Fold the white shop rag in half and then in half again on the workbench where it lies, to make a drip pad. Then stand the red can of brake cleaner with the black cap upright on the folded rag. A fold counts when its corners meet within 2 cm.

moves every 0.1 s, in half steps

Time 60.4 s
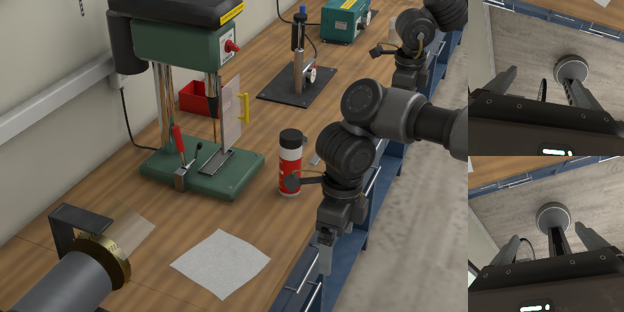C534 R593673550500600500545500589110e649586587 L539681444500600500545500589110e591604409

hold
hold
L501500494500498500500
L500502486502496502500
L498504478505494503500
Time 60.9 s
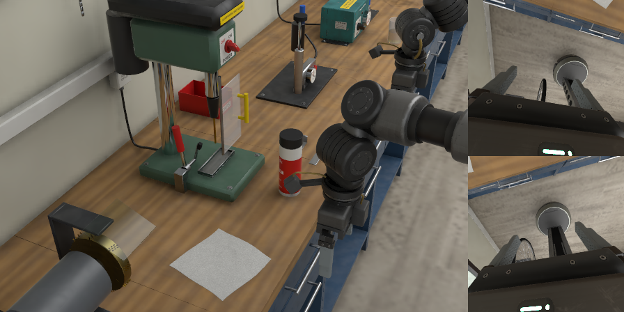C534 R593673550500600500545500589110e649586587 L539681443499600501544499590110e592605408

L498506468505492503500
L501510459507488505500e522518464
L500514453507486505500e527524457
L501520451509486506500e530532450
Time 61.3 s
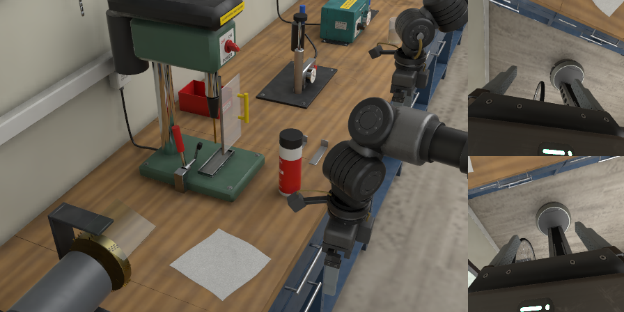C534 R593673550500600500545500589110e649586587 L539683436496600505538497593110e596608401

L503526447511486504500e527542446
L503536447513484504500e528550442
L503546449515484503500e526562441
L502554457515486503500
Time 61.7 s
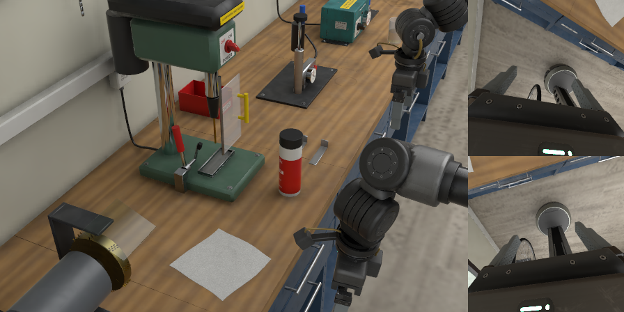C534 R593673550500600500545500589110e649586587 L539691424492599515527488596110e601618390

L504562465515486503500
L502570475514488501500
L498576490516492501500e503590459
L495582505516494499500e492598465
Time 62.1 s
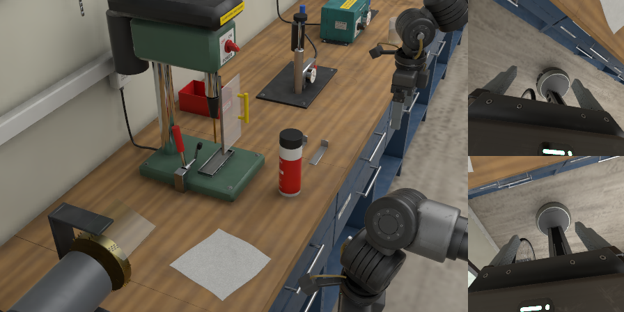C534 R593673550500600500545500589110e649586587 L539705420490596525520477595110e604635380

L492584522516498499500e481602475
L489584539514502498500e471594487
L484580556512506500500e461592499
L482572568510510500500e453586508
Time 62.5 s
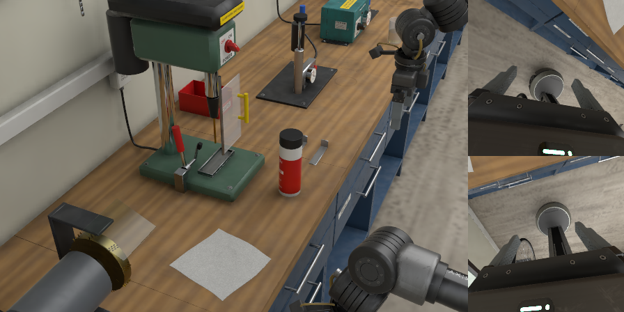C534 R593673550500600500545500589110e649586587 L537721428491593534522468592110e599654377

L478564579509514503500e444578518
L475554588505516503500
L474544592503518504500
Re500500502 L474534594499520506500e431542545
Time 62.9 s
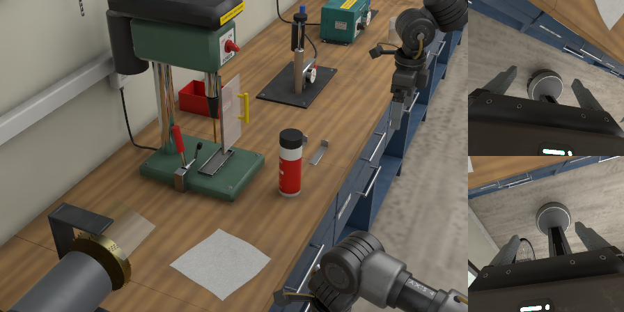C534 R593673550500600500545500589110e649586587 L532732445494592538533465588110e587668382

L472522592497520509500e431528547
Re500500502 L469508591494522513500e432510553
L471504586492522514500e433502555
Re500500502 L471496576490520514500e439488556
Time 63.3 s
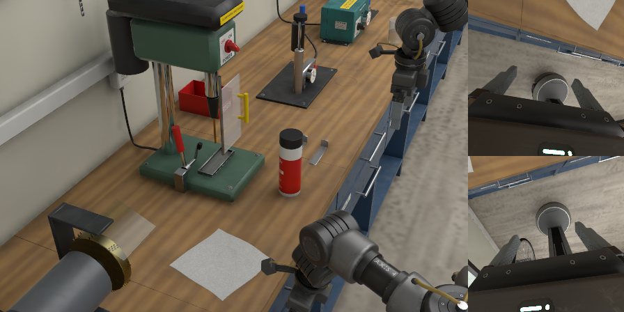C534 R593673550500600500545500589110e649586587 L526734462492593535548472583110e573671392

Re500500498 L471490566488518514500e445482555
L472482558486518515500e451474554
L475480551487516517500e458472548
L475478543489514516500e467470542
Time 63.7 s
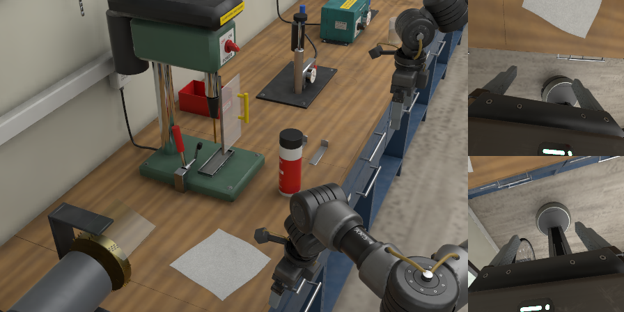C534 R593673550500600500545500589110e649586587 L521732472487595529558484580110e563667403

L478476534488512514500e472468537
L480478526488510512500e477468532
L482478522490508512500e483470527
L485484517492508510500e487476521
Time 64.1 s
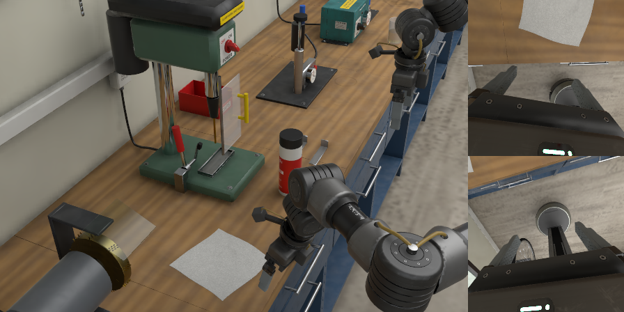C534 R593673550500600500545500589110e649586587 L516727479480595523566496575110e558661409

L490488512493506507500e491482516
L493490507
L496494503498500502500
hold
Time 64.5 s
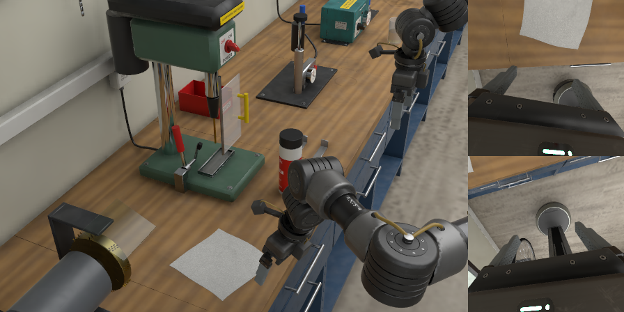C534 R593673550500600500545500589110e649586587 L515725480477595521567500574110e557658412

hold
hold
L488502514500500500495e492494514
L472508527500500500485e485484529
L455514543e474486549
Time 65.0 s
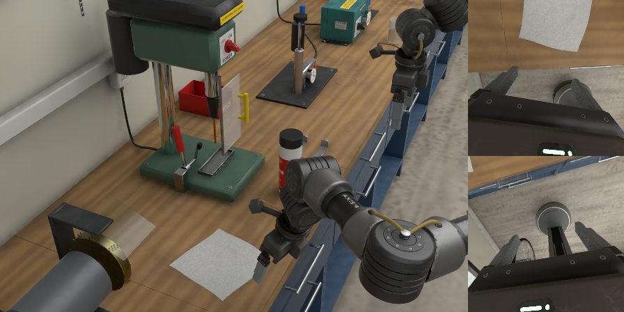C534 R593673550500600500545500589110e649586587 L513726482478595521567500574099e556657415

L442516551500500502484e469494563
L432520563
L423524571500500502488
L422528573
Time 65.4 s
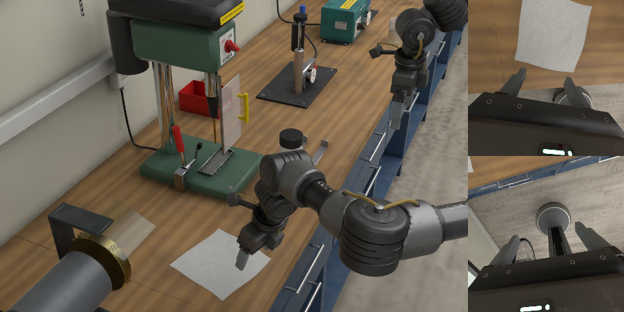C534 R593673550500600500545500589110e649586587 L500730493477595521567500574070e549657429

L422528573500498502496
L432534563
L442538553
L458536536
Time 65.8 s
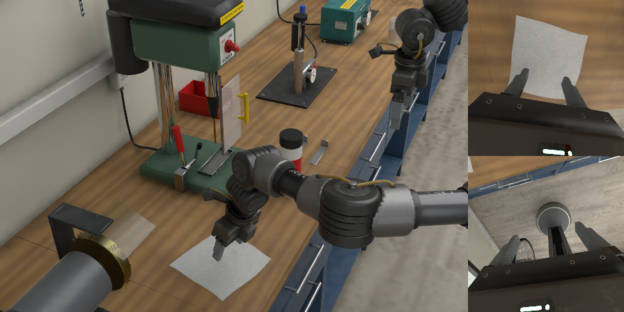C534 R593673550500600500545500589110e649586587 L487735505477595521567500575066e543660448

L468530526
L484516515
L495506507
hold
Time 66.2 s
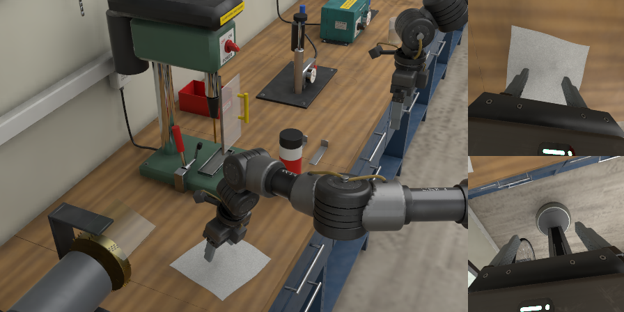C534 R593673550500600500545500589110e649586587 L482740510477595521567500575066e542663455

hold
hold
L500506500
L502518502
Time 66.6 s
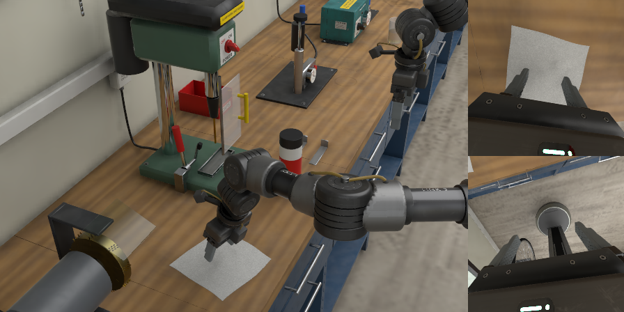C534 R593673550500600500545500589110e649586587 L482741510476595521567500575066e542663455

L504528501
L507530503
L504526501
L500518502
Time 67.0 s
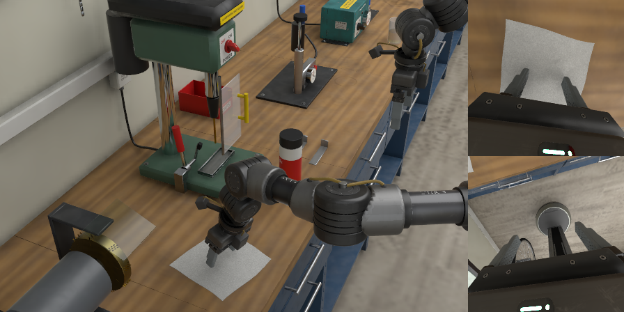C534 R593673550500600500545500589110e649586587 L483746510476595521567500575066e542667455

L498514500
L498510502
L500506502
L500504502
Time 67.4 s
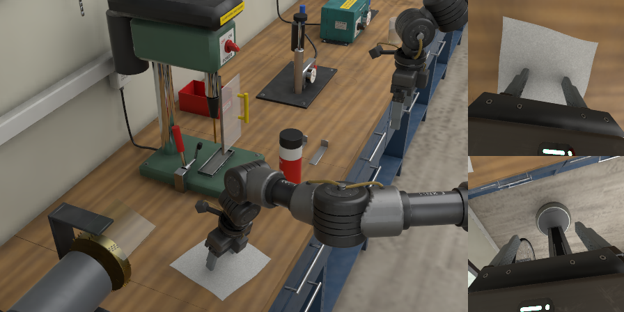C534 R593673550500600500545500589110e649586587 L482748510476595521566500575066e542668455

L500504502
L498506502
L498506502500500500490
L500506500500500500490
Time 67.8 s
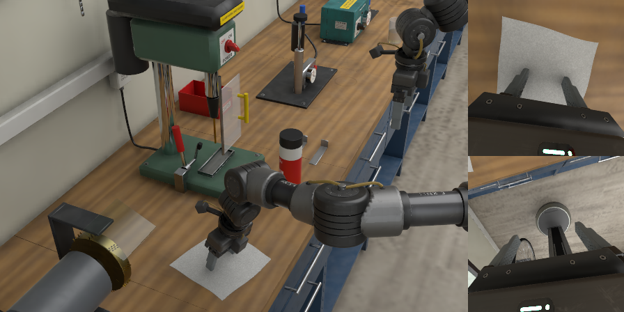C534 R593673550500600500545500589110e649586587 L482749511476595521566500575066e542668456

L500506500500500500490
hold
hold
hold
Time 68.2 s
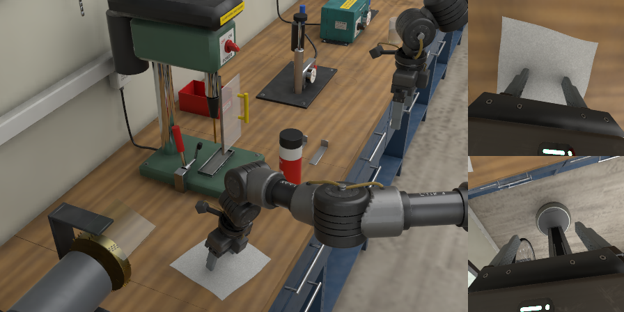C534 R593673550500600500545500589110e649586587 L482749511476595521566500575066e542668455

hold
L500508500498500498495
hold
hold
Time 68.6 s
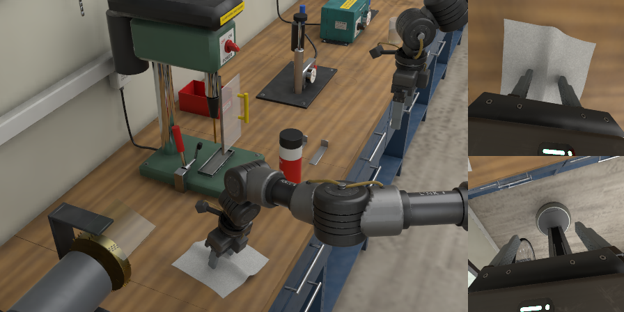C534 R593673550500600500545500589110e649586587 L482749511477595521567500575051e542668456

L498506498500500500490
L498506500500500500490
L498506498500500500490
L500508498500500500490
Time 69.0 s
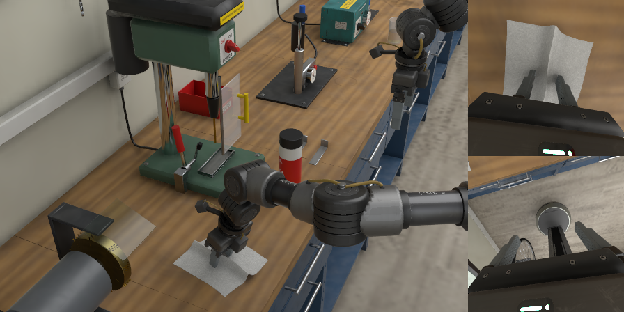C534 R593673550500600500545500589110e649586587 L482749511477595521567500574042e542668456

L500508498500500500490
L500506498500500500490
L498508498500500500490
L500508498500500500490
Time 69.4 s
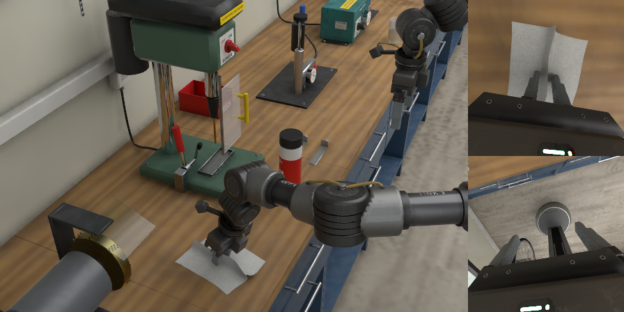C534 R593673550500600500545500589110e649586587 L482749511476595521567500574022e542668456

L500508498500500498490
L500506500500500498490
L500506500498500498490
L500506500498500500494
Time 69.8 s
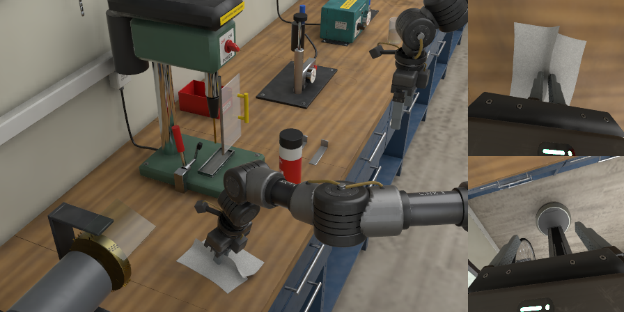C534 R593673550500600500545500589110e649586587 L482749511477595521567500574012e542668456

L500506500500500500494
hold
hold
hold
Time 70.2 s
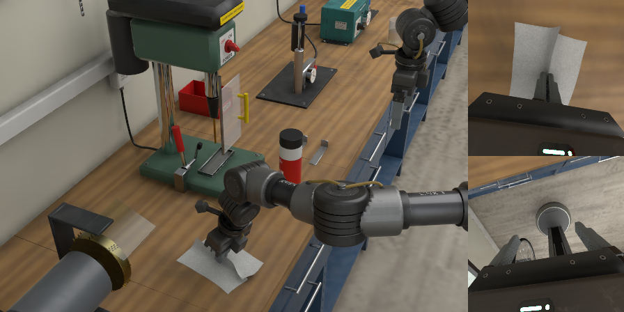C534 R593673550500600500545500589110e649586587 L482749511476595521567500574002e542668456

hold
L494500489500498498500
L486492476
L473478462501498496500
L464464456503500495500
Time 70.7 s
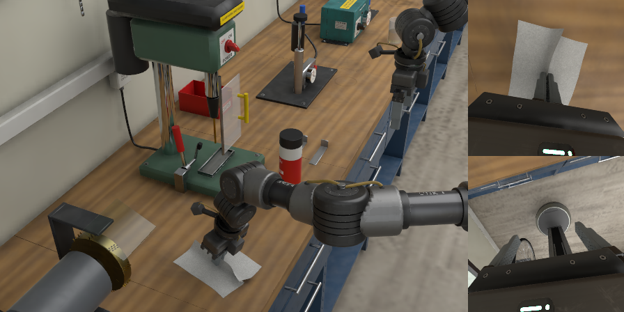C534 R593673550500600500545500589110e649586587 L480747507478595521566499575002e542668456

L464452460507500495500
L472448468505500495500
L490444488502498498500
L508446509495500505500
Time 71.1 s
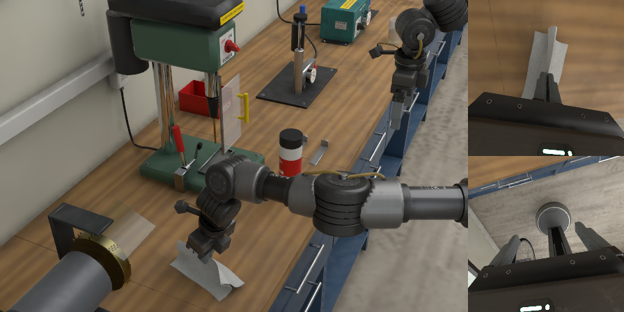C534 R593673550500600500545500589110e649586587 L474739501481595524566494575002e542663457

L528460532486500513500
L541478546477500520500
L551506556472500523500e501486518
L553530560470500526500
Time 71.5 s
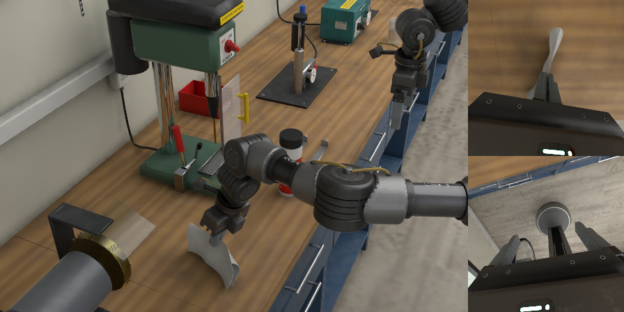C534 R593673550500600500545500589110e649586587 L480732507471595514566509575002e543658456

L551548558470500526500
L546554555470500526500
L538550542474500523500
L533542535476500523500e507516582
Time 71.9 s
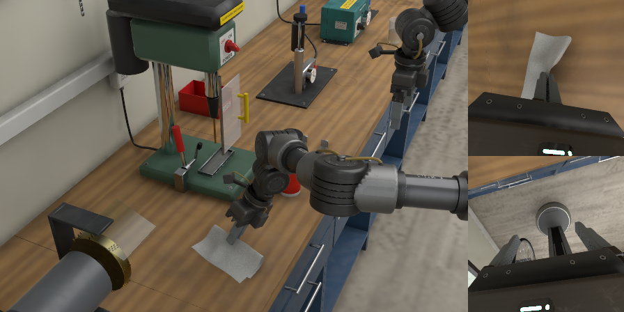C534 R593673550500600500545500589110e649586587 L489741518455589495562535570002e542662470

L522530522481500518500e508506570
L513518514486500513518e509498551
L505508505e505500526
Le502498510
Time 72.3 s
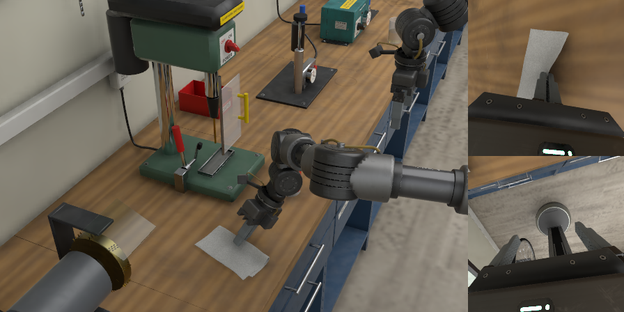C534 R593673550500600500545500589110e649586587 L493746522446583485557550565005e544662481

hold
hold
hold
L502498502500502500500
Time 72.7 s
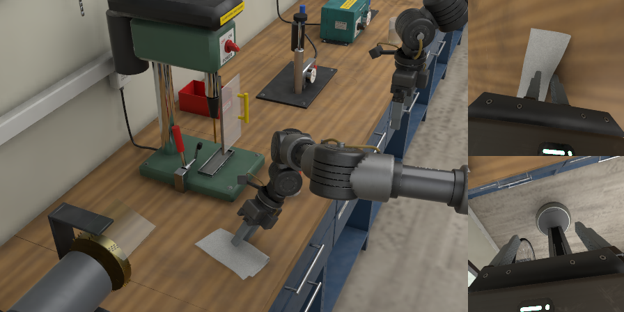C534 R593673550500600500545500589110e649586587 L493747522446583485557550565020e544662481

L510482512498506498500e505476505
L518464519497512496500e506456511
L516454520495520493500e506450501
L510460510494528487503e501462484
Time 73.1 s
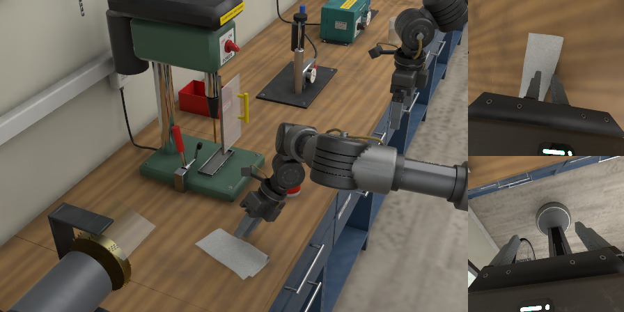C534 R593673550500600500545500589110e649586587 L495742525446583487562549561020e545656482

L503472504493534485500e499472472
L500482502493536485505
L498490500493538485500
L498494500493536485505
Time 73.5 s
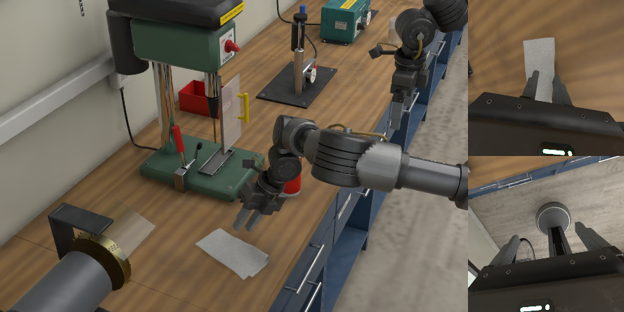C534 R593673550500600500545500589110e649586587 L496737526453588495580545540028e544651476

L498496500491536485500
L498498500491536485505
L498498500493536485500
L498498500493536485505
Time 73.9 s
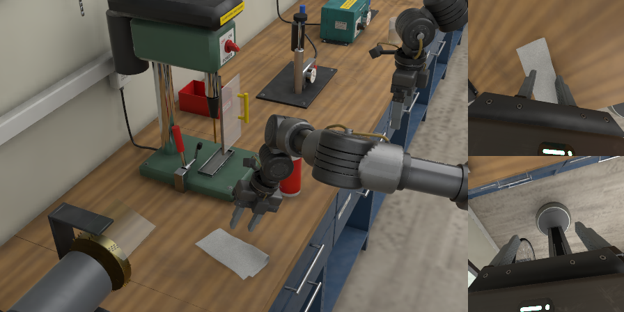C534 R593673550500600500545500589110e649586587 L495737526461592500590538519038e544650473

L500498500493536485500
L500496500493538485506
L500496500493538485500
L500496498491536485505e504488513
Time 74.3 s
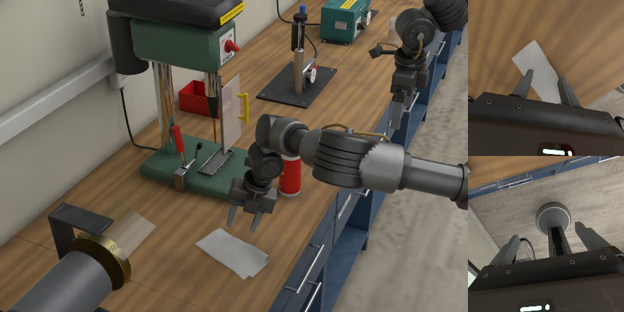C534 R593673550500600500545500589110e649586587 L495736526471596504596529494049e544649473

L500498498491536485500
L498496500491536485505
L498496498493536485500
L500498498493536485505
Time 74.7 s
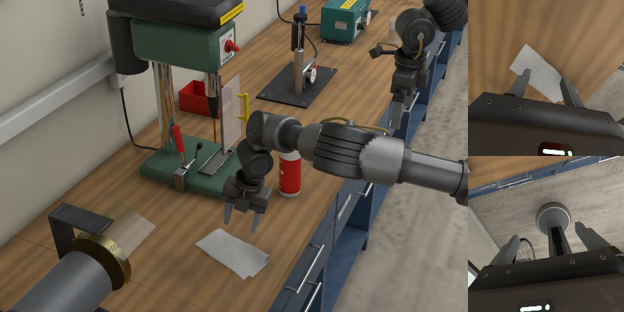C534 R593673550500600500545500589110e649586587 L495736525483598505593518469059e545648478

L499498496491536485500e504516536
L500500498491536485500
L502504498493532485500
L502506500494528489500
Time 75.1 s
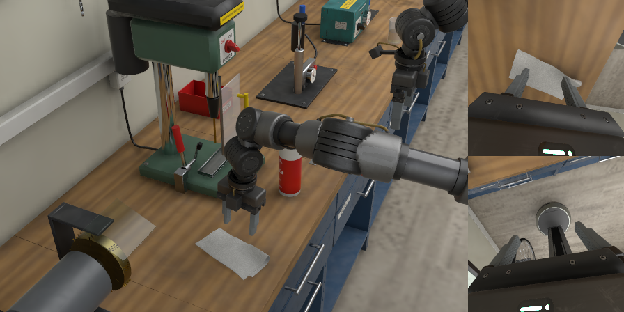C534 R593673550500600500545500589110e649586587 L495736525495600502583505444064e546651486

L504508499494522491500
L504506499497518492500
L502504498497510496500
hold
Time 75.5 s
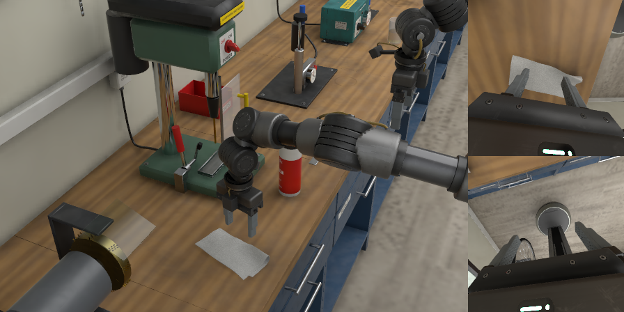C534 R593673550500600500545500589110e649586587 L495737525501600500575500434064e548653492

hold
hold
L500508488500500500540
L501518473500502500540
L502526463502502500540
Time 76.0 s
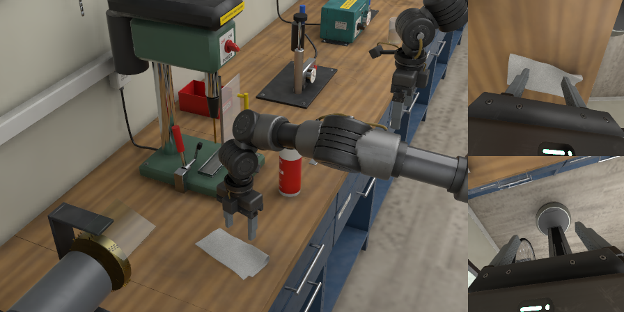C534 R593673550500600500545500589110e649586587 L495739522500600499575499433067e547653489

L502526465502502502540
L507526481500502500528e488522468
L515526503500500500500e494524489
L518520521
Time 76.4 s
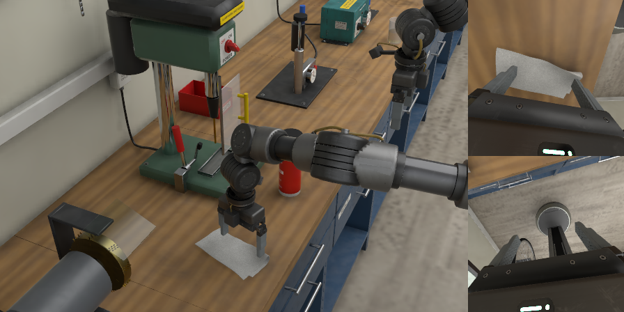C534 R593673550500600500545500589110e649586587 L497744518500600500574500433109e545657483

L519512525500500500500
L518510521
L517514515
L512516510
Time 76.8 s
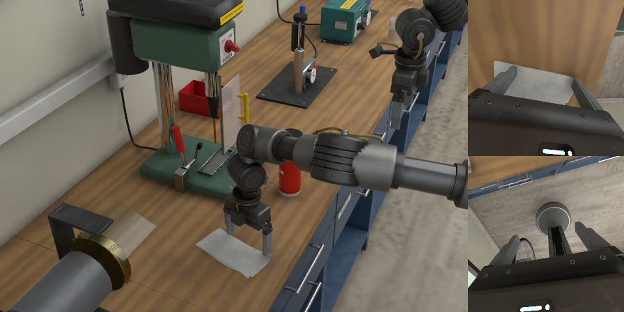C534 R593673550500600500545500589110e649586587 L500746522500600500574500433109e545658484

L508516509
L505512505
L503504504
L500482500
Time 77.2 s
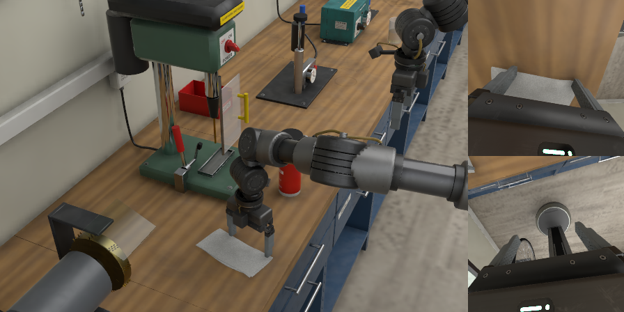C534 R593673550500600500545500589110e649586587 L501749524500600500574500433109e545659484

L498462498500500500460
L490450500500500500460
L484452501500500500460
L480460504
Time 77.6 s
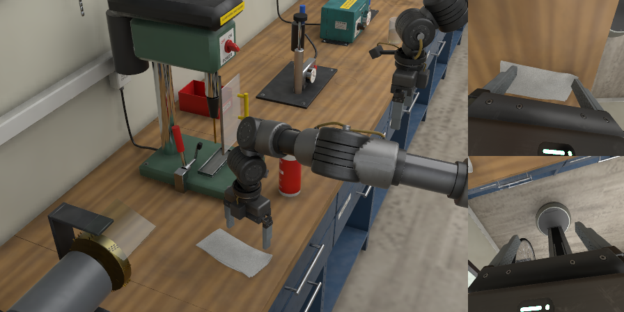C534 R593673550500600500545500589110e649586587 L500742524500600500574500433109e546655485

L481474505
L489488504
L494494503500500500464
L500498500
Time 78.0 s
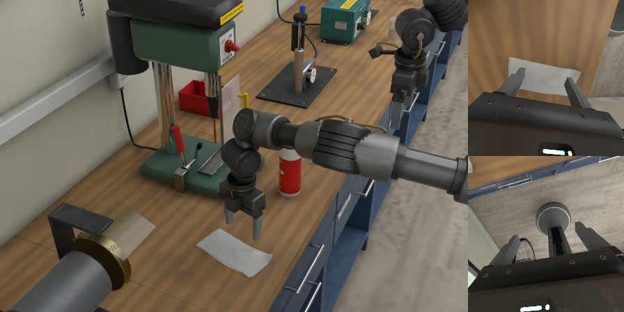C534 R593673550500600500545500589110e649586587 L497737524500600500574500433072e547654489

hold
hold
hold
hold
L500510500500500500493
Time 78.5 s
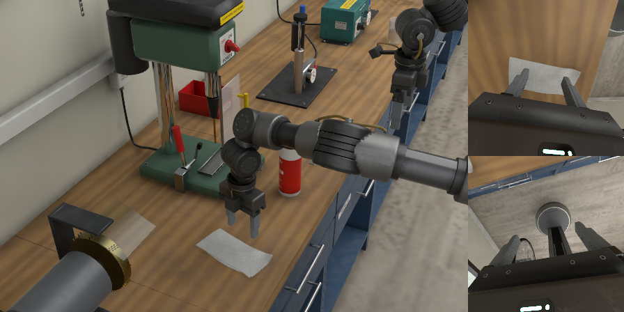C534 R593673550500600500545500589110e649586587 L497737524500600500574500433065e547654489

L500526500
L500538500
L500544500
L498542500
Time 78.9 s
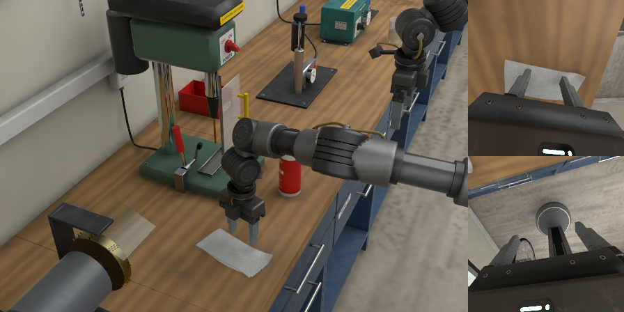C534 R593673550500600500545500589110e649586587 L497745524500600500574500433058e546658490

L500538500
L500528500
L502520500
L500516500
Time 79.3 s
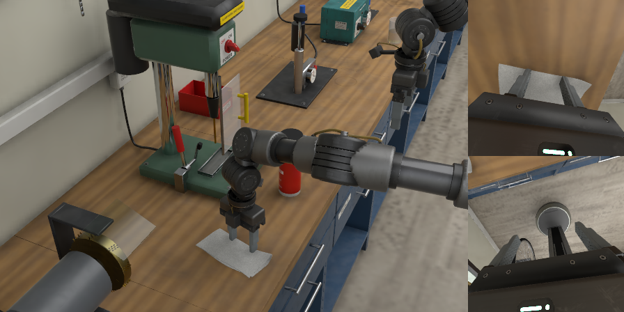C534 R593673550500600500545500589110e649586587 L497749524500600500574500433058e546662490

L500516500
hold
L500518500
L500518500500500500496
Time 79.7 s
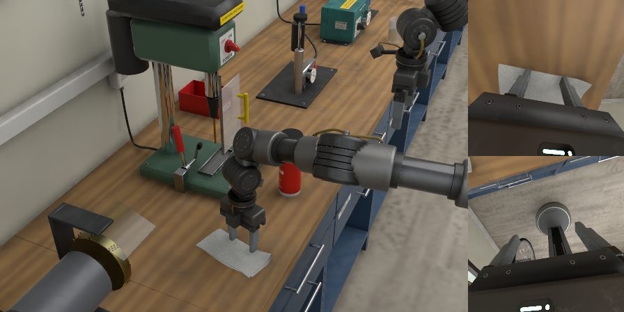C534 R593673550500600500545500589110e649586587 L497749524500600500574500433058e546663491

hold
hold
hold
L500518500502500498495
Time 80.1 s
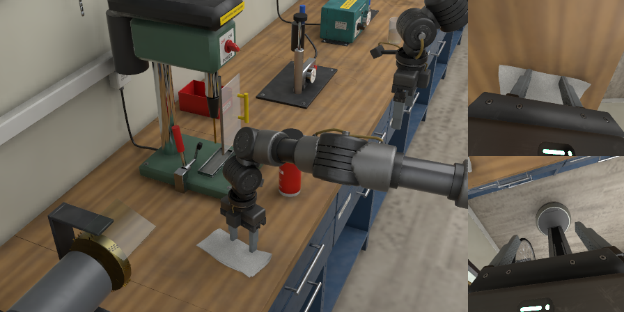C534 R593673550500600500545500589110e649586587 L497749524499600500574500433050e546663491

hold
L500518500502500498496
hold
L498518500500500500490
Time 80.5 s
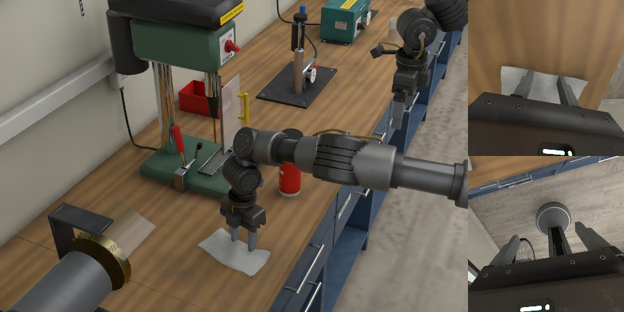C534 R593673550500600500545500589110e649586587 L497749524500600500574500433040e546663491

L500518500
hold
L498518500
L496504501500500500500
hold
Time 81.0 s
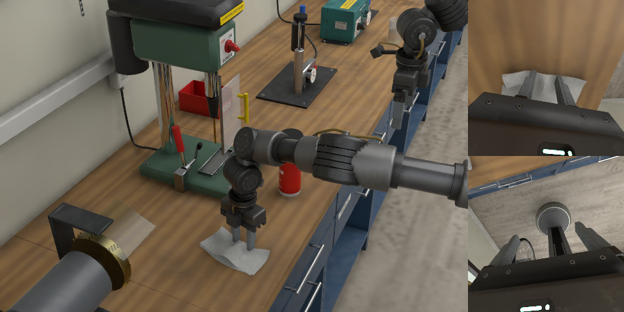C534 R593673550500600500545500589110e649586587 L497749524499600499574500433037e546662491

hold
hold
hold
L500504500500500500506
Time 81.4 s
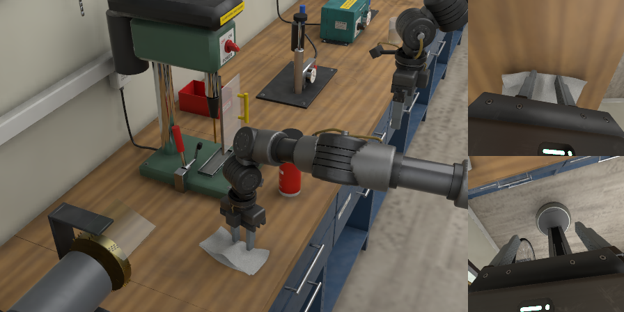C534 R593673550500600500545500589110e649586587 L497749524499600499574500433037e546662490

hold
hold
hold
L500506498502500500506
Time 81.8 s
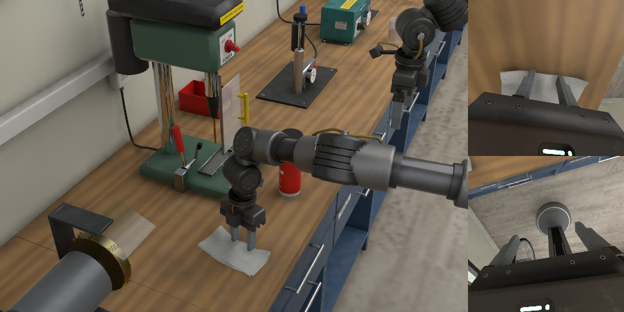C534 R593673550500600500545500589110e649586587 L496749524499600499574500433043e546662491

hold
L500504500500500500506
hold
L500506500500500498505
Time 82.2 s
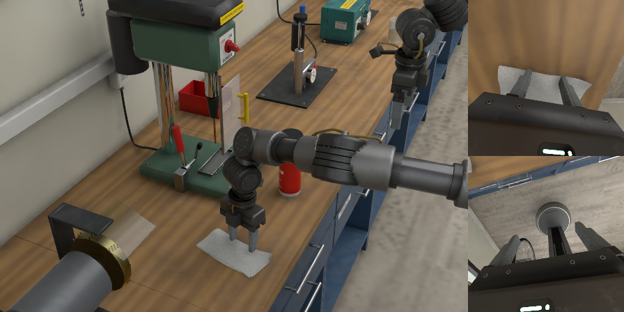C534 R593673550500600500545500589110e649586587 L496749524499600499574500433054e546662490

hold
hold
L500504500
L500504498500500500500
hold
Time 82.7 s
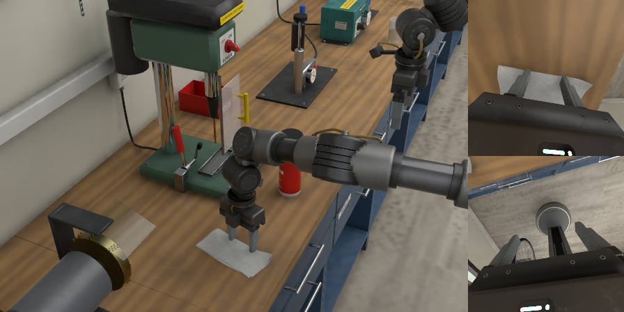C534 R593673550500600500545500589110e649586587 L496749524500600500574500433059e546662491

hold
L500506498
L500512498
L500518498
L500522498
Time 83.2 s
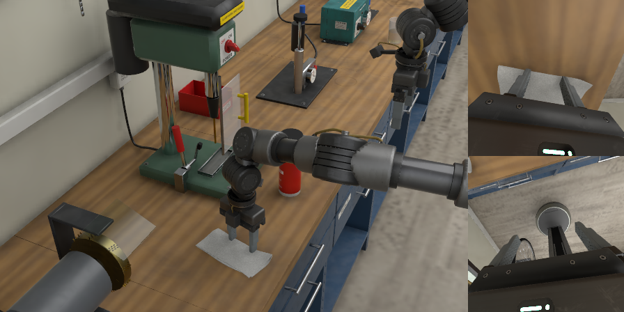C534 R593673550500600500545500589110e649586587 L496749524499600500574500433059e546663491

L500526500
L500528498
L500530498
L500532498
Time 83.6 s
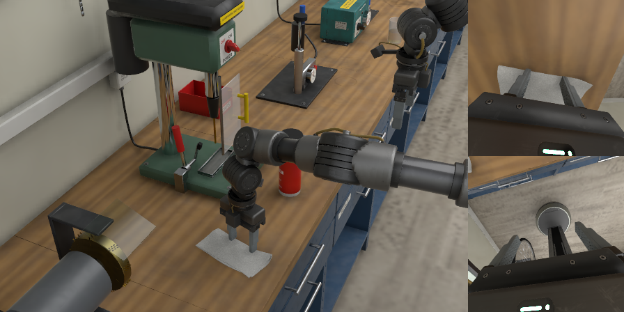C534 R594673550500600500545500589110e649586587 L496749524499600499574500433059e547663492

L500534500502500500493
L500534498
L500534498502500498493
hold
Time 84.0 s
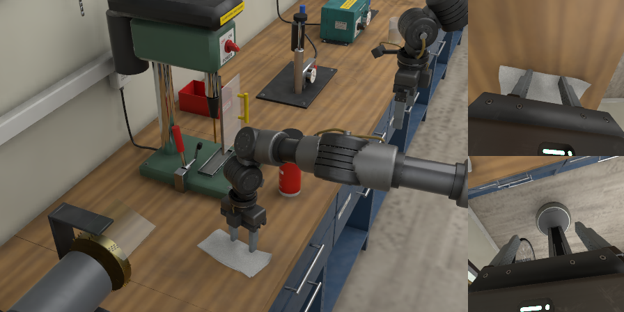C534 R594673550499600500545500589110e649586587 L497749524499600499574500433052e547663492

L496532501502500500490
L498534500502500500490
hold
hold
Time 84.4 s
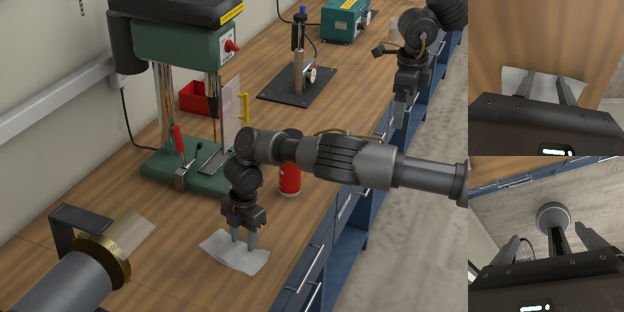C534 R594673550500600500545500589110e649586587 L497749524499600499575500433043e547663491

L496534501502502498492
hold
hold
hold
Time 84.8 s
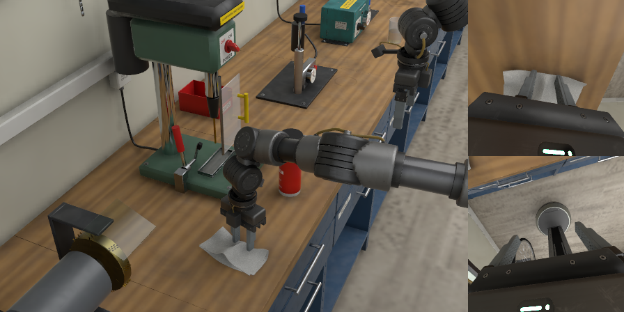C534 R594673550499600500545500589110e649586587 L497749524499600499574500433037e547663492

L496534501502500500490
L498534500
hold
hold
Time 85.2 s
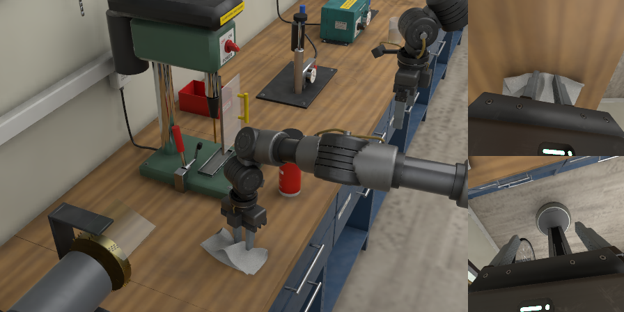C534 R594673550499600500545500589110e649586587 L497749524499600499574500433028e546663491

hold
L494506501500500500500
hold
hold
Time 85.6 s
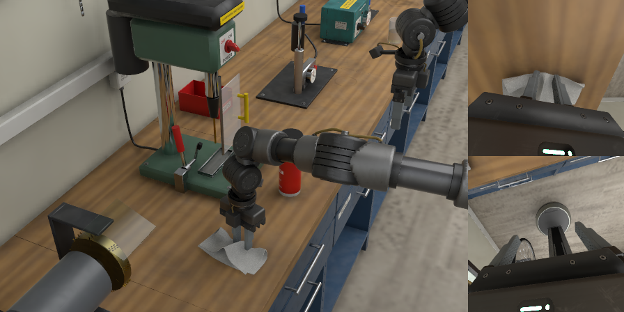C534 R593673550500600500545500589110e649586587 L496749524499600498575500433027e547663491

hold
hold
L498506500502500500508
hold
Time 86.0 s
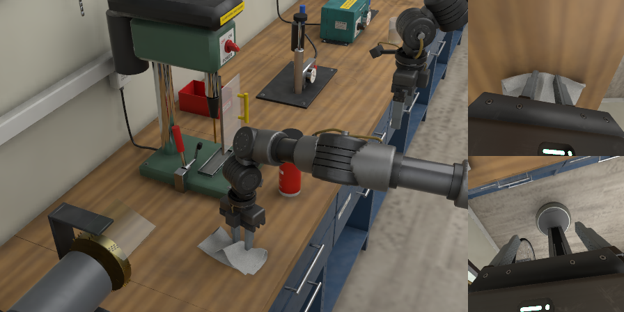C534 R593673550500600500545500589110e649586587 L496749524499600499574500433030e546663491

L500506500502500498513
hold
L502504500502502498510
hold
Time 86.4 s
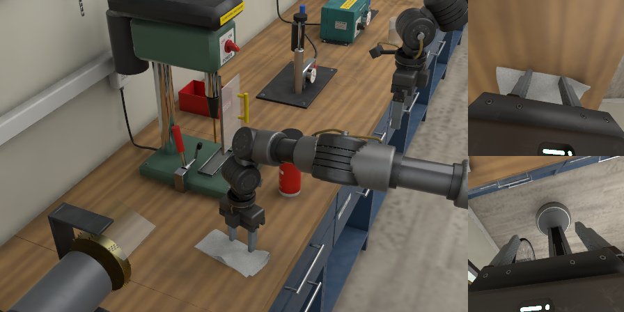C534 R593673550500600500545500589110e649586587 L496749524500600500574500433053e546663491

L500502500502502498507
hold
L500504500
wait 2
L502502502500494500500
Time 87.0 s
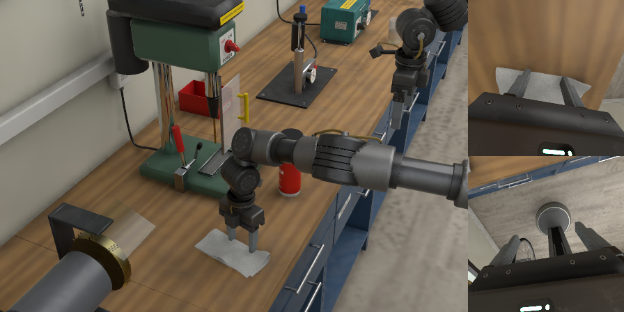C534 R593673550500600500545500589110e649586587 L496749524500600500574500433059e546663491

L503502504500486500500
L505504505500478500500
L505504507500470500500
L508502509500464498500
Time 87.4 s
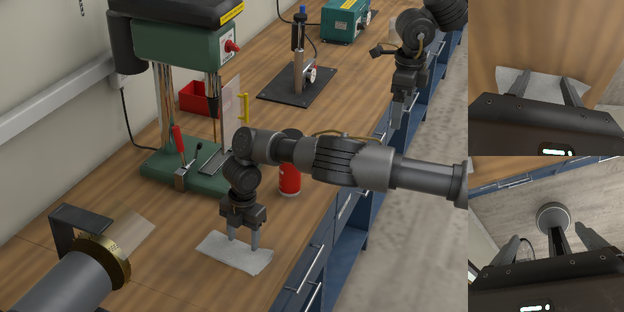C534 R593673550500600500545500589110e649586587 L497749525500600500584500445060e546663491

L508502511500460498500
L506502513500458500500
L504502513500458500500
L504502511500458500500
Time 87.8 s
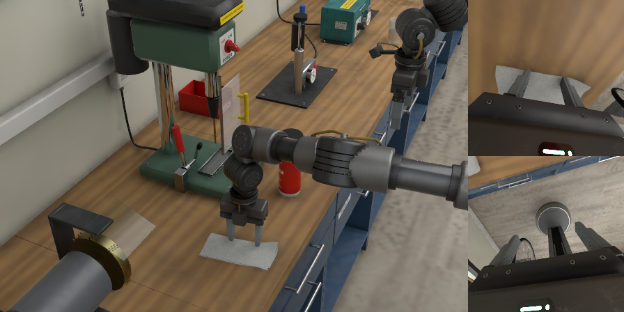C534 R593673550500600500545500589110e649586587 L498749527500600500596500470060e547665493

L506502511500460498500
L504502513500458500500
L502504514500458500500
L502502512502462500500
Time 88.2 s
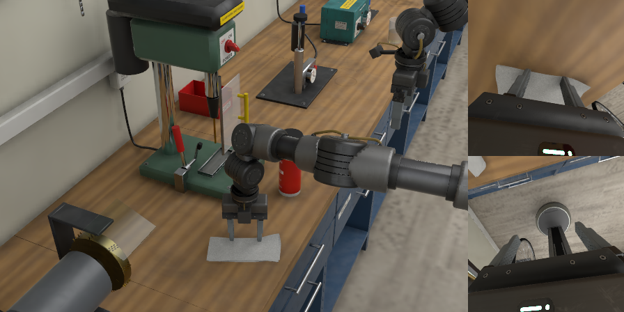C534 R593673550500600500545500589110e649586587 L498749530500600500600500498060e548667496

L502502510502468498500
L499502508500478500500
L499502506500484500500
hold
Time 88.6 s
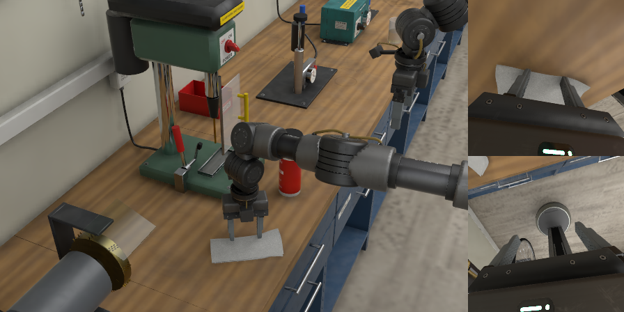C534 R593673550500600500545500589110e649586587 L498749531500600501599500512060e549668499

L500502502500496498500
hold
hold
hold
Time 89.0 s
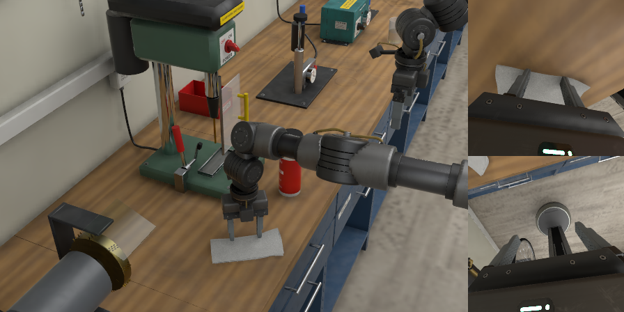C534 R593673550500600500545500589110e649586587 L498749531500600500599500513060e550669501

L502484500
L501470494502500500497e485462462
L499464474506498501500e466448411
L503474449513496502500e462454369
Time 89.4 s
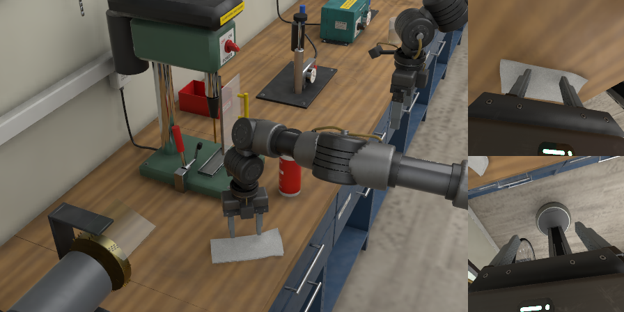C534 R593673550500600500545500589110e649586587 L498745530500600501599500513057e547663493

L504482430517494503500e466468346
L505492424517496503500
L506498434513496502500
L506500452
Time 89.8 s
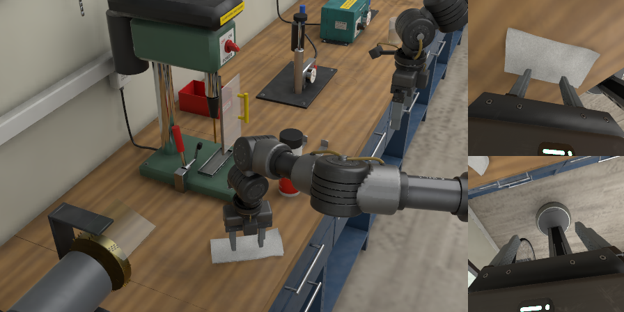C534 R593673550500600500545500589110e649586587 L499743515497599512599501517057e542659466

L506502475
hold
hold
hold
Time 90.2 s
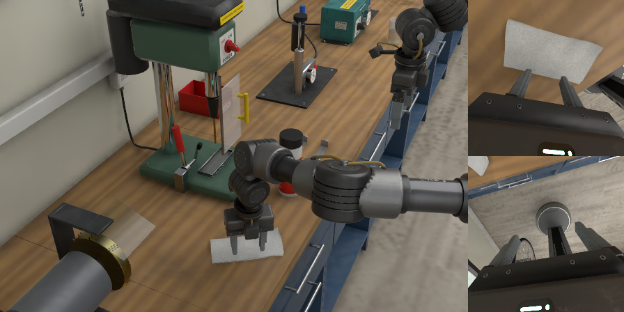C534 R593673550500600500545500589110e649586587 L500743513498599512599500517057e542660461

hold
hold
L500502500
L500512502
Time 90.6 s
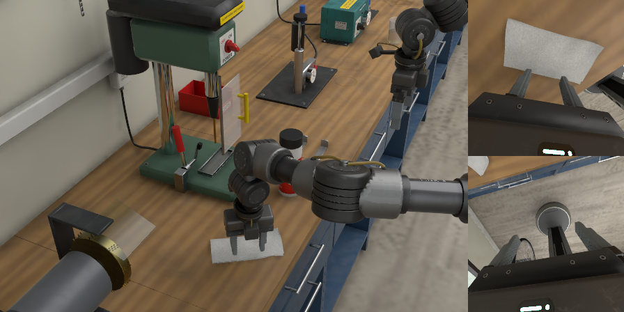C534 R593673550500600500545500589110e649586587 L500743513498599512599500517057e542660462

L501524504
L501530504
L501530504
L500526502
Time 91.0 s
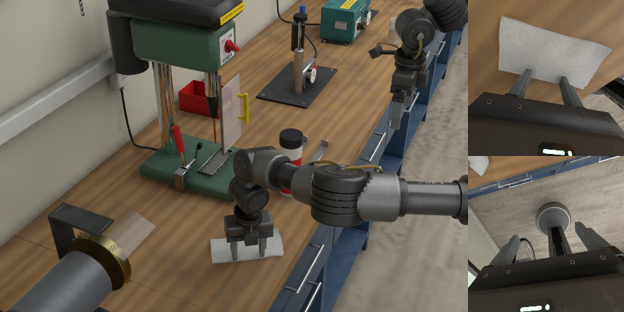C534 R593673550500600500545500589110e649586587 L500749513498599512599500517057e542663463

L500522502
L500522502500500500497
hold
L500520502
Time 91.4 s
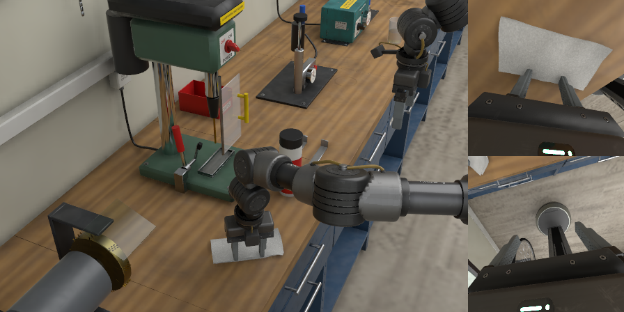C534 R594673550500600500545500589110e649586587 L500749513498599512599500517054e542664463

hold
hold
L498520500500500500497
L498520500500500500497
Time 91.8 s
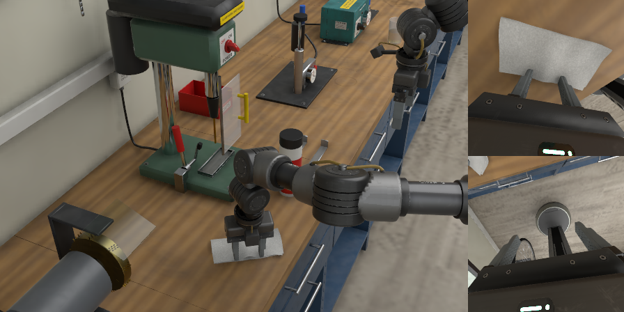C534 R594673550500600500545500589110e649586587 L500749513498599512599500517052e542664463

L498520500500500500497
hold
L498520500500500500496
hold
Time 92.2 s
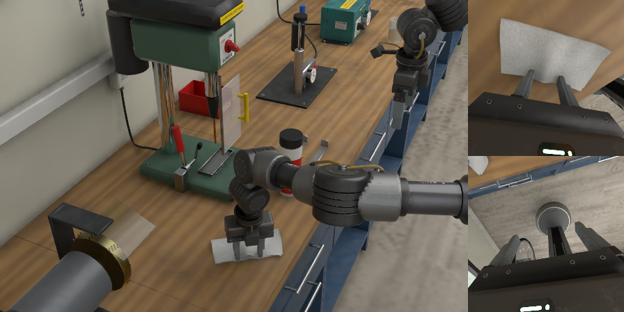C534 R594673550500600500545500589110e649586587 L500749514498599512599500517046e542664463

L498520500500500500494
hold
L498520498500500500490
hold
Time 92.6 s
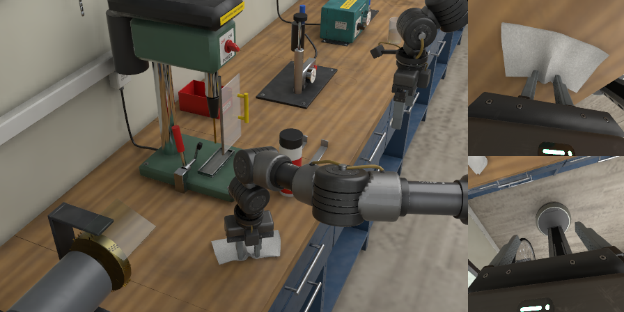C534 R594673550500600500545500589110e649586587 L500749514498599512599500517031e542664463

L498520500500500500497
L500520498
hold
hold
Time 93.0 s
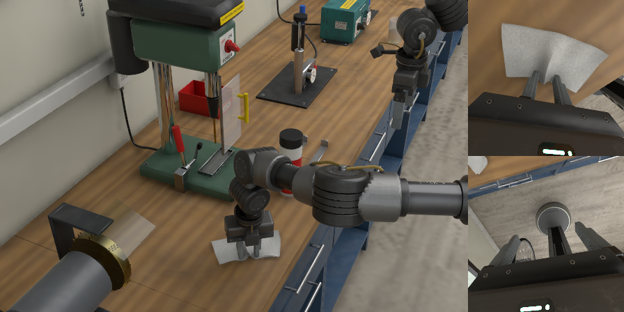C534 R593673550500600500545500589110e649586587 L500749514498599513599500517029e542664463

L498520500
hold
hold
hold
L500520500500500500495
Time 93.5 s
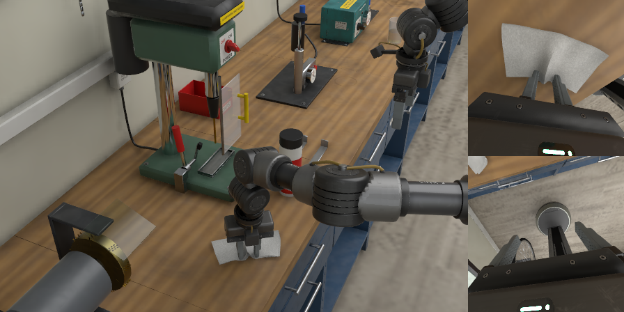C534 R594673550500600500545500589110e649586587 L500749514498599513599500517029e542664463

hold
L500518498500500500495
L498518498498500500496
hold
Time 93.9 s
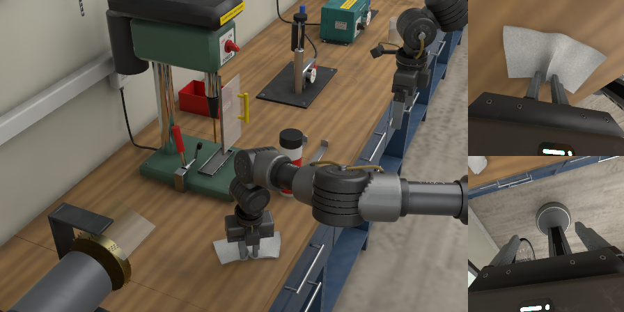C534 R593673550500600500545500589110e649586587 L500749514498599512599500517021e542664463

hold
L498518498500500500495
hold
L498516498500500500496
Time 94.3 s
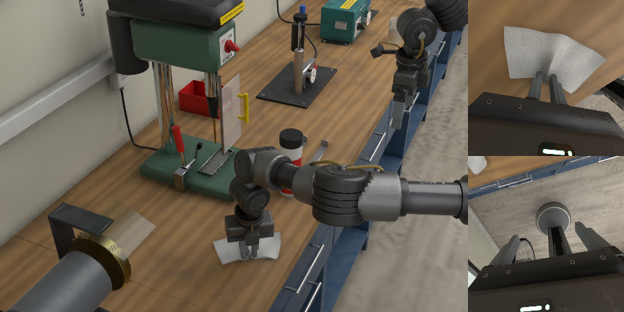C534 R593673550500600500545500589110e649586587 L500749514498599512599500517016e542664463

hold
L498518498500500500496
hold
L498518498500500500497
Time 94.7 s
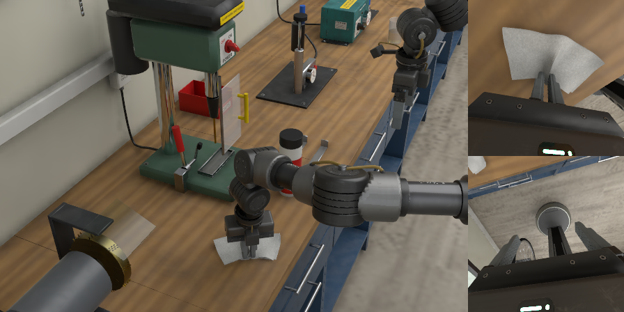C534 R593673550500600500545500589110e649586587 L500749514498599513599500517004e542664463

hold
L498518498500500500497
hold
L500516498
hold
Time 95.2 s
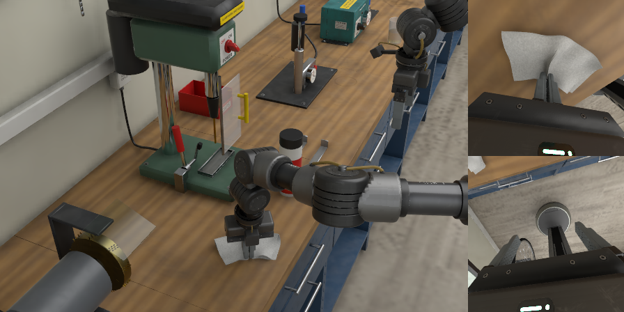C534 R593673550500600500545500589110e649586587 L500749514497599513599501517002e542664463

L500518498
L500518498498500498504
hold
hold
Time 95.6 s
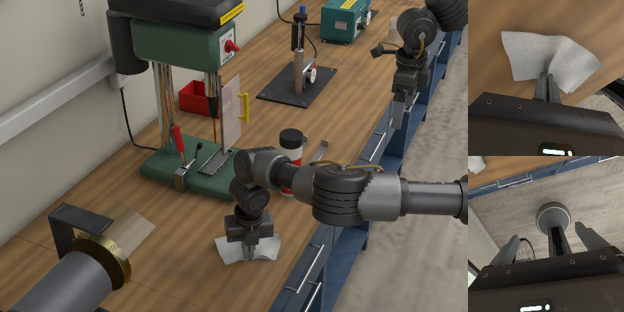C534 R593673550500600500545500589110e649586587 L500749514498599512599500517002e542664463

hold
hold
L498502500506500501500
L498488500513500502500
L496472501519500503500
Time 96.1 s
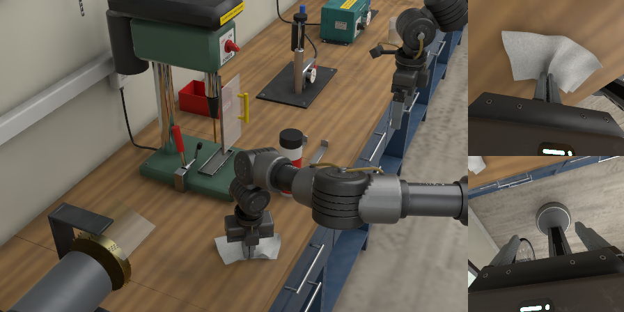C534 R593673550500600500545500589110e649586587 L499748514497599516599500517002e542664460

L498458500521502502500
L500452502521502502500
L501460504519500503500
L500476502
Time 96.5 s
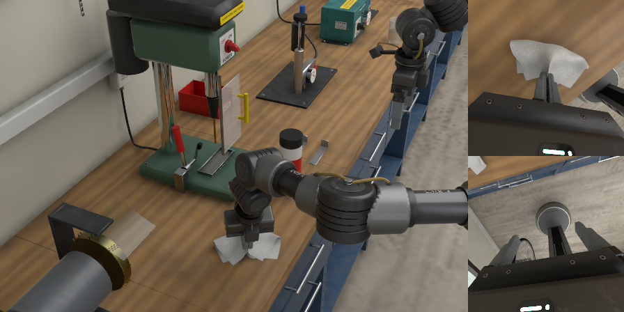C534 R593673550500600500545500589110e649586587 L499741514496596527599500516002e543662450

hold
hold
hold
hold
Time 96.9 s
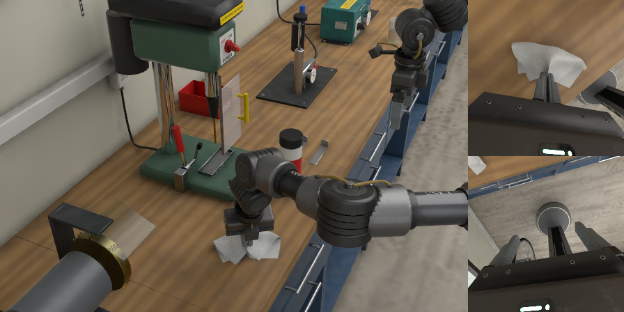C534 R593673550500600500545500589110e649586587 L499739514495595530599500516002e543661449

L500510500494500499500
L500522500487500498500
L500530502481500497500
L502532502479500498500
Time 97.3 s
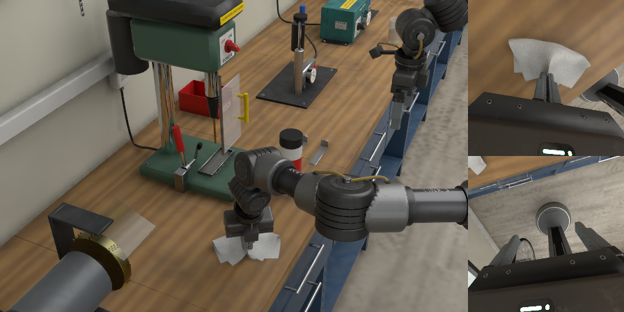C534 R593673550500600500545500589110e649586587 L499743514496597524599500516002e543662454

L502532500479500498500
L502530498483500497500
L501518496489500498500
hold
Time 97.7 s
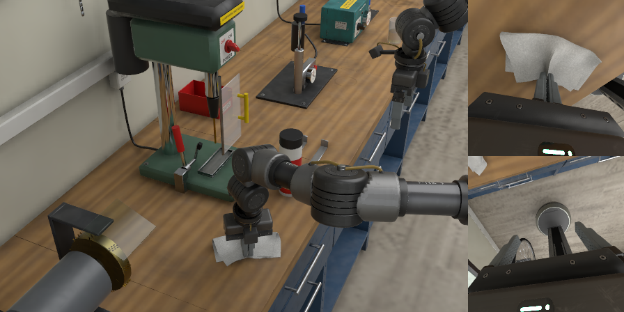C534 R593673550500600500545500589110e649586587 L499748514498599513599500516002e542663463

L500500500
hold
hold
hold
hold
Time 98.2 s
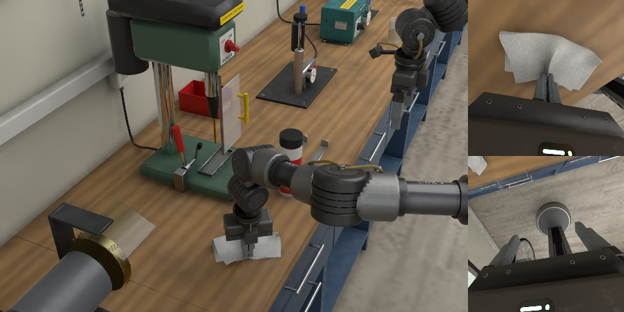C534 R593673550500600500545500589110e649586587 L499748514498599512599500516002e542663464

L500502500500500500490
L500508500
L500510500
hold
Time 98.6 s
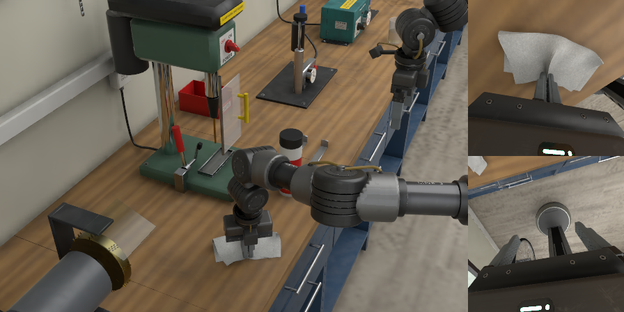C534 R593673550500600500545500589110e649586587 L499749514498599512599500516002e542664464

L500506500500500500511
L500504500
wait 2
L500502498
hold
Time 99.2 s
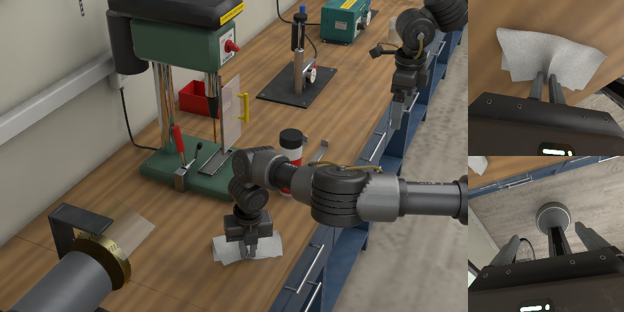C534 R593673550500600500545500589110e649586587 L499749514498599512599500516013e542664464

hold
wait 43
L500502500500500500512
hold
L500502502
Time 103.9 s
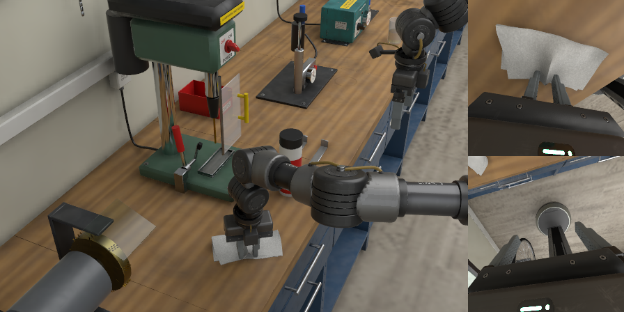C534 R593673550500600500545500589110e649586587 L499749514498599512599500516025e542664463

hold
L498502500500500500512
hold
hold
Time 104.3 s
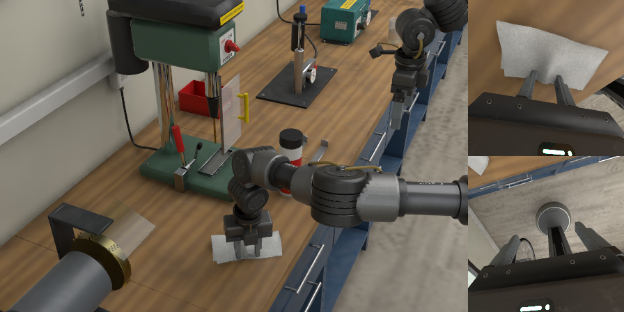C534 R593673550500600500545500589110e649586587 L499749514498599512599500516037e542664464

hold
L500504500500500500511
hold
L500502500
hold
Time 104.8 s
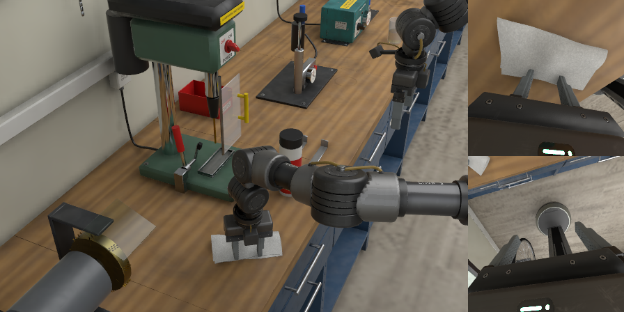C534 R593673550500600500545500589110e649586587 L499749514498599512599500516048e542664464

L500502500500500500509
L500504500
hold
L500502500
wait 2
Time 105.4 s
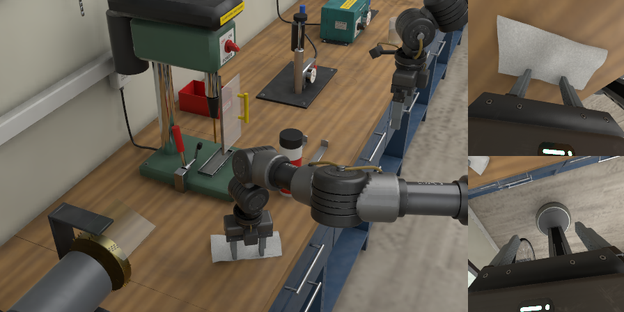C534 R593673550500600500545500589110e649586587 L499749514498599512599500516056e542664463

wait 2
L498506500
L498512500
L500514502
L500516502
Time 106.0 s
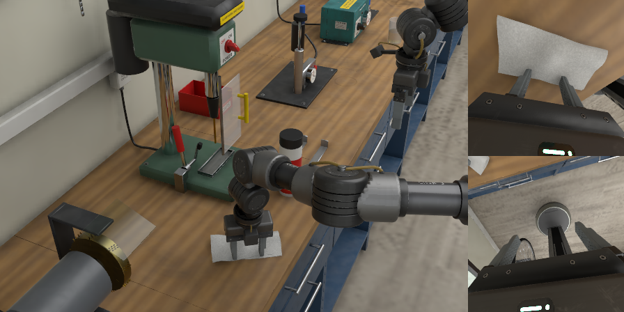C534 R593673550500600500545500589110e649586587 L499749514498599512599500516056e542664464

hold
L500518502
L500518502500500500493
L498520502
L498520500500500498490
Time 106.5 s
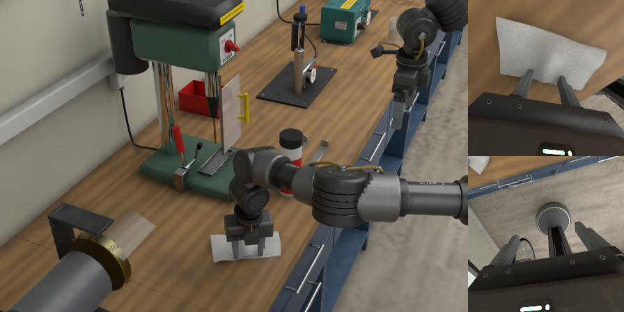C534 R594673550500600500545500589110e649586587 L499749515497599513599500516043e542664464

hold
L500520498500500498490
hold
L500520498500500500494
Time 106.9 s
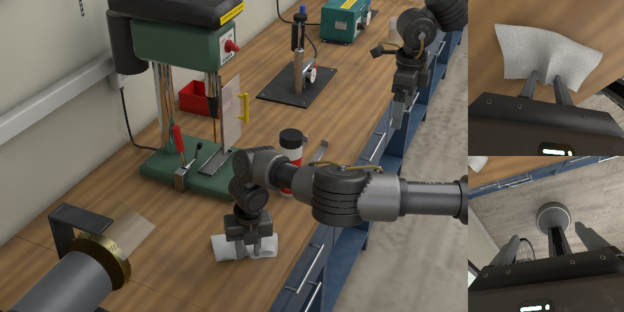C534 R593673550500600500545500589110e649586587 L499749515498599513599500516027e542664464

hold
hold
hold
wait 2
L500506498498498498500
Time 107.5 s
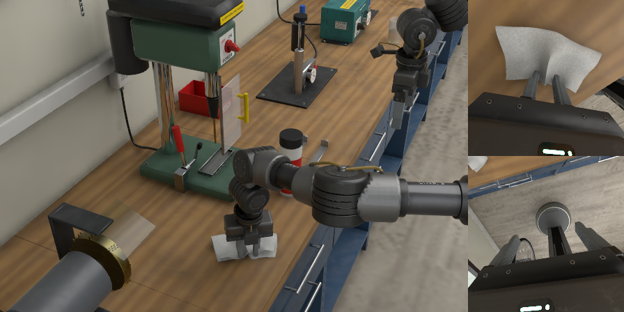C534 R593673550500600500545500589110e649586587 L499749515497599513599501516027e542665464

L500492498498498498503
L498478500
L497466507498500498513
L496468523
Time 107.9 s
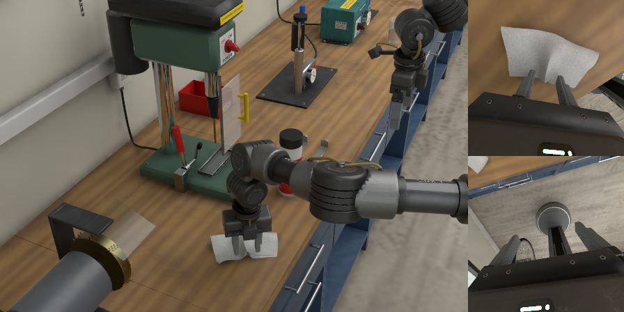C534 R593673550500600500545500589110e649586587 L499745515499599511599499517042e542662465

L494478544500500500511
L490490559
L489496561500500500504
L489502553
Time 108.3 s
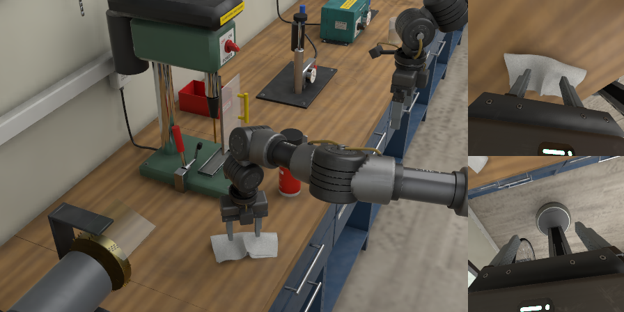C534 R593673550500600500545500589110e649586587 L497743525499599512599499517057e543661477

L493502540
L498502523
hold
hold
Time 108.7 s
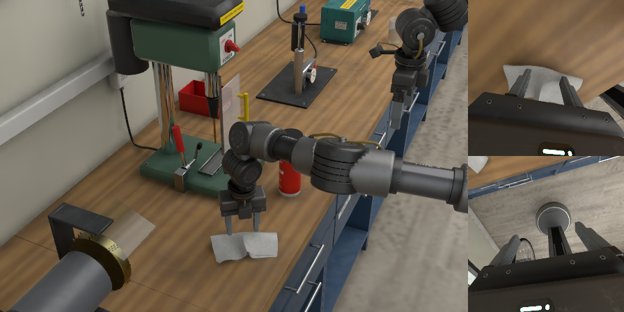C534 R593673550500600500545500589110e649586587 L496743530499599511599499517057e545662485

hold
hold
L500506502498500500500
L499516506496500501500
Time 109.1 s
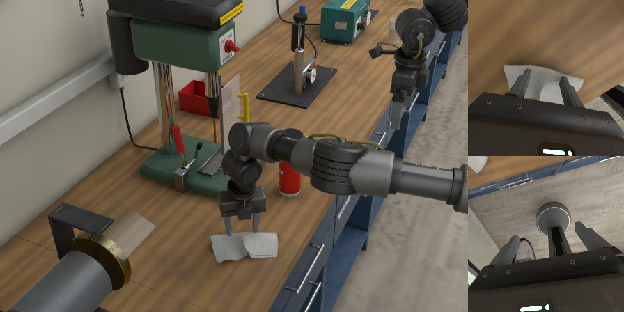C534 R593673550500600500545500589110e649586587 L496743530499599511599500517057e545663485

L499524508494500499500
L499528508
L499526504496500501500
L500522502
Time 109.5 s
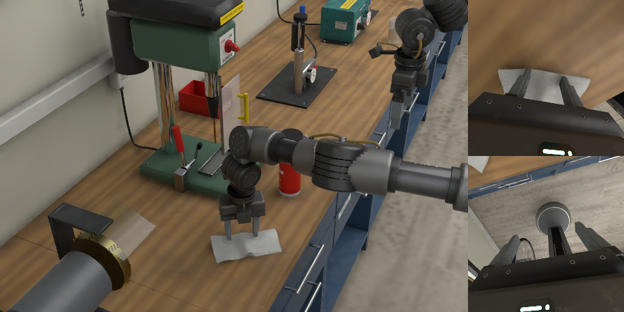C534 R593673550500600500545500589110e649586587 L496749531499600508599500517057e546666492

L500516500498500500497
L500514500500500500496
L500514500500500500490
L500512500500500500510
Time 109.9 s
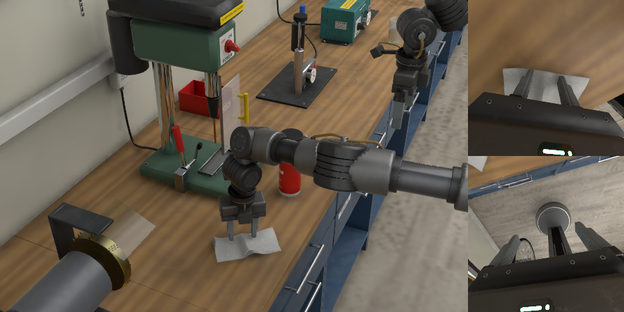C534 R593673550500600500545500589110e649586587 L496749531498600508599500517048e547667493

L498512500500500500509
hold
L500512500500500500494
hold
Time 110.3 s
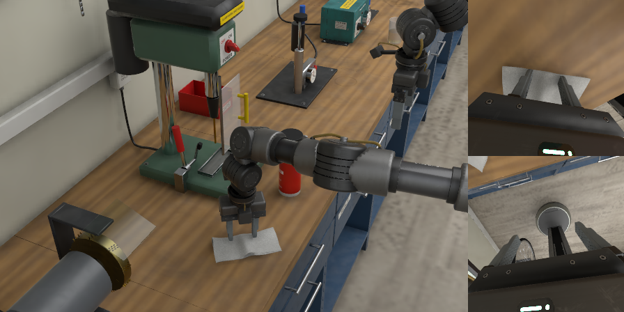C534 R593673550500600500545500589110e649586587 L496749531498600508599500517051e547667493

L500512498
hold
L500512498500500500494
L498512500
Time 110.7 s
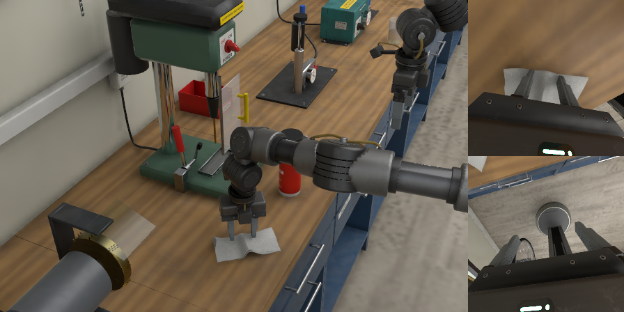C534 R593673550500600500545500589110e649586587 L496749531498600508599500517046e547667492

L498512500500500500494
hold
L500512498500500500490
L498512500
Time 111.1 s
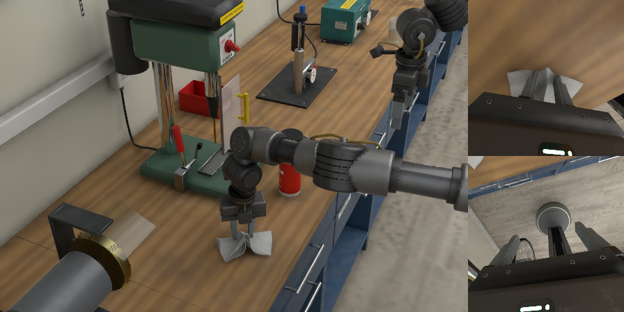C534 R593673550500600500545500589110e649586587 L496749532498600508599500517031e547667492

L498512498500500500497
hold
hold
hold
L498510500
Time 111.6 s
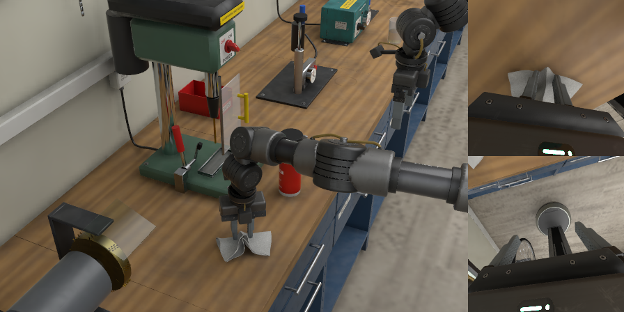C534 R593673550500600500545500589110e649586587 L496749532498600508599500517028e547667492

hold
hold
L498510500500502500490
L500510498500502500490
L500510498500500500490
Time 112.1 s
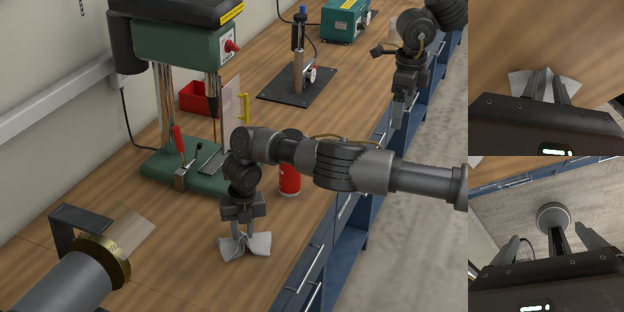C534 R593673550500600500545500589110e649586587 L496749532498600508599500516021e547667492

L498508498
L498508498500500500493
L498508500
L498508500500500500491
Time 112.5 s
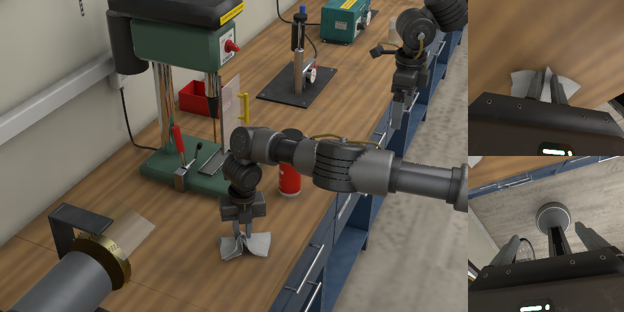C534 R593673550500600500545500589110e649586587 L496749532498600508599500516019e547667492

L498508500500500500493
L498508498500500500495
hold
hold
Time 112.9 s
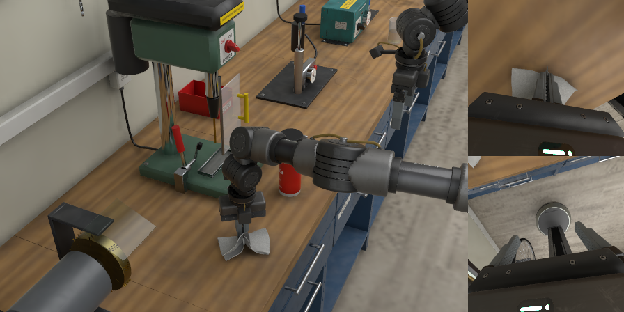C534 R593673550500600500545500589110e649586587 L496749532498600508599500516003e547667492

hold
L500506498
hold
L498508500
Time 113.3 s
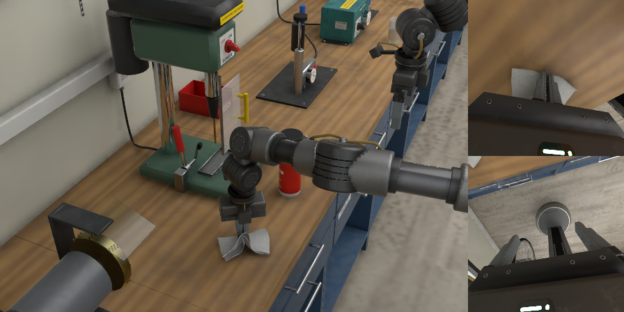C534 R593673550500600500545500589110e649586587 L496749532498600508599500516003e547667492

hold
hold
hold
L500500498506500499500
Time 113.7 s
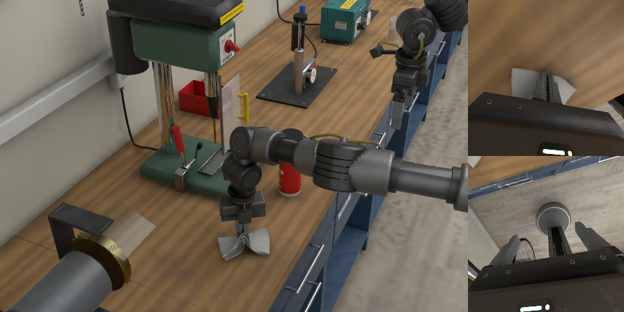C534 R593673550500600500545500589110e649586587 L496749532498600508599500516003e547667492

L500490498512500500500
L499478494519500503500
L501466494521500504500
L501462494521500504500
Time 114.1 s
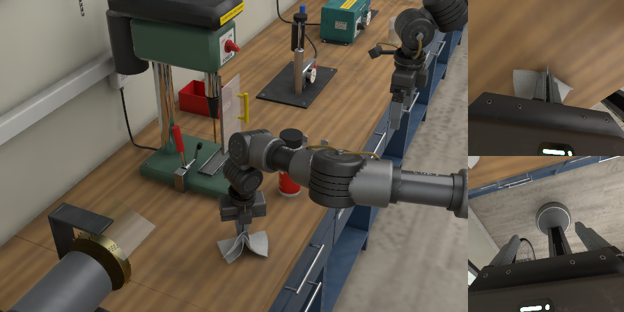C534 R593673550500600500545500589110e649586587 L496745531497598520599500517003e543665479

L501462496523500502500
L502466498523500502500
L501466496523500502500
L501468496521500502500
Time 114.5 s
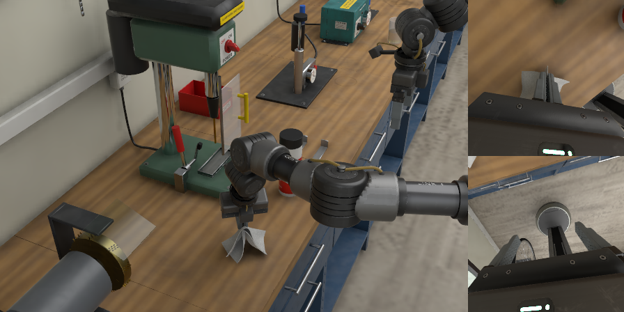C534 R593673550500600500545500589110e649586587 L496738530495594534599500517003e542664464

L501472494519500503500
L501482496
hold
hold
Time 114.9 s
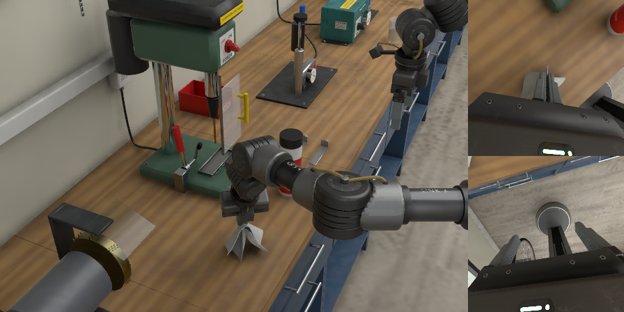C534 R593673550500600500545500589110e649586587 L496735529494592540599500517003e542664457

hold
hold
hold
hold
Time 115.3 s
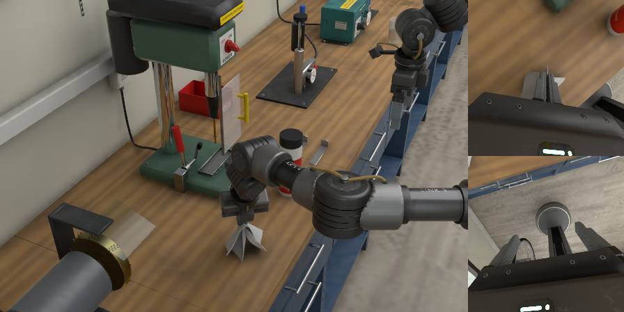C534 R593673550500600500545500589110e649586587 L496735529494592540599500517003e542664457

hold
L498494498499500508500
L497488494499500516500
L494478489497500527500
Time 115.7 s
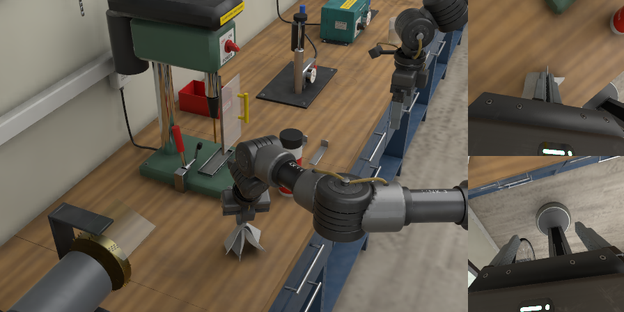C534 R593673550500600500545500589110e649586587 L496734529489591539598505517003e542664455

L494474487495502531500
L490476488495502538500
L490482490495500538500
L488490490495500540500
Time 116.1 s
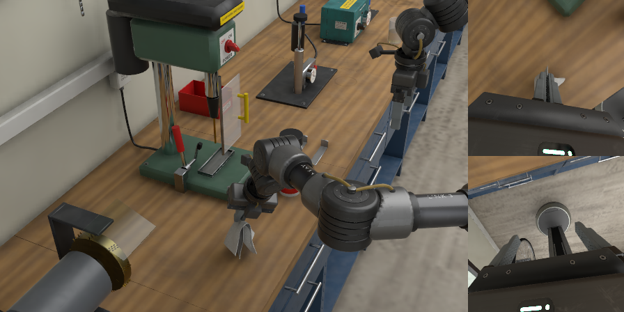C534 R593673550500600500545500589110e649586587 L494729526465587536594531515003e543662447

L488492490495500540500e504498475
L488496490493500540500e501502484
L488494492493500538500e500502490
L490496492495500538500e500510488
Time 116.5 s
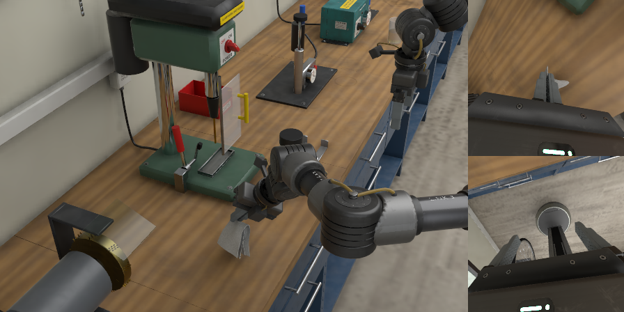C534 R593673550500600500545500589110e649585587 L491728524444576532582555513003e544663443

L491494494495500540500e502514487
L491496494495500540500e502516489
L493498495495500540500
L495502497493500540500
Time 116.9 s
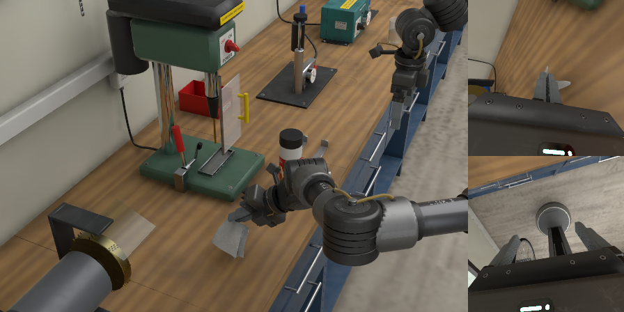C534 R593673550500600500545500589110e649586587 L490728523425560530565576511003e544665441

L496504499493500540500
L496504499495500538500
L497504496496500535500
L500500498497500529500e497498505
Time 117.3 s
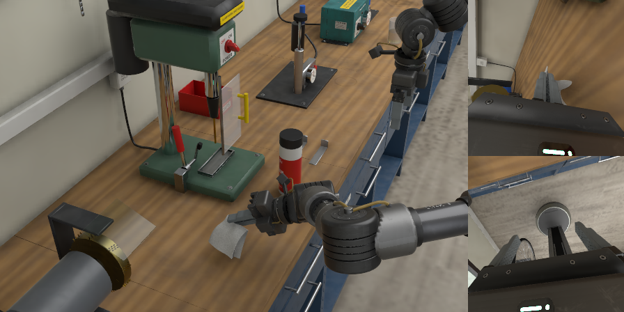C534 R593673550500600500545500589110e649586587 L489728523413541527544589507003e545670440

L500500498496500523500
L500498500
hold
hold
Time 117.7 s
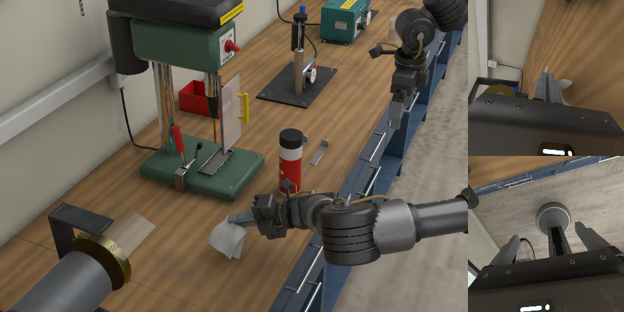C534 R593673550500600500545500589110e649586587 L489728522410534527537593506003e544668442

hold
hold
hold
hold
L492496489
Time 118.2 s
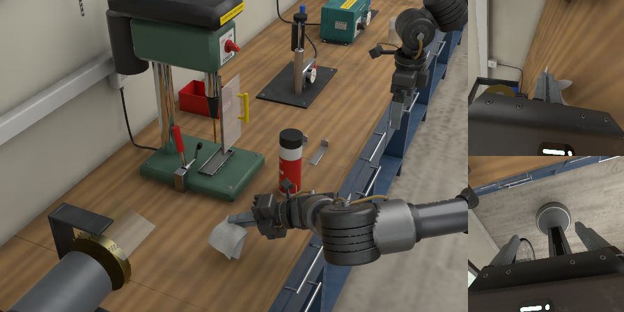C534 R593673550500600500545500589110e649586587 L489728522410534527537593506003e544668442

L484494478
L481498475
L487508482
L498520498
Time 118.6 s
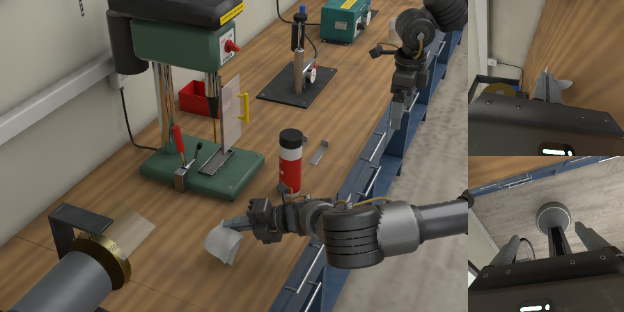C534 R593673550500600500545500589110e649586587 L486729518410534527537593506003e545667439

L507530515
L517532527
L522526531
L526522530
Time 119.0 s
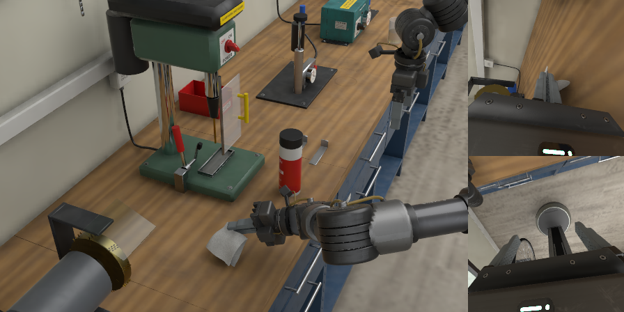C534 R593673550500600500545500589110e649586587 L489735523410535527537593506003e544671444

L527522528502500498500
L530524529503500491500
L530526529501500486500e503544506
L530526529503500481500e505548503
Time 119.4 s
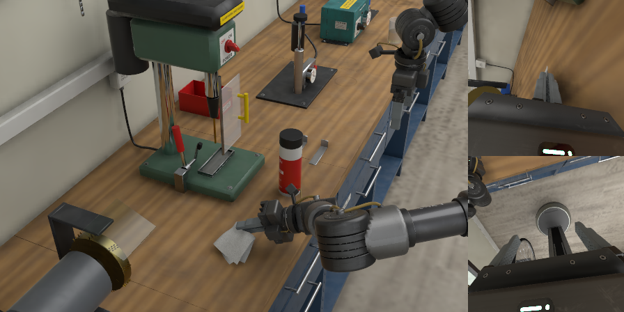C534 R593673550500600500545500589110e649586587 L494739528412539527542591507003e544677447

L530528529504500477500e507552507
L529526525504500475500
L526522522504500475500
L517514513
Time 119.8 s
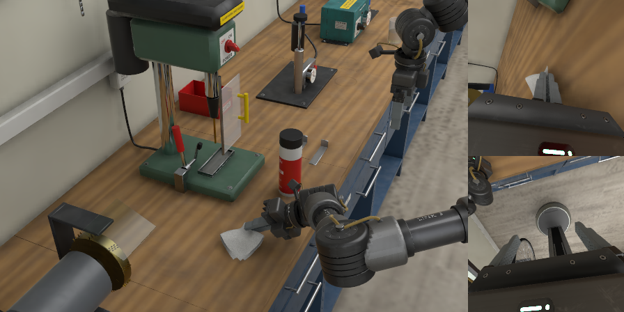C534 R593673550500600500545500589110e649586587 L500744534420553529557582510003e545686449

L507506507501500494500
hold
hold
hold
L504498509500500502500
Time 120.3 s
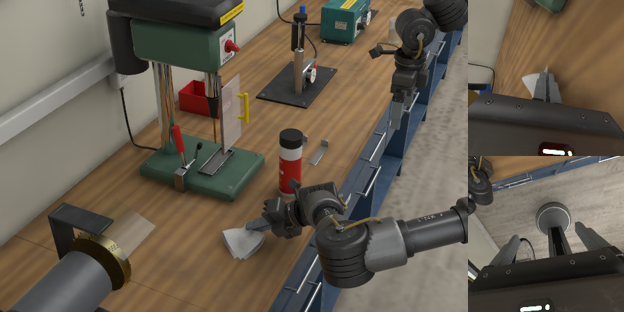C534 R593673550500600500545500589110e649586587 L500745534420554529558581510003e545687449

L505496519499500504500
L507496527499500504500
L507498529
L509502527
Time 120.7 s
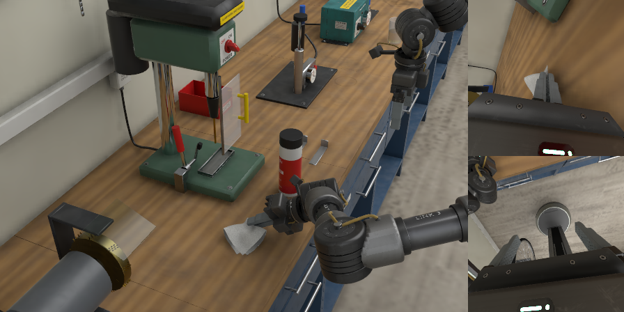C534 R593673550500600500545500589110e649586587 L501744539419552528556582509003e545689454

L508502523
L505502515500500498500
hold
hold
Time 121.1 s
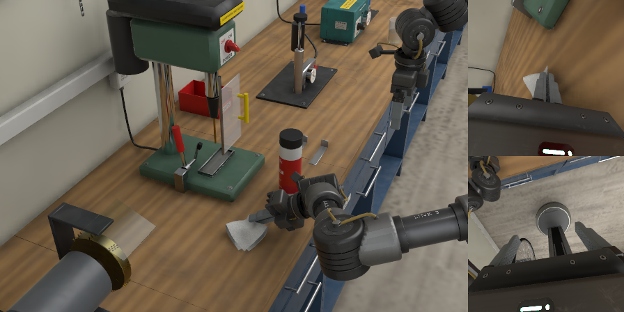C534 R593673550500600500545500589110e649586587 L502744542420553528557582509003e545690457

hold
L502498500500500500514
L504496499
L515494503
L526492508502500500511
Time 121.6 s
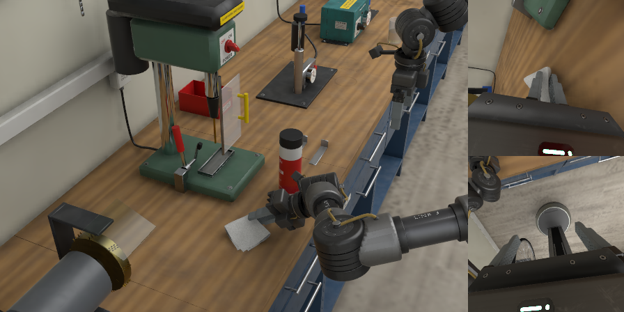C534 R593673550500600500545500589110e649586587 L503744542420553528557582509017e545691457

L534486510501500496500
L530480509502500487507
L525470506504500477500e505516526
L516462501505500469508e494480523
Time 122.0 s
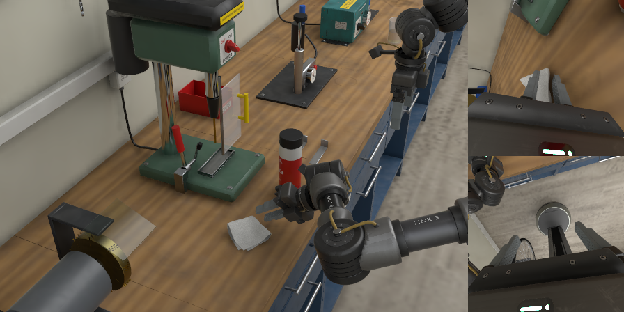C534 R593673550500600500545500589110e649586587 L509740544424558530563577510026e546696460

L508460497506498464500e486448513
L501464494505498460508e483430497
L495472493505498459500e486432488
L488474492505500459507e489436484
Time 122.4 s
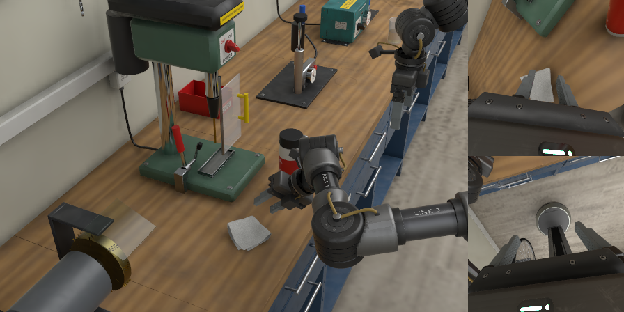C534 R593673550500600500545500589110e649586587 L510734543438572532578561513042e543685461

L487478494505500459500e491444483
L487476496507502458507e494444487
Re498498500 L489476496507500460500e497450494
L491478496506500464503e498458500
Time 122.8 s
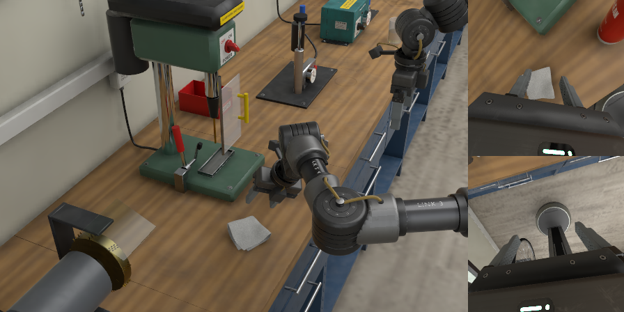C534 R593673550500600500545500589110e650587587 L507729542463586535593533515056e542674458

L493480497505500471500e498462502
L493488497504500477500e499474504
L495492497502500487500e498484502
hold
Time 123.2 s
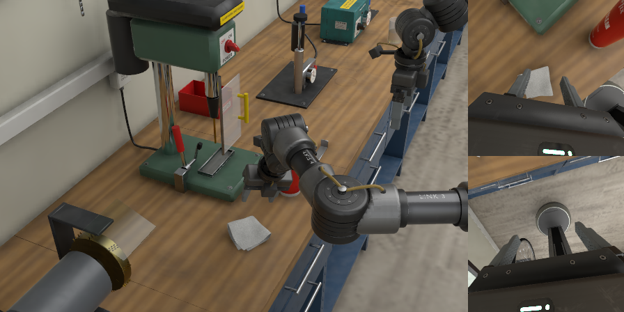C534 R593673550500600500545500589110e649586587 L506726541477590538597518516059e542668459

hold
hold
L497504494495504497500
Re502500500 L494510487491508496503e500484512
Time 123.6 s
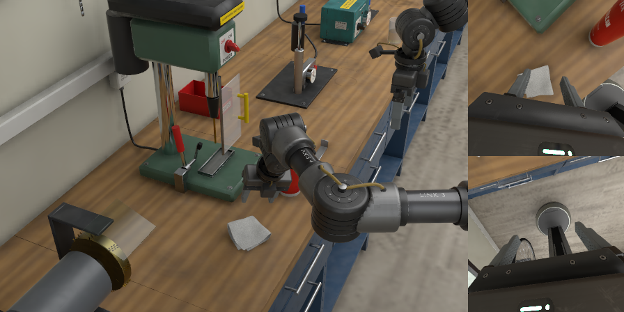C534 R593673550500600500545500589110e649586587 L506727541480591536598516514059e542668459

L490516477484514493500e499474518
Re500500500 L488520470480516489503e501464530
L485526462476520488500e503460542
L482528458471522487500e506462556
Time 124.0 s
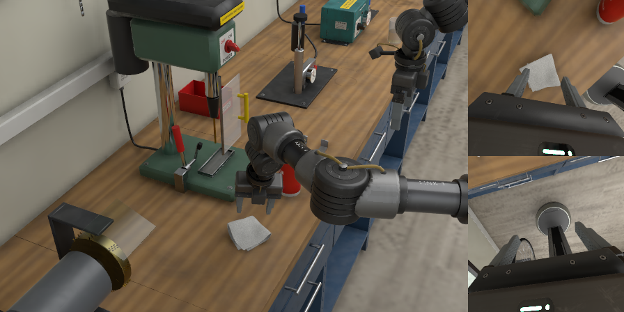C534 R593673550500600500545500589110e649586587 L503732534490596525599510500063e542662465

L482524458473522487500e508466566
L483522462474520488500e509476576
L486522468478516490503e510490569
L490516477482512493500e511496559
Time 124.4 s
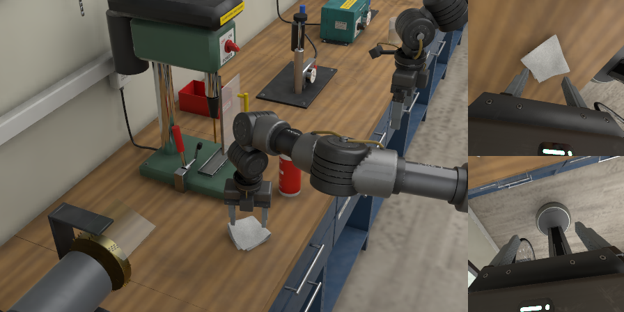C534 R593673550500600500545500589110e649586587 L500736527500599510599501487066e544657478

L495522493e510498545
L500530510496504499500e508502531
L505530519e504510522
L506528523e504512522
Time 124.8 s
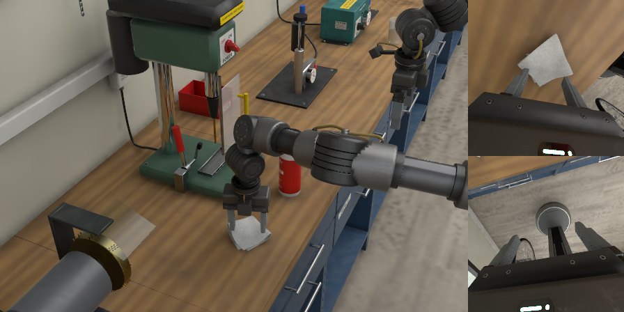C534 R593673550500600500545500589110e649586587 L500741529502600507599499484066e545658485

L506526523
L504524524
L506520521
L505518519
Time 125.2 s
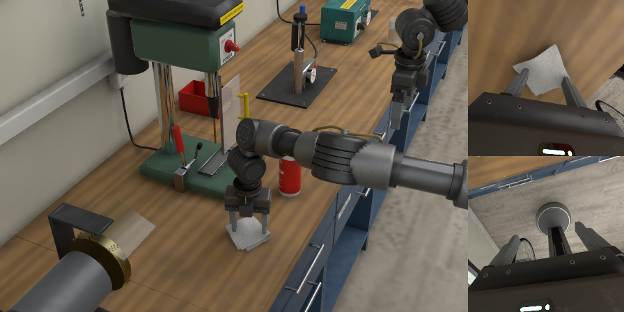C534 R593673550500600500545500589110e649586587 L501746533502600507599499484066e546661490

L505518517
L503516516
L502514510
L501510506
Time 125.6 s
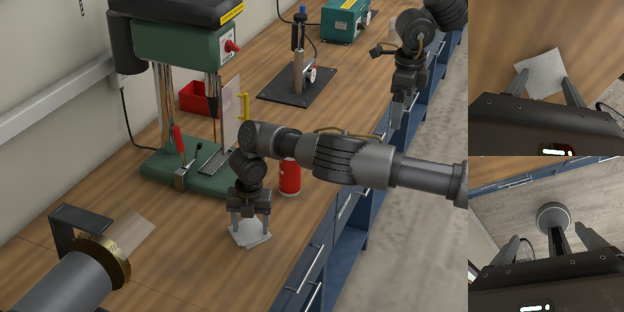C534 R593673550500600500545500589110e649586587 L502748536502600507599499484066e547663493

L500506502
L500502502
L500490500
L500474498
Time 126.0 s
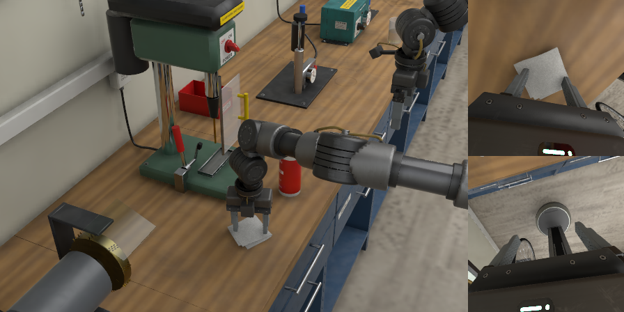C534 R593673550500600500545500589110e649586587 L502747536502600507599499484066e547663493

L499456496
L499444494
L501442494
L501452494
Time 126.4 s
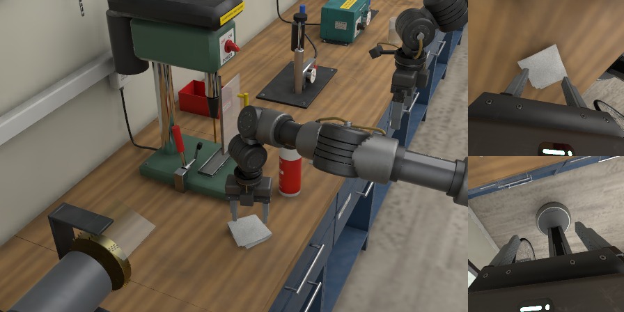C534 R593673550500600500545500589110e649586587 L501737535502600507599500484066e547657491

L499470496
hold
hold
hold
hold
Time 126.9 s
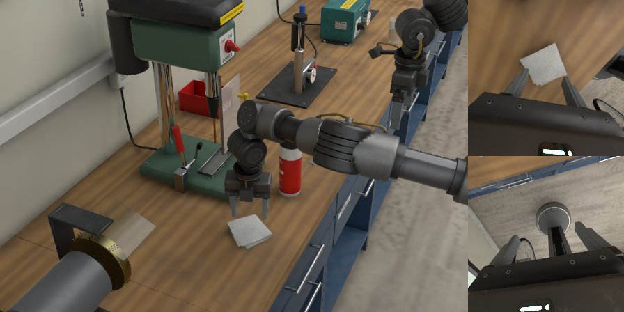C534 R593673550500600500545500589110e649586587 L501735535502600507599499484066e547654491

L500502500500506502500
L496502501498514502506
L494504499499522504500
L492506501499528504510
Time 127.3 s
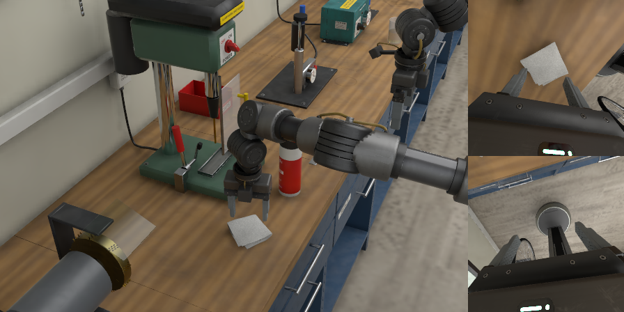C534 R593673550500600500545500589110e649586587 L501735535501600507597501476072e548654492

L492508499499534504500
L490508502499538506505
L488508500499540506500
L490508500499538506505
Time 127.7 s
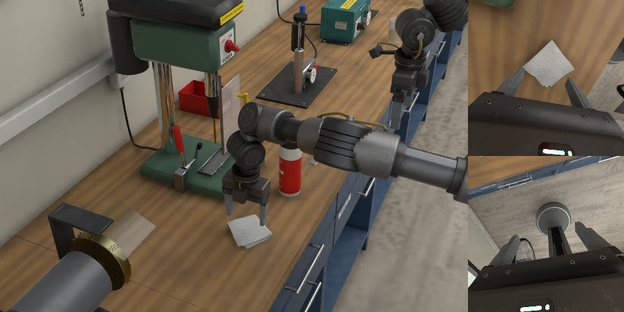C534 R593673550500600500545500589110e649586587 L499737535499600506588504453082e548655493

L490508500499540506500
L490508500499540506505
L488508500497540507500
L488508502499538506505
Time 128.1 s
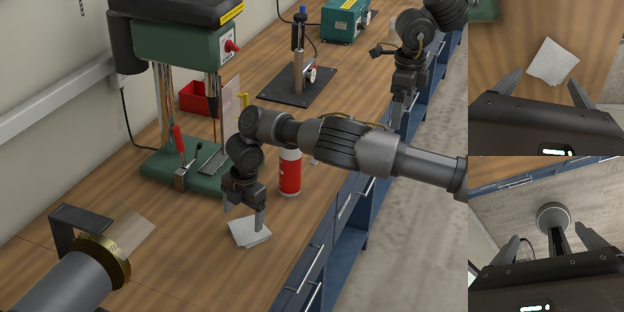C534 R593673550500600500545500589110e649586587 L497738535497600506574506434092e548655494

L490508502499536506500e498510500
L490508500499536506503e498516500
L492508499499530504500e498512500
L494510501499524504500
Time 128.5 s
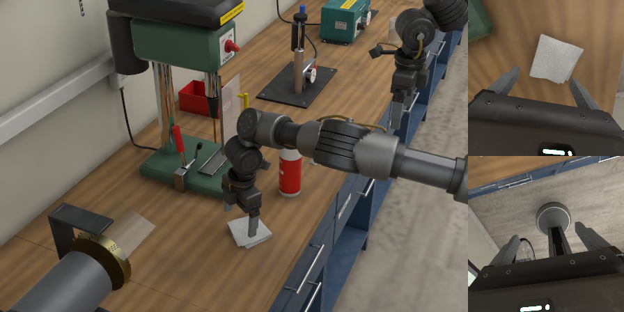C534 R593673550500600500545500589110e649586587 L494740535494600506553508416100e548657494

L496518501501514504500
L498530500500508502500
L500532500
L500530500
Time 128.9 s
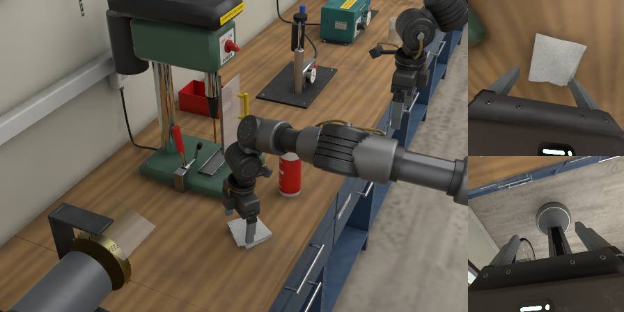C534 R593673550500600500545500589110e649586587 L494745535493600506547509412100e548660494

L500520500
L502516500
hold
L500504500
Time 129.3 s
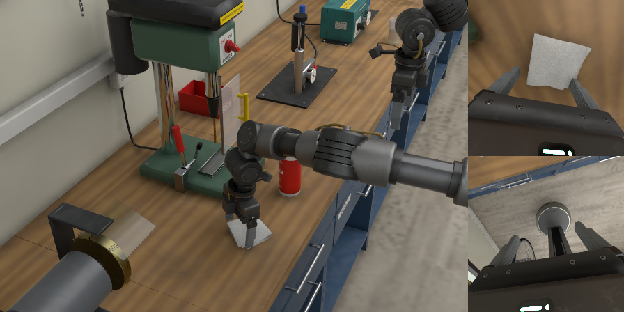C534 R593673550500600500545500589110e649586587 L494748535493600506547509412100e548661494

hold
hold
hold
L502504498502500502491
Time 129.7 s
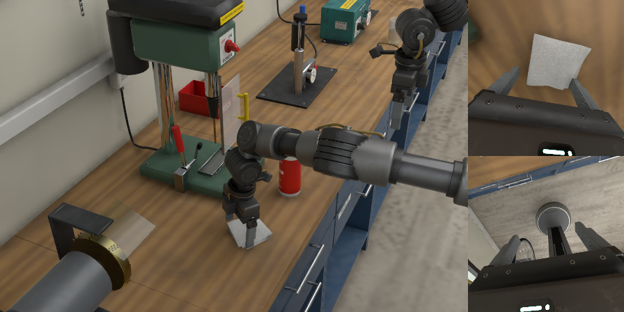C534 R593673550500600500545500589110e649586587 L494748535493600506547509412100e548662494

L505504493502500502483
L506504491504500501500
L504504491504500501486
L503502491505500503500
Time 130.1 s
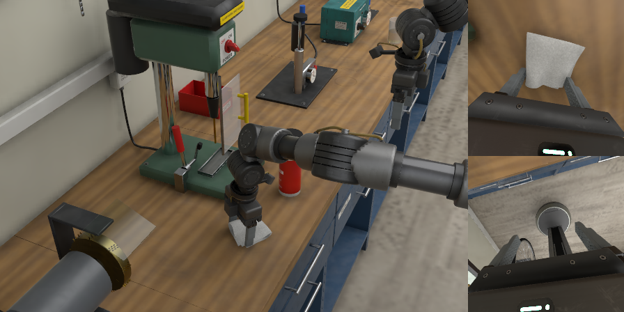C534 R593673550500600500545500589110e649586587 L495748533492599508547511412076e546660489

L503502491505500503494
L505504491
L505504493502500502495
L505504493
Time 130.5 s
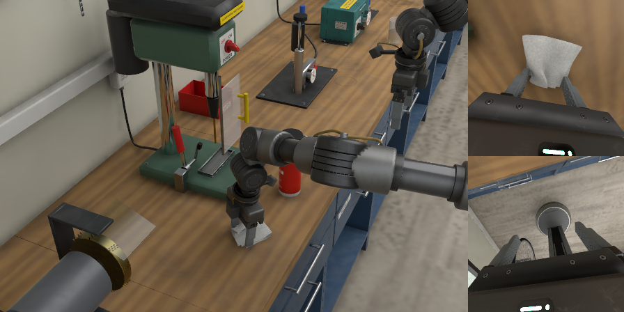C534 R593673550500600500545500589110e649586587 L496748532491599510547513413065e545659484

L503504493
hold
hold
hold
L500498498504500501503
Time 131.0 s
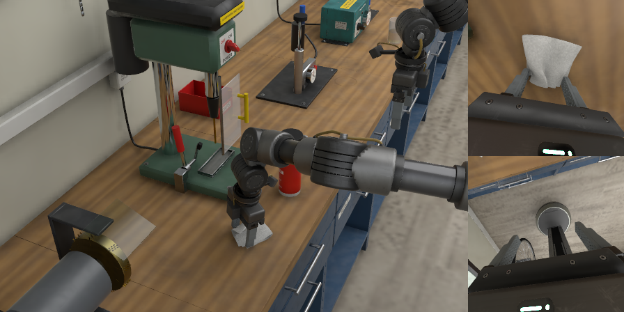C534 R593673550500600500545500589110e649586587 L496748531490599510547513413065e545659483

L498492500509500503506
L498486500511500506500
L499482504511500506500
L499484506511500506500
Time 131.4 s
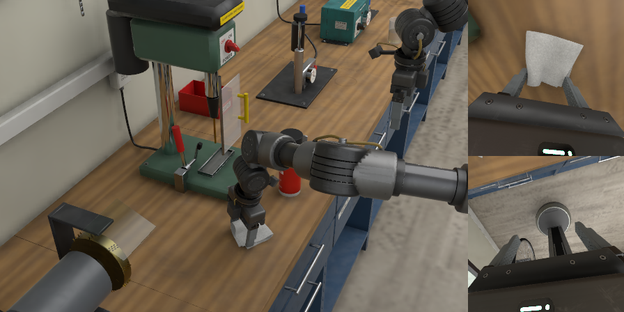C534 R593673550500600500545500589110e649586587 L496746531487598516546520414071e544658476

L497488509511500506500
L495490509513500506500
L494490509513500506500
L492492512513500506500
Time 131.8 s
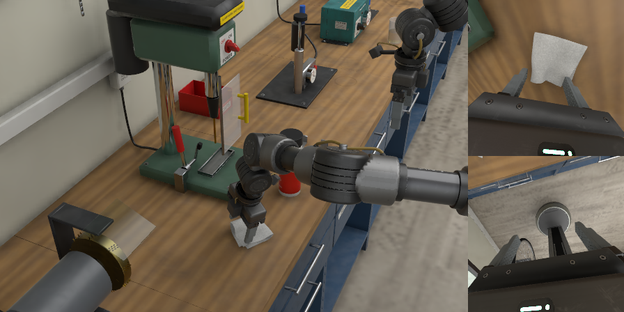C534 R593673550500600500545500589110e649586587 L495744533483596524546529416071e543657470

L493492516512500508496
L490494522512500508500
L487496529511500506493
L482496534511500504500
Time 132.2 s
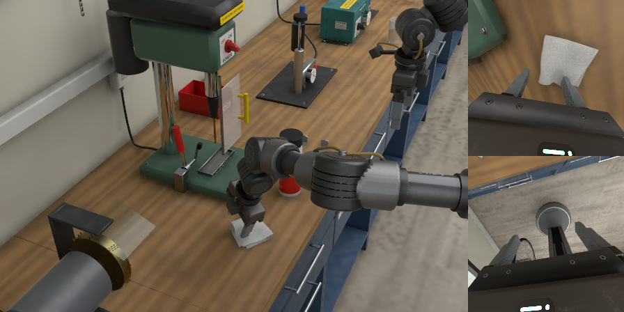C534 R593673550500600500545500589110e649586587 L493743536479593530544537418064e543659468

L482494536511500504494
L484488533
L485482529500500502492
L489466520496500499500
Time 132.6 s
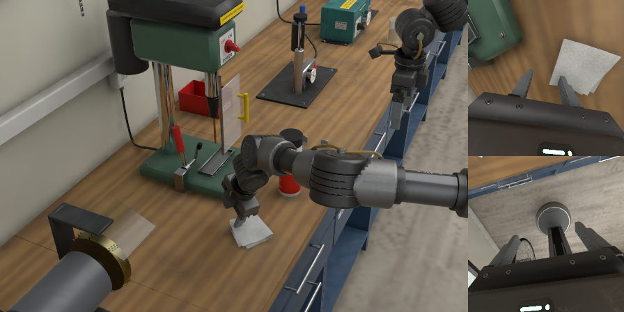C534 R593673550500600500545500589110e649586587 L489740543477591535543542420050e543660473

L494460513491500496500
L499468504
L500486502
hold
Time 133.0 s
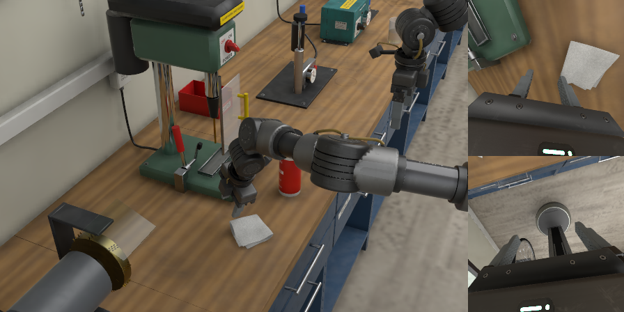C534 R593673550500600500545500589110e649586587 L489735545479593532544538419050e544656478

hold
hold
L504500499500494500500
L508500501502486500497
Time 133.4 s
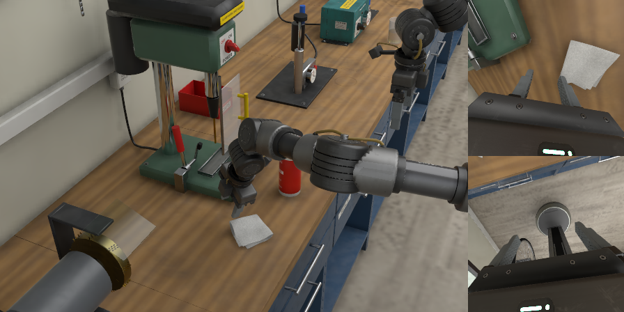C534 R593673550500600500545500589110e649586587 L489735545479593532545538419050e544656478

L512500498502478500500
L513502496504472499500
L515502495504466499500
L517502495504462497495e499498492
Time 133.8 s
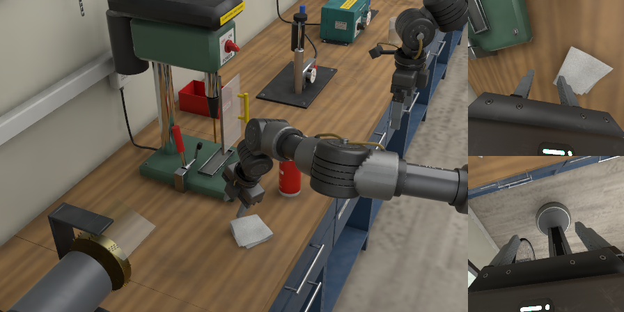C534 R593673550500600500545500589110e649586587 L491735544474592529559539430047e543657475

L520502498504460497500e500498498
L520502496504460499500e499500496
L520502496504460499500e500504498
L519500495506460499496e499502504
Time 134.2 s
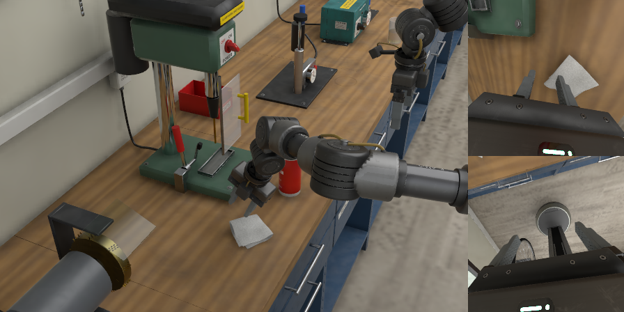C534 R593673550500600500545500589110e649586587 L495736544467591524576540449042e543657474

L519502495504460497500
L521502494504462497497
L522502496504460497500
L522502496504460499500
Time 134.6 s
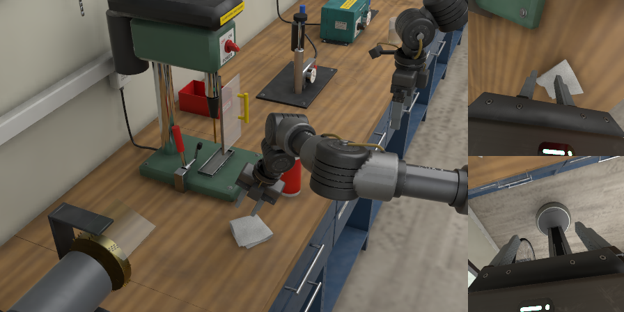C534 R593673550500600500545500589110e649586587 L498736543464591518586540470035e543657475

L520502496504460499500
L519502495504462499496
L521502494504460497500
L524502496506460497497e506488521
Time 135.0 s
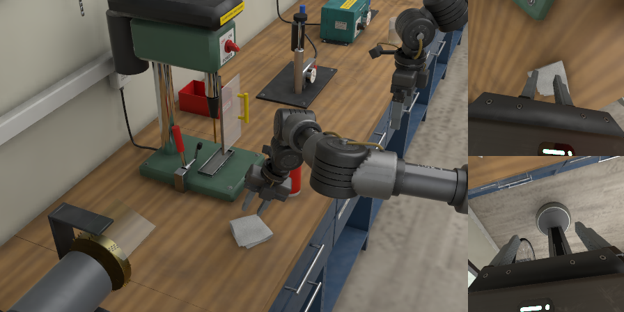C534 R593673550500600500545500589110e649586587 L503736542460591509592540499031e544658478

L522502496504460499500e509478527
L521502494504462499500e509476527
L524502496504462497500e510480531
L521502494504462497496e510482531
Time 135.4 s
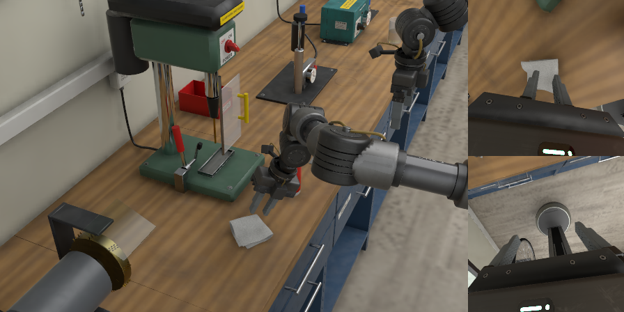C534 R593673550500600500545500589110e649586587 L507737541460591502589539524028e545654484

L517500495504464499500e511478527
L515502495502470500500e511480527
L514508498499480504500e510488525
L510510500496490509500
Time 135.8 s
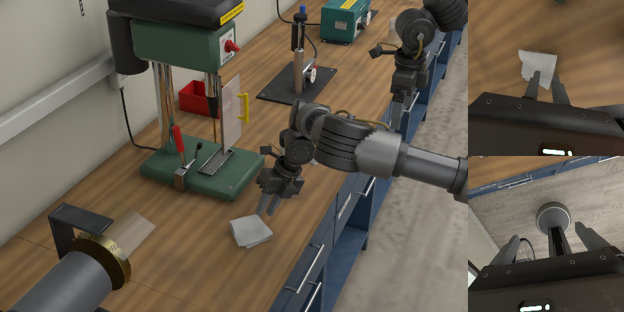C534 R593673550500600500545500589110e649586587 L510737540460592495583538541024e547651489

L507516503494496513500
L504518501492498514500e510506531
L504520501492500514500e510508533
L505516503492500514500e510510531
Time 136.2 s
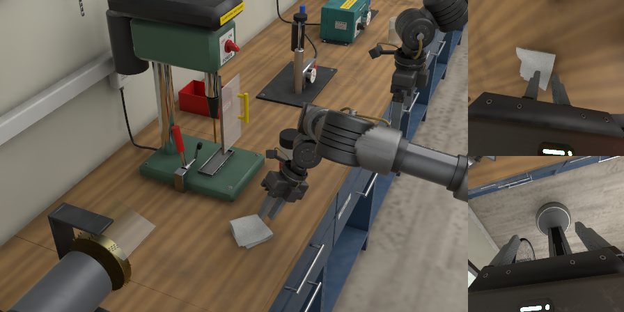C534 R593673550500600500545500589110e649586587 L511741540452587490577548542024e549652495

L505516503492500514500e512508534
L502518502492500514500e515506538
L500520498494500511500
L493520497
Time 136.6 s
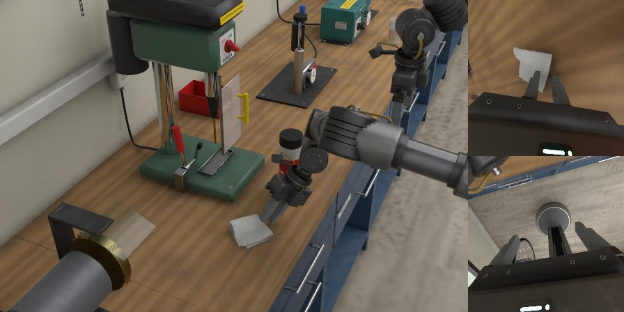C534 R593673550500600500545500589110e649586587 L512744541445582486573555540024e551654501

L489514494
L486506492
L488500492
L489500494
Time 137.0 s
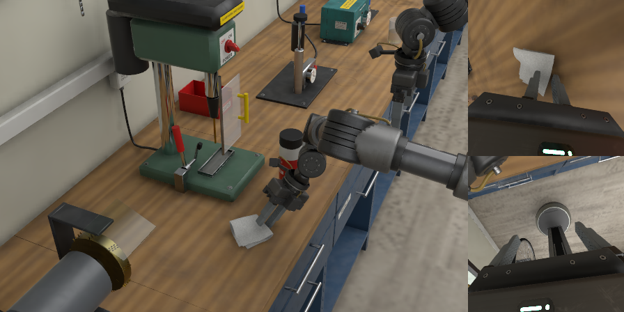C534 R593673550500600500545500589110e649586587 L510746539444581485572557539024e551655501

L491496496
L491492496
L491492496
L493494497
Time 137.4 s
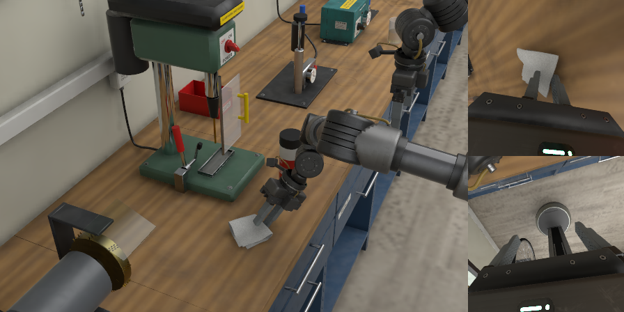C534 R593673550500600500545500589110e649586587 L508745538444581485572557539024e550655499

L493502495
L493508495500500500496
hold
L496504499500500500488
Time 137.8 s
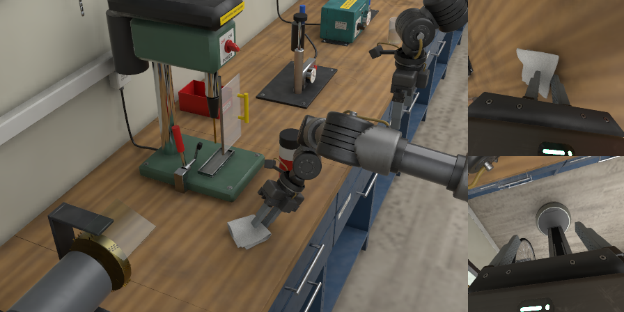C534 R593673550500600500545500589110e649586587 L506746538444581485572557539020e550656499

L500502500
L504504501500500500496
L507504503
L507504505500500500495
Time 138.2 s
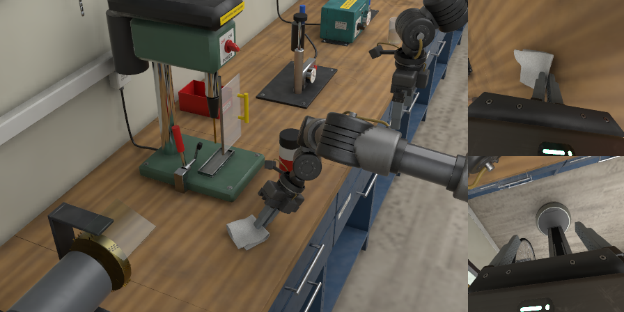C534 R593673550500600500545500589110e649586587 L507747538444581485572557539006e550656499

L507504503
L507506503
hold
hold
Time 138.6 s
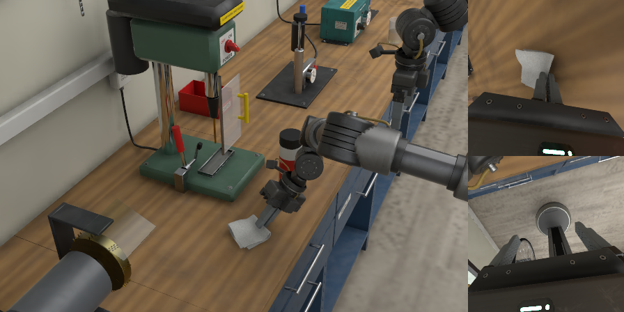C534 R593673550500600500545500589110e649586587 L507747538443581485572558539004e550656500

hold
L496492499505502495500
L489476494509504492500
L481460485514504487500
L475454476516504487500
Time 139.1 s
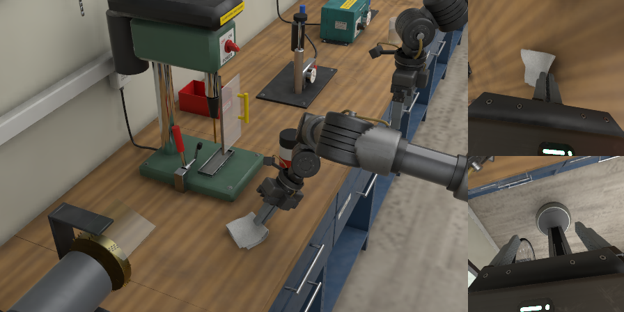C534 R593673550500600500545500589110e649586587 L506743537446584490575553540004e548653493

L472450470518506489500
L473452472520508488500
L468454471523508490500e489470402
L466460469525506490500
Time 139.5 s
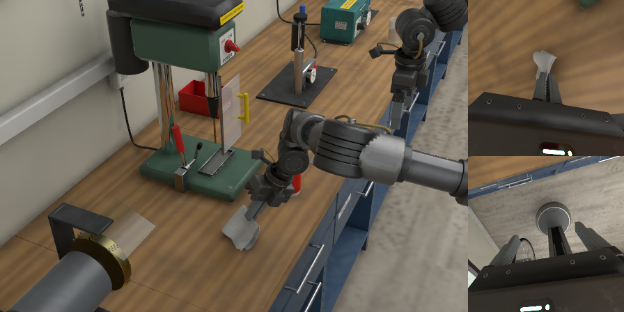C534 R593673550500600500545500589110e649586587 L500733531453588504580541543004e545646476

L461462466527506491500
L461466466527506491500
L466472469523506492500
L473478476517504495500
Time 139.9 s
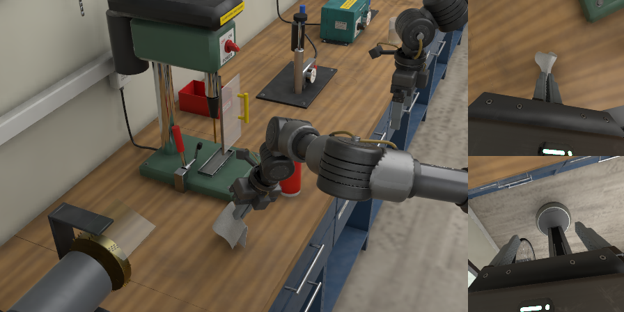C534 R593673550500600500545500589110e649586587 L493727526458589519584530546004e545645458

L486486488509502496500
hold
L500500502
L500502500500500500500
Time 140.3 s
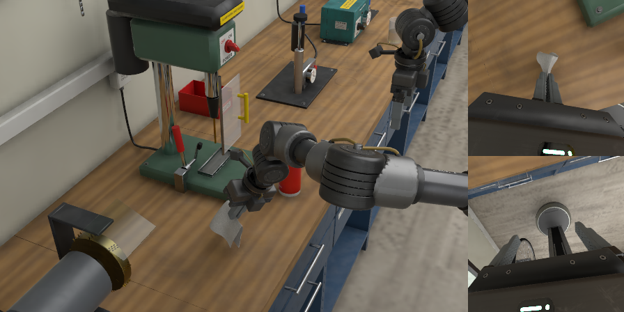C534 R593673550500600500545500589110e649586587 L491725523460588525585525546004e545646454

hold
hold
hold
hold
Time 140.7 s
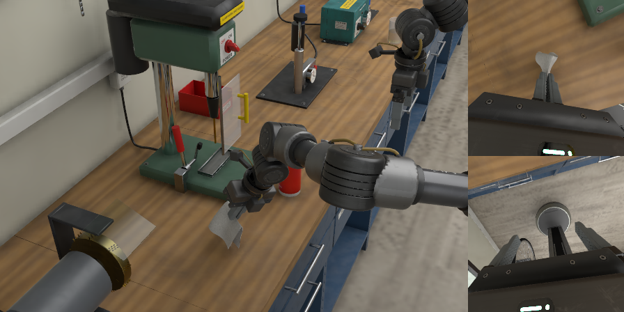C534 R593673550500600500545500589110e649586587 L491725523460588525585525546004e545646454

hold
hold
hold
hold
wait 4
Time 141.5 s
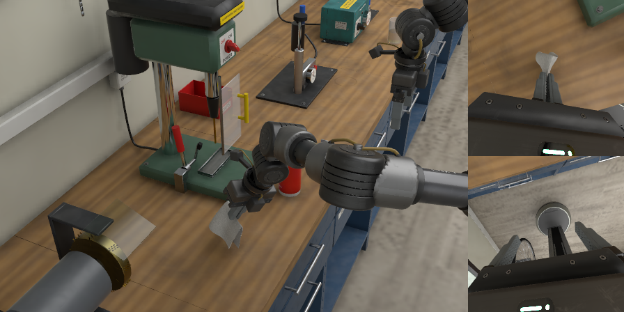C534 R593673550500600500545500589110e649586587 L491725523460588525585526546004e545646454

L504498501506500491500
L506498501511500482500
L508498501516500475500
L508496501517500471500
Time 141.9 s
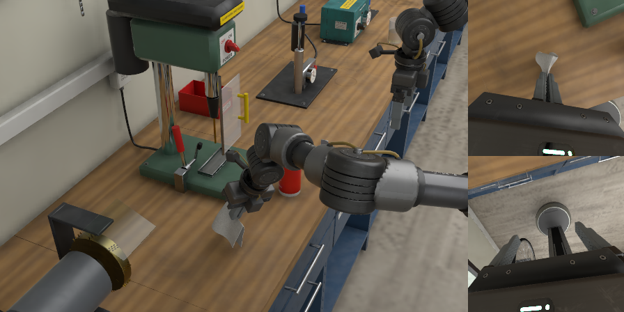C534 R593673550500600500545500589110e649586587 L492725524469590530587514547004e545647452

L509494503521500468500
L511496502520500466500
L511496502520500466500
L510494500521500468500
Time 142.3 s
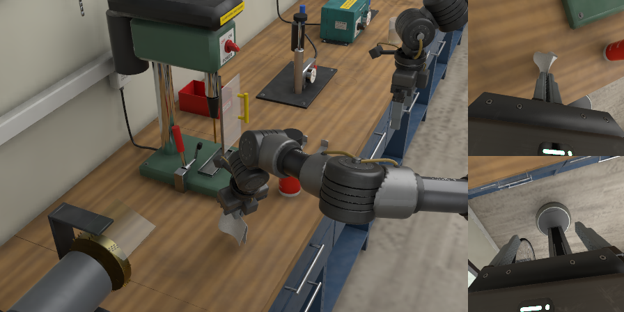C534 R593673550500600500545500589110e649586587 L494724524489590542587488547003e544651450

L510494500521500468500
L510494500521500468500
L509494503517500471500
L507496503514500475500
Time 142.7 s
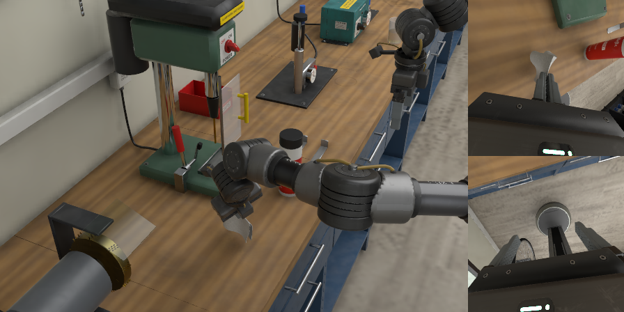C534 R593673550500600500545500589110e649586587 L495723524508584554582464544003e544654451

L505496503508500486500
hold
hold
hold
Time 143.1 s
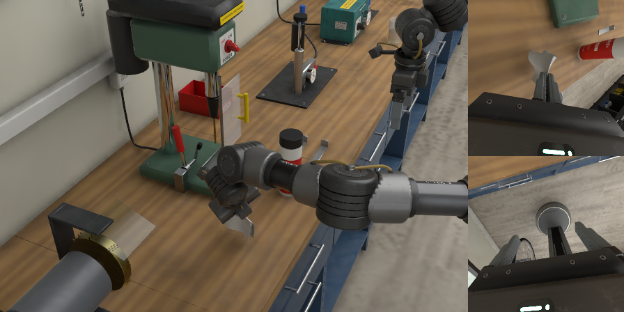C534 R593673550500600500545500589110e649586587 L496723524513581557580458543003e543655452

hold
hold
L500500500
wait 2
L497502496494500509500e503486491
L493504495487500521500
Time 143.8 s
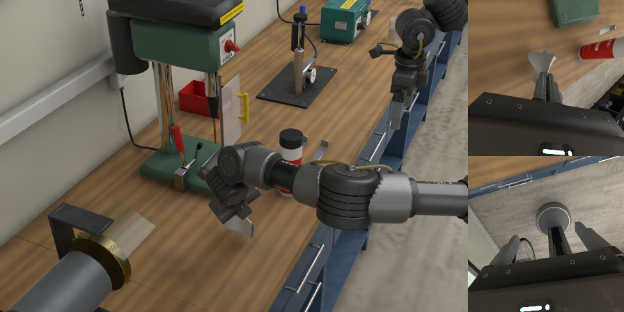C534 R593673550500600500545500589110e649586587 L496723524511582556581460543003e543655452

L491504494481500532500
L489504494480500534500
L489504494478500536500
L486504492478500536500
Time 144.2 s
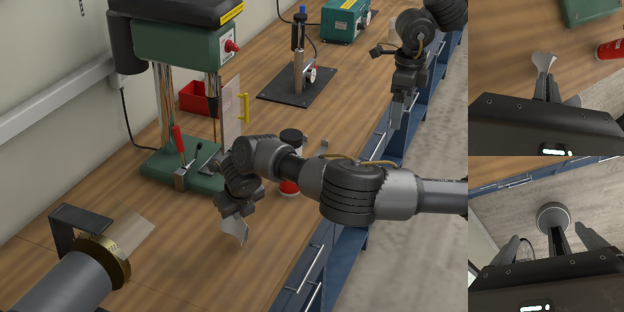C534 R593673550500600500545500589110e649586587 L494724523492589545587484547003e544651449

L488504492476500537500
L488502492478500534500
L491500496481500530500
L493504497484500525500
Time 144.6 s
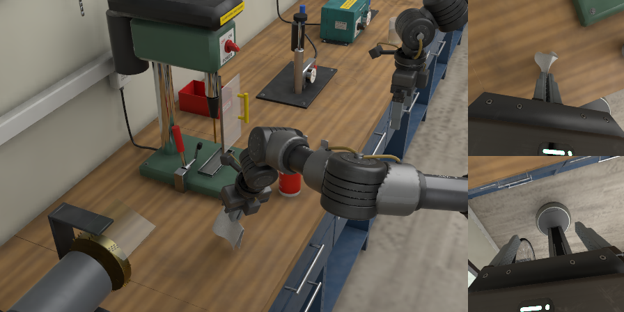C534 R593673550500600500545500589110e649586587 L491725521471591531587511547003e545647450

L498506498485498521500
L500512500485498517500e500488524
L502512500485498517500
L502514502484498515500
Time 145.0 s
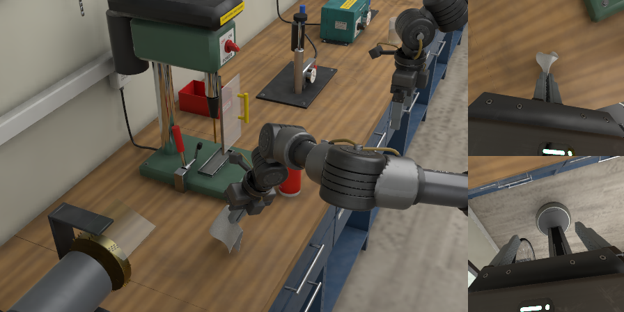C534 R593673550500600500545500589110e649586587 L491726521461589523585525546003e545645454

L504514501484498515500
L504514501484498515500
L506516501484498515500
L509518503486498513500
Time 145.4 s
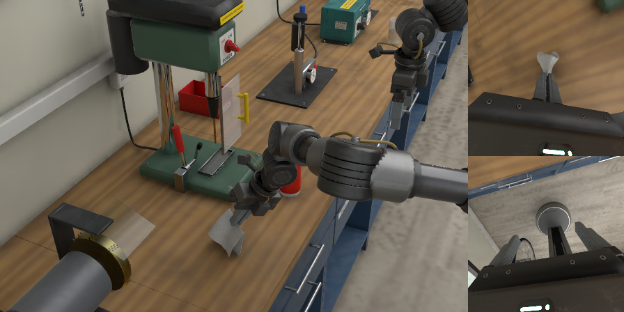C534 R593673550500600500545500589110e649586587 L492729521451586512580540544003e545646460

L513518504486496513500
L515518505486496513500
L515518505484496513500
L515518505484496511500
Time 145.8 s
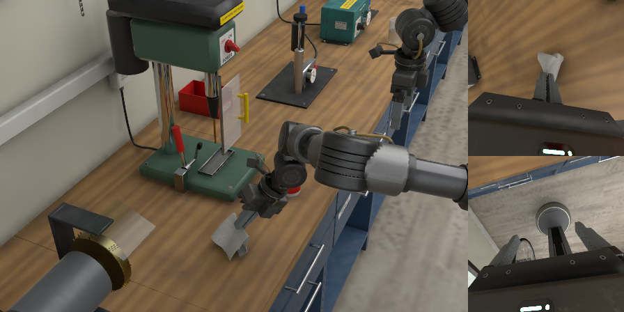C534 R593673550500600500545500589110e649586587 L494733522444582503576551541003e544647468

L517520505486496511500
L518522507486494513500
L519524507486494513500
L521524506486494513500
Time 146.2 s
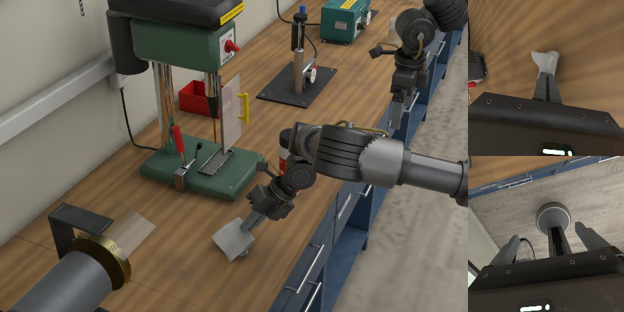C534 R593673550500600500545500589110e649586587 L498737523437578493570560538003e545649478

L521524506486494511500
L522524508488494510500e513516563
L521524506487494508500
L521524506487496508500
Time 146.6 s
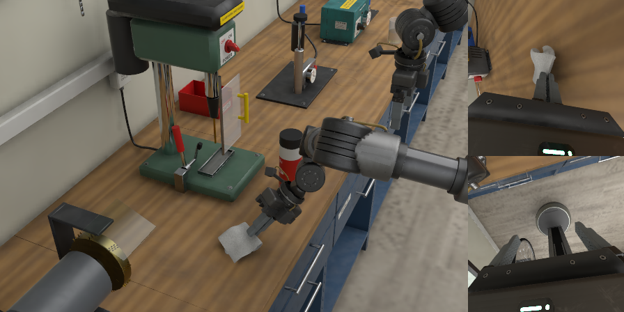C534 R593673550500600500545500589110e649586587 L502742525433572484564568535003e547653490

L521524504491496506500
L519522505493496505500e513516540
L513514504e512504530
Le507498517
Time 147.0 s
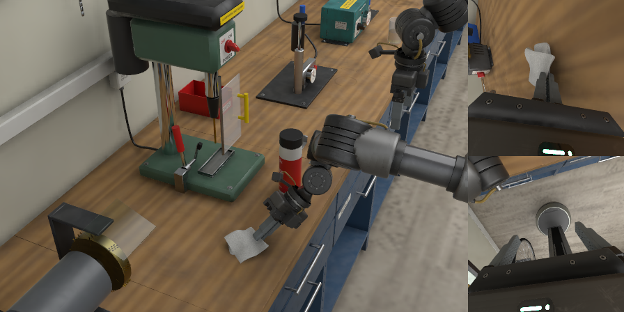C534 R593673550500600500545500589110e649586587 L505746526430568479561572533003e550657498

hold
hold
hold
L498488498505502493500
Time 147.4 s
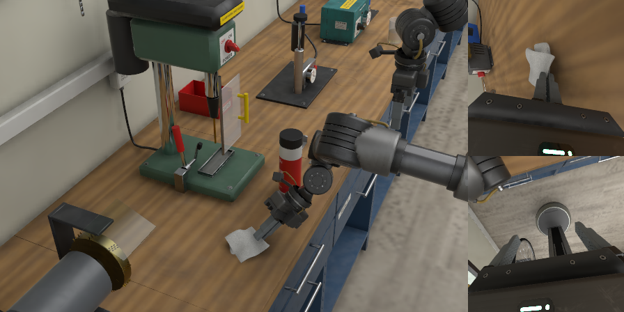C534 R593673550500600500545500589110e649586587 L505746526430569479561572533003e550656499

L496472499510502486500
L489454498519504480500
L489450498524508477500
L486448499531510478500
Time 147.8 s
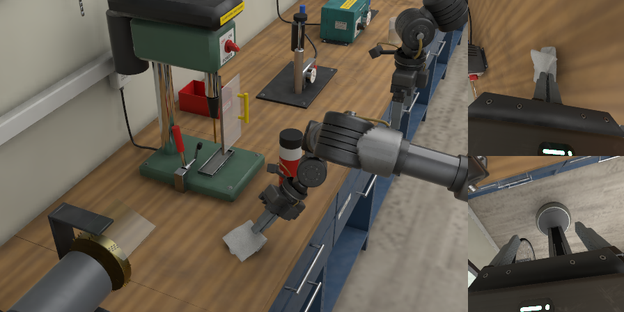C534 R593673550500600500545500589110e649586587 L504739526438578488569561538003e547648486

L486454499535512480500
L484458499537514481500
L484460499538514483500
L484464499539514489500
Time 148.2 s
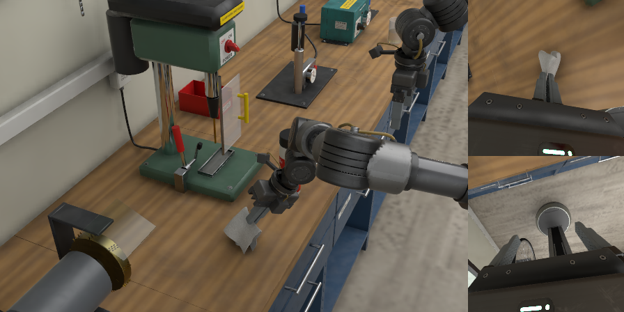C534 R593673550500600500545500589110e649586587 L501730525449585512580542544003e545644463

L486470499540514495500
L485478497541514501500e507526393
L485482497542512507500
L485486495542512509500
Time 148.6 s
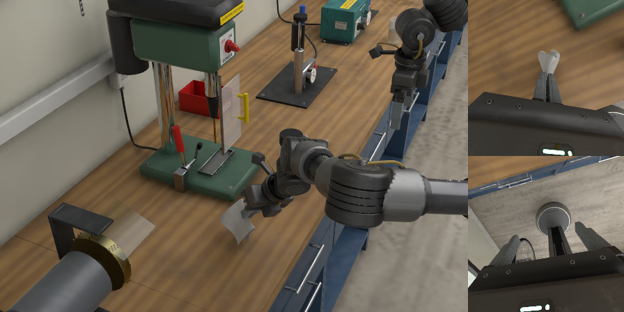C534 R593673550500600500545500589110e649586587 L498726525452580535584530546003e546649442

L485486495541512511500
L485484495538510509500
L487486496536510508500
L491488497530508507500
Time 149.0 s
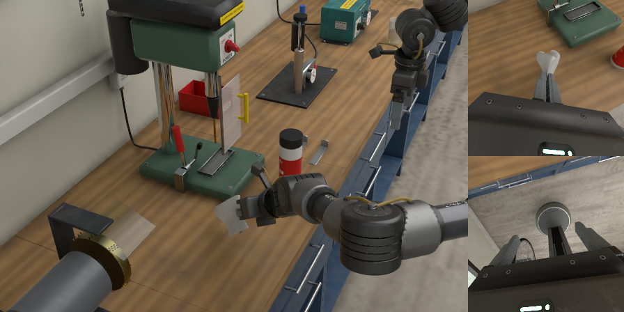C534 R593673550500600500545500589110e649586587 L495722524450562560585523547003e550658426

L493492497521506506500
hold
L498498498504502501500
L500500500502500500500
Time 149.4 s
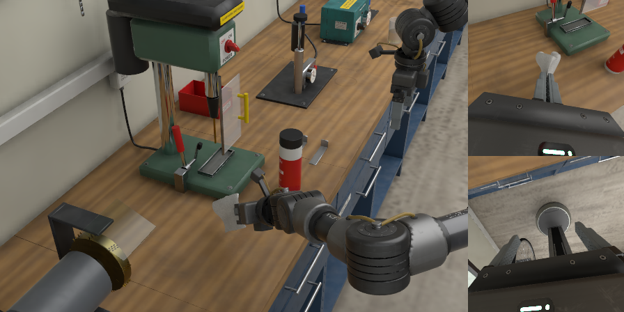C534 R593673550500600500545500589110e649586587 L494721523450555567586521546003e551662421

hold
hold
hold
hold
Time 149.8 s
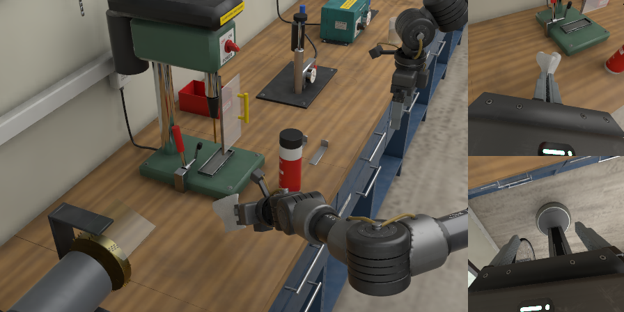C534 R593673550500600500545500589110e649586587 L494721523450554568586521547003e552662421

hold
hold
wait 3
L475494486
L464490480
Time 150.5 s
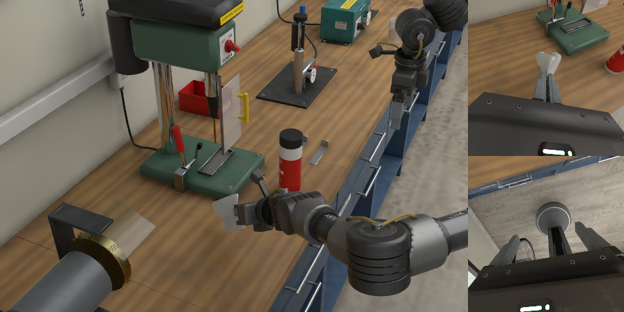C534 R593673550500600500545500589110e649586587 L493721523450555568586521547003e552662421

L516486509e500484502
L576488541
L525490514
L437494467
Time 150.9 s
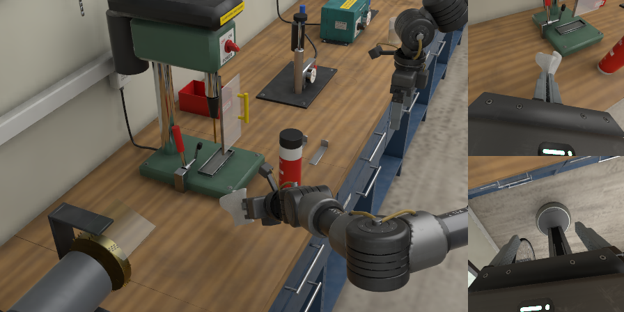C534 R593673550500600500545500589110e649586587 L498719525450554567586521547003e551660422

L471500483
L558504528e497496507
L527500515e499492504
L440496470
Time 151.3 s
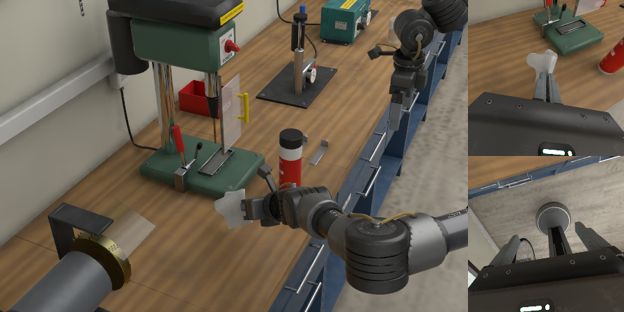C534 R592673549500600500545500589110e649586587 L498719525450554568586520547003e551660422

L467502484
L551512525
L558514528
L500510498
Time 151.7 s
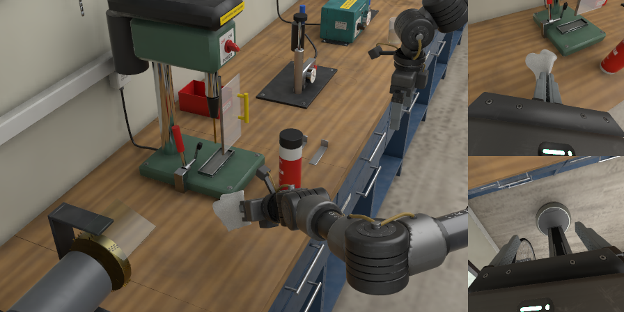C534 R592673550500600500545500589110e649586587 L498720525450554567586521547003e551662422

L471504485
hold
L495502497
hold
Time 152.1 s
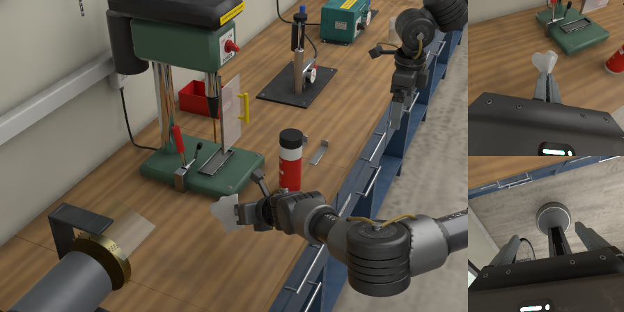C534 R593673550500600500545500589110e649586587 L494721523450555568586520547003e552663421

hold
hold
hold
hold
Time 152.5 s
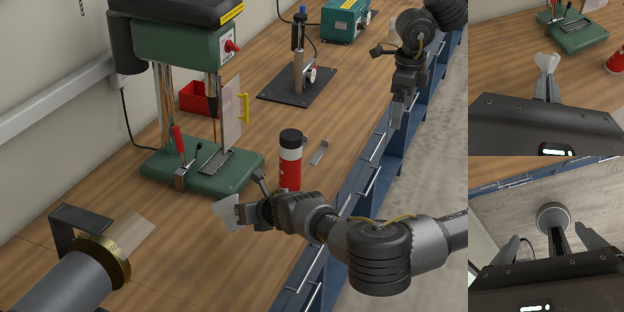C534 R593673550500600500545500589110e649586587 L494721523450554567586521547003e552663421

hold
hold
hold
hold
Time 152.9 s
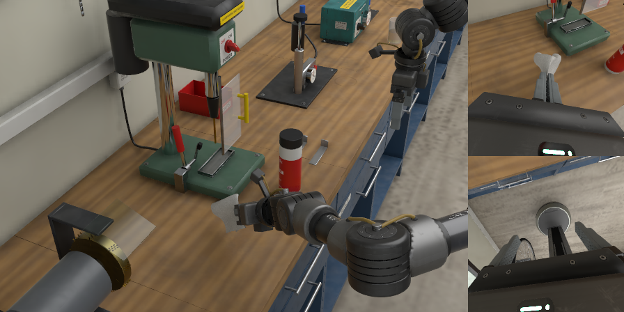C534 R593673550500600500545500589110e649586587 L494721523450554568586521547003e552663421

hold
hold
hold
hold
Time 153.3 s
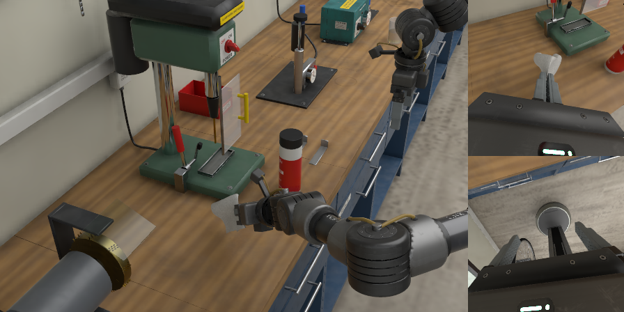C534 R593673550500600500545500589110e649586587 L494721523450554568586521547003e552663421

hold
hold
hold
hold
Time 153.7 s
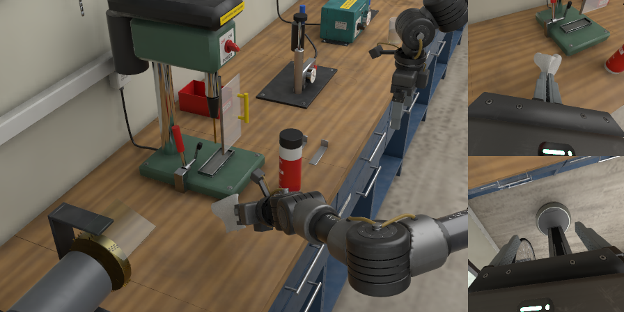C534 R593673550500600500545500589110e649586587 L494721523450555568586521547003e552663421

hold
hold
R492502501498506500500 L504488501502506500500e502490498
R484502501494514499500 L509478504504512499500
R472504501489522498500 L513466506506518499500
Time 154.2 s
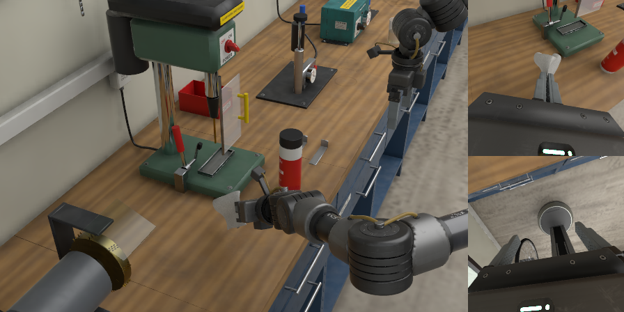C534 R591673550500600498550502586110e648587588 L495719524454554571588520543003e552661421

R464504500487526498500 L518462509508524497500
R455506500487532496500 L522458510508526497500
R453506500485534497500 L526462510508526497500
R451506501483536497500 L530470511508526499500
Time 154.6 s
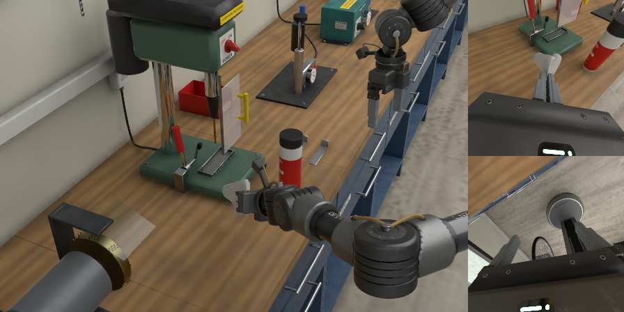C534 R582674550501599488568508573110e641592592 L500711525467550580595516528003e554660418

R451506501484536499500 L535478512510528498500
R451506501484538499500 L537484514508528499500
R449506501486536499500 L537484512508528497500
R449504501483538497500 L537484512508528497500
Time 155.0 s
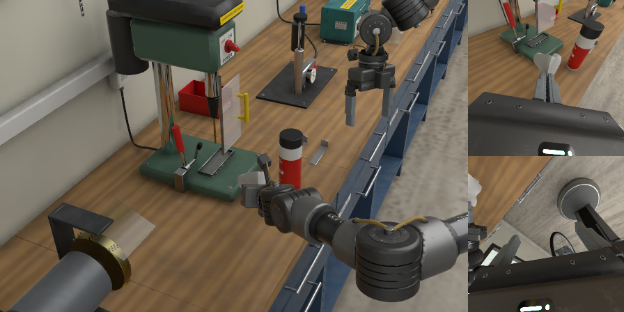C534 R572676550499597477584513553110e635598598 L507707528484546587598514511003e554660417

R449506501483536497500 L537484512510526498500
R447506501484536499500 L539484513510526498500e497498507
R445510502486536499493 L539484511508528499500
R439516501484538499500 L539484511508528497500
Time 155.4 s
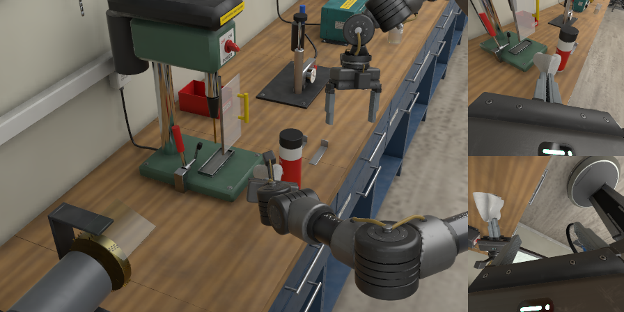C534 R562677550494594468595516528103e629605602 L514704530500541591599513494003e554660417

R431524502483538497490 L538486509508528497500
R423530504483536497500 L539486511508526497500
R423532504486536499492 L534486510508524499500
R424534505486536499500 L528488507508520499500
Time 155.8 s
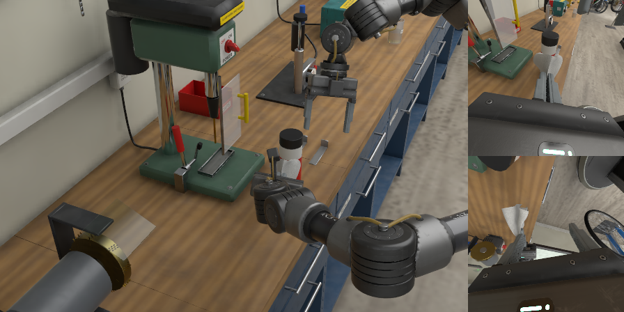C534 R547683551486591460599516502088e621615603 L521702532516536592597512478003e553661419

R426532505484536499495 L523488504506516499500
R430528504486534499500 L515492503502510500500
R438524503487530498497
R452520503490524500500
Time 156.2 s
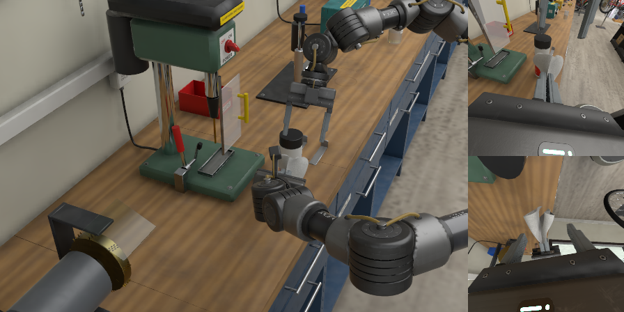C534 R534688552479587456597512479080e614625601 L523701533522535591595512472003e552661420

R464514502492518499500
R480506502496510501500
hold
hold
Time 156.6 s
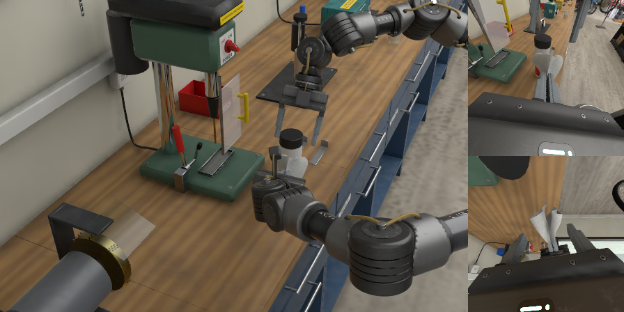C534 R530690552476586455595512473080e612629600 L523701533522535591595512473003e552661420

hold
hold
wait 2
R495508485
R490518469500500500497
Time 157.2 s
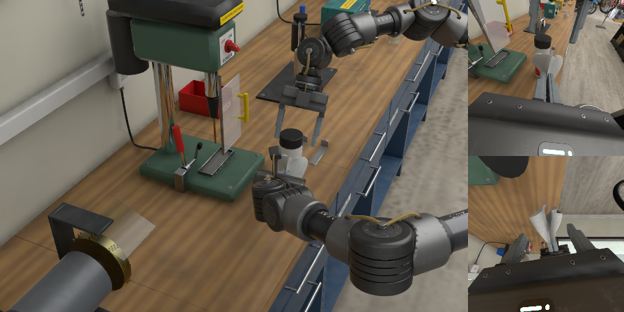C534 R530691550476586455596512473080e612629599 L523700533522535591595512473003e552661420

R484532456
R482538458500500500494
R485540464
R489534473
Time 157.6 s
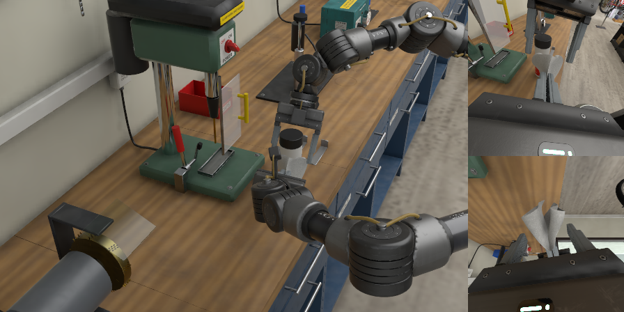C534 R526698542477586455596512473080e608634592 L523701533522535591595512473003e552661420

R494520487
hold
hold
R500498500500500502482
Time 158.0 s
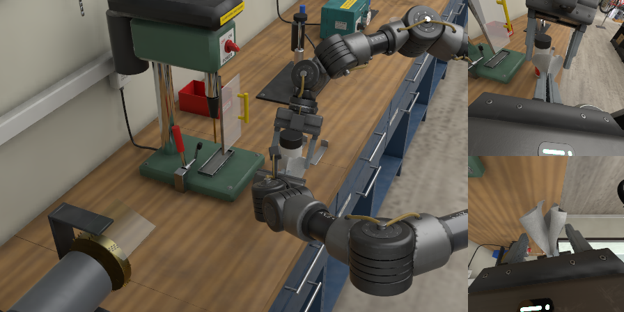C534 R526700541477586455596512473067e607636591 L523701533522535591595512473003e552661420

hold
hold
hold
R500500502500500500486
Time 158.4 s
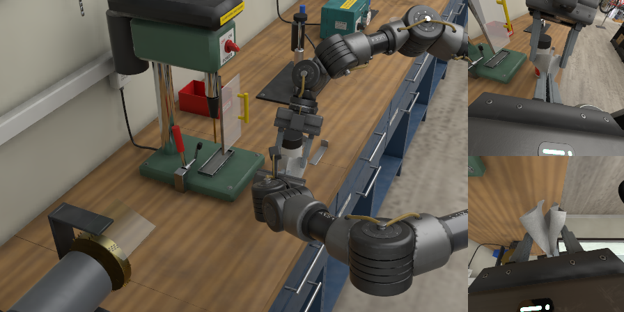C534 R526700541476586455595512473049e607636591 L523701533522535591595512473003e552661420

hold
hold
hold
R502500500500500500490
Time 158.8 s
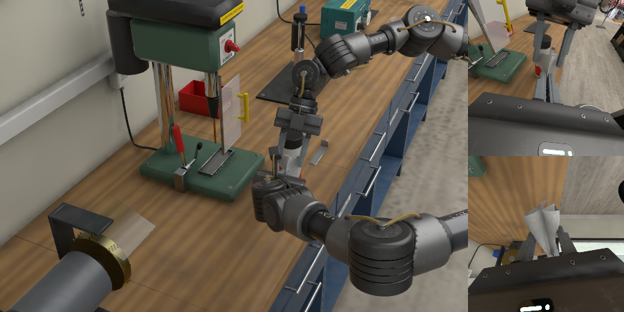C534 R526700541476586455595512473035e607636591 L523701533522535591595512473003e552661420

hold
R500498500500500500497
R500498500
hold
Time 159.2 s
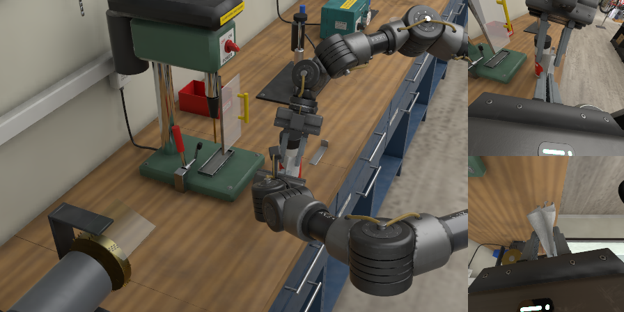C534 R526700541476586455595512473029e607636591 L523701533522535591595512473003e552661420

hold
hold
R500500500498500500492
hold
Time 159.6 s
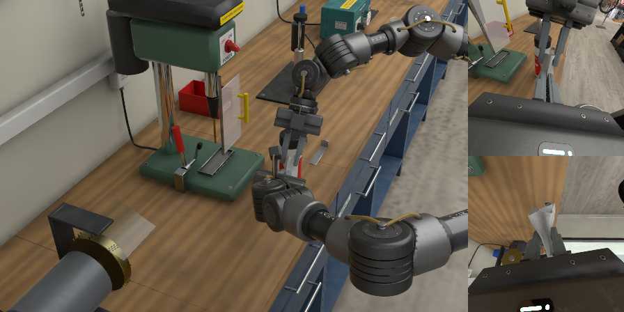C534 R526700541476586454595512473021e607636591 L523701533522535591595512473003e552661420

hold
hold
R502500502500500500492
hold
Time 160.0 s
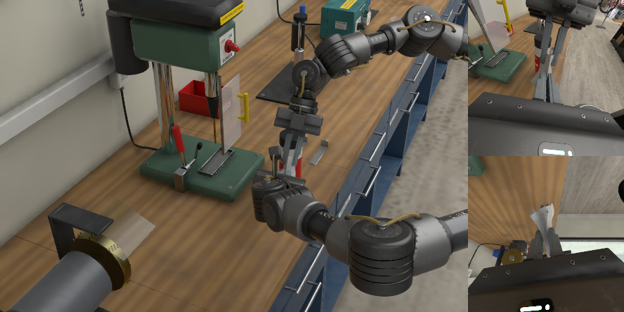C534 R526700541476586454595512473013e607636592 L523701533522535591595512473003e552661420

hold
hold
R500500500502500500495
hold
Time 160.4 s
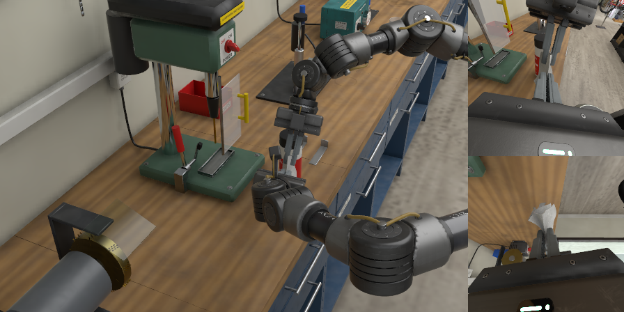C534 R526700541476586455595512473006e607636591 L523701533522535591595512473003e552661420

R500500498500500500500
hold
R500498500500500500495
hold
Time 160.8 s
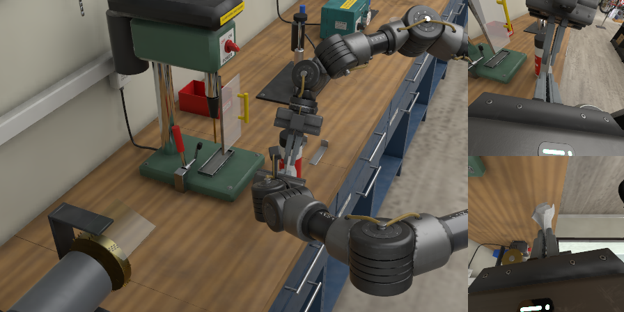C534 R526700541476586455595512473004e607636591 L523701533522535591595512473003e552661420

hold
R502500500
hold
hold
hold
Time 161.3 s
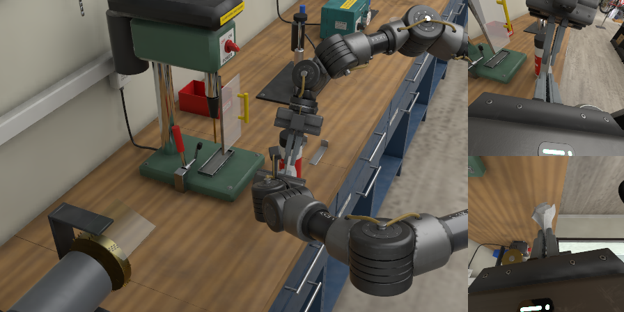C534 R526700541476586455595512473004e607636591 L523701533522535591595512473003e552661420

hold
L500500500500500500540
L500500500500500500540
L500500500500500500540
L500500500500500500537
hold
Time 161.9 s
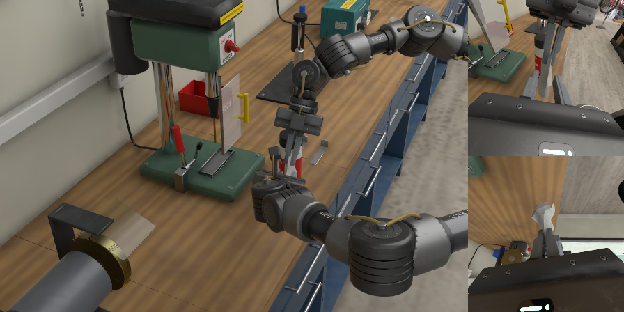C534 R526700541476586455595512473004e607636591 L523701533522535591595512473036e552661420

hold
hold
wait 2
L497494484500500500505
R502498502 L494486467500500500511
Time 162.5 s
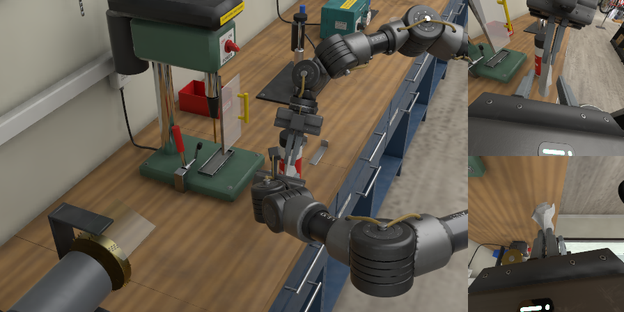C534 R526700541476586455595512473004e607636591 L523700531522535591595512473045e553661419

R508488511506502499500 L489480451
R516474520514504500500 L488478445502500500515
R523464528520506498500 L489482451506500501500
R528462532522506498500 L495488462510502500500
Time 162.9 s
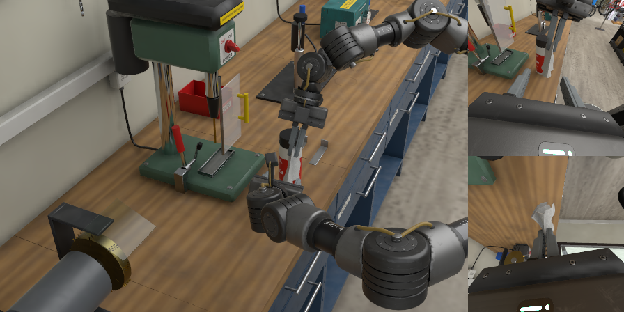C534 R529695545475590464595514471004e609631591 L521696521522532592595513473060e556660413

R526464530520506498500 L501498482514502500500
R521470527516508497500 L504504497518502497503
R511484516505522493500 L505508507518500497500
R503494508494542487500 L505508507520500496500
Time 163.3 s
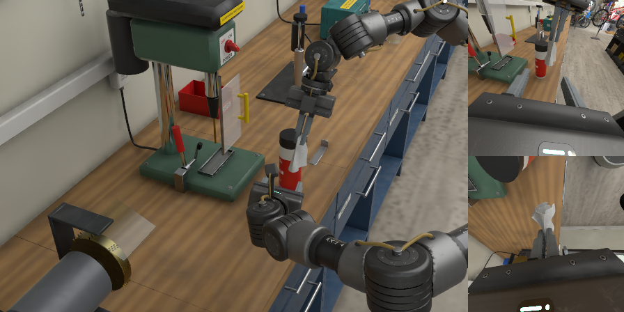C534 R532690549475593473592514463004e613623590 L521697520523522595595514474063e557665411

R500500500482570481500 L505508507520500498500
R500500500477590474500 L507510505520500498503
R502500500472602470500 L507506505518500499500
R500498500472604470500 L507508505518500499500
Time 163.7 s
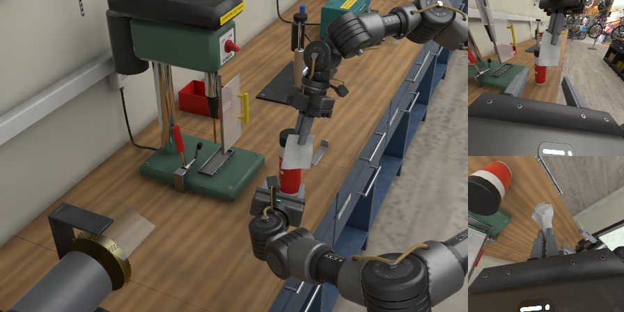C534 R532690549475593473554490416004e611627589 L522699521523509597596517476066e558672410

R500500500472604470500 L505506505520500498500e496526511
R500500500472604470500 L507508505520502496500
R502502500472604468500 L507508505520502496500
R502500500472604470500e498506498 L507508505518500499503
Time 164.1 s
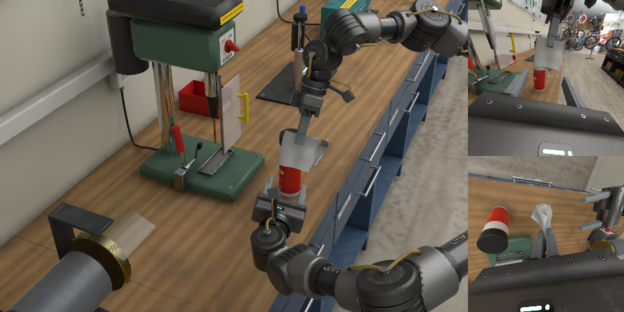C534 R532690550475593473484469406004e609631588 L524700522524496597596518477066e557677412

R502500500472604470500e502498502 L507506505516500499500
R502498502472606470500e503494504 L504504501514500500500
R502500502472606470500e500500500 L504502501
R500500502472606470500e498504498
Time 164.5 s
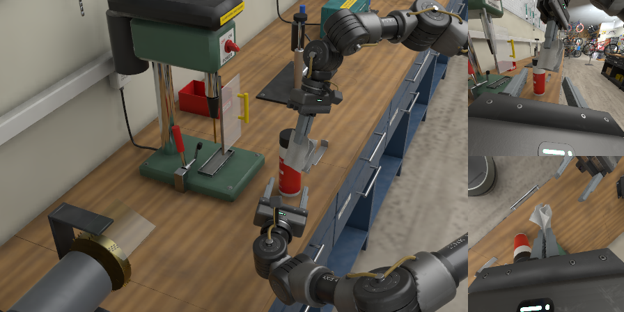C534 R532690549475593474428464441004e609631588 L524701522524489596596520479069e557683414

R500500500472604470500e500502498
R500500498472600470500e502500500
R500500500477584476500
R502498500482564481500e502500502
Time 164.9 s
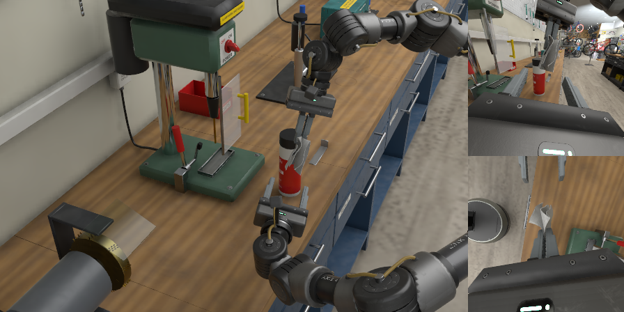C534 R532690549475593474403476504004e609631588 L524701523524489596596520479069e557683414

R500500500490536490500
hold
R500500500498504500500
hold
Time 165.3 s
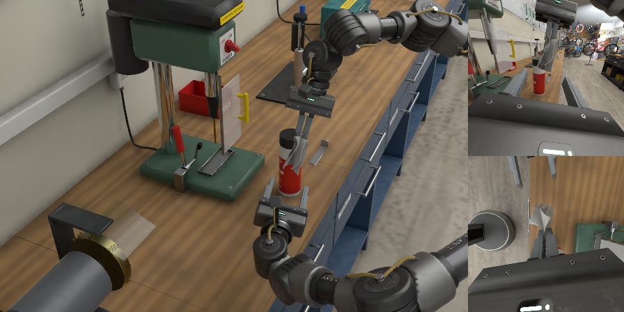C534 R532690549475593473404480521003e609631588 L524701523524489596596520479069e557683414

hold
hold
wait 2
L505490515
L512480530500500500497
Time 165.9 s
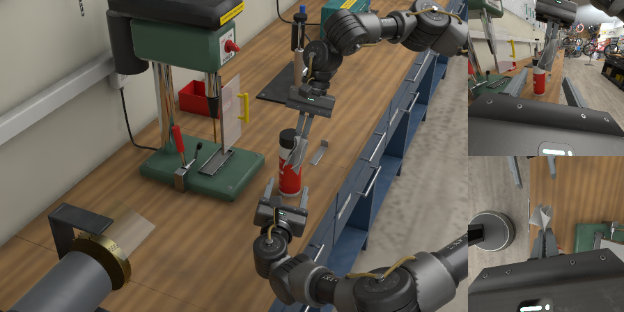C534 R532690549475593473404480521003e609631589 L524701523524489596596520479069e557683414

L516470546
L519470549500500500497
L518472554
L516480556500500500497
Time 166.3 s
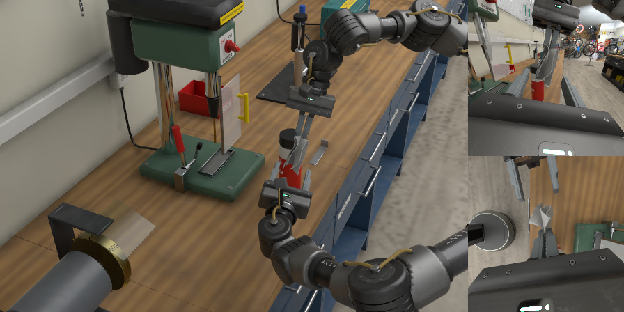C534 R532690549475593473404480521003e609631589 L528695533524488596596520479063e554681418

L515488552
L512494543500500500497
L507498525
L504498509500500500497
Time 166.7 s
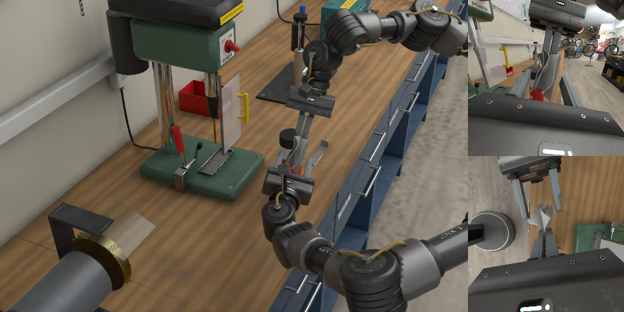C534 R532690549475593473404480521003e609631589 L530694541524488596596520478057e552681423

hold
L500500500500500500497
L500500500
L500500502500500500497
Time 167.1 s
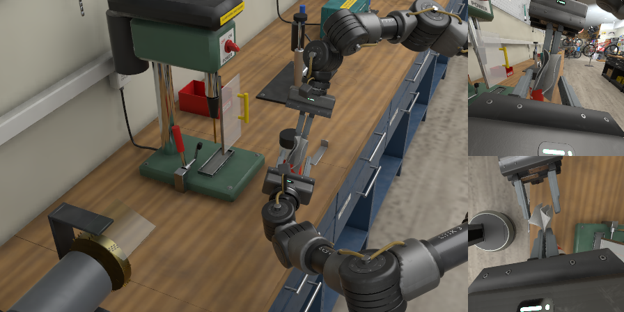C534 R532690549475593473404480521003e609631589 L530694541524488596596520478051e552681423

hold
L502500500500500500497
hold
L500500500500500500497
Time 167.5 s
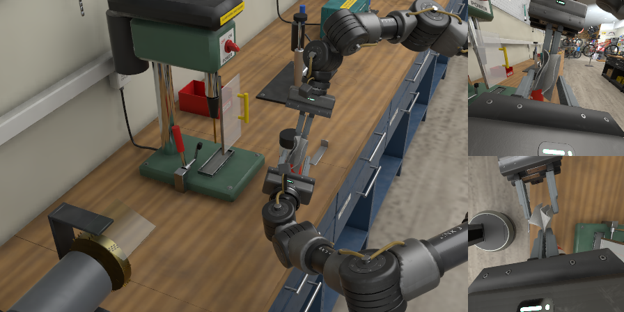C534 R532690549475593473404480521003e609631589 L530694541524488596596520478045e552681423

hold
L500500502500500500497
hold
L502498500500500500497
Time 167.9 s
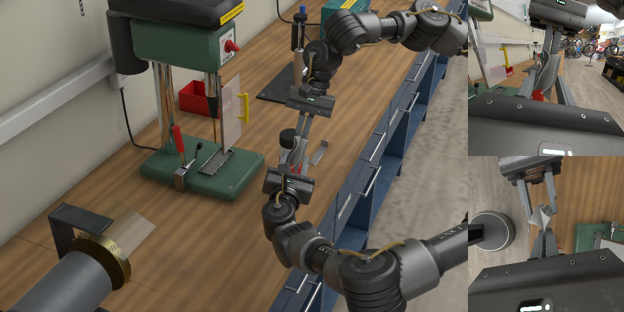C534 R532690549475593473404480521003e609631589 L530694542524488596596520478039e552681423

hold
L500498500500500500497
L500500500
L500500500500500500497
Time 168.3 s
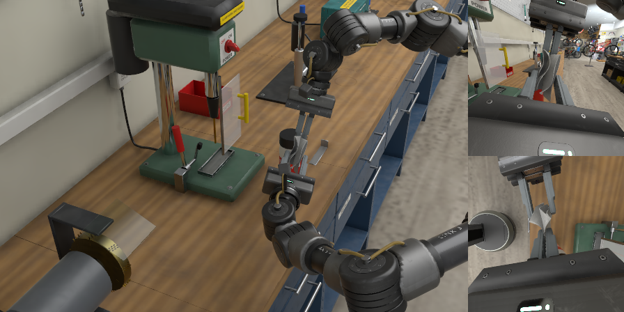C534 R532690549475593473404480521003e609631589 L530693541524488596596520478033e552681423

hold
L500500500500500500497
hold
L500500502500500500497
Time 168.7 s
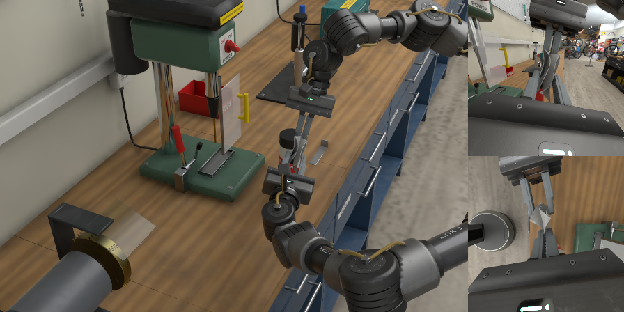C534 R532690549475593473404480521003e609631589 L530694541524488596596520478027e552681423

hold
L502500500500500500497
hold
L502500500500500500497
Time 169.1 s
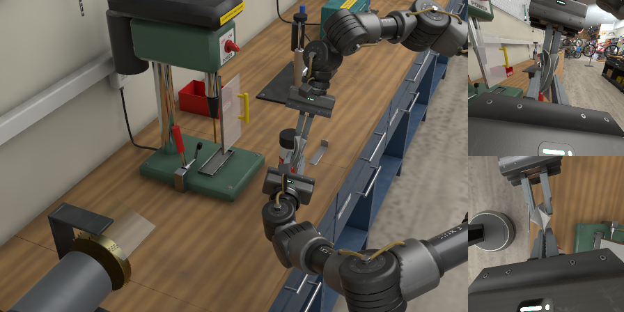C534 R532690549475593473404480521003e609631589 L530694541524488596596520478021e552681423

hold
L500498502500500500497
hold
L500498500500500500497
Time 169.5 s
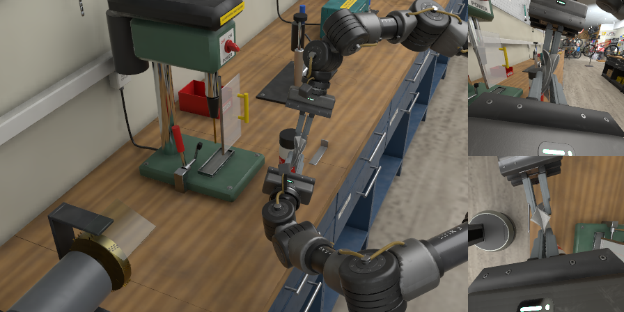C534 R532690549475593473404480521003e609631589 L530693542524488596596519478015e552681423

hold
L500500500500500500497
hold
L500500500500500500497
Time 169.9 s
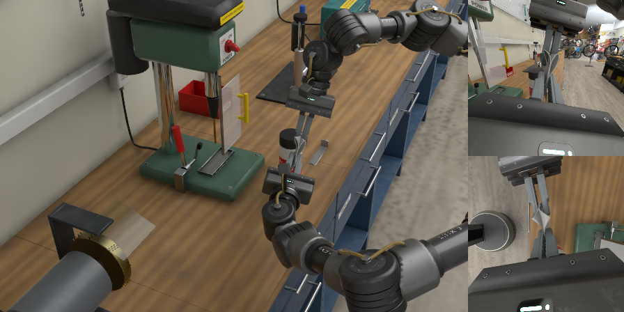C534 R532690549475593473404480521004e609631589 L530694541524488596596519478009e552681423

hold
L502500500
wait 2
L502500500500500500496
L502500500500500500497
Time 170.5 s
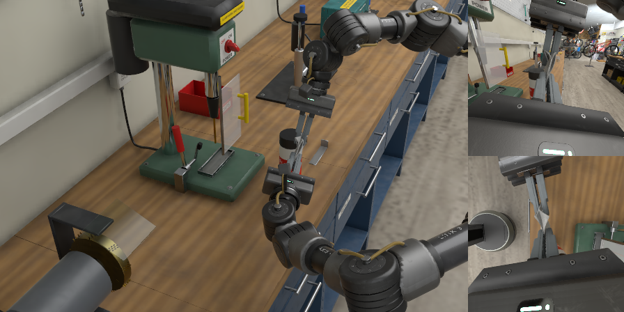C534 R532690549475593473404480521004e609631589 L530694541524488596596519479004e552681423

hold
L500500500500500500509
hold
L500500502500500500509
hold
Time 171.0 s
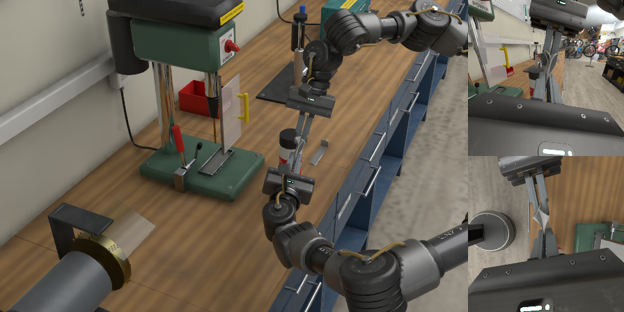C534 R532690549475593473404480521004e609631589 L530694542523488596596519479005e552681423

L502500500
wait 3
R500500502500500500540
hold
hold
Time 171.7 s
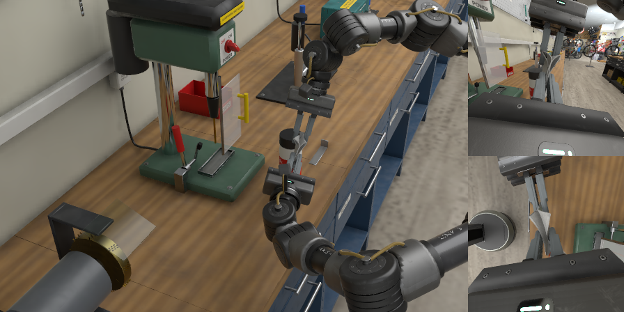C534 R532690549475593473404480521014e609631589 L530694541524488596596519479005e552681423

hold
hold
hold
R501496492500500500504
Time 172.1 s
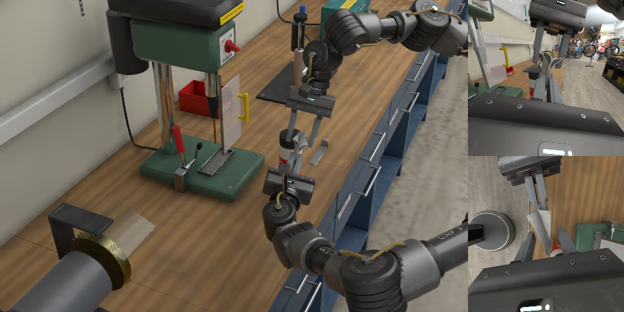C534 R532690549475593473404480521044e609631589 L530694541524488596596519479005e552681423

R498490476
R495486462
R494484456
R496486464e503490459
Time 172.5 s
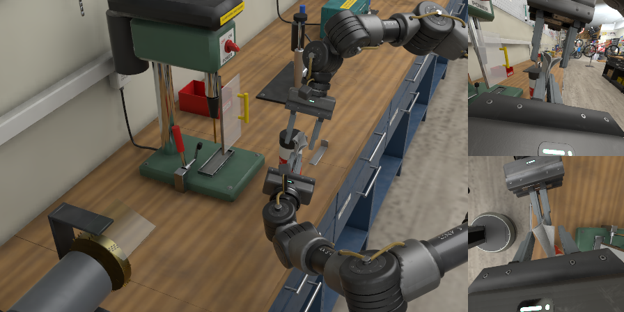C534 R531688542475593473404480521048e609631581 L530694541524488596596519479005e552681423

hold
hold
hold
R500500502500500500478
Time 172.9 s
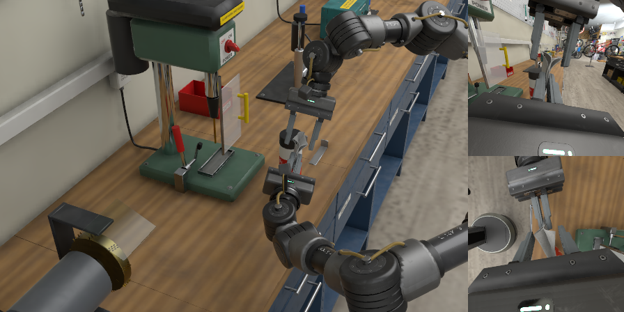C534 R531687542475593473404480521048e609630579 L530694542524488596596519479005e552681422

hold
hold
hold
hold
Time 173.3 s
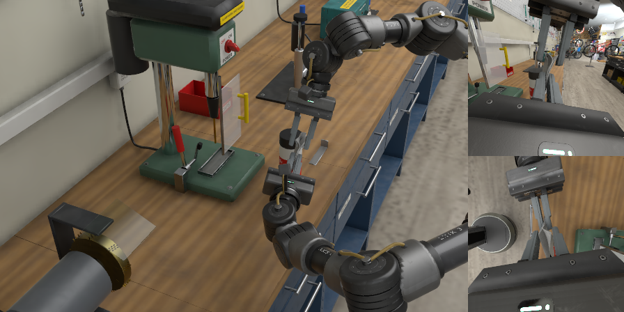C534 R531687541475593473404480521026e609630579 L530694541524488596596519479005e552681422

hold
R500500500500500500490
R500500500500500500490
R500500500500500500497
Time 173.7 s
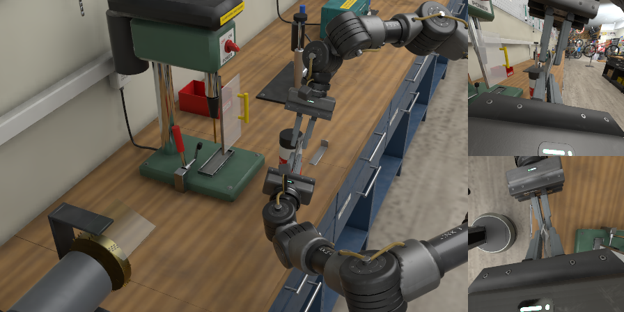C534 R531687541475593473404480521012e609630578 L530694541524488596596519479005e552681423

hold
hold
hold
R502500500500500500494
R500500500500500500494
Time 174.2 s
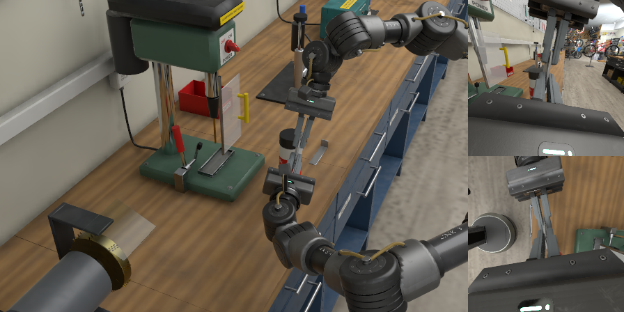C534 R531687541475593473404481521006e609630579 L530694541524488596596519479005e552681422

hold
hold
hold
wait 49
L500498500500500500511
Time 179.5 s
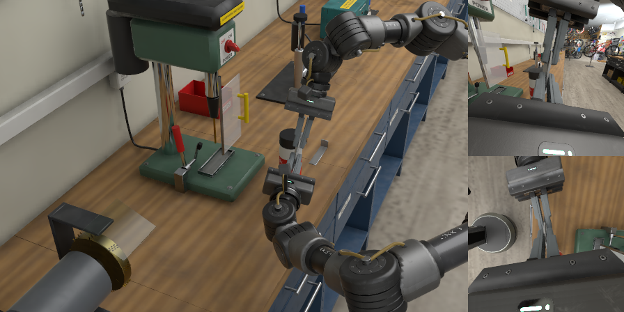C534 R531687541475593473404481521005e609630578 L530694541523488596596519479005e552681422

hold
hold
hold
L500504498
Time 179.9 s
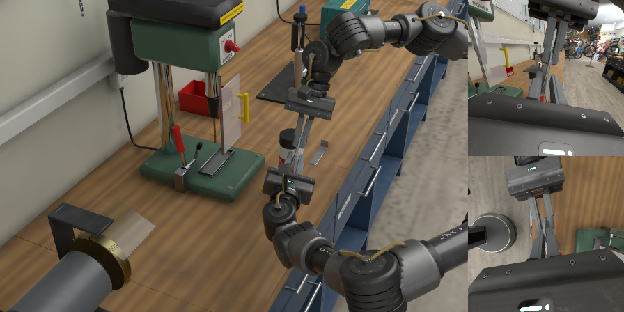C534 R531687541475593473404481521005e609630578 L530693541523488596596519479016e552681422

L497512492
L494520489
L494520487
L496516489
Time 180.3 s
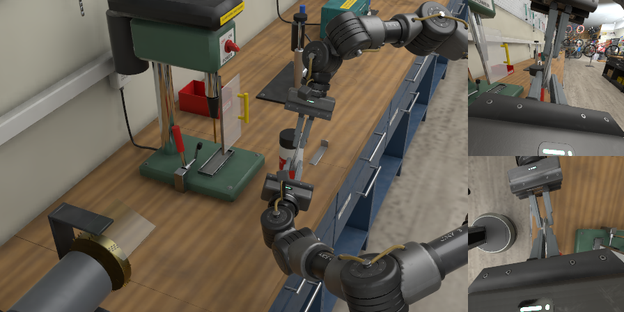C534 R531687541475593473404481521005e609630578 L529697539523488596596519479016e552683422

hold
hold
hold
L500500502500500500492
L500500500500500500492
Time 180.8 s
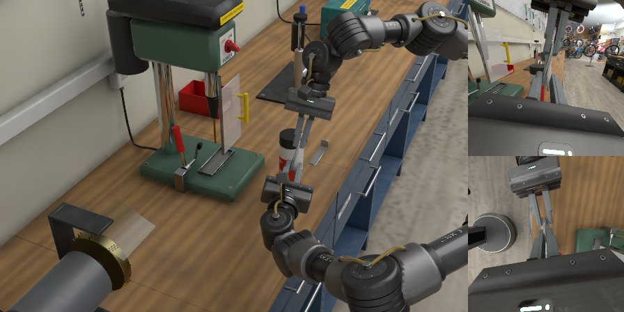C534 R531687541475593473404481521005e609630578 L529698539523488596596519479016e552683422

L500500500500500500492
L500498500500500500494
hold
hold
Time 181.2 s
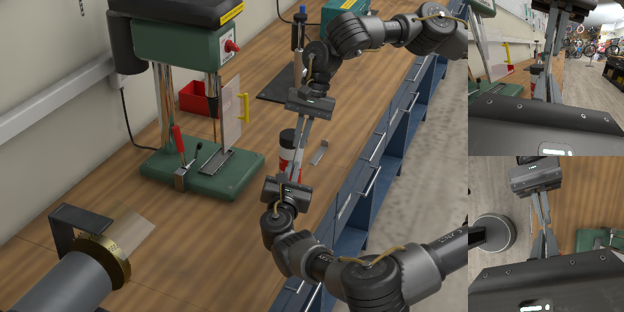C534 R531687541475593473404481521005e609630578 L528697539523488596596519479005e552683422

hold
hold
hold
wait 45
R502498500500500500540
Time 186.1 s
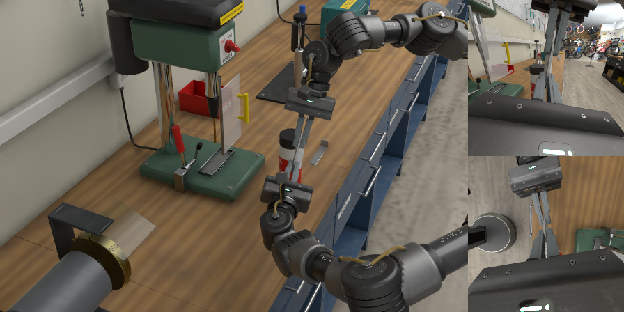C534 R531687541475593473404481521005e609630578 L529697539523488596596519479005e552683422

hold
hold
R500500500
hold
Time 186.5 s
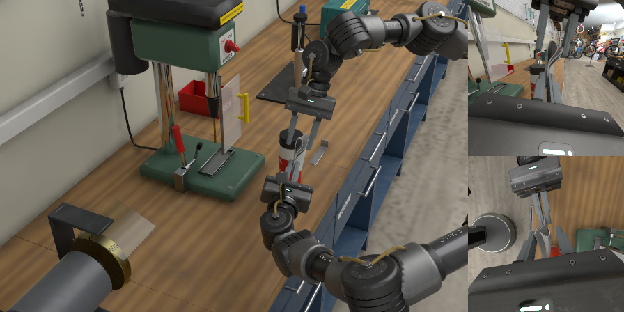C534 R531687541475593473404481521045e609630578 L529697539523488596596519479005e552683422

hold
R503490504500500500507
R508474509
R520456519500500500511 L497504494497498505500
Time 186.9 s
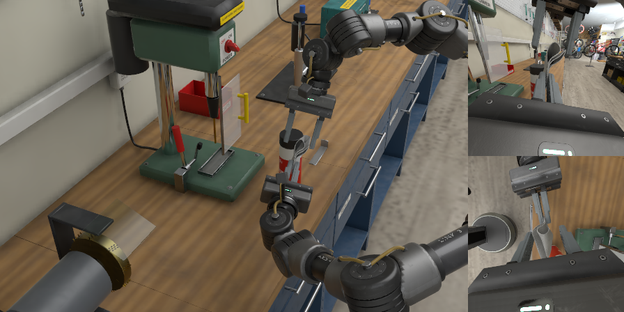C534 R531686542475593473404481521052e610628578 L528698539523488596596519479005e552683422

R537444528 L493510483494496509500
R558452542500500500508e533452592 L486516468488492514500e508472474
R579468555e545454628 L478522457483488519500
R595486564500500500508e554464641 L471520461480486526500
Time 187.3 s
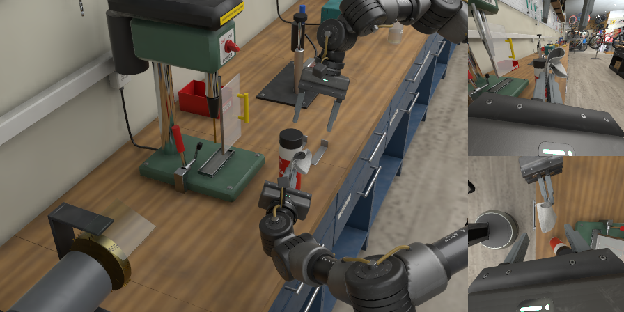C534 R539677548475593474404480521071e616620594 L526700534520495598595525481005e554679417

R599492568e556478634 L466516471479484528500
R601496565500500498509e558490620 L462510482479482530500
R599496566 L459508487477482531500
R599498566500500498506 L457506489477482531500
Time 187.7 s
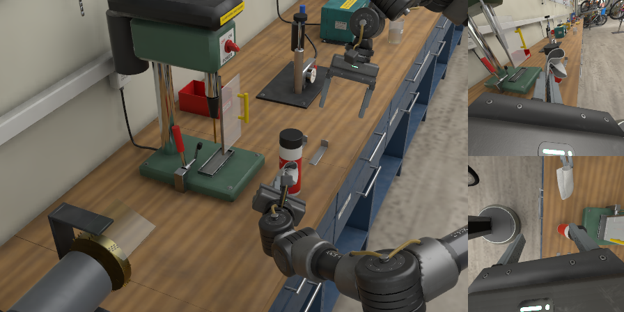C534 R561675562474593474404480521088e627617619 L518703529507513599590543488005e556671413

R597500568e574494594 L458504491477482529500
R598504570500500498505e585488586 L460504491477482529500
R598506570e585494580 L460504491477482531500
R597508568500498498505e583506579 L457504489477482531500
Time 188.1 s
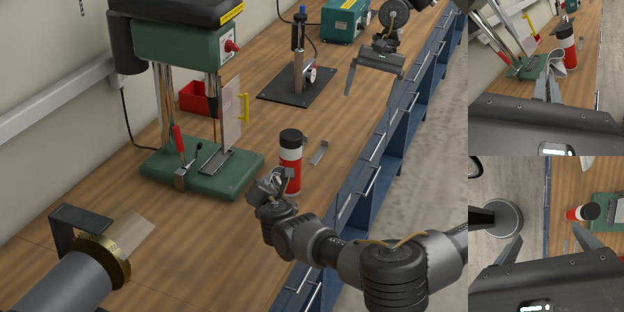C534 R580675575474593474405479522099e642616637 L510704527491528595581558490005e556665412

R595508568e587514576 L455504490477482531500
R589508565500500498504 L455506490477482531500
R582506561 L458512491477482531500
R570504550 L458518491477482531500
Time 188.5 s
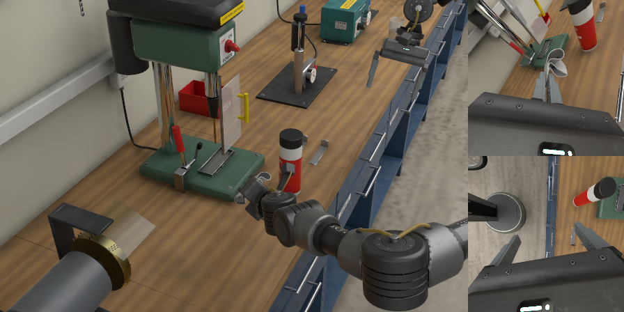C534 R597676588474593473405479522108e659619651 L501705525473539588568572489005e556661413

R553504537 L458530493477482529500
R532504523 L456536494479480528500
R514502510 L454540494479482530500
L454540494479482530500e483500531
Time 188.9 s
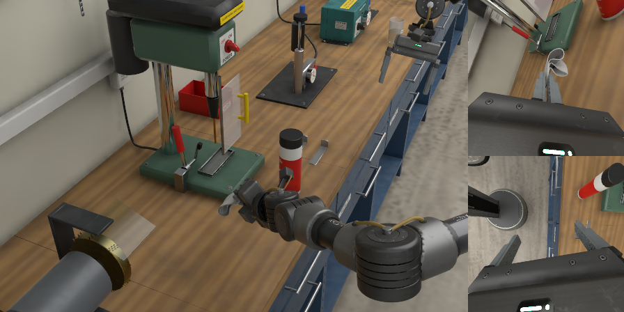C534 R605677594474593473404480522108e667621656 L493712523454544577554583485005e554661417

L456540494477482531500e482500536
R500500500 L459534495479482528500e482506536
L462532495480482526500
L469526495484484523500
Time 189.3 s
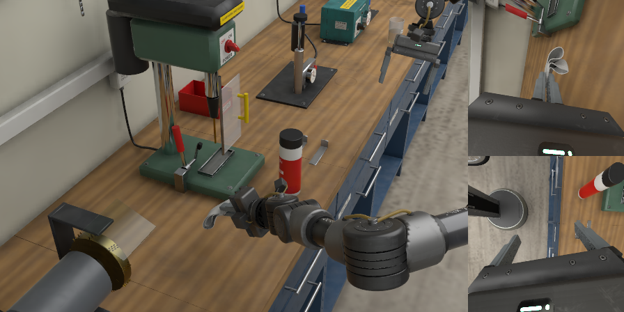C534 R605677594475593473404480522108e667621656 L485719522437544564540589478005e550662424

L475524494485488519500
L483514497490494512500
hold
L500500498500498502500
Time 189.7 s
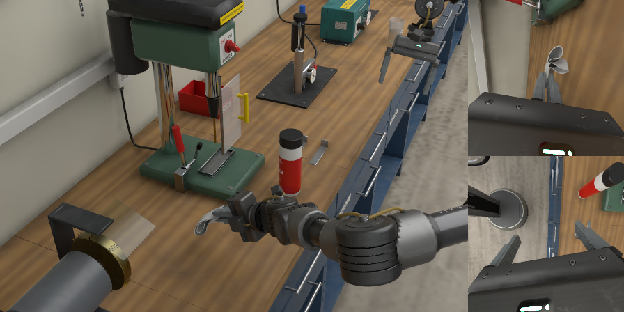C534 R605677594475593473404480522108e667621656 L481722522430543558533590473005e549664427

hold
hold
hold
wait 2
L509502506497502505500
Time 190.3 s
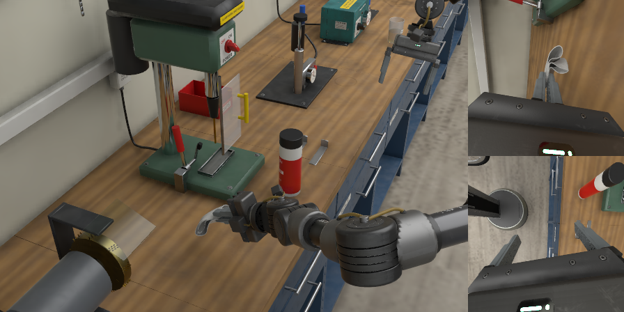C534 R605677594475593473404480521108e667621656 L481722521430542557533591474005e549664427

L519504513492504512500
L530506521489508518500
L535504524488510523500
L541506527486510523500e497528507
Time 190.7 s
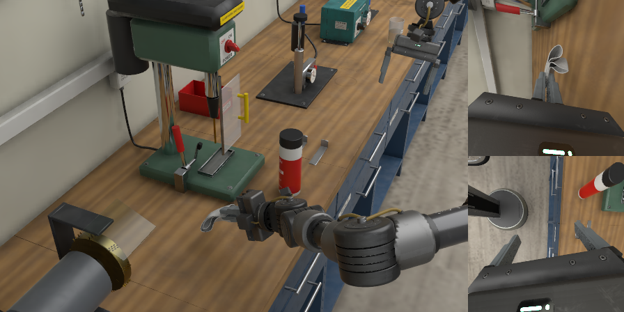C534 R605677594475593473404480521108e667621656 L486723525428538558522592467005e548666428

L543508527484510525500
L544508529484510525500
L544508529485510527500
L541506527486510525500
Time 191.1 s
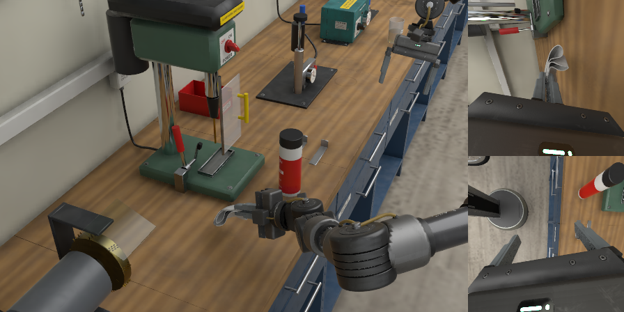C534 R605677594475593473404480521108e667621656 L494725530426532559504590456005e547671431

L539506526488510523500
L532504523489508518500e498528513
L523504516493506516500e499532508
L512502510e501522504
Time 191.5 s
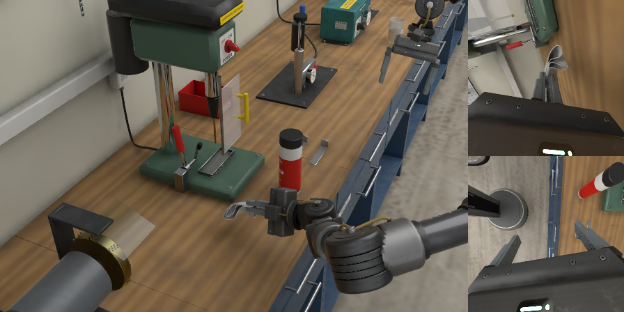C534 R605677594475593473404480522108e667621656 L501726535425527561490585449005e547676433

L505502503499502504500
hold
L502500500
hold
hold
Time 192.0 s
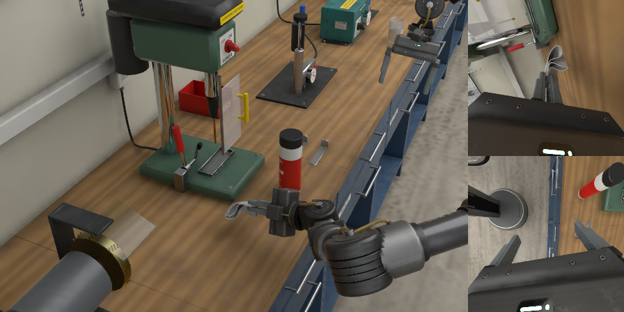C534 R605677594475593473404480521108e667621656 L501726535425526561488585449005e547677433

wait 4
L502500500492502503500
L504500499485506509500
L506500499478508512500
L508500499472510515500
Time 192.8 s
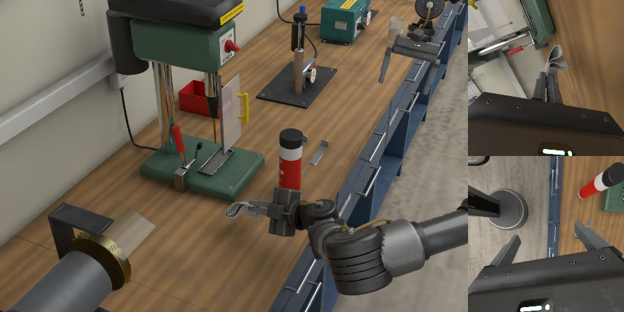C534 R605677594475593473404480521108e667621656 L502726535426528561483580442005e547676433

L508500499470512515500
L510502498468514516500e501496492
L508502499468514516500e504494489
L509502496469512518500e500490498
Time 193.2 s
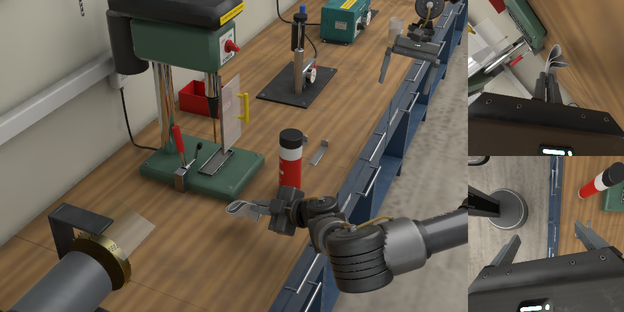C534 R605677594475593473404480522108e667621656 L504727535428533561469563429005e547674432

L508500497469512518500e497478505
L510502498469512518500e497474509
L508500499468512516500e497472509
L508500499470512515500
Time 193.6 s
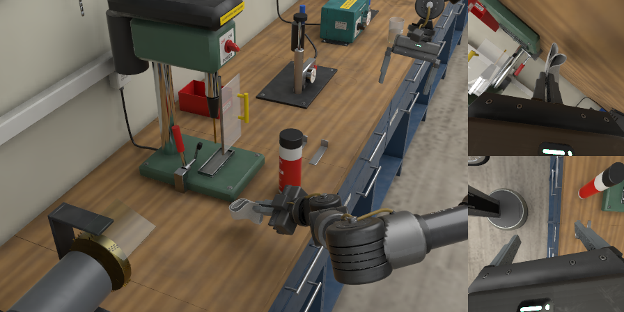C534 R605677594475593473404480522108e667621655 L505727534429537560458545421005e547669433

L506500499474510513500
L504502499481508509500e498496500
L502502500489504506500
hold
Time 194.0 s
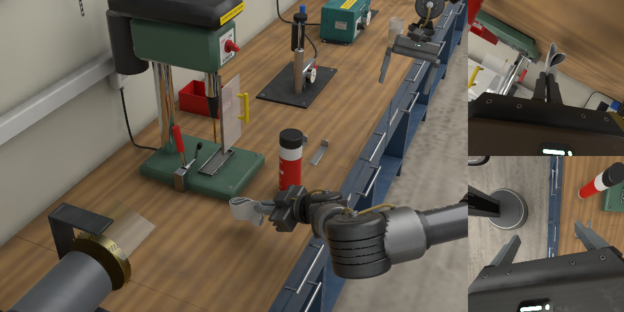C534 R605677594475593473404480521108e667621656 L506727534429540558449528418005e546668434

hold
hold
L499506496501498492500
L497512492503494483500
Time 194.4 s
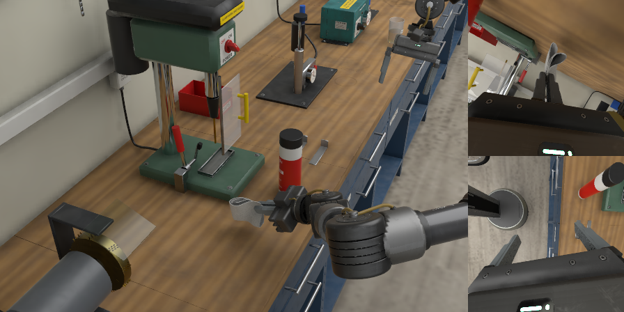C534 R605677594475593473404480521108e667621656 L506727534429542557450528418005e546667434

L492518491504492477500
L492522489504490475500
L492516489504488475500
L494510487508486476500
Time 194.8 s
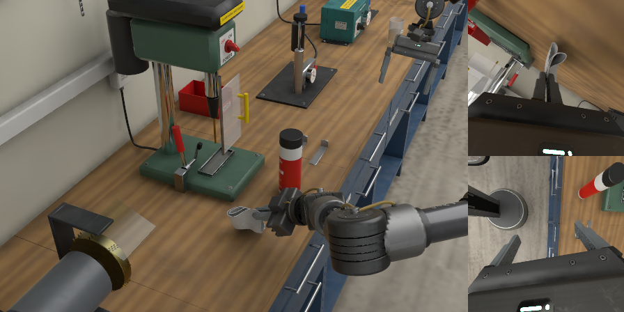C534 R605677594475593473404480522108e667621656 L505731532433551554461538416005e546665435

L493506485510484478500
L495506483510484478500
L495502483511484480500
L495502485511482480500
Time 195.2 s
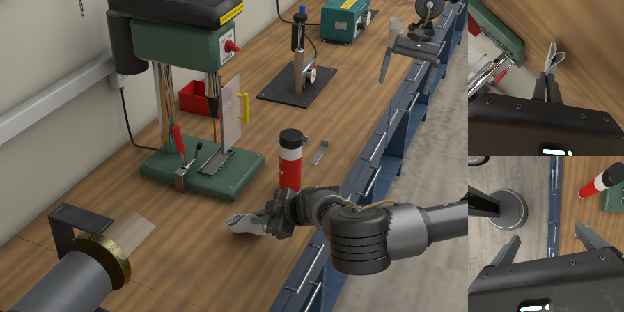C534 R605677594475593473404480521108e667621656 L503732529436557551476549416005e547664434

L493502485511482480500
L493502485510484478500
L495502483510484478500
L495500485513484479500
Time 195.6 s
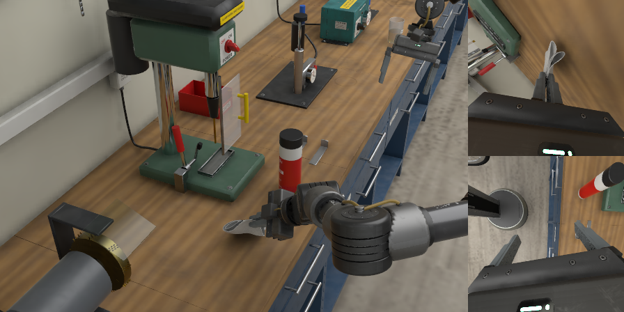C534 R605677594475593473404480522108e667621656 L502733526438562549494557418005e547663432

L495502485511484480500
L495502485511484480500
L496502489509484482500
L498502490507488484500e502492498
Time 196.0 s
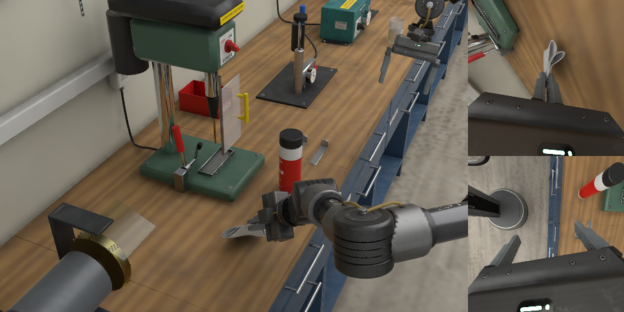C534 R605677594475593473404480521108e667621656 L501733523442566547510563423005e547663431

L499500494504492491500e502490500
hold
hold
hold
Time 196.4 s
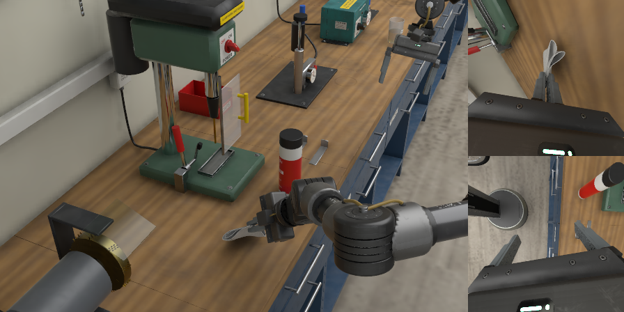C534 R605677594475593473404480521108e667621656 L501733522443568546515564425005e547662431

hold
L496508489507498503500
L492516477513496504500
L489524463515494505500
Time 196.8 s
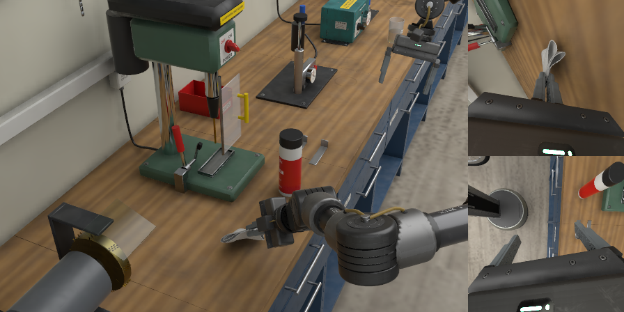C534 R605677594475593473404480522108e667621656 L500735520441564549516568429005e549664428

L489522461518494507500
L489524459515492503500
L489524459512492500500
L489522461509492494500
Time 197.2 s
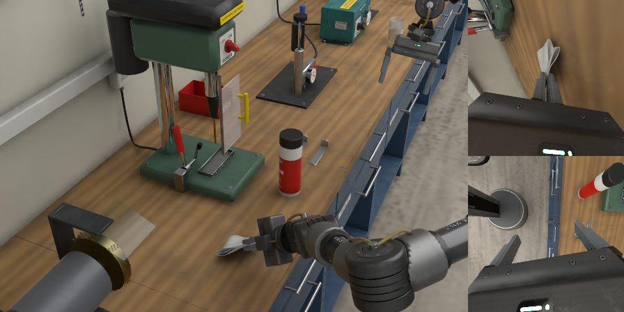C534 R605677594475593473404480521108e667621656 L498740512437559551518575436005e552671419

L489524459506492491500
L489522461504490487500
L489522463503490483500
L490518469503488481500
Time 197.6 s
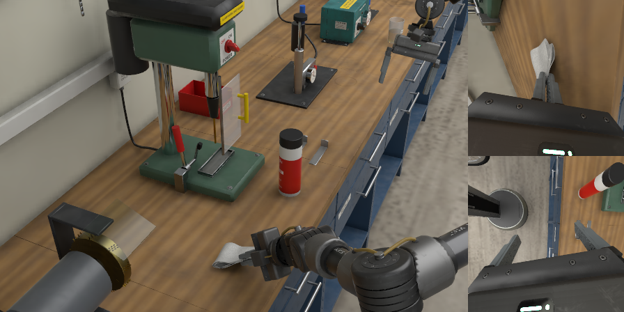C534 R605677594475593473404480521108e667621656 L496744505439562549527575439005e555672415

L493514475501490482500
L495508485500494488500e499490504
L499506492499498494500e497488505
L500502498498500498490e496492503
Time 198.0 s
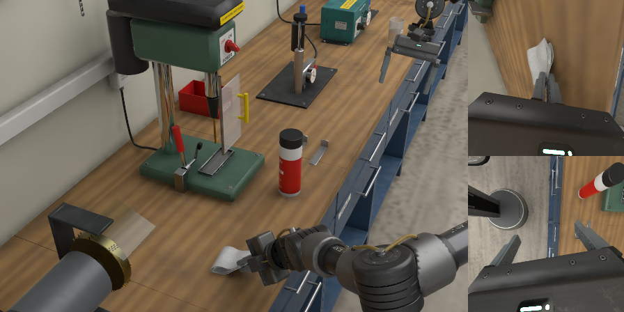C534 R605677594475593473404480521108e667620656 L495745502443567547536572441006e555671415

hold
hold
hold
hold
L505504495
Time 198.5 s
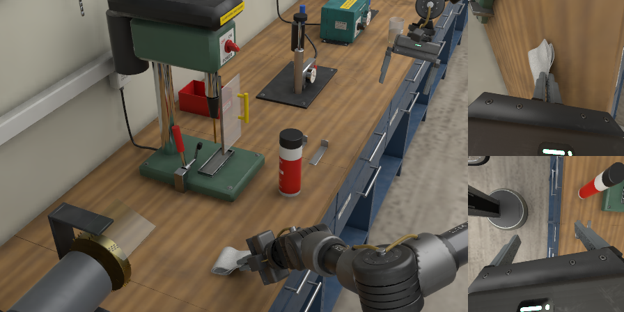C534 R605677594475593473404480521108e667621656 L495745502443567547536573441004e555671415

L509502492
L510500490
L510502490500500498515
L507502493
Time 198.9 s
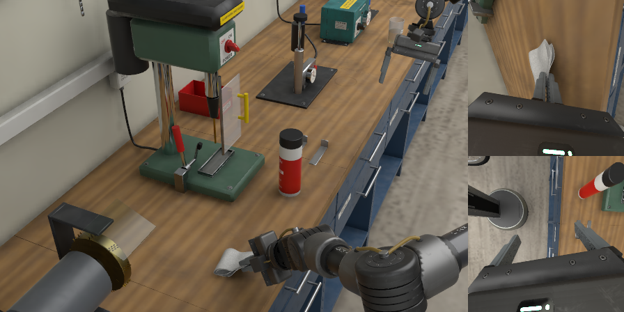C534 R605677594475593473404480521108e667621656 L497745500443567547536572441010e556671413

hold
hold
hold
L506500497
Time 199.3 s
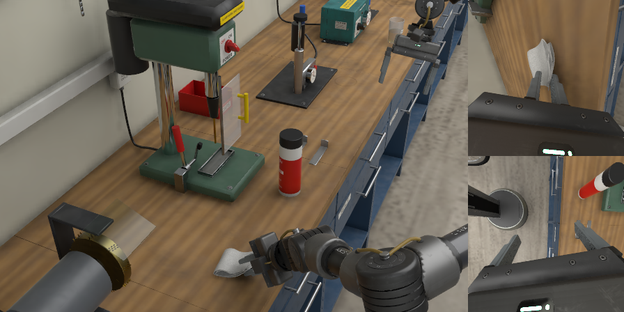C534 R605677594475593473404480521108e667621656 L497745500443567547537572441019e556670413

L511500492
L516500487
L518500487
L519500482
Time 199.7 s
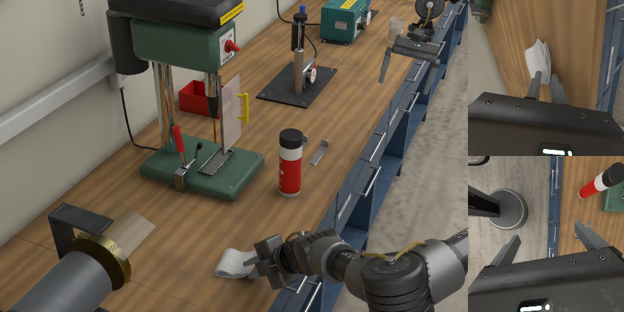C534 R605677594475593473404480521108e667621656 L500745497443567547537572441019e558671410

L523500482
L525496481
L525492481500500500506
L521484482
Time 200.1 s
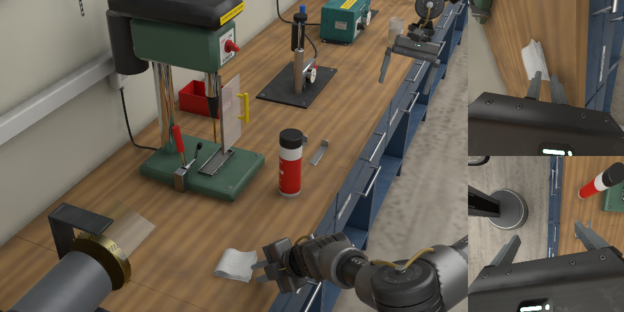C534 R605677594475593473404480521108e667621656 L505744494443567547537572441019e561671406

L519474482498500500516
L516462487495502497500
L512452490491504494509
L509450494486506492500
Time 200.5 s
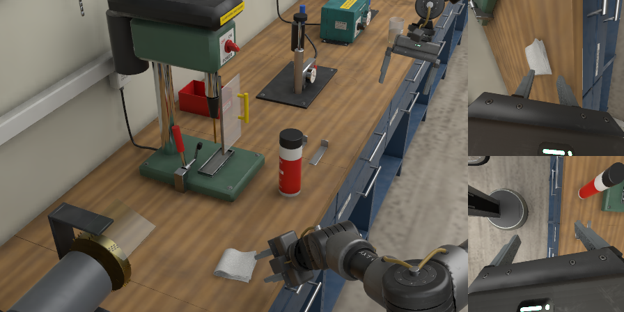C534 R605677594475593473404480521108e667621656 L508736491445570545537569438044e563667402

L506452497484506491500e489458516
L502468500487504494500e487466519
L500486500493502497500
hold
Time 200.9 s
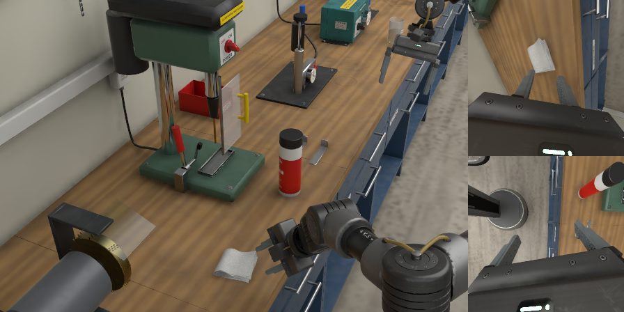C534 R605677594475593473404480522108e667621656 L508731491449575542538563432044e562662404

hold
L504490513501498494504
L510480531502494487510
L514466554502490479500
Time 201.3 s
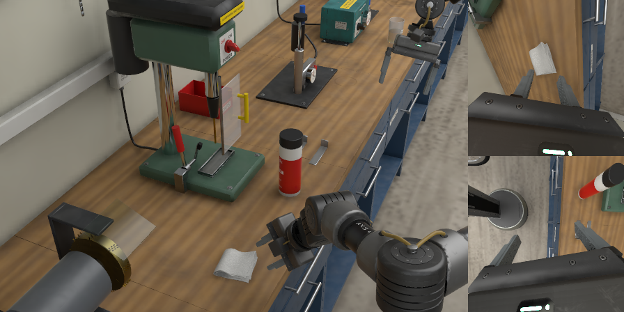C534 R605677593475593474404480521108e667621656 L509730493451577541541562434047e560660407

L516460568503488473516
L521450582505486469500
L523448585506486466508e465444588
L524442589506484464500
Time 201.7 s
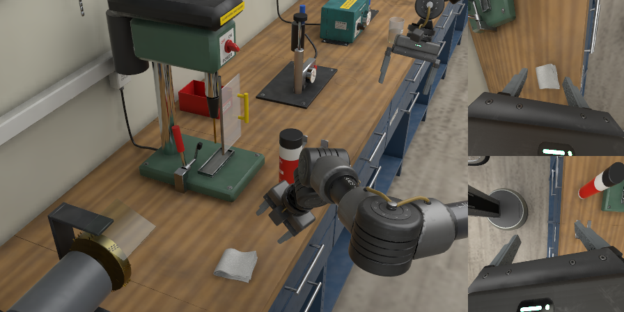C534 R605677594475593474404480521108e667621656 L513719510465585540561553441071e553651421

L526444589506484464508
L527442593505484462500
L524442591506484464509
L525442593506484464500
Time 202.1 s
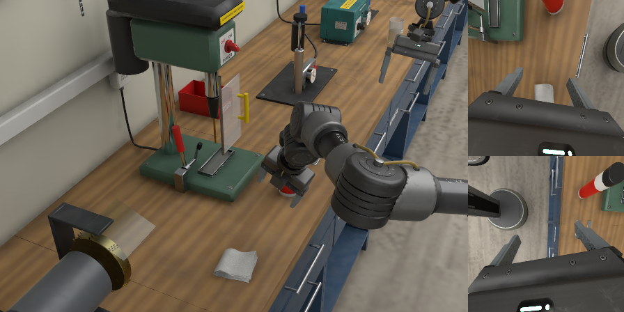C534 R605677594475593474404480522108e667621656 L518708528482590541579538451088e549642439

L527446593506484464507
L528454599506486464500e495476594
L527466607506486466507e496484600
L529480615507486468500e498494604
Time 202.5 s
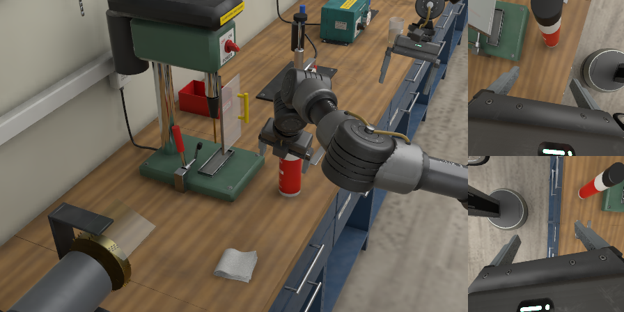C534 R605677594475593474404480521108e667621656 L523700548500590544590519461102e547638458

L529488615505486471505
L527492607506488475500
L523490593504490479503
L519492572505492483500
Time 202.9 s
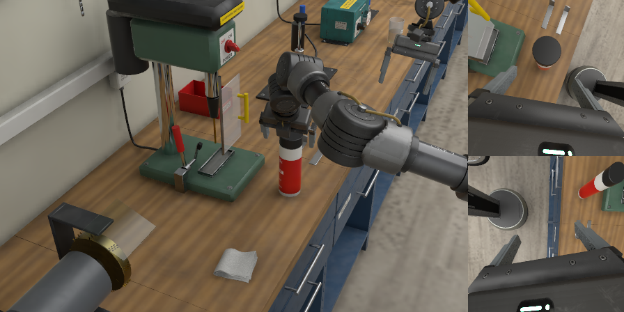C534 R605677594475593473404480522108e667621656 L528698568512588546595504468110e548639477

L513494552504494487500
L507498527503496491500
L502500512
L500500500
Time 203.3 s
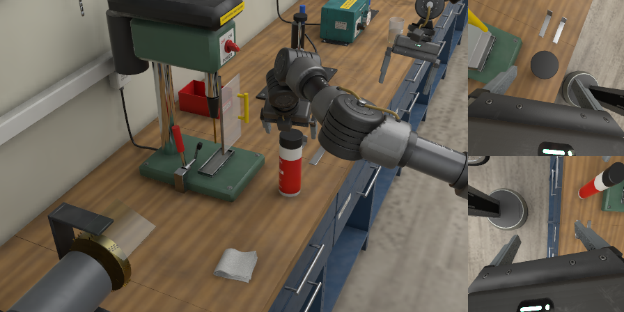C534 R605677594475593473404480521108e667621656 L530697574515586548596499471110e549640485

hold
hold
hold
L499514508
L501532518500500500496
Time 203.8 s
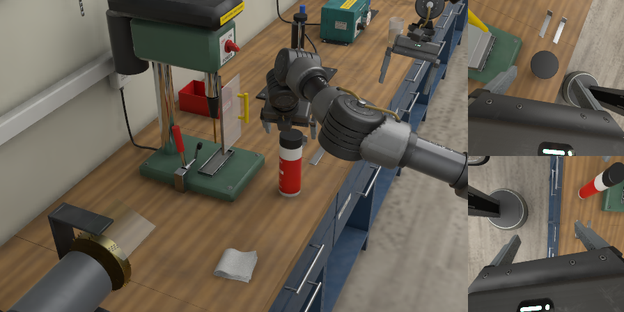C534 R605677594475593473404480521108e667621656 L530698574515586548596500471110e549640485

L503550528
L504558534500500502490
L508562535
L510560533500500500494
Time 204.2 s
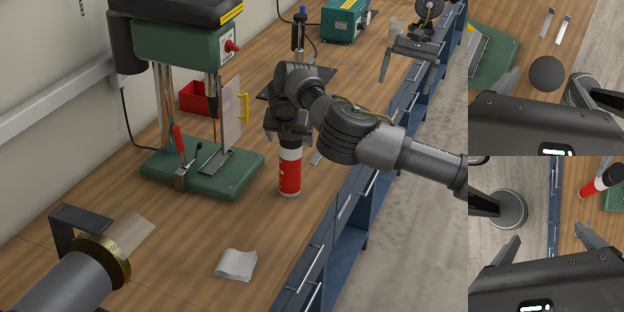C534 R605677594475593473404480522108e667621656 L530709580515587548596500471097e548647490

L509548527
L506540521
L504522511
hold
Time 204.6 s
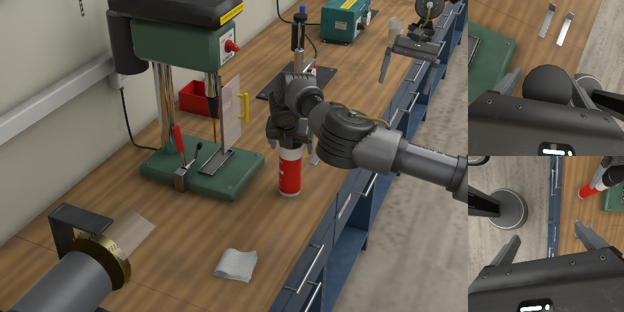C534 R605677594475593473404480522108e667621656 L532717584515587548596499471091e549652495

L500498500
L500498500500500500460
L500498500500500500460
L500500500500500500460
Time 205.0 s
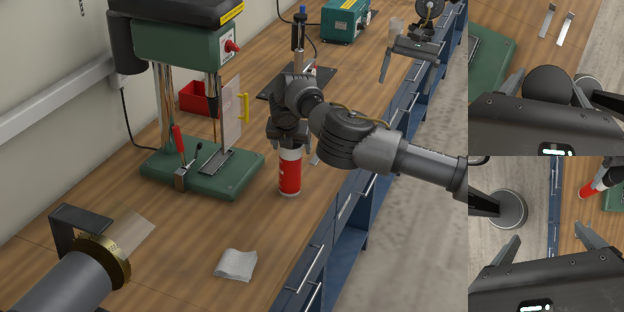C534 R605677594475593473404480521108e667621656 L532717584515586548596500471073e549652495

L500500500500500500460
L502500500500500500460
L502500500500500502490
L502500500500500500490
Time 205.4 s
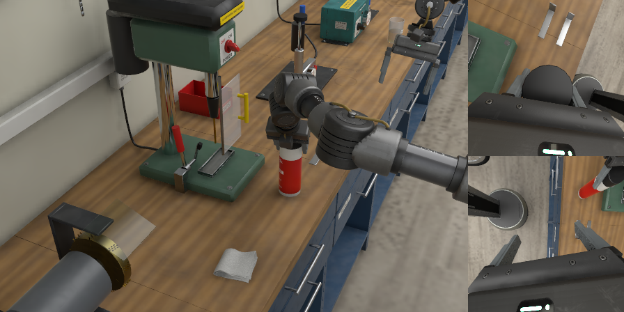C534 R605677594475593473404480521108e667621656 L532717584515586548596500471062e549652494

L500500500500500500490
hold
hold
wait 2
L500482500
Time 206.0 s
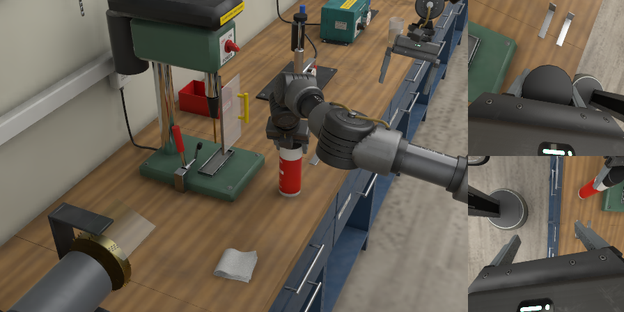C534 R605677594475593473404480522108e667621656 L532717584515586548596500471062e549652495

L500464498
L494442489
L486436470
L471448440e493462450
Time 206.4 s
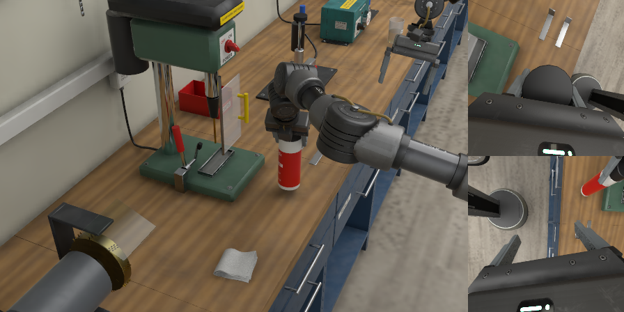C534 R605677594475593473404480522108e667621656 L531710583515587548596500471062e549647493

L457470416e486476431
L447488398e482488420
L443492394e485490417
L444492392
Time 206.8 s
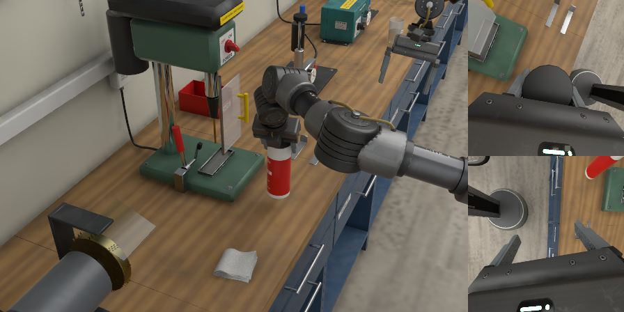C534 R604677594475593473404480521108e667621656 L521705564515586548596500471062e546644478

L447492396
L447490396
L447490396
L444492392
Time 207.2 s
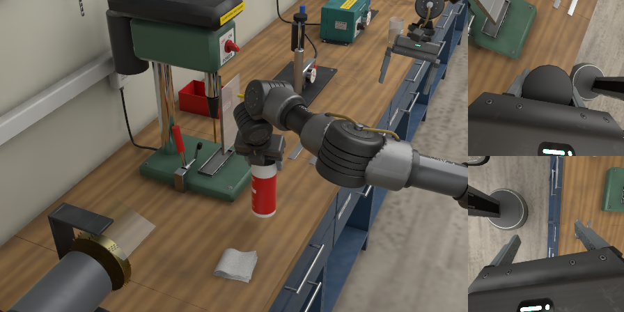C534 R605677594475593473404480522108e667621656 L511703544515586548596500471062e545642465

L445494394
L447494398
L451494405
L459502418
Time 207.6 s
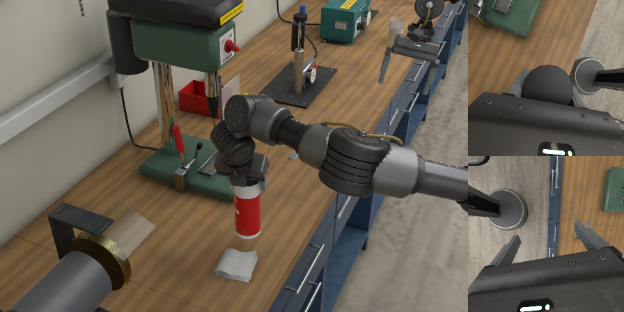C534 R604677594475593473404480521108e667621656 L500703523515586548596500471062e546641458

L463510431
L472516446
L478514459
L490506477
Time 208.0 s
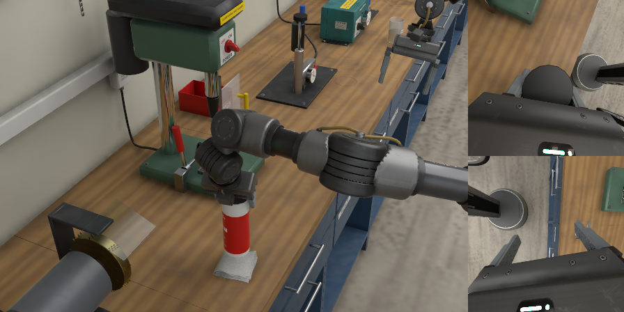C534 R604677594475593473404480521108e667621656 L494706512515586548596500471062e546642457

hold
hold
hold
hold
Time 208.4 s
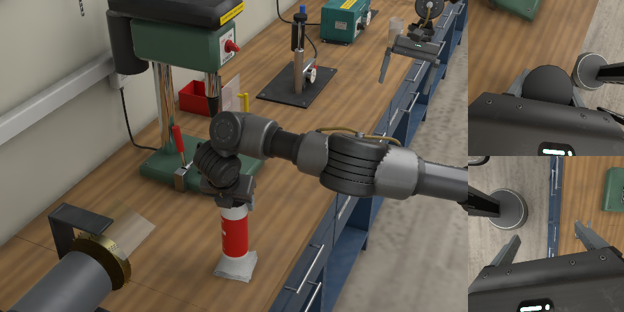C534 R605677594475593473404480522108e667621656 L493706511515586548596500471062e546642457

hold
L502512500
L504524499
L504532497
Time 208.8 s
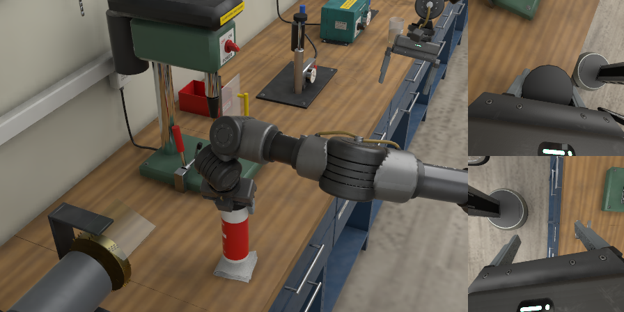C534 R605677594475593473404480521108e667621656 L494709511515586548596500471062e545644456

L502528498
L502526500
L502524500
L502520500
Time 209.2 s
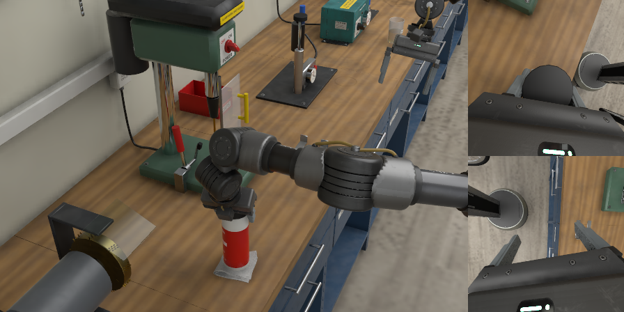C534 R605677594475593473404480521108e667621656 L494715511515586548596500471062e544647455

L500512500
hold
L500508498
hold
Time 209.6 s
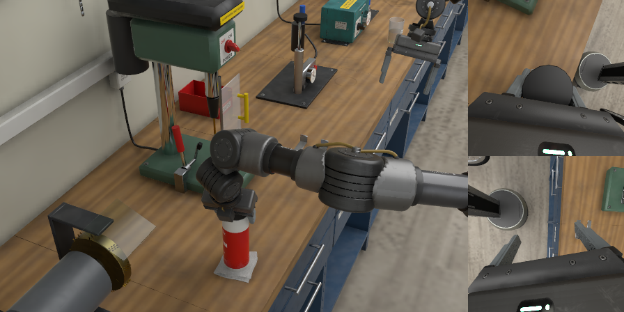C534 R605677594475593473404480521108e667621656 L494715511514586548596500471062e544648454

hold
hold
L498500500500500500500
hold
L498500500
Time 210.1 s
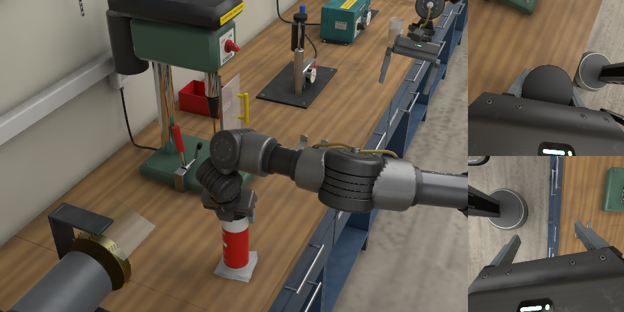C534 R605677594475593473404480522108e667621656 L494715511515586548596500471062e544648454

hold
hold
hold
L500498500
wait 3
L500504500500500500528
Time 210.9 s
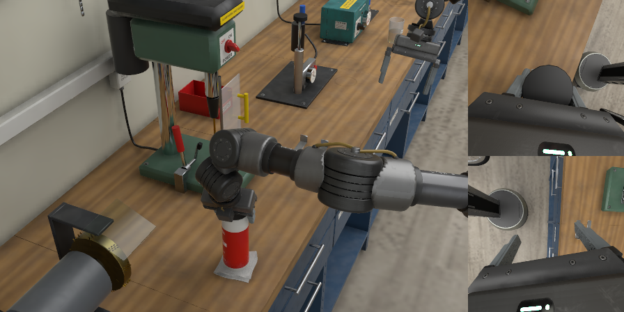C534 R605677594475593473404480521108e667621656 L494715511515586548596500471062e544648454

L500508500498500498532
L499496494
L496474487500500500521
L493450475
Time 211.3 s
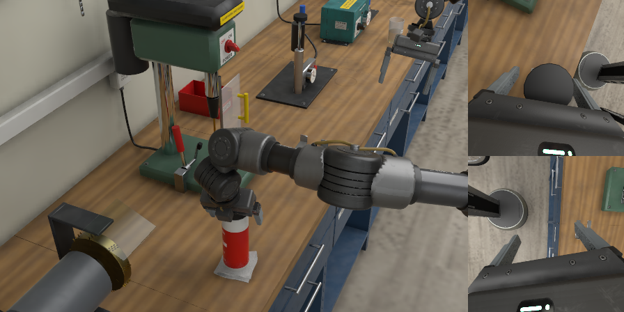C534 R605677594475593473404480522108e667621656 L493715510515587547596499471101e545647455

L494436467500500500507
L502424457
L516420454
L538426451e528446430
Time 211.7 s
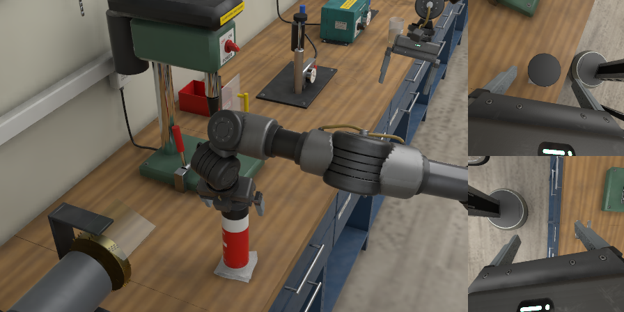C534 R605677594475593473404480521108e667621656 L494700502515587548596500471110e547638453

L556436451e534452405
L561446455e536464404
L556452460e533470423
L544466472e529474446
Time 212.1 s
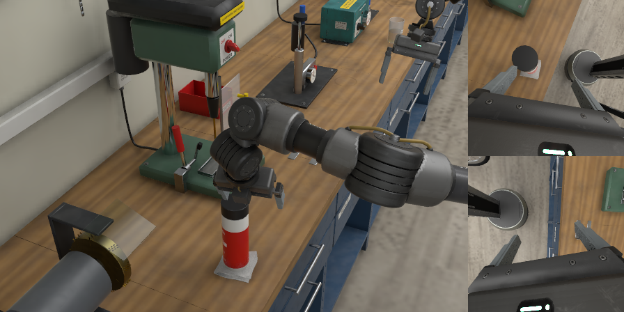C534 R605677593475593474404480521108e667621656 L504689493514587548596500471110e554630436

L531474482
L517486491
hold
hold
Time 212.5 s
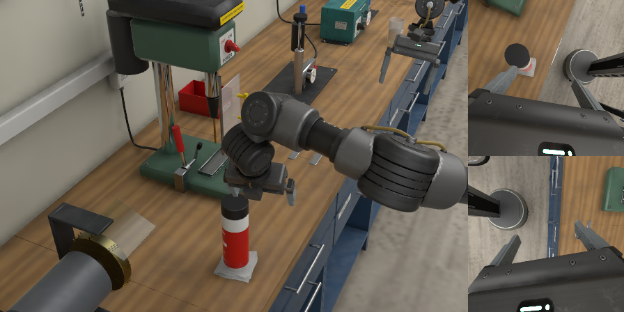C534 R605677594475593473404480522108e667621656 L508685491515587548596500471110e557628431

hold
hold
hold
hold
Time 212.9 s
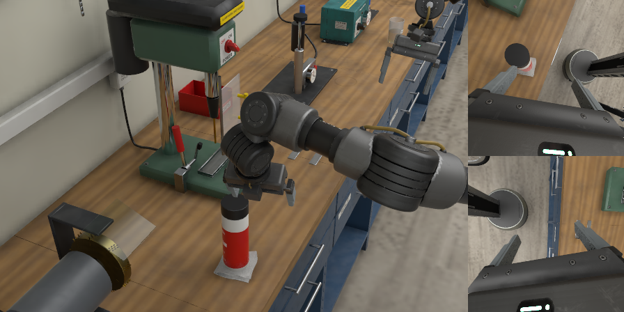C534 R605677594475593473404480522108e667621656 L508685491515587548596499471110e557628431

hold
hold
hold
hold
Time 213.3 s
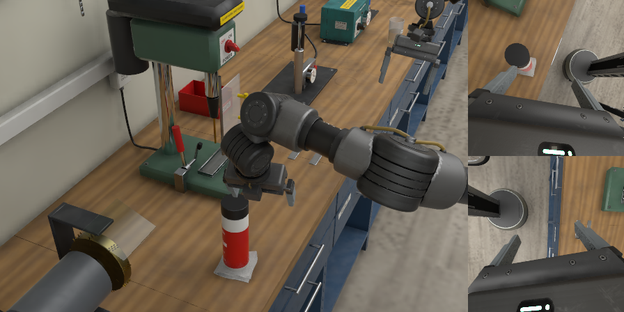C534 R605677594475593473404480521108e667621656 L508685491515587548596499471110e557628431

hold
hold
hold
hold
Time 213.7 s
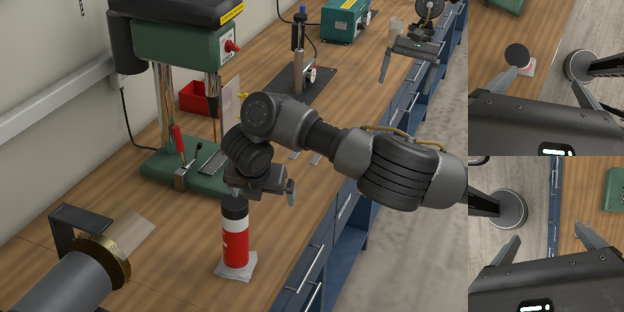C534 R605677594475593473404480521108e667621656 L508685491515587548596499471110e557628431

done
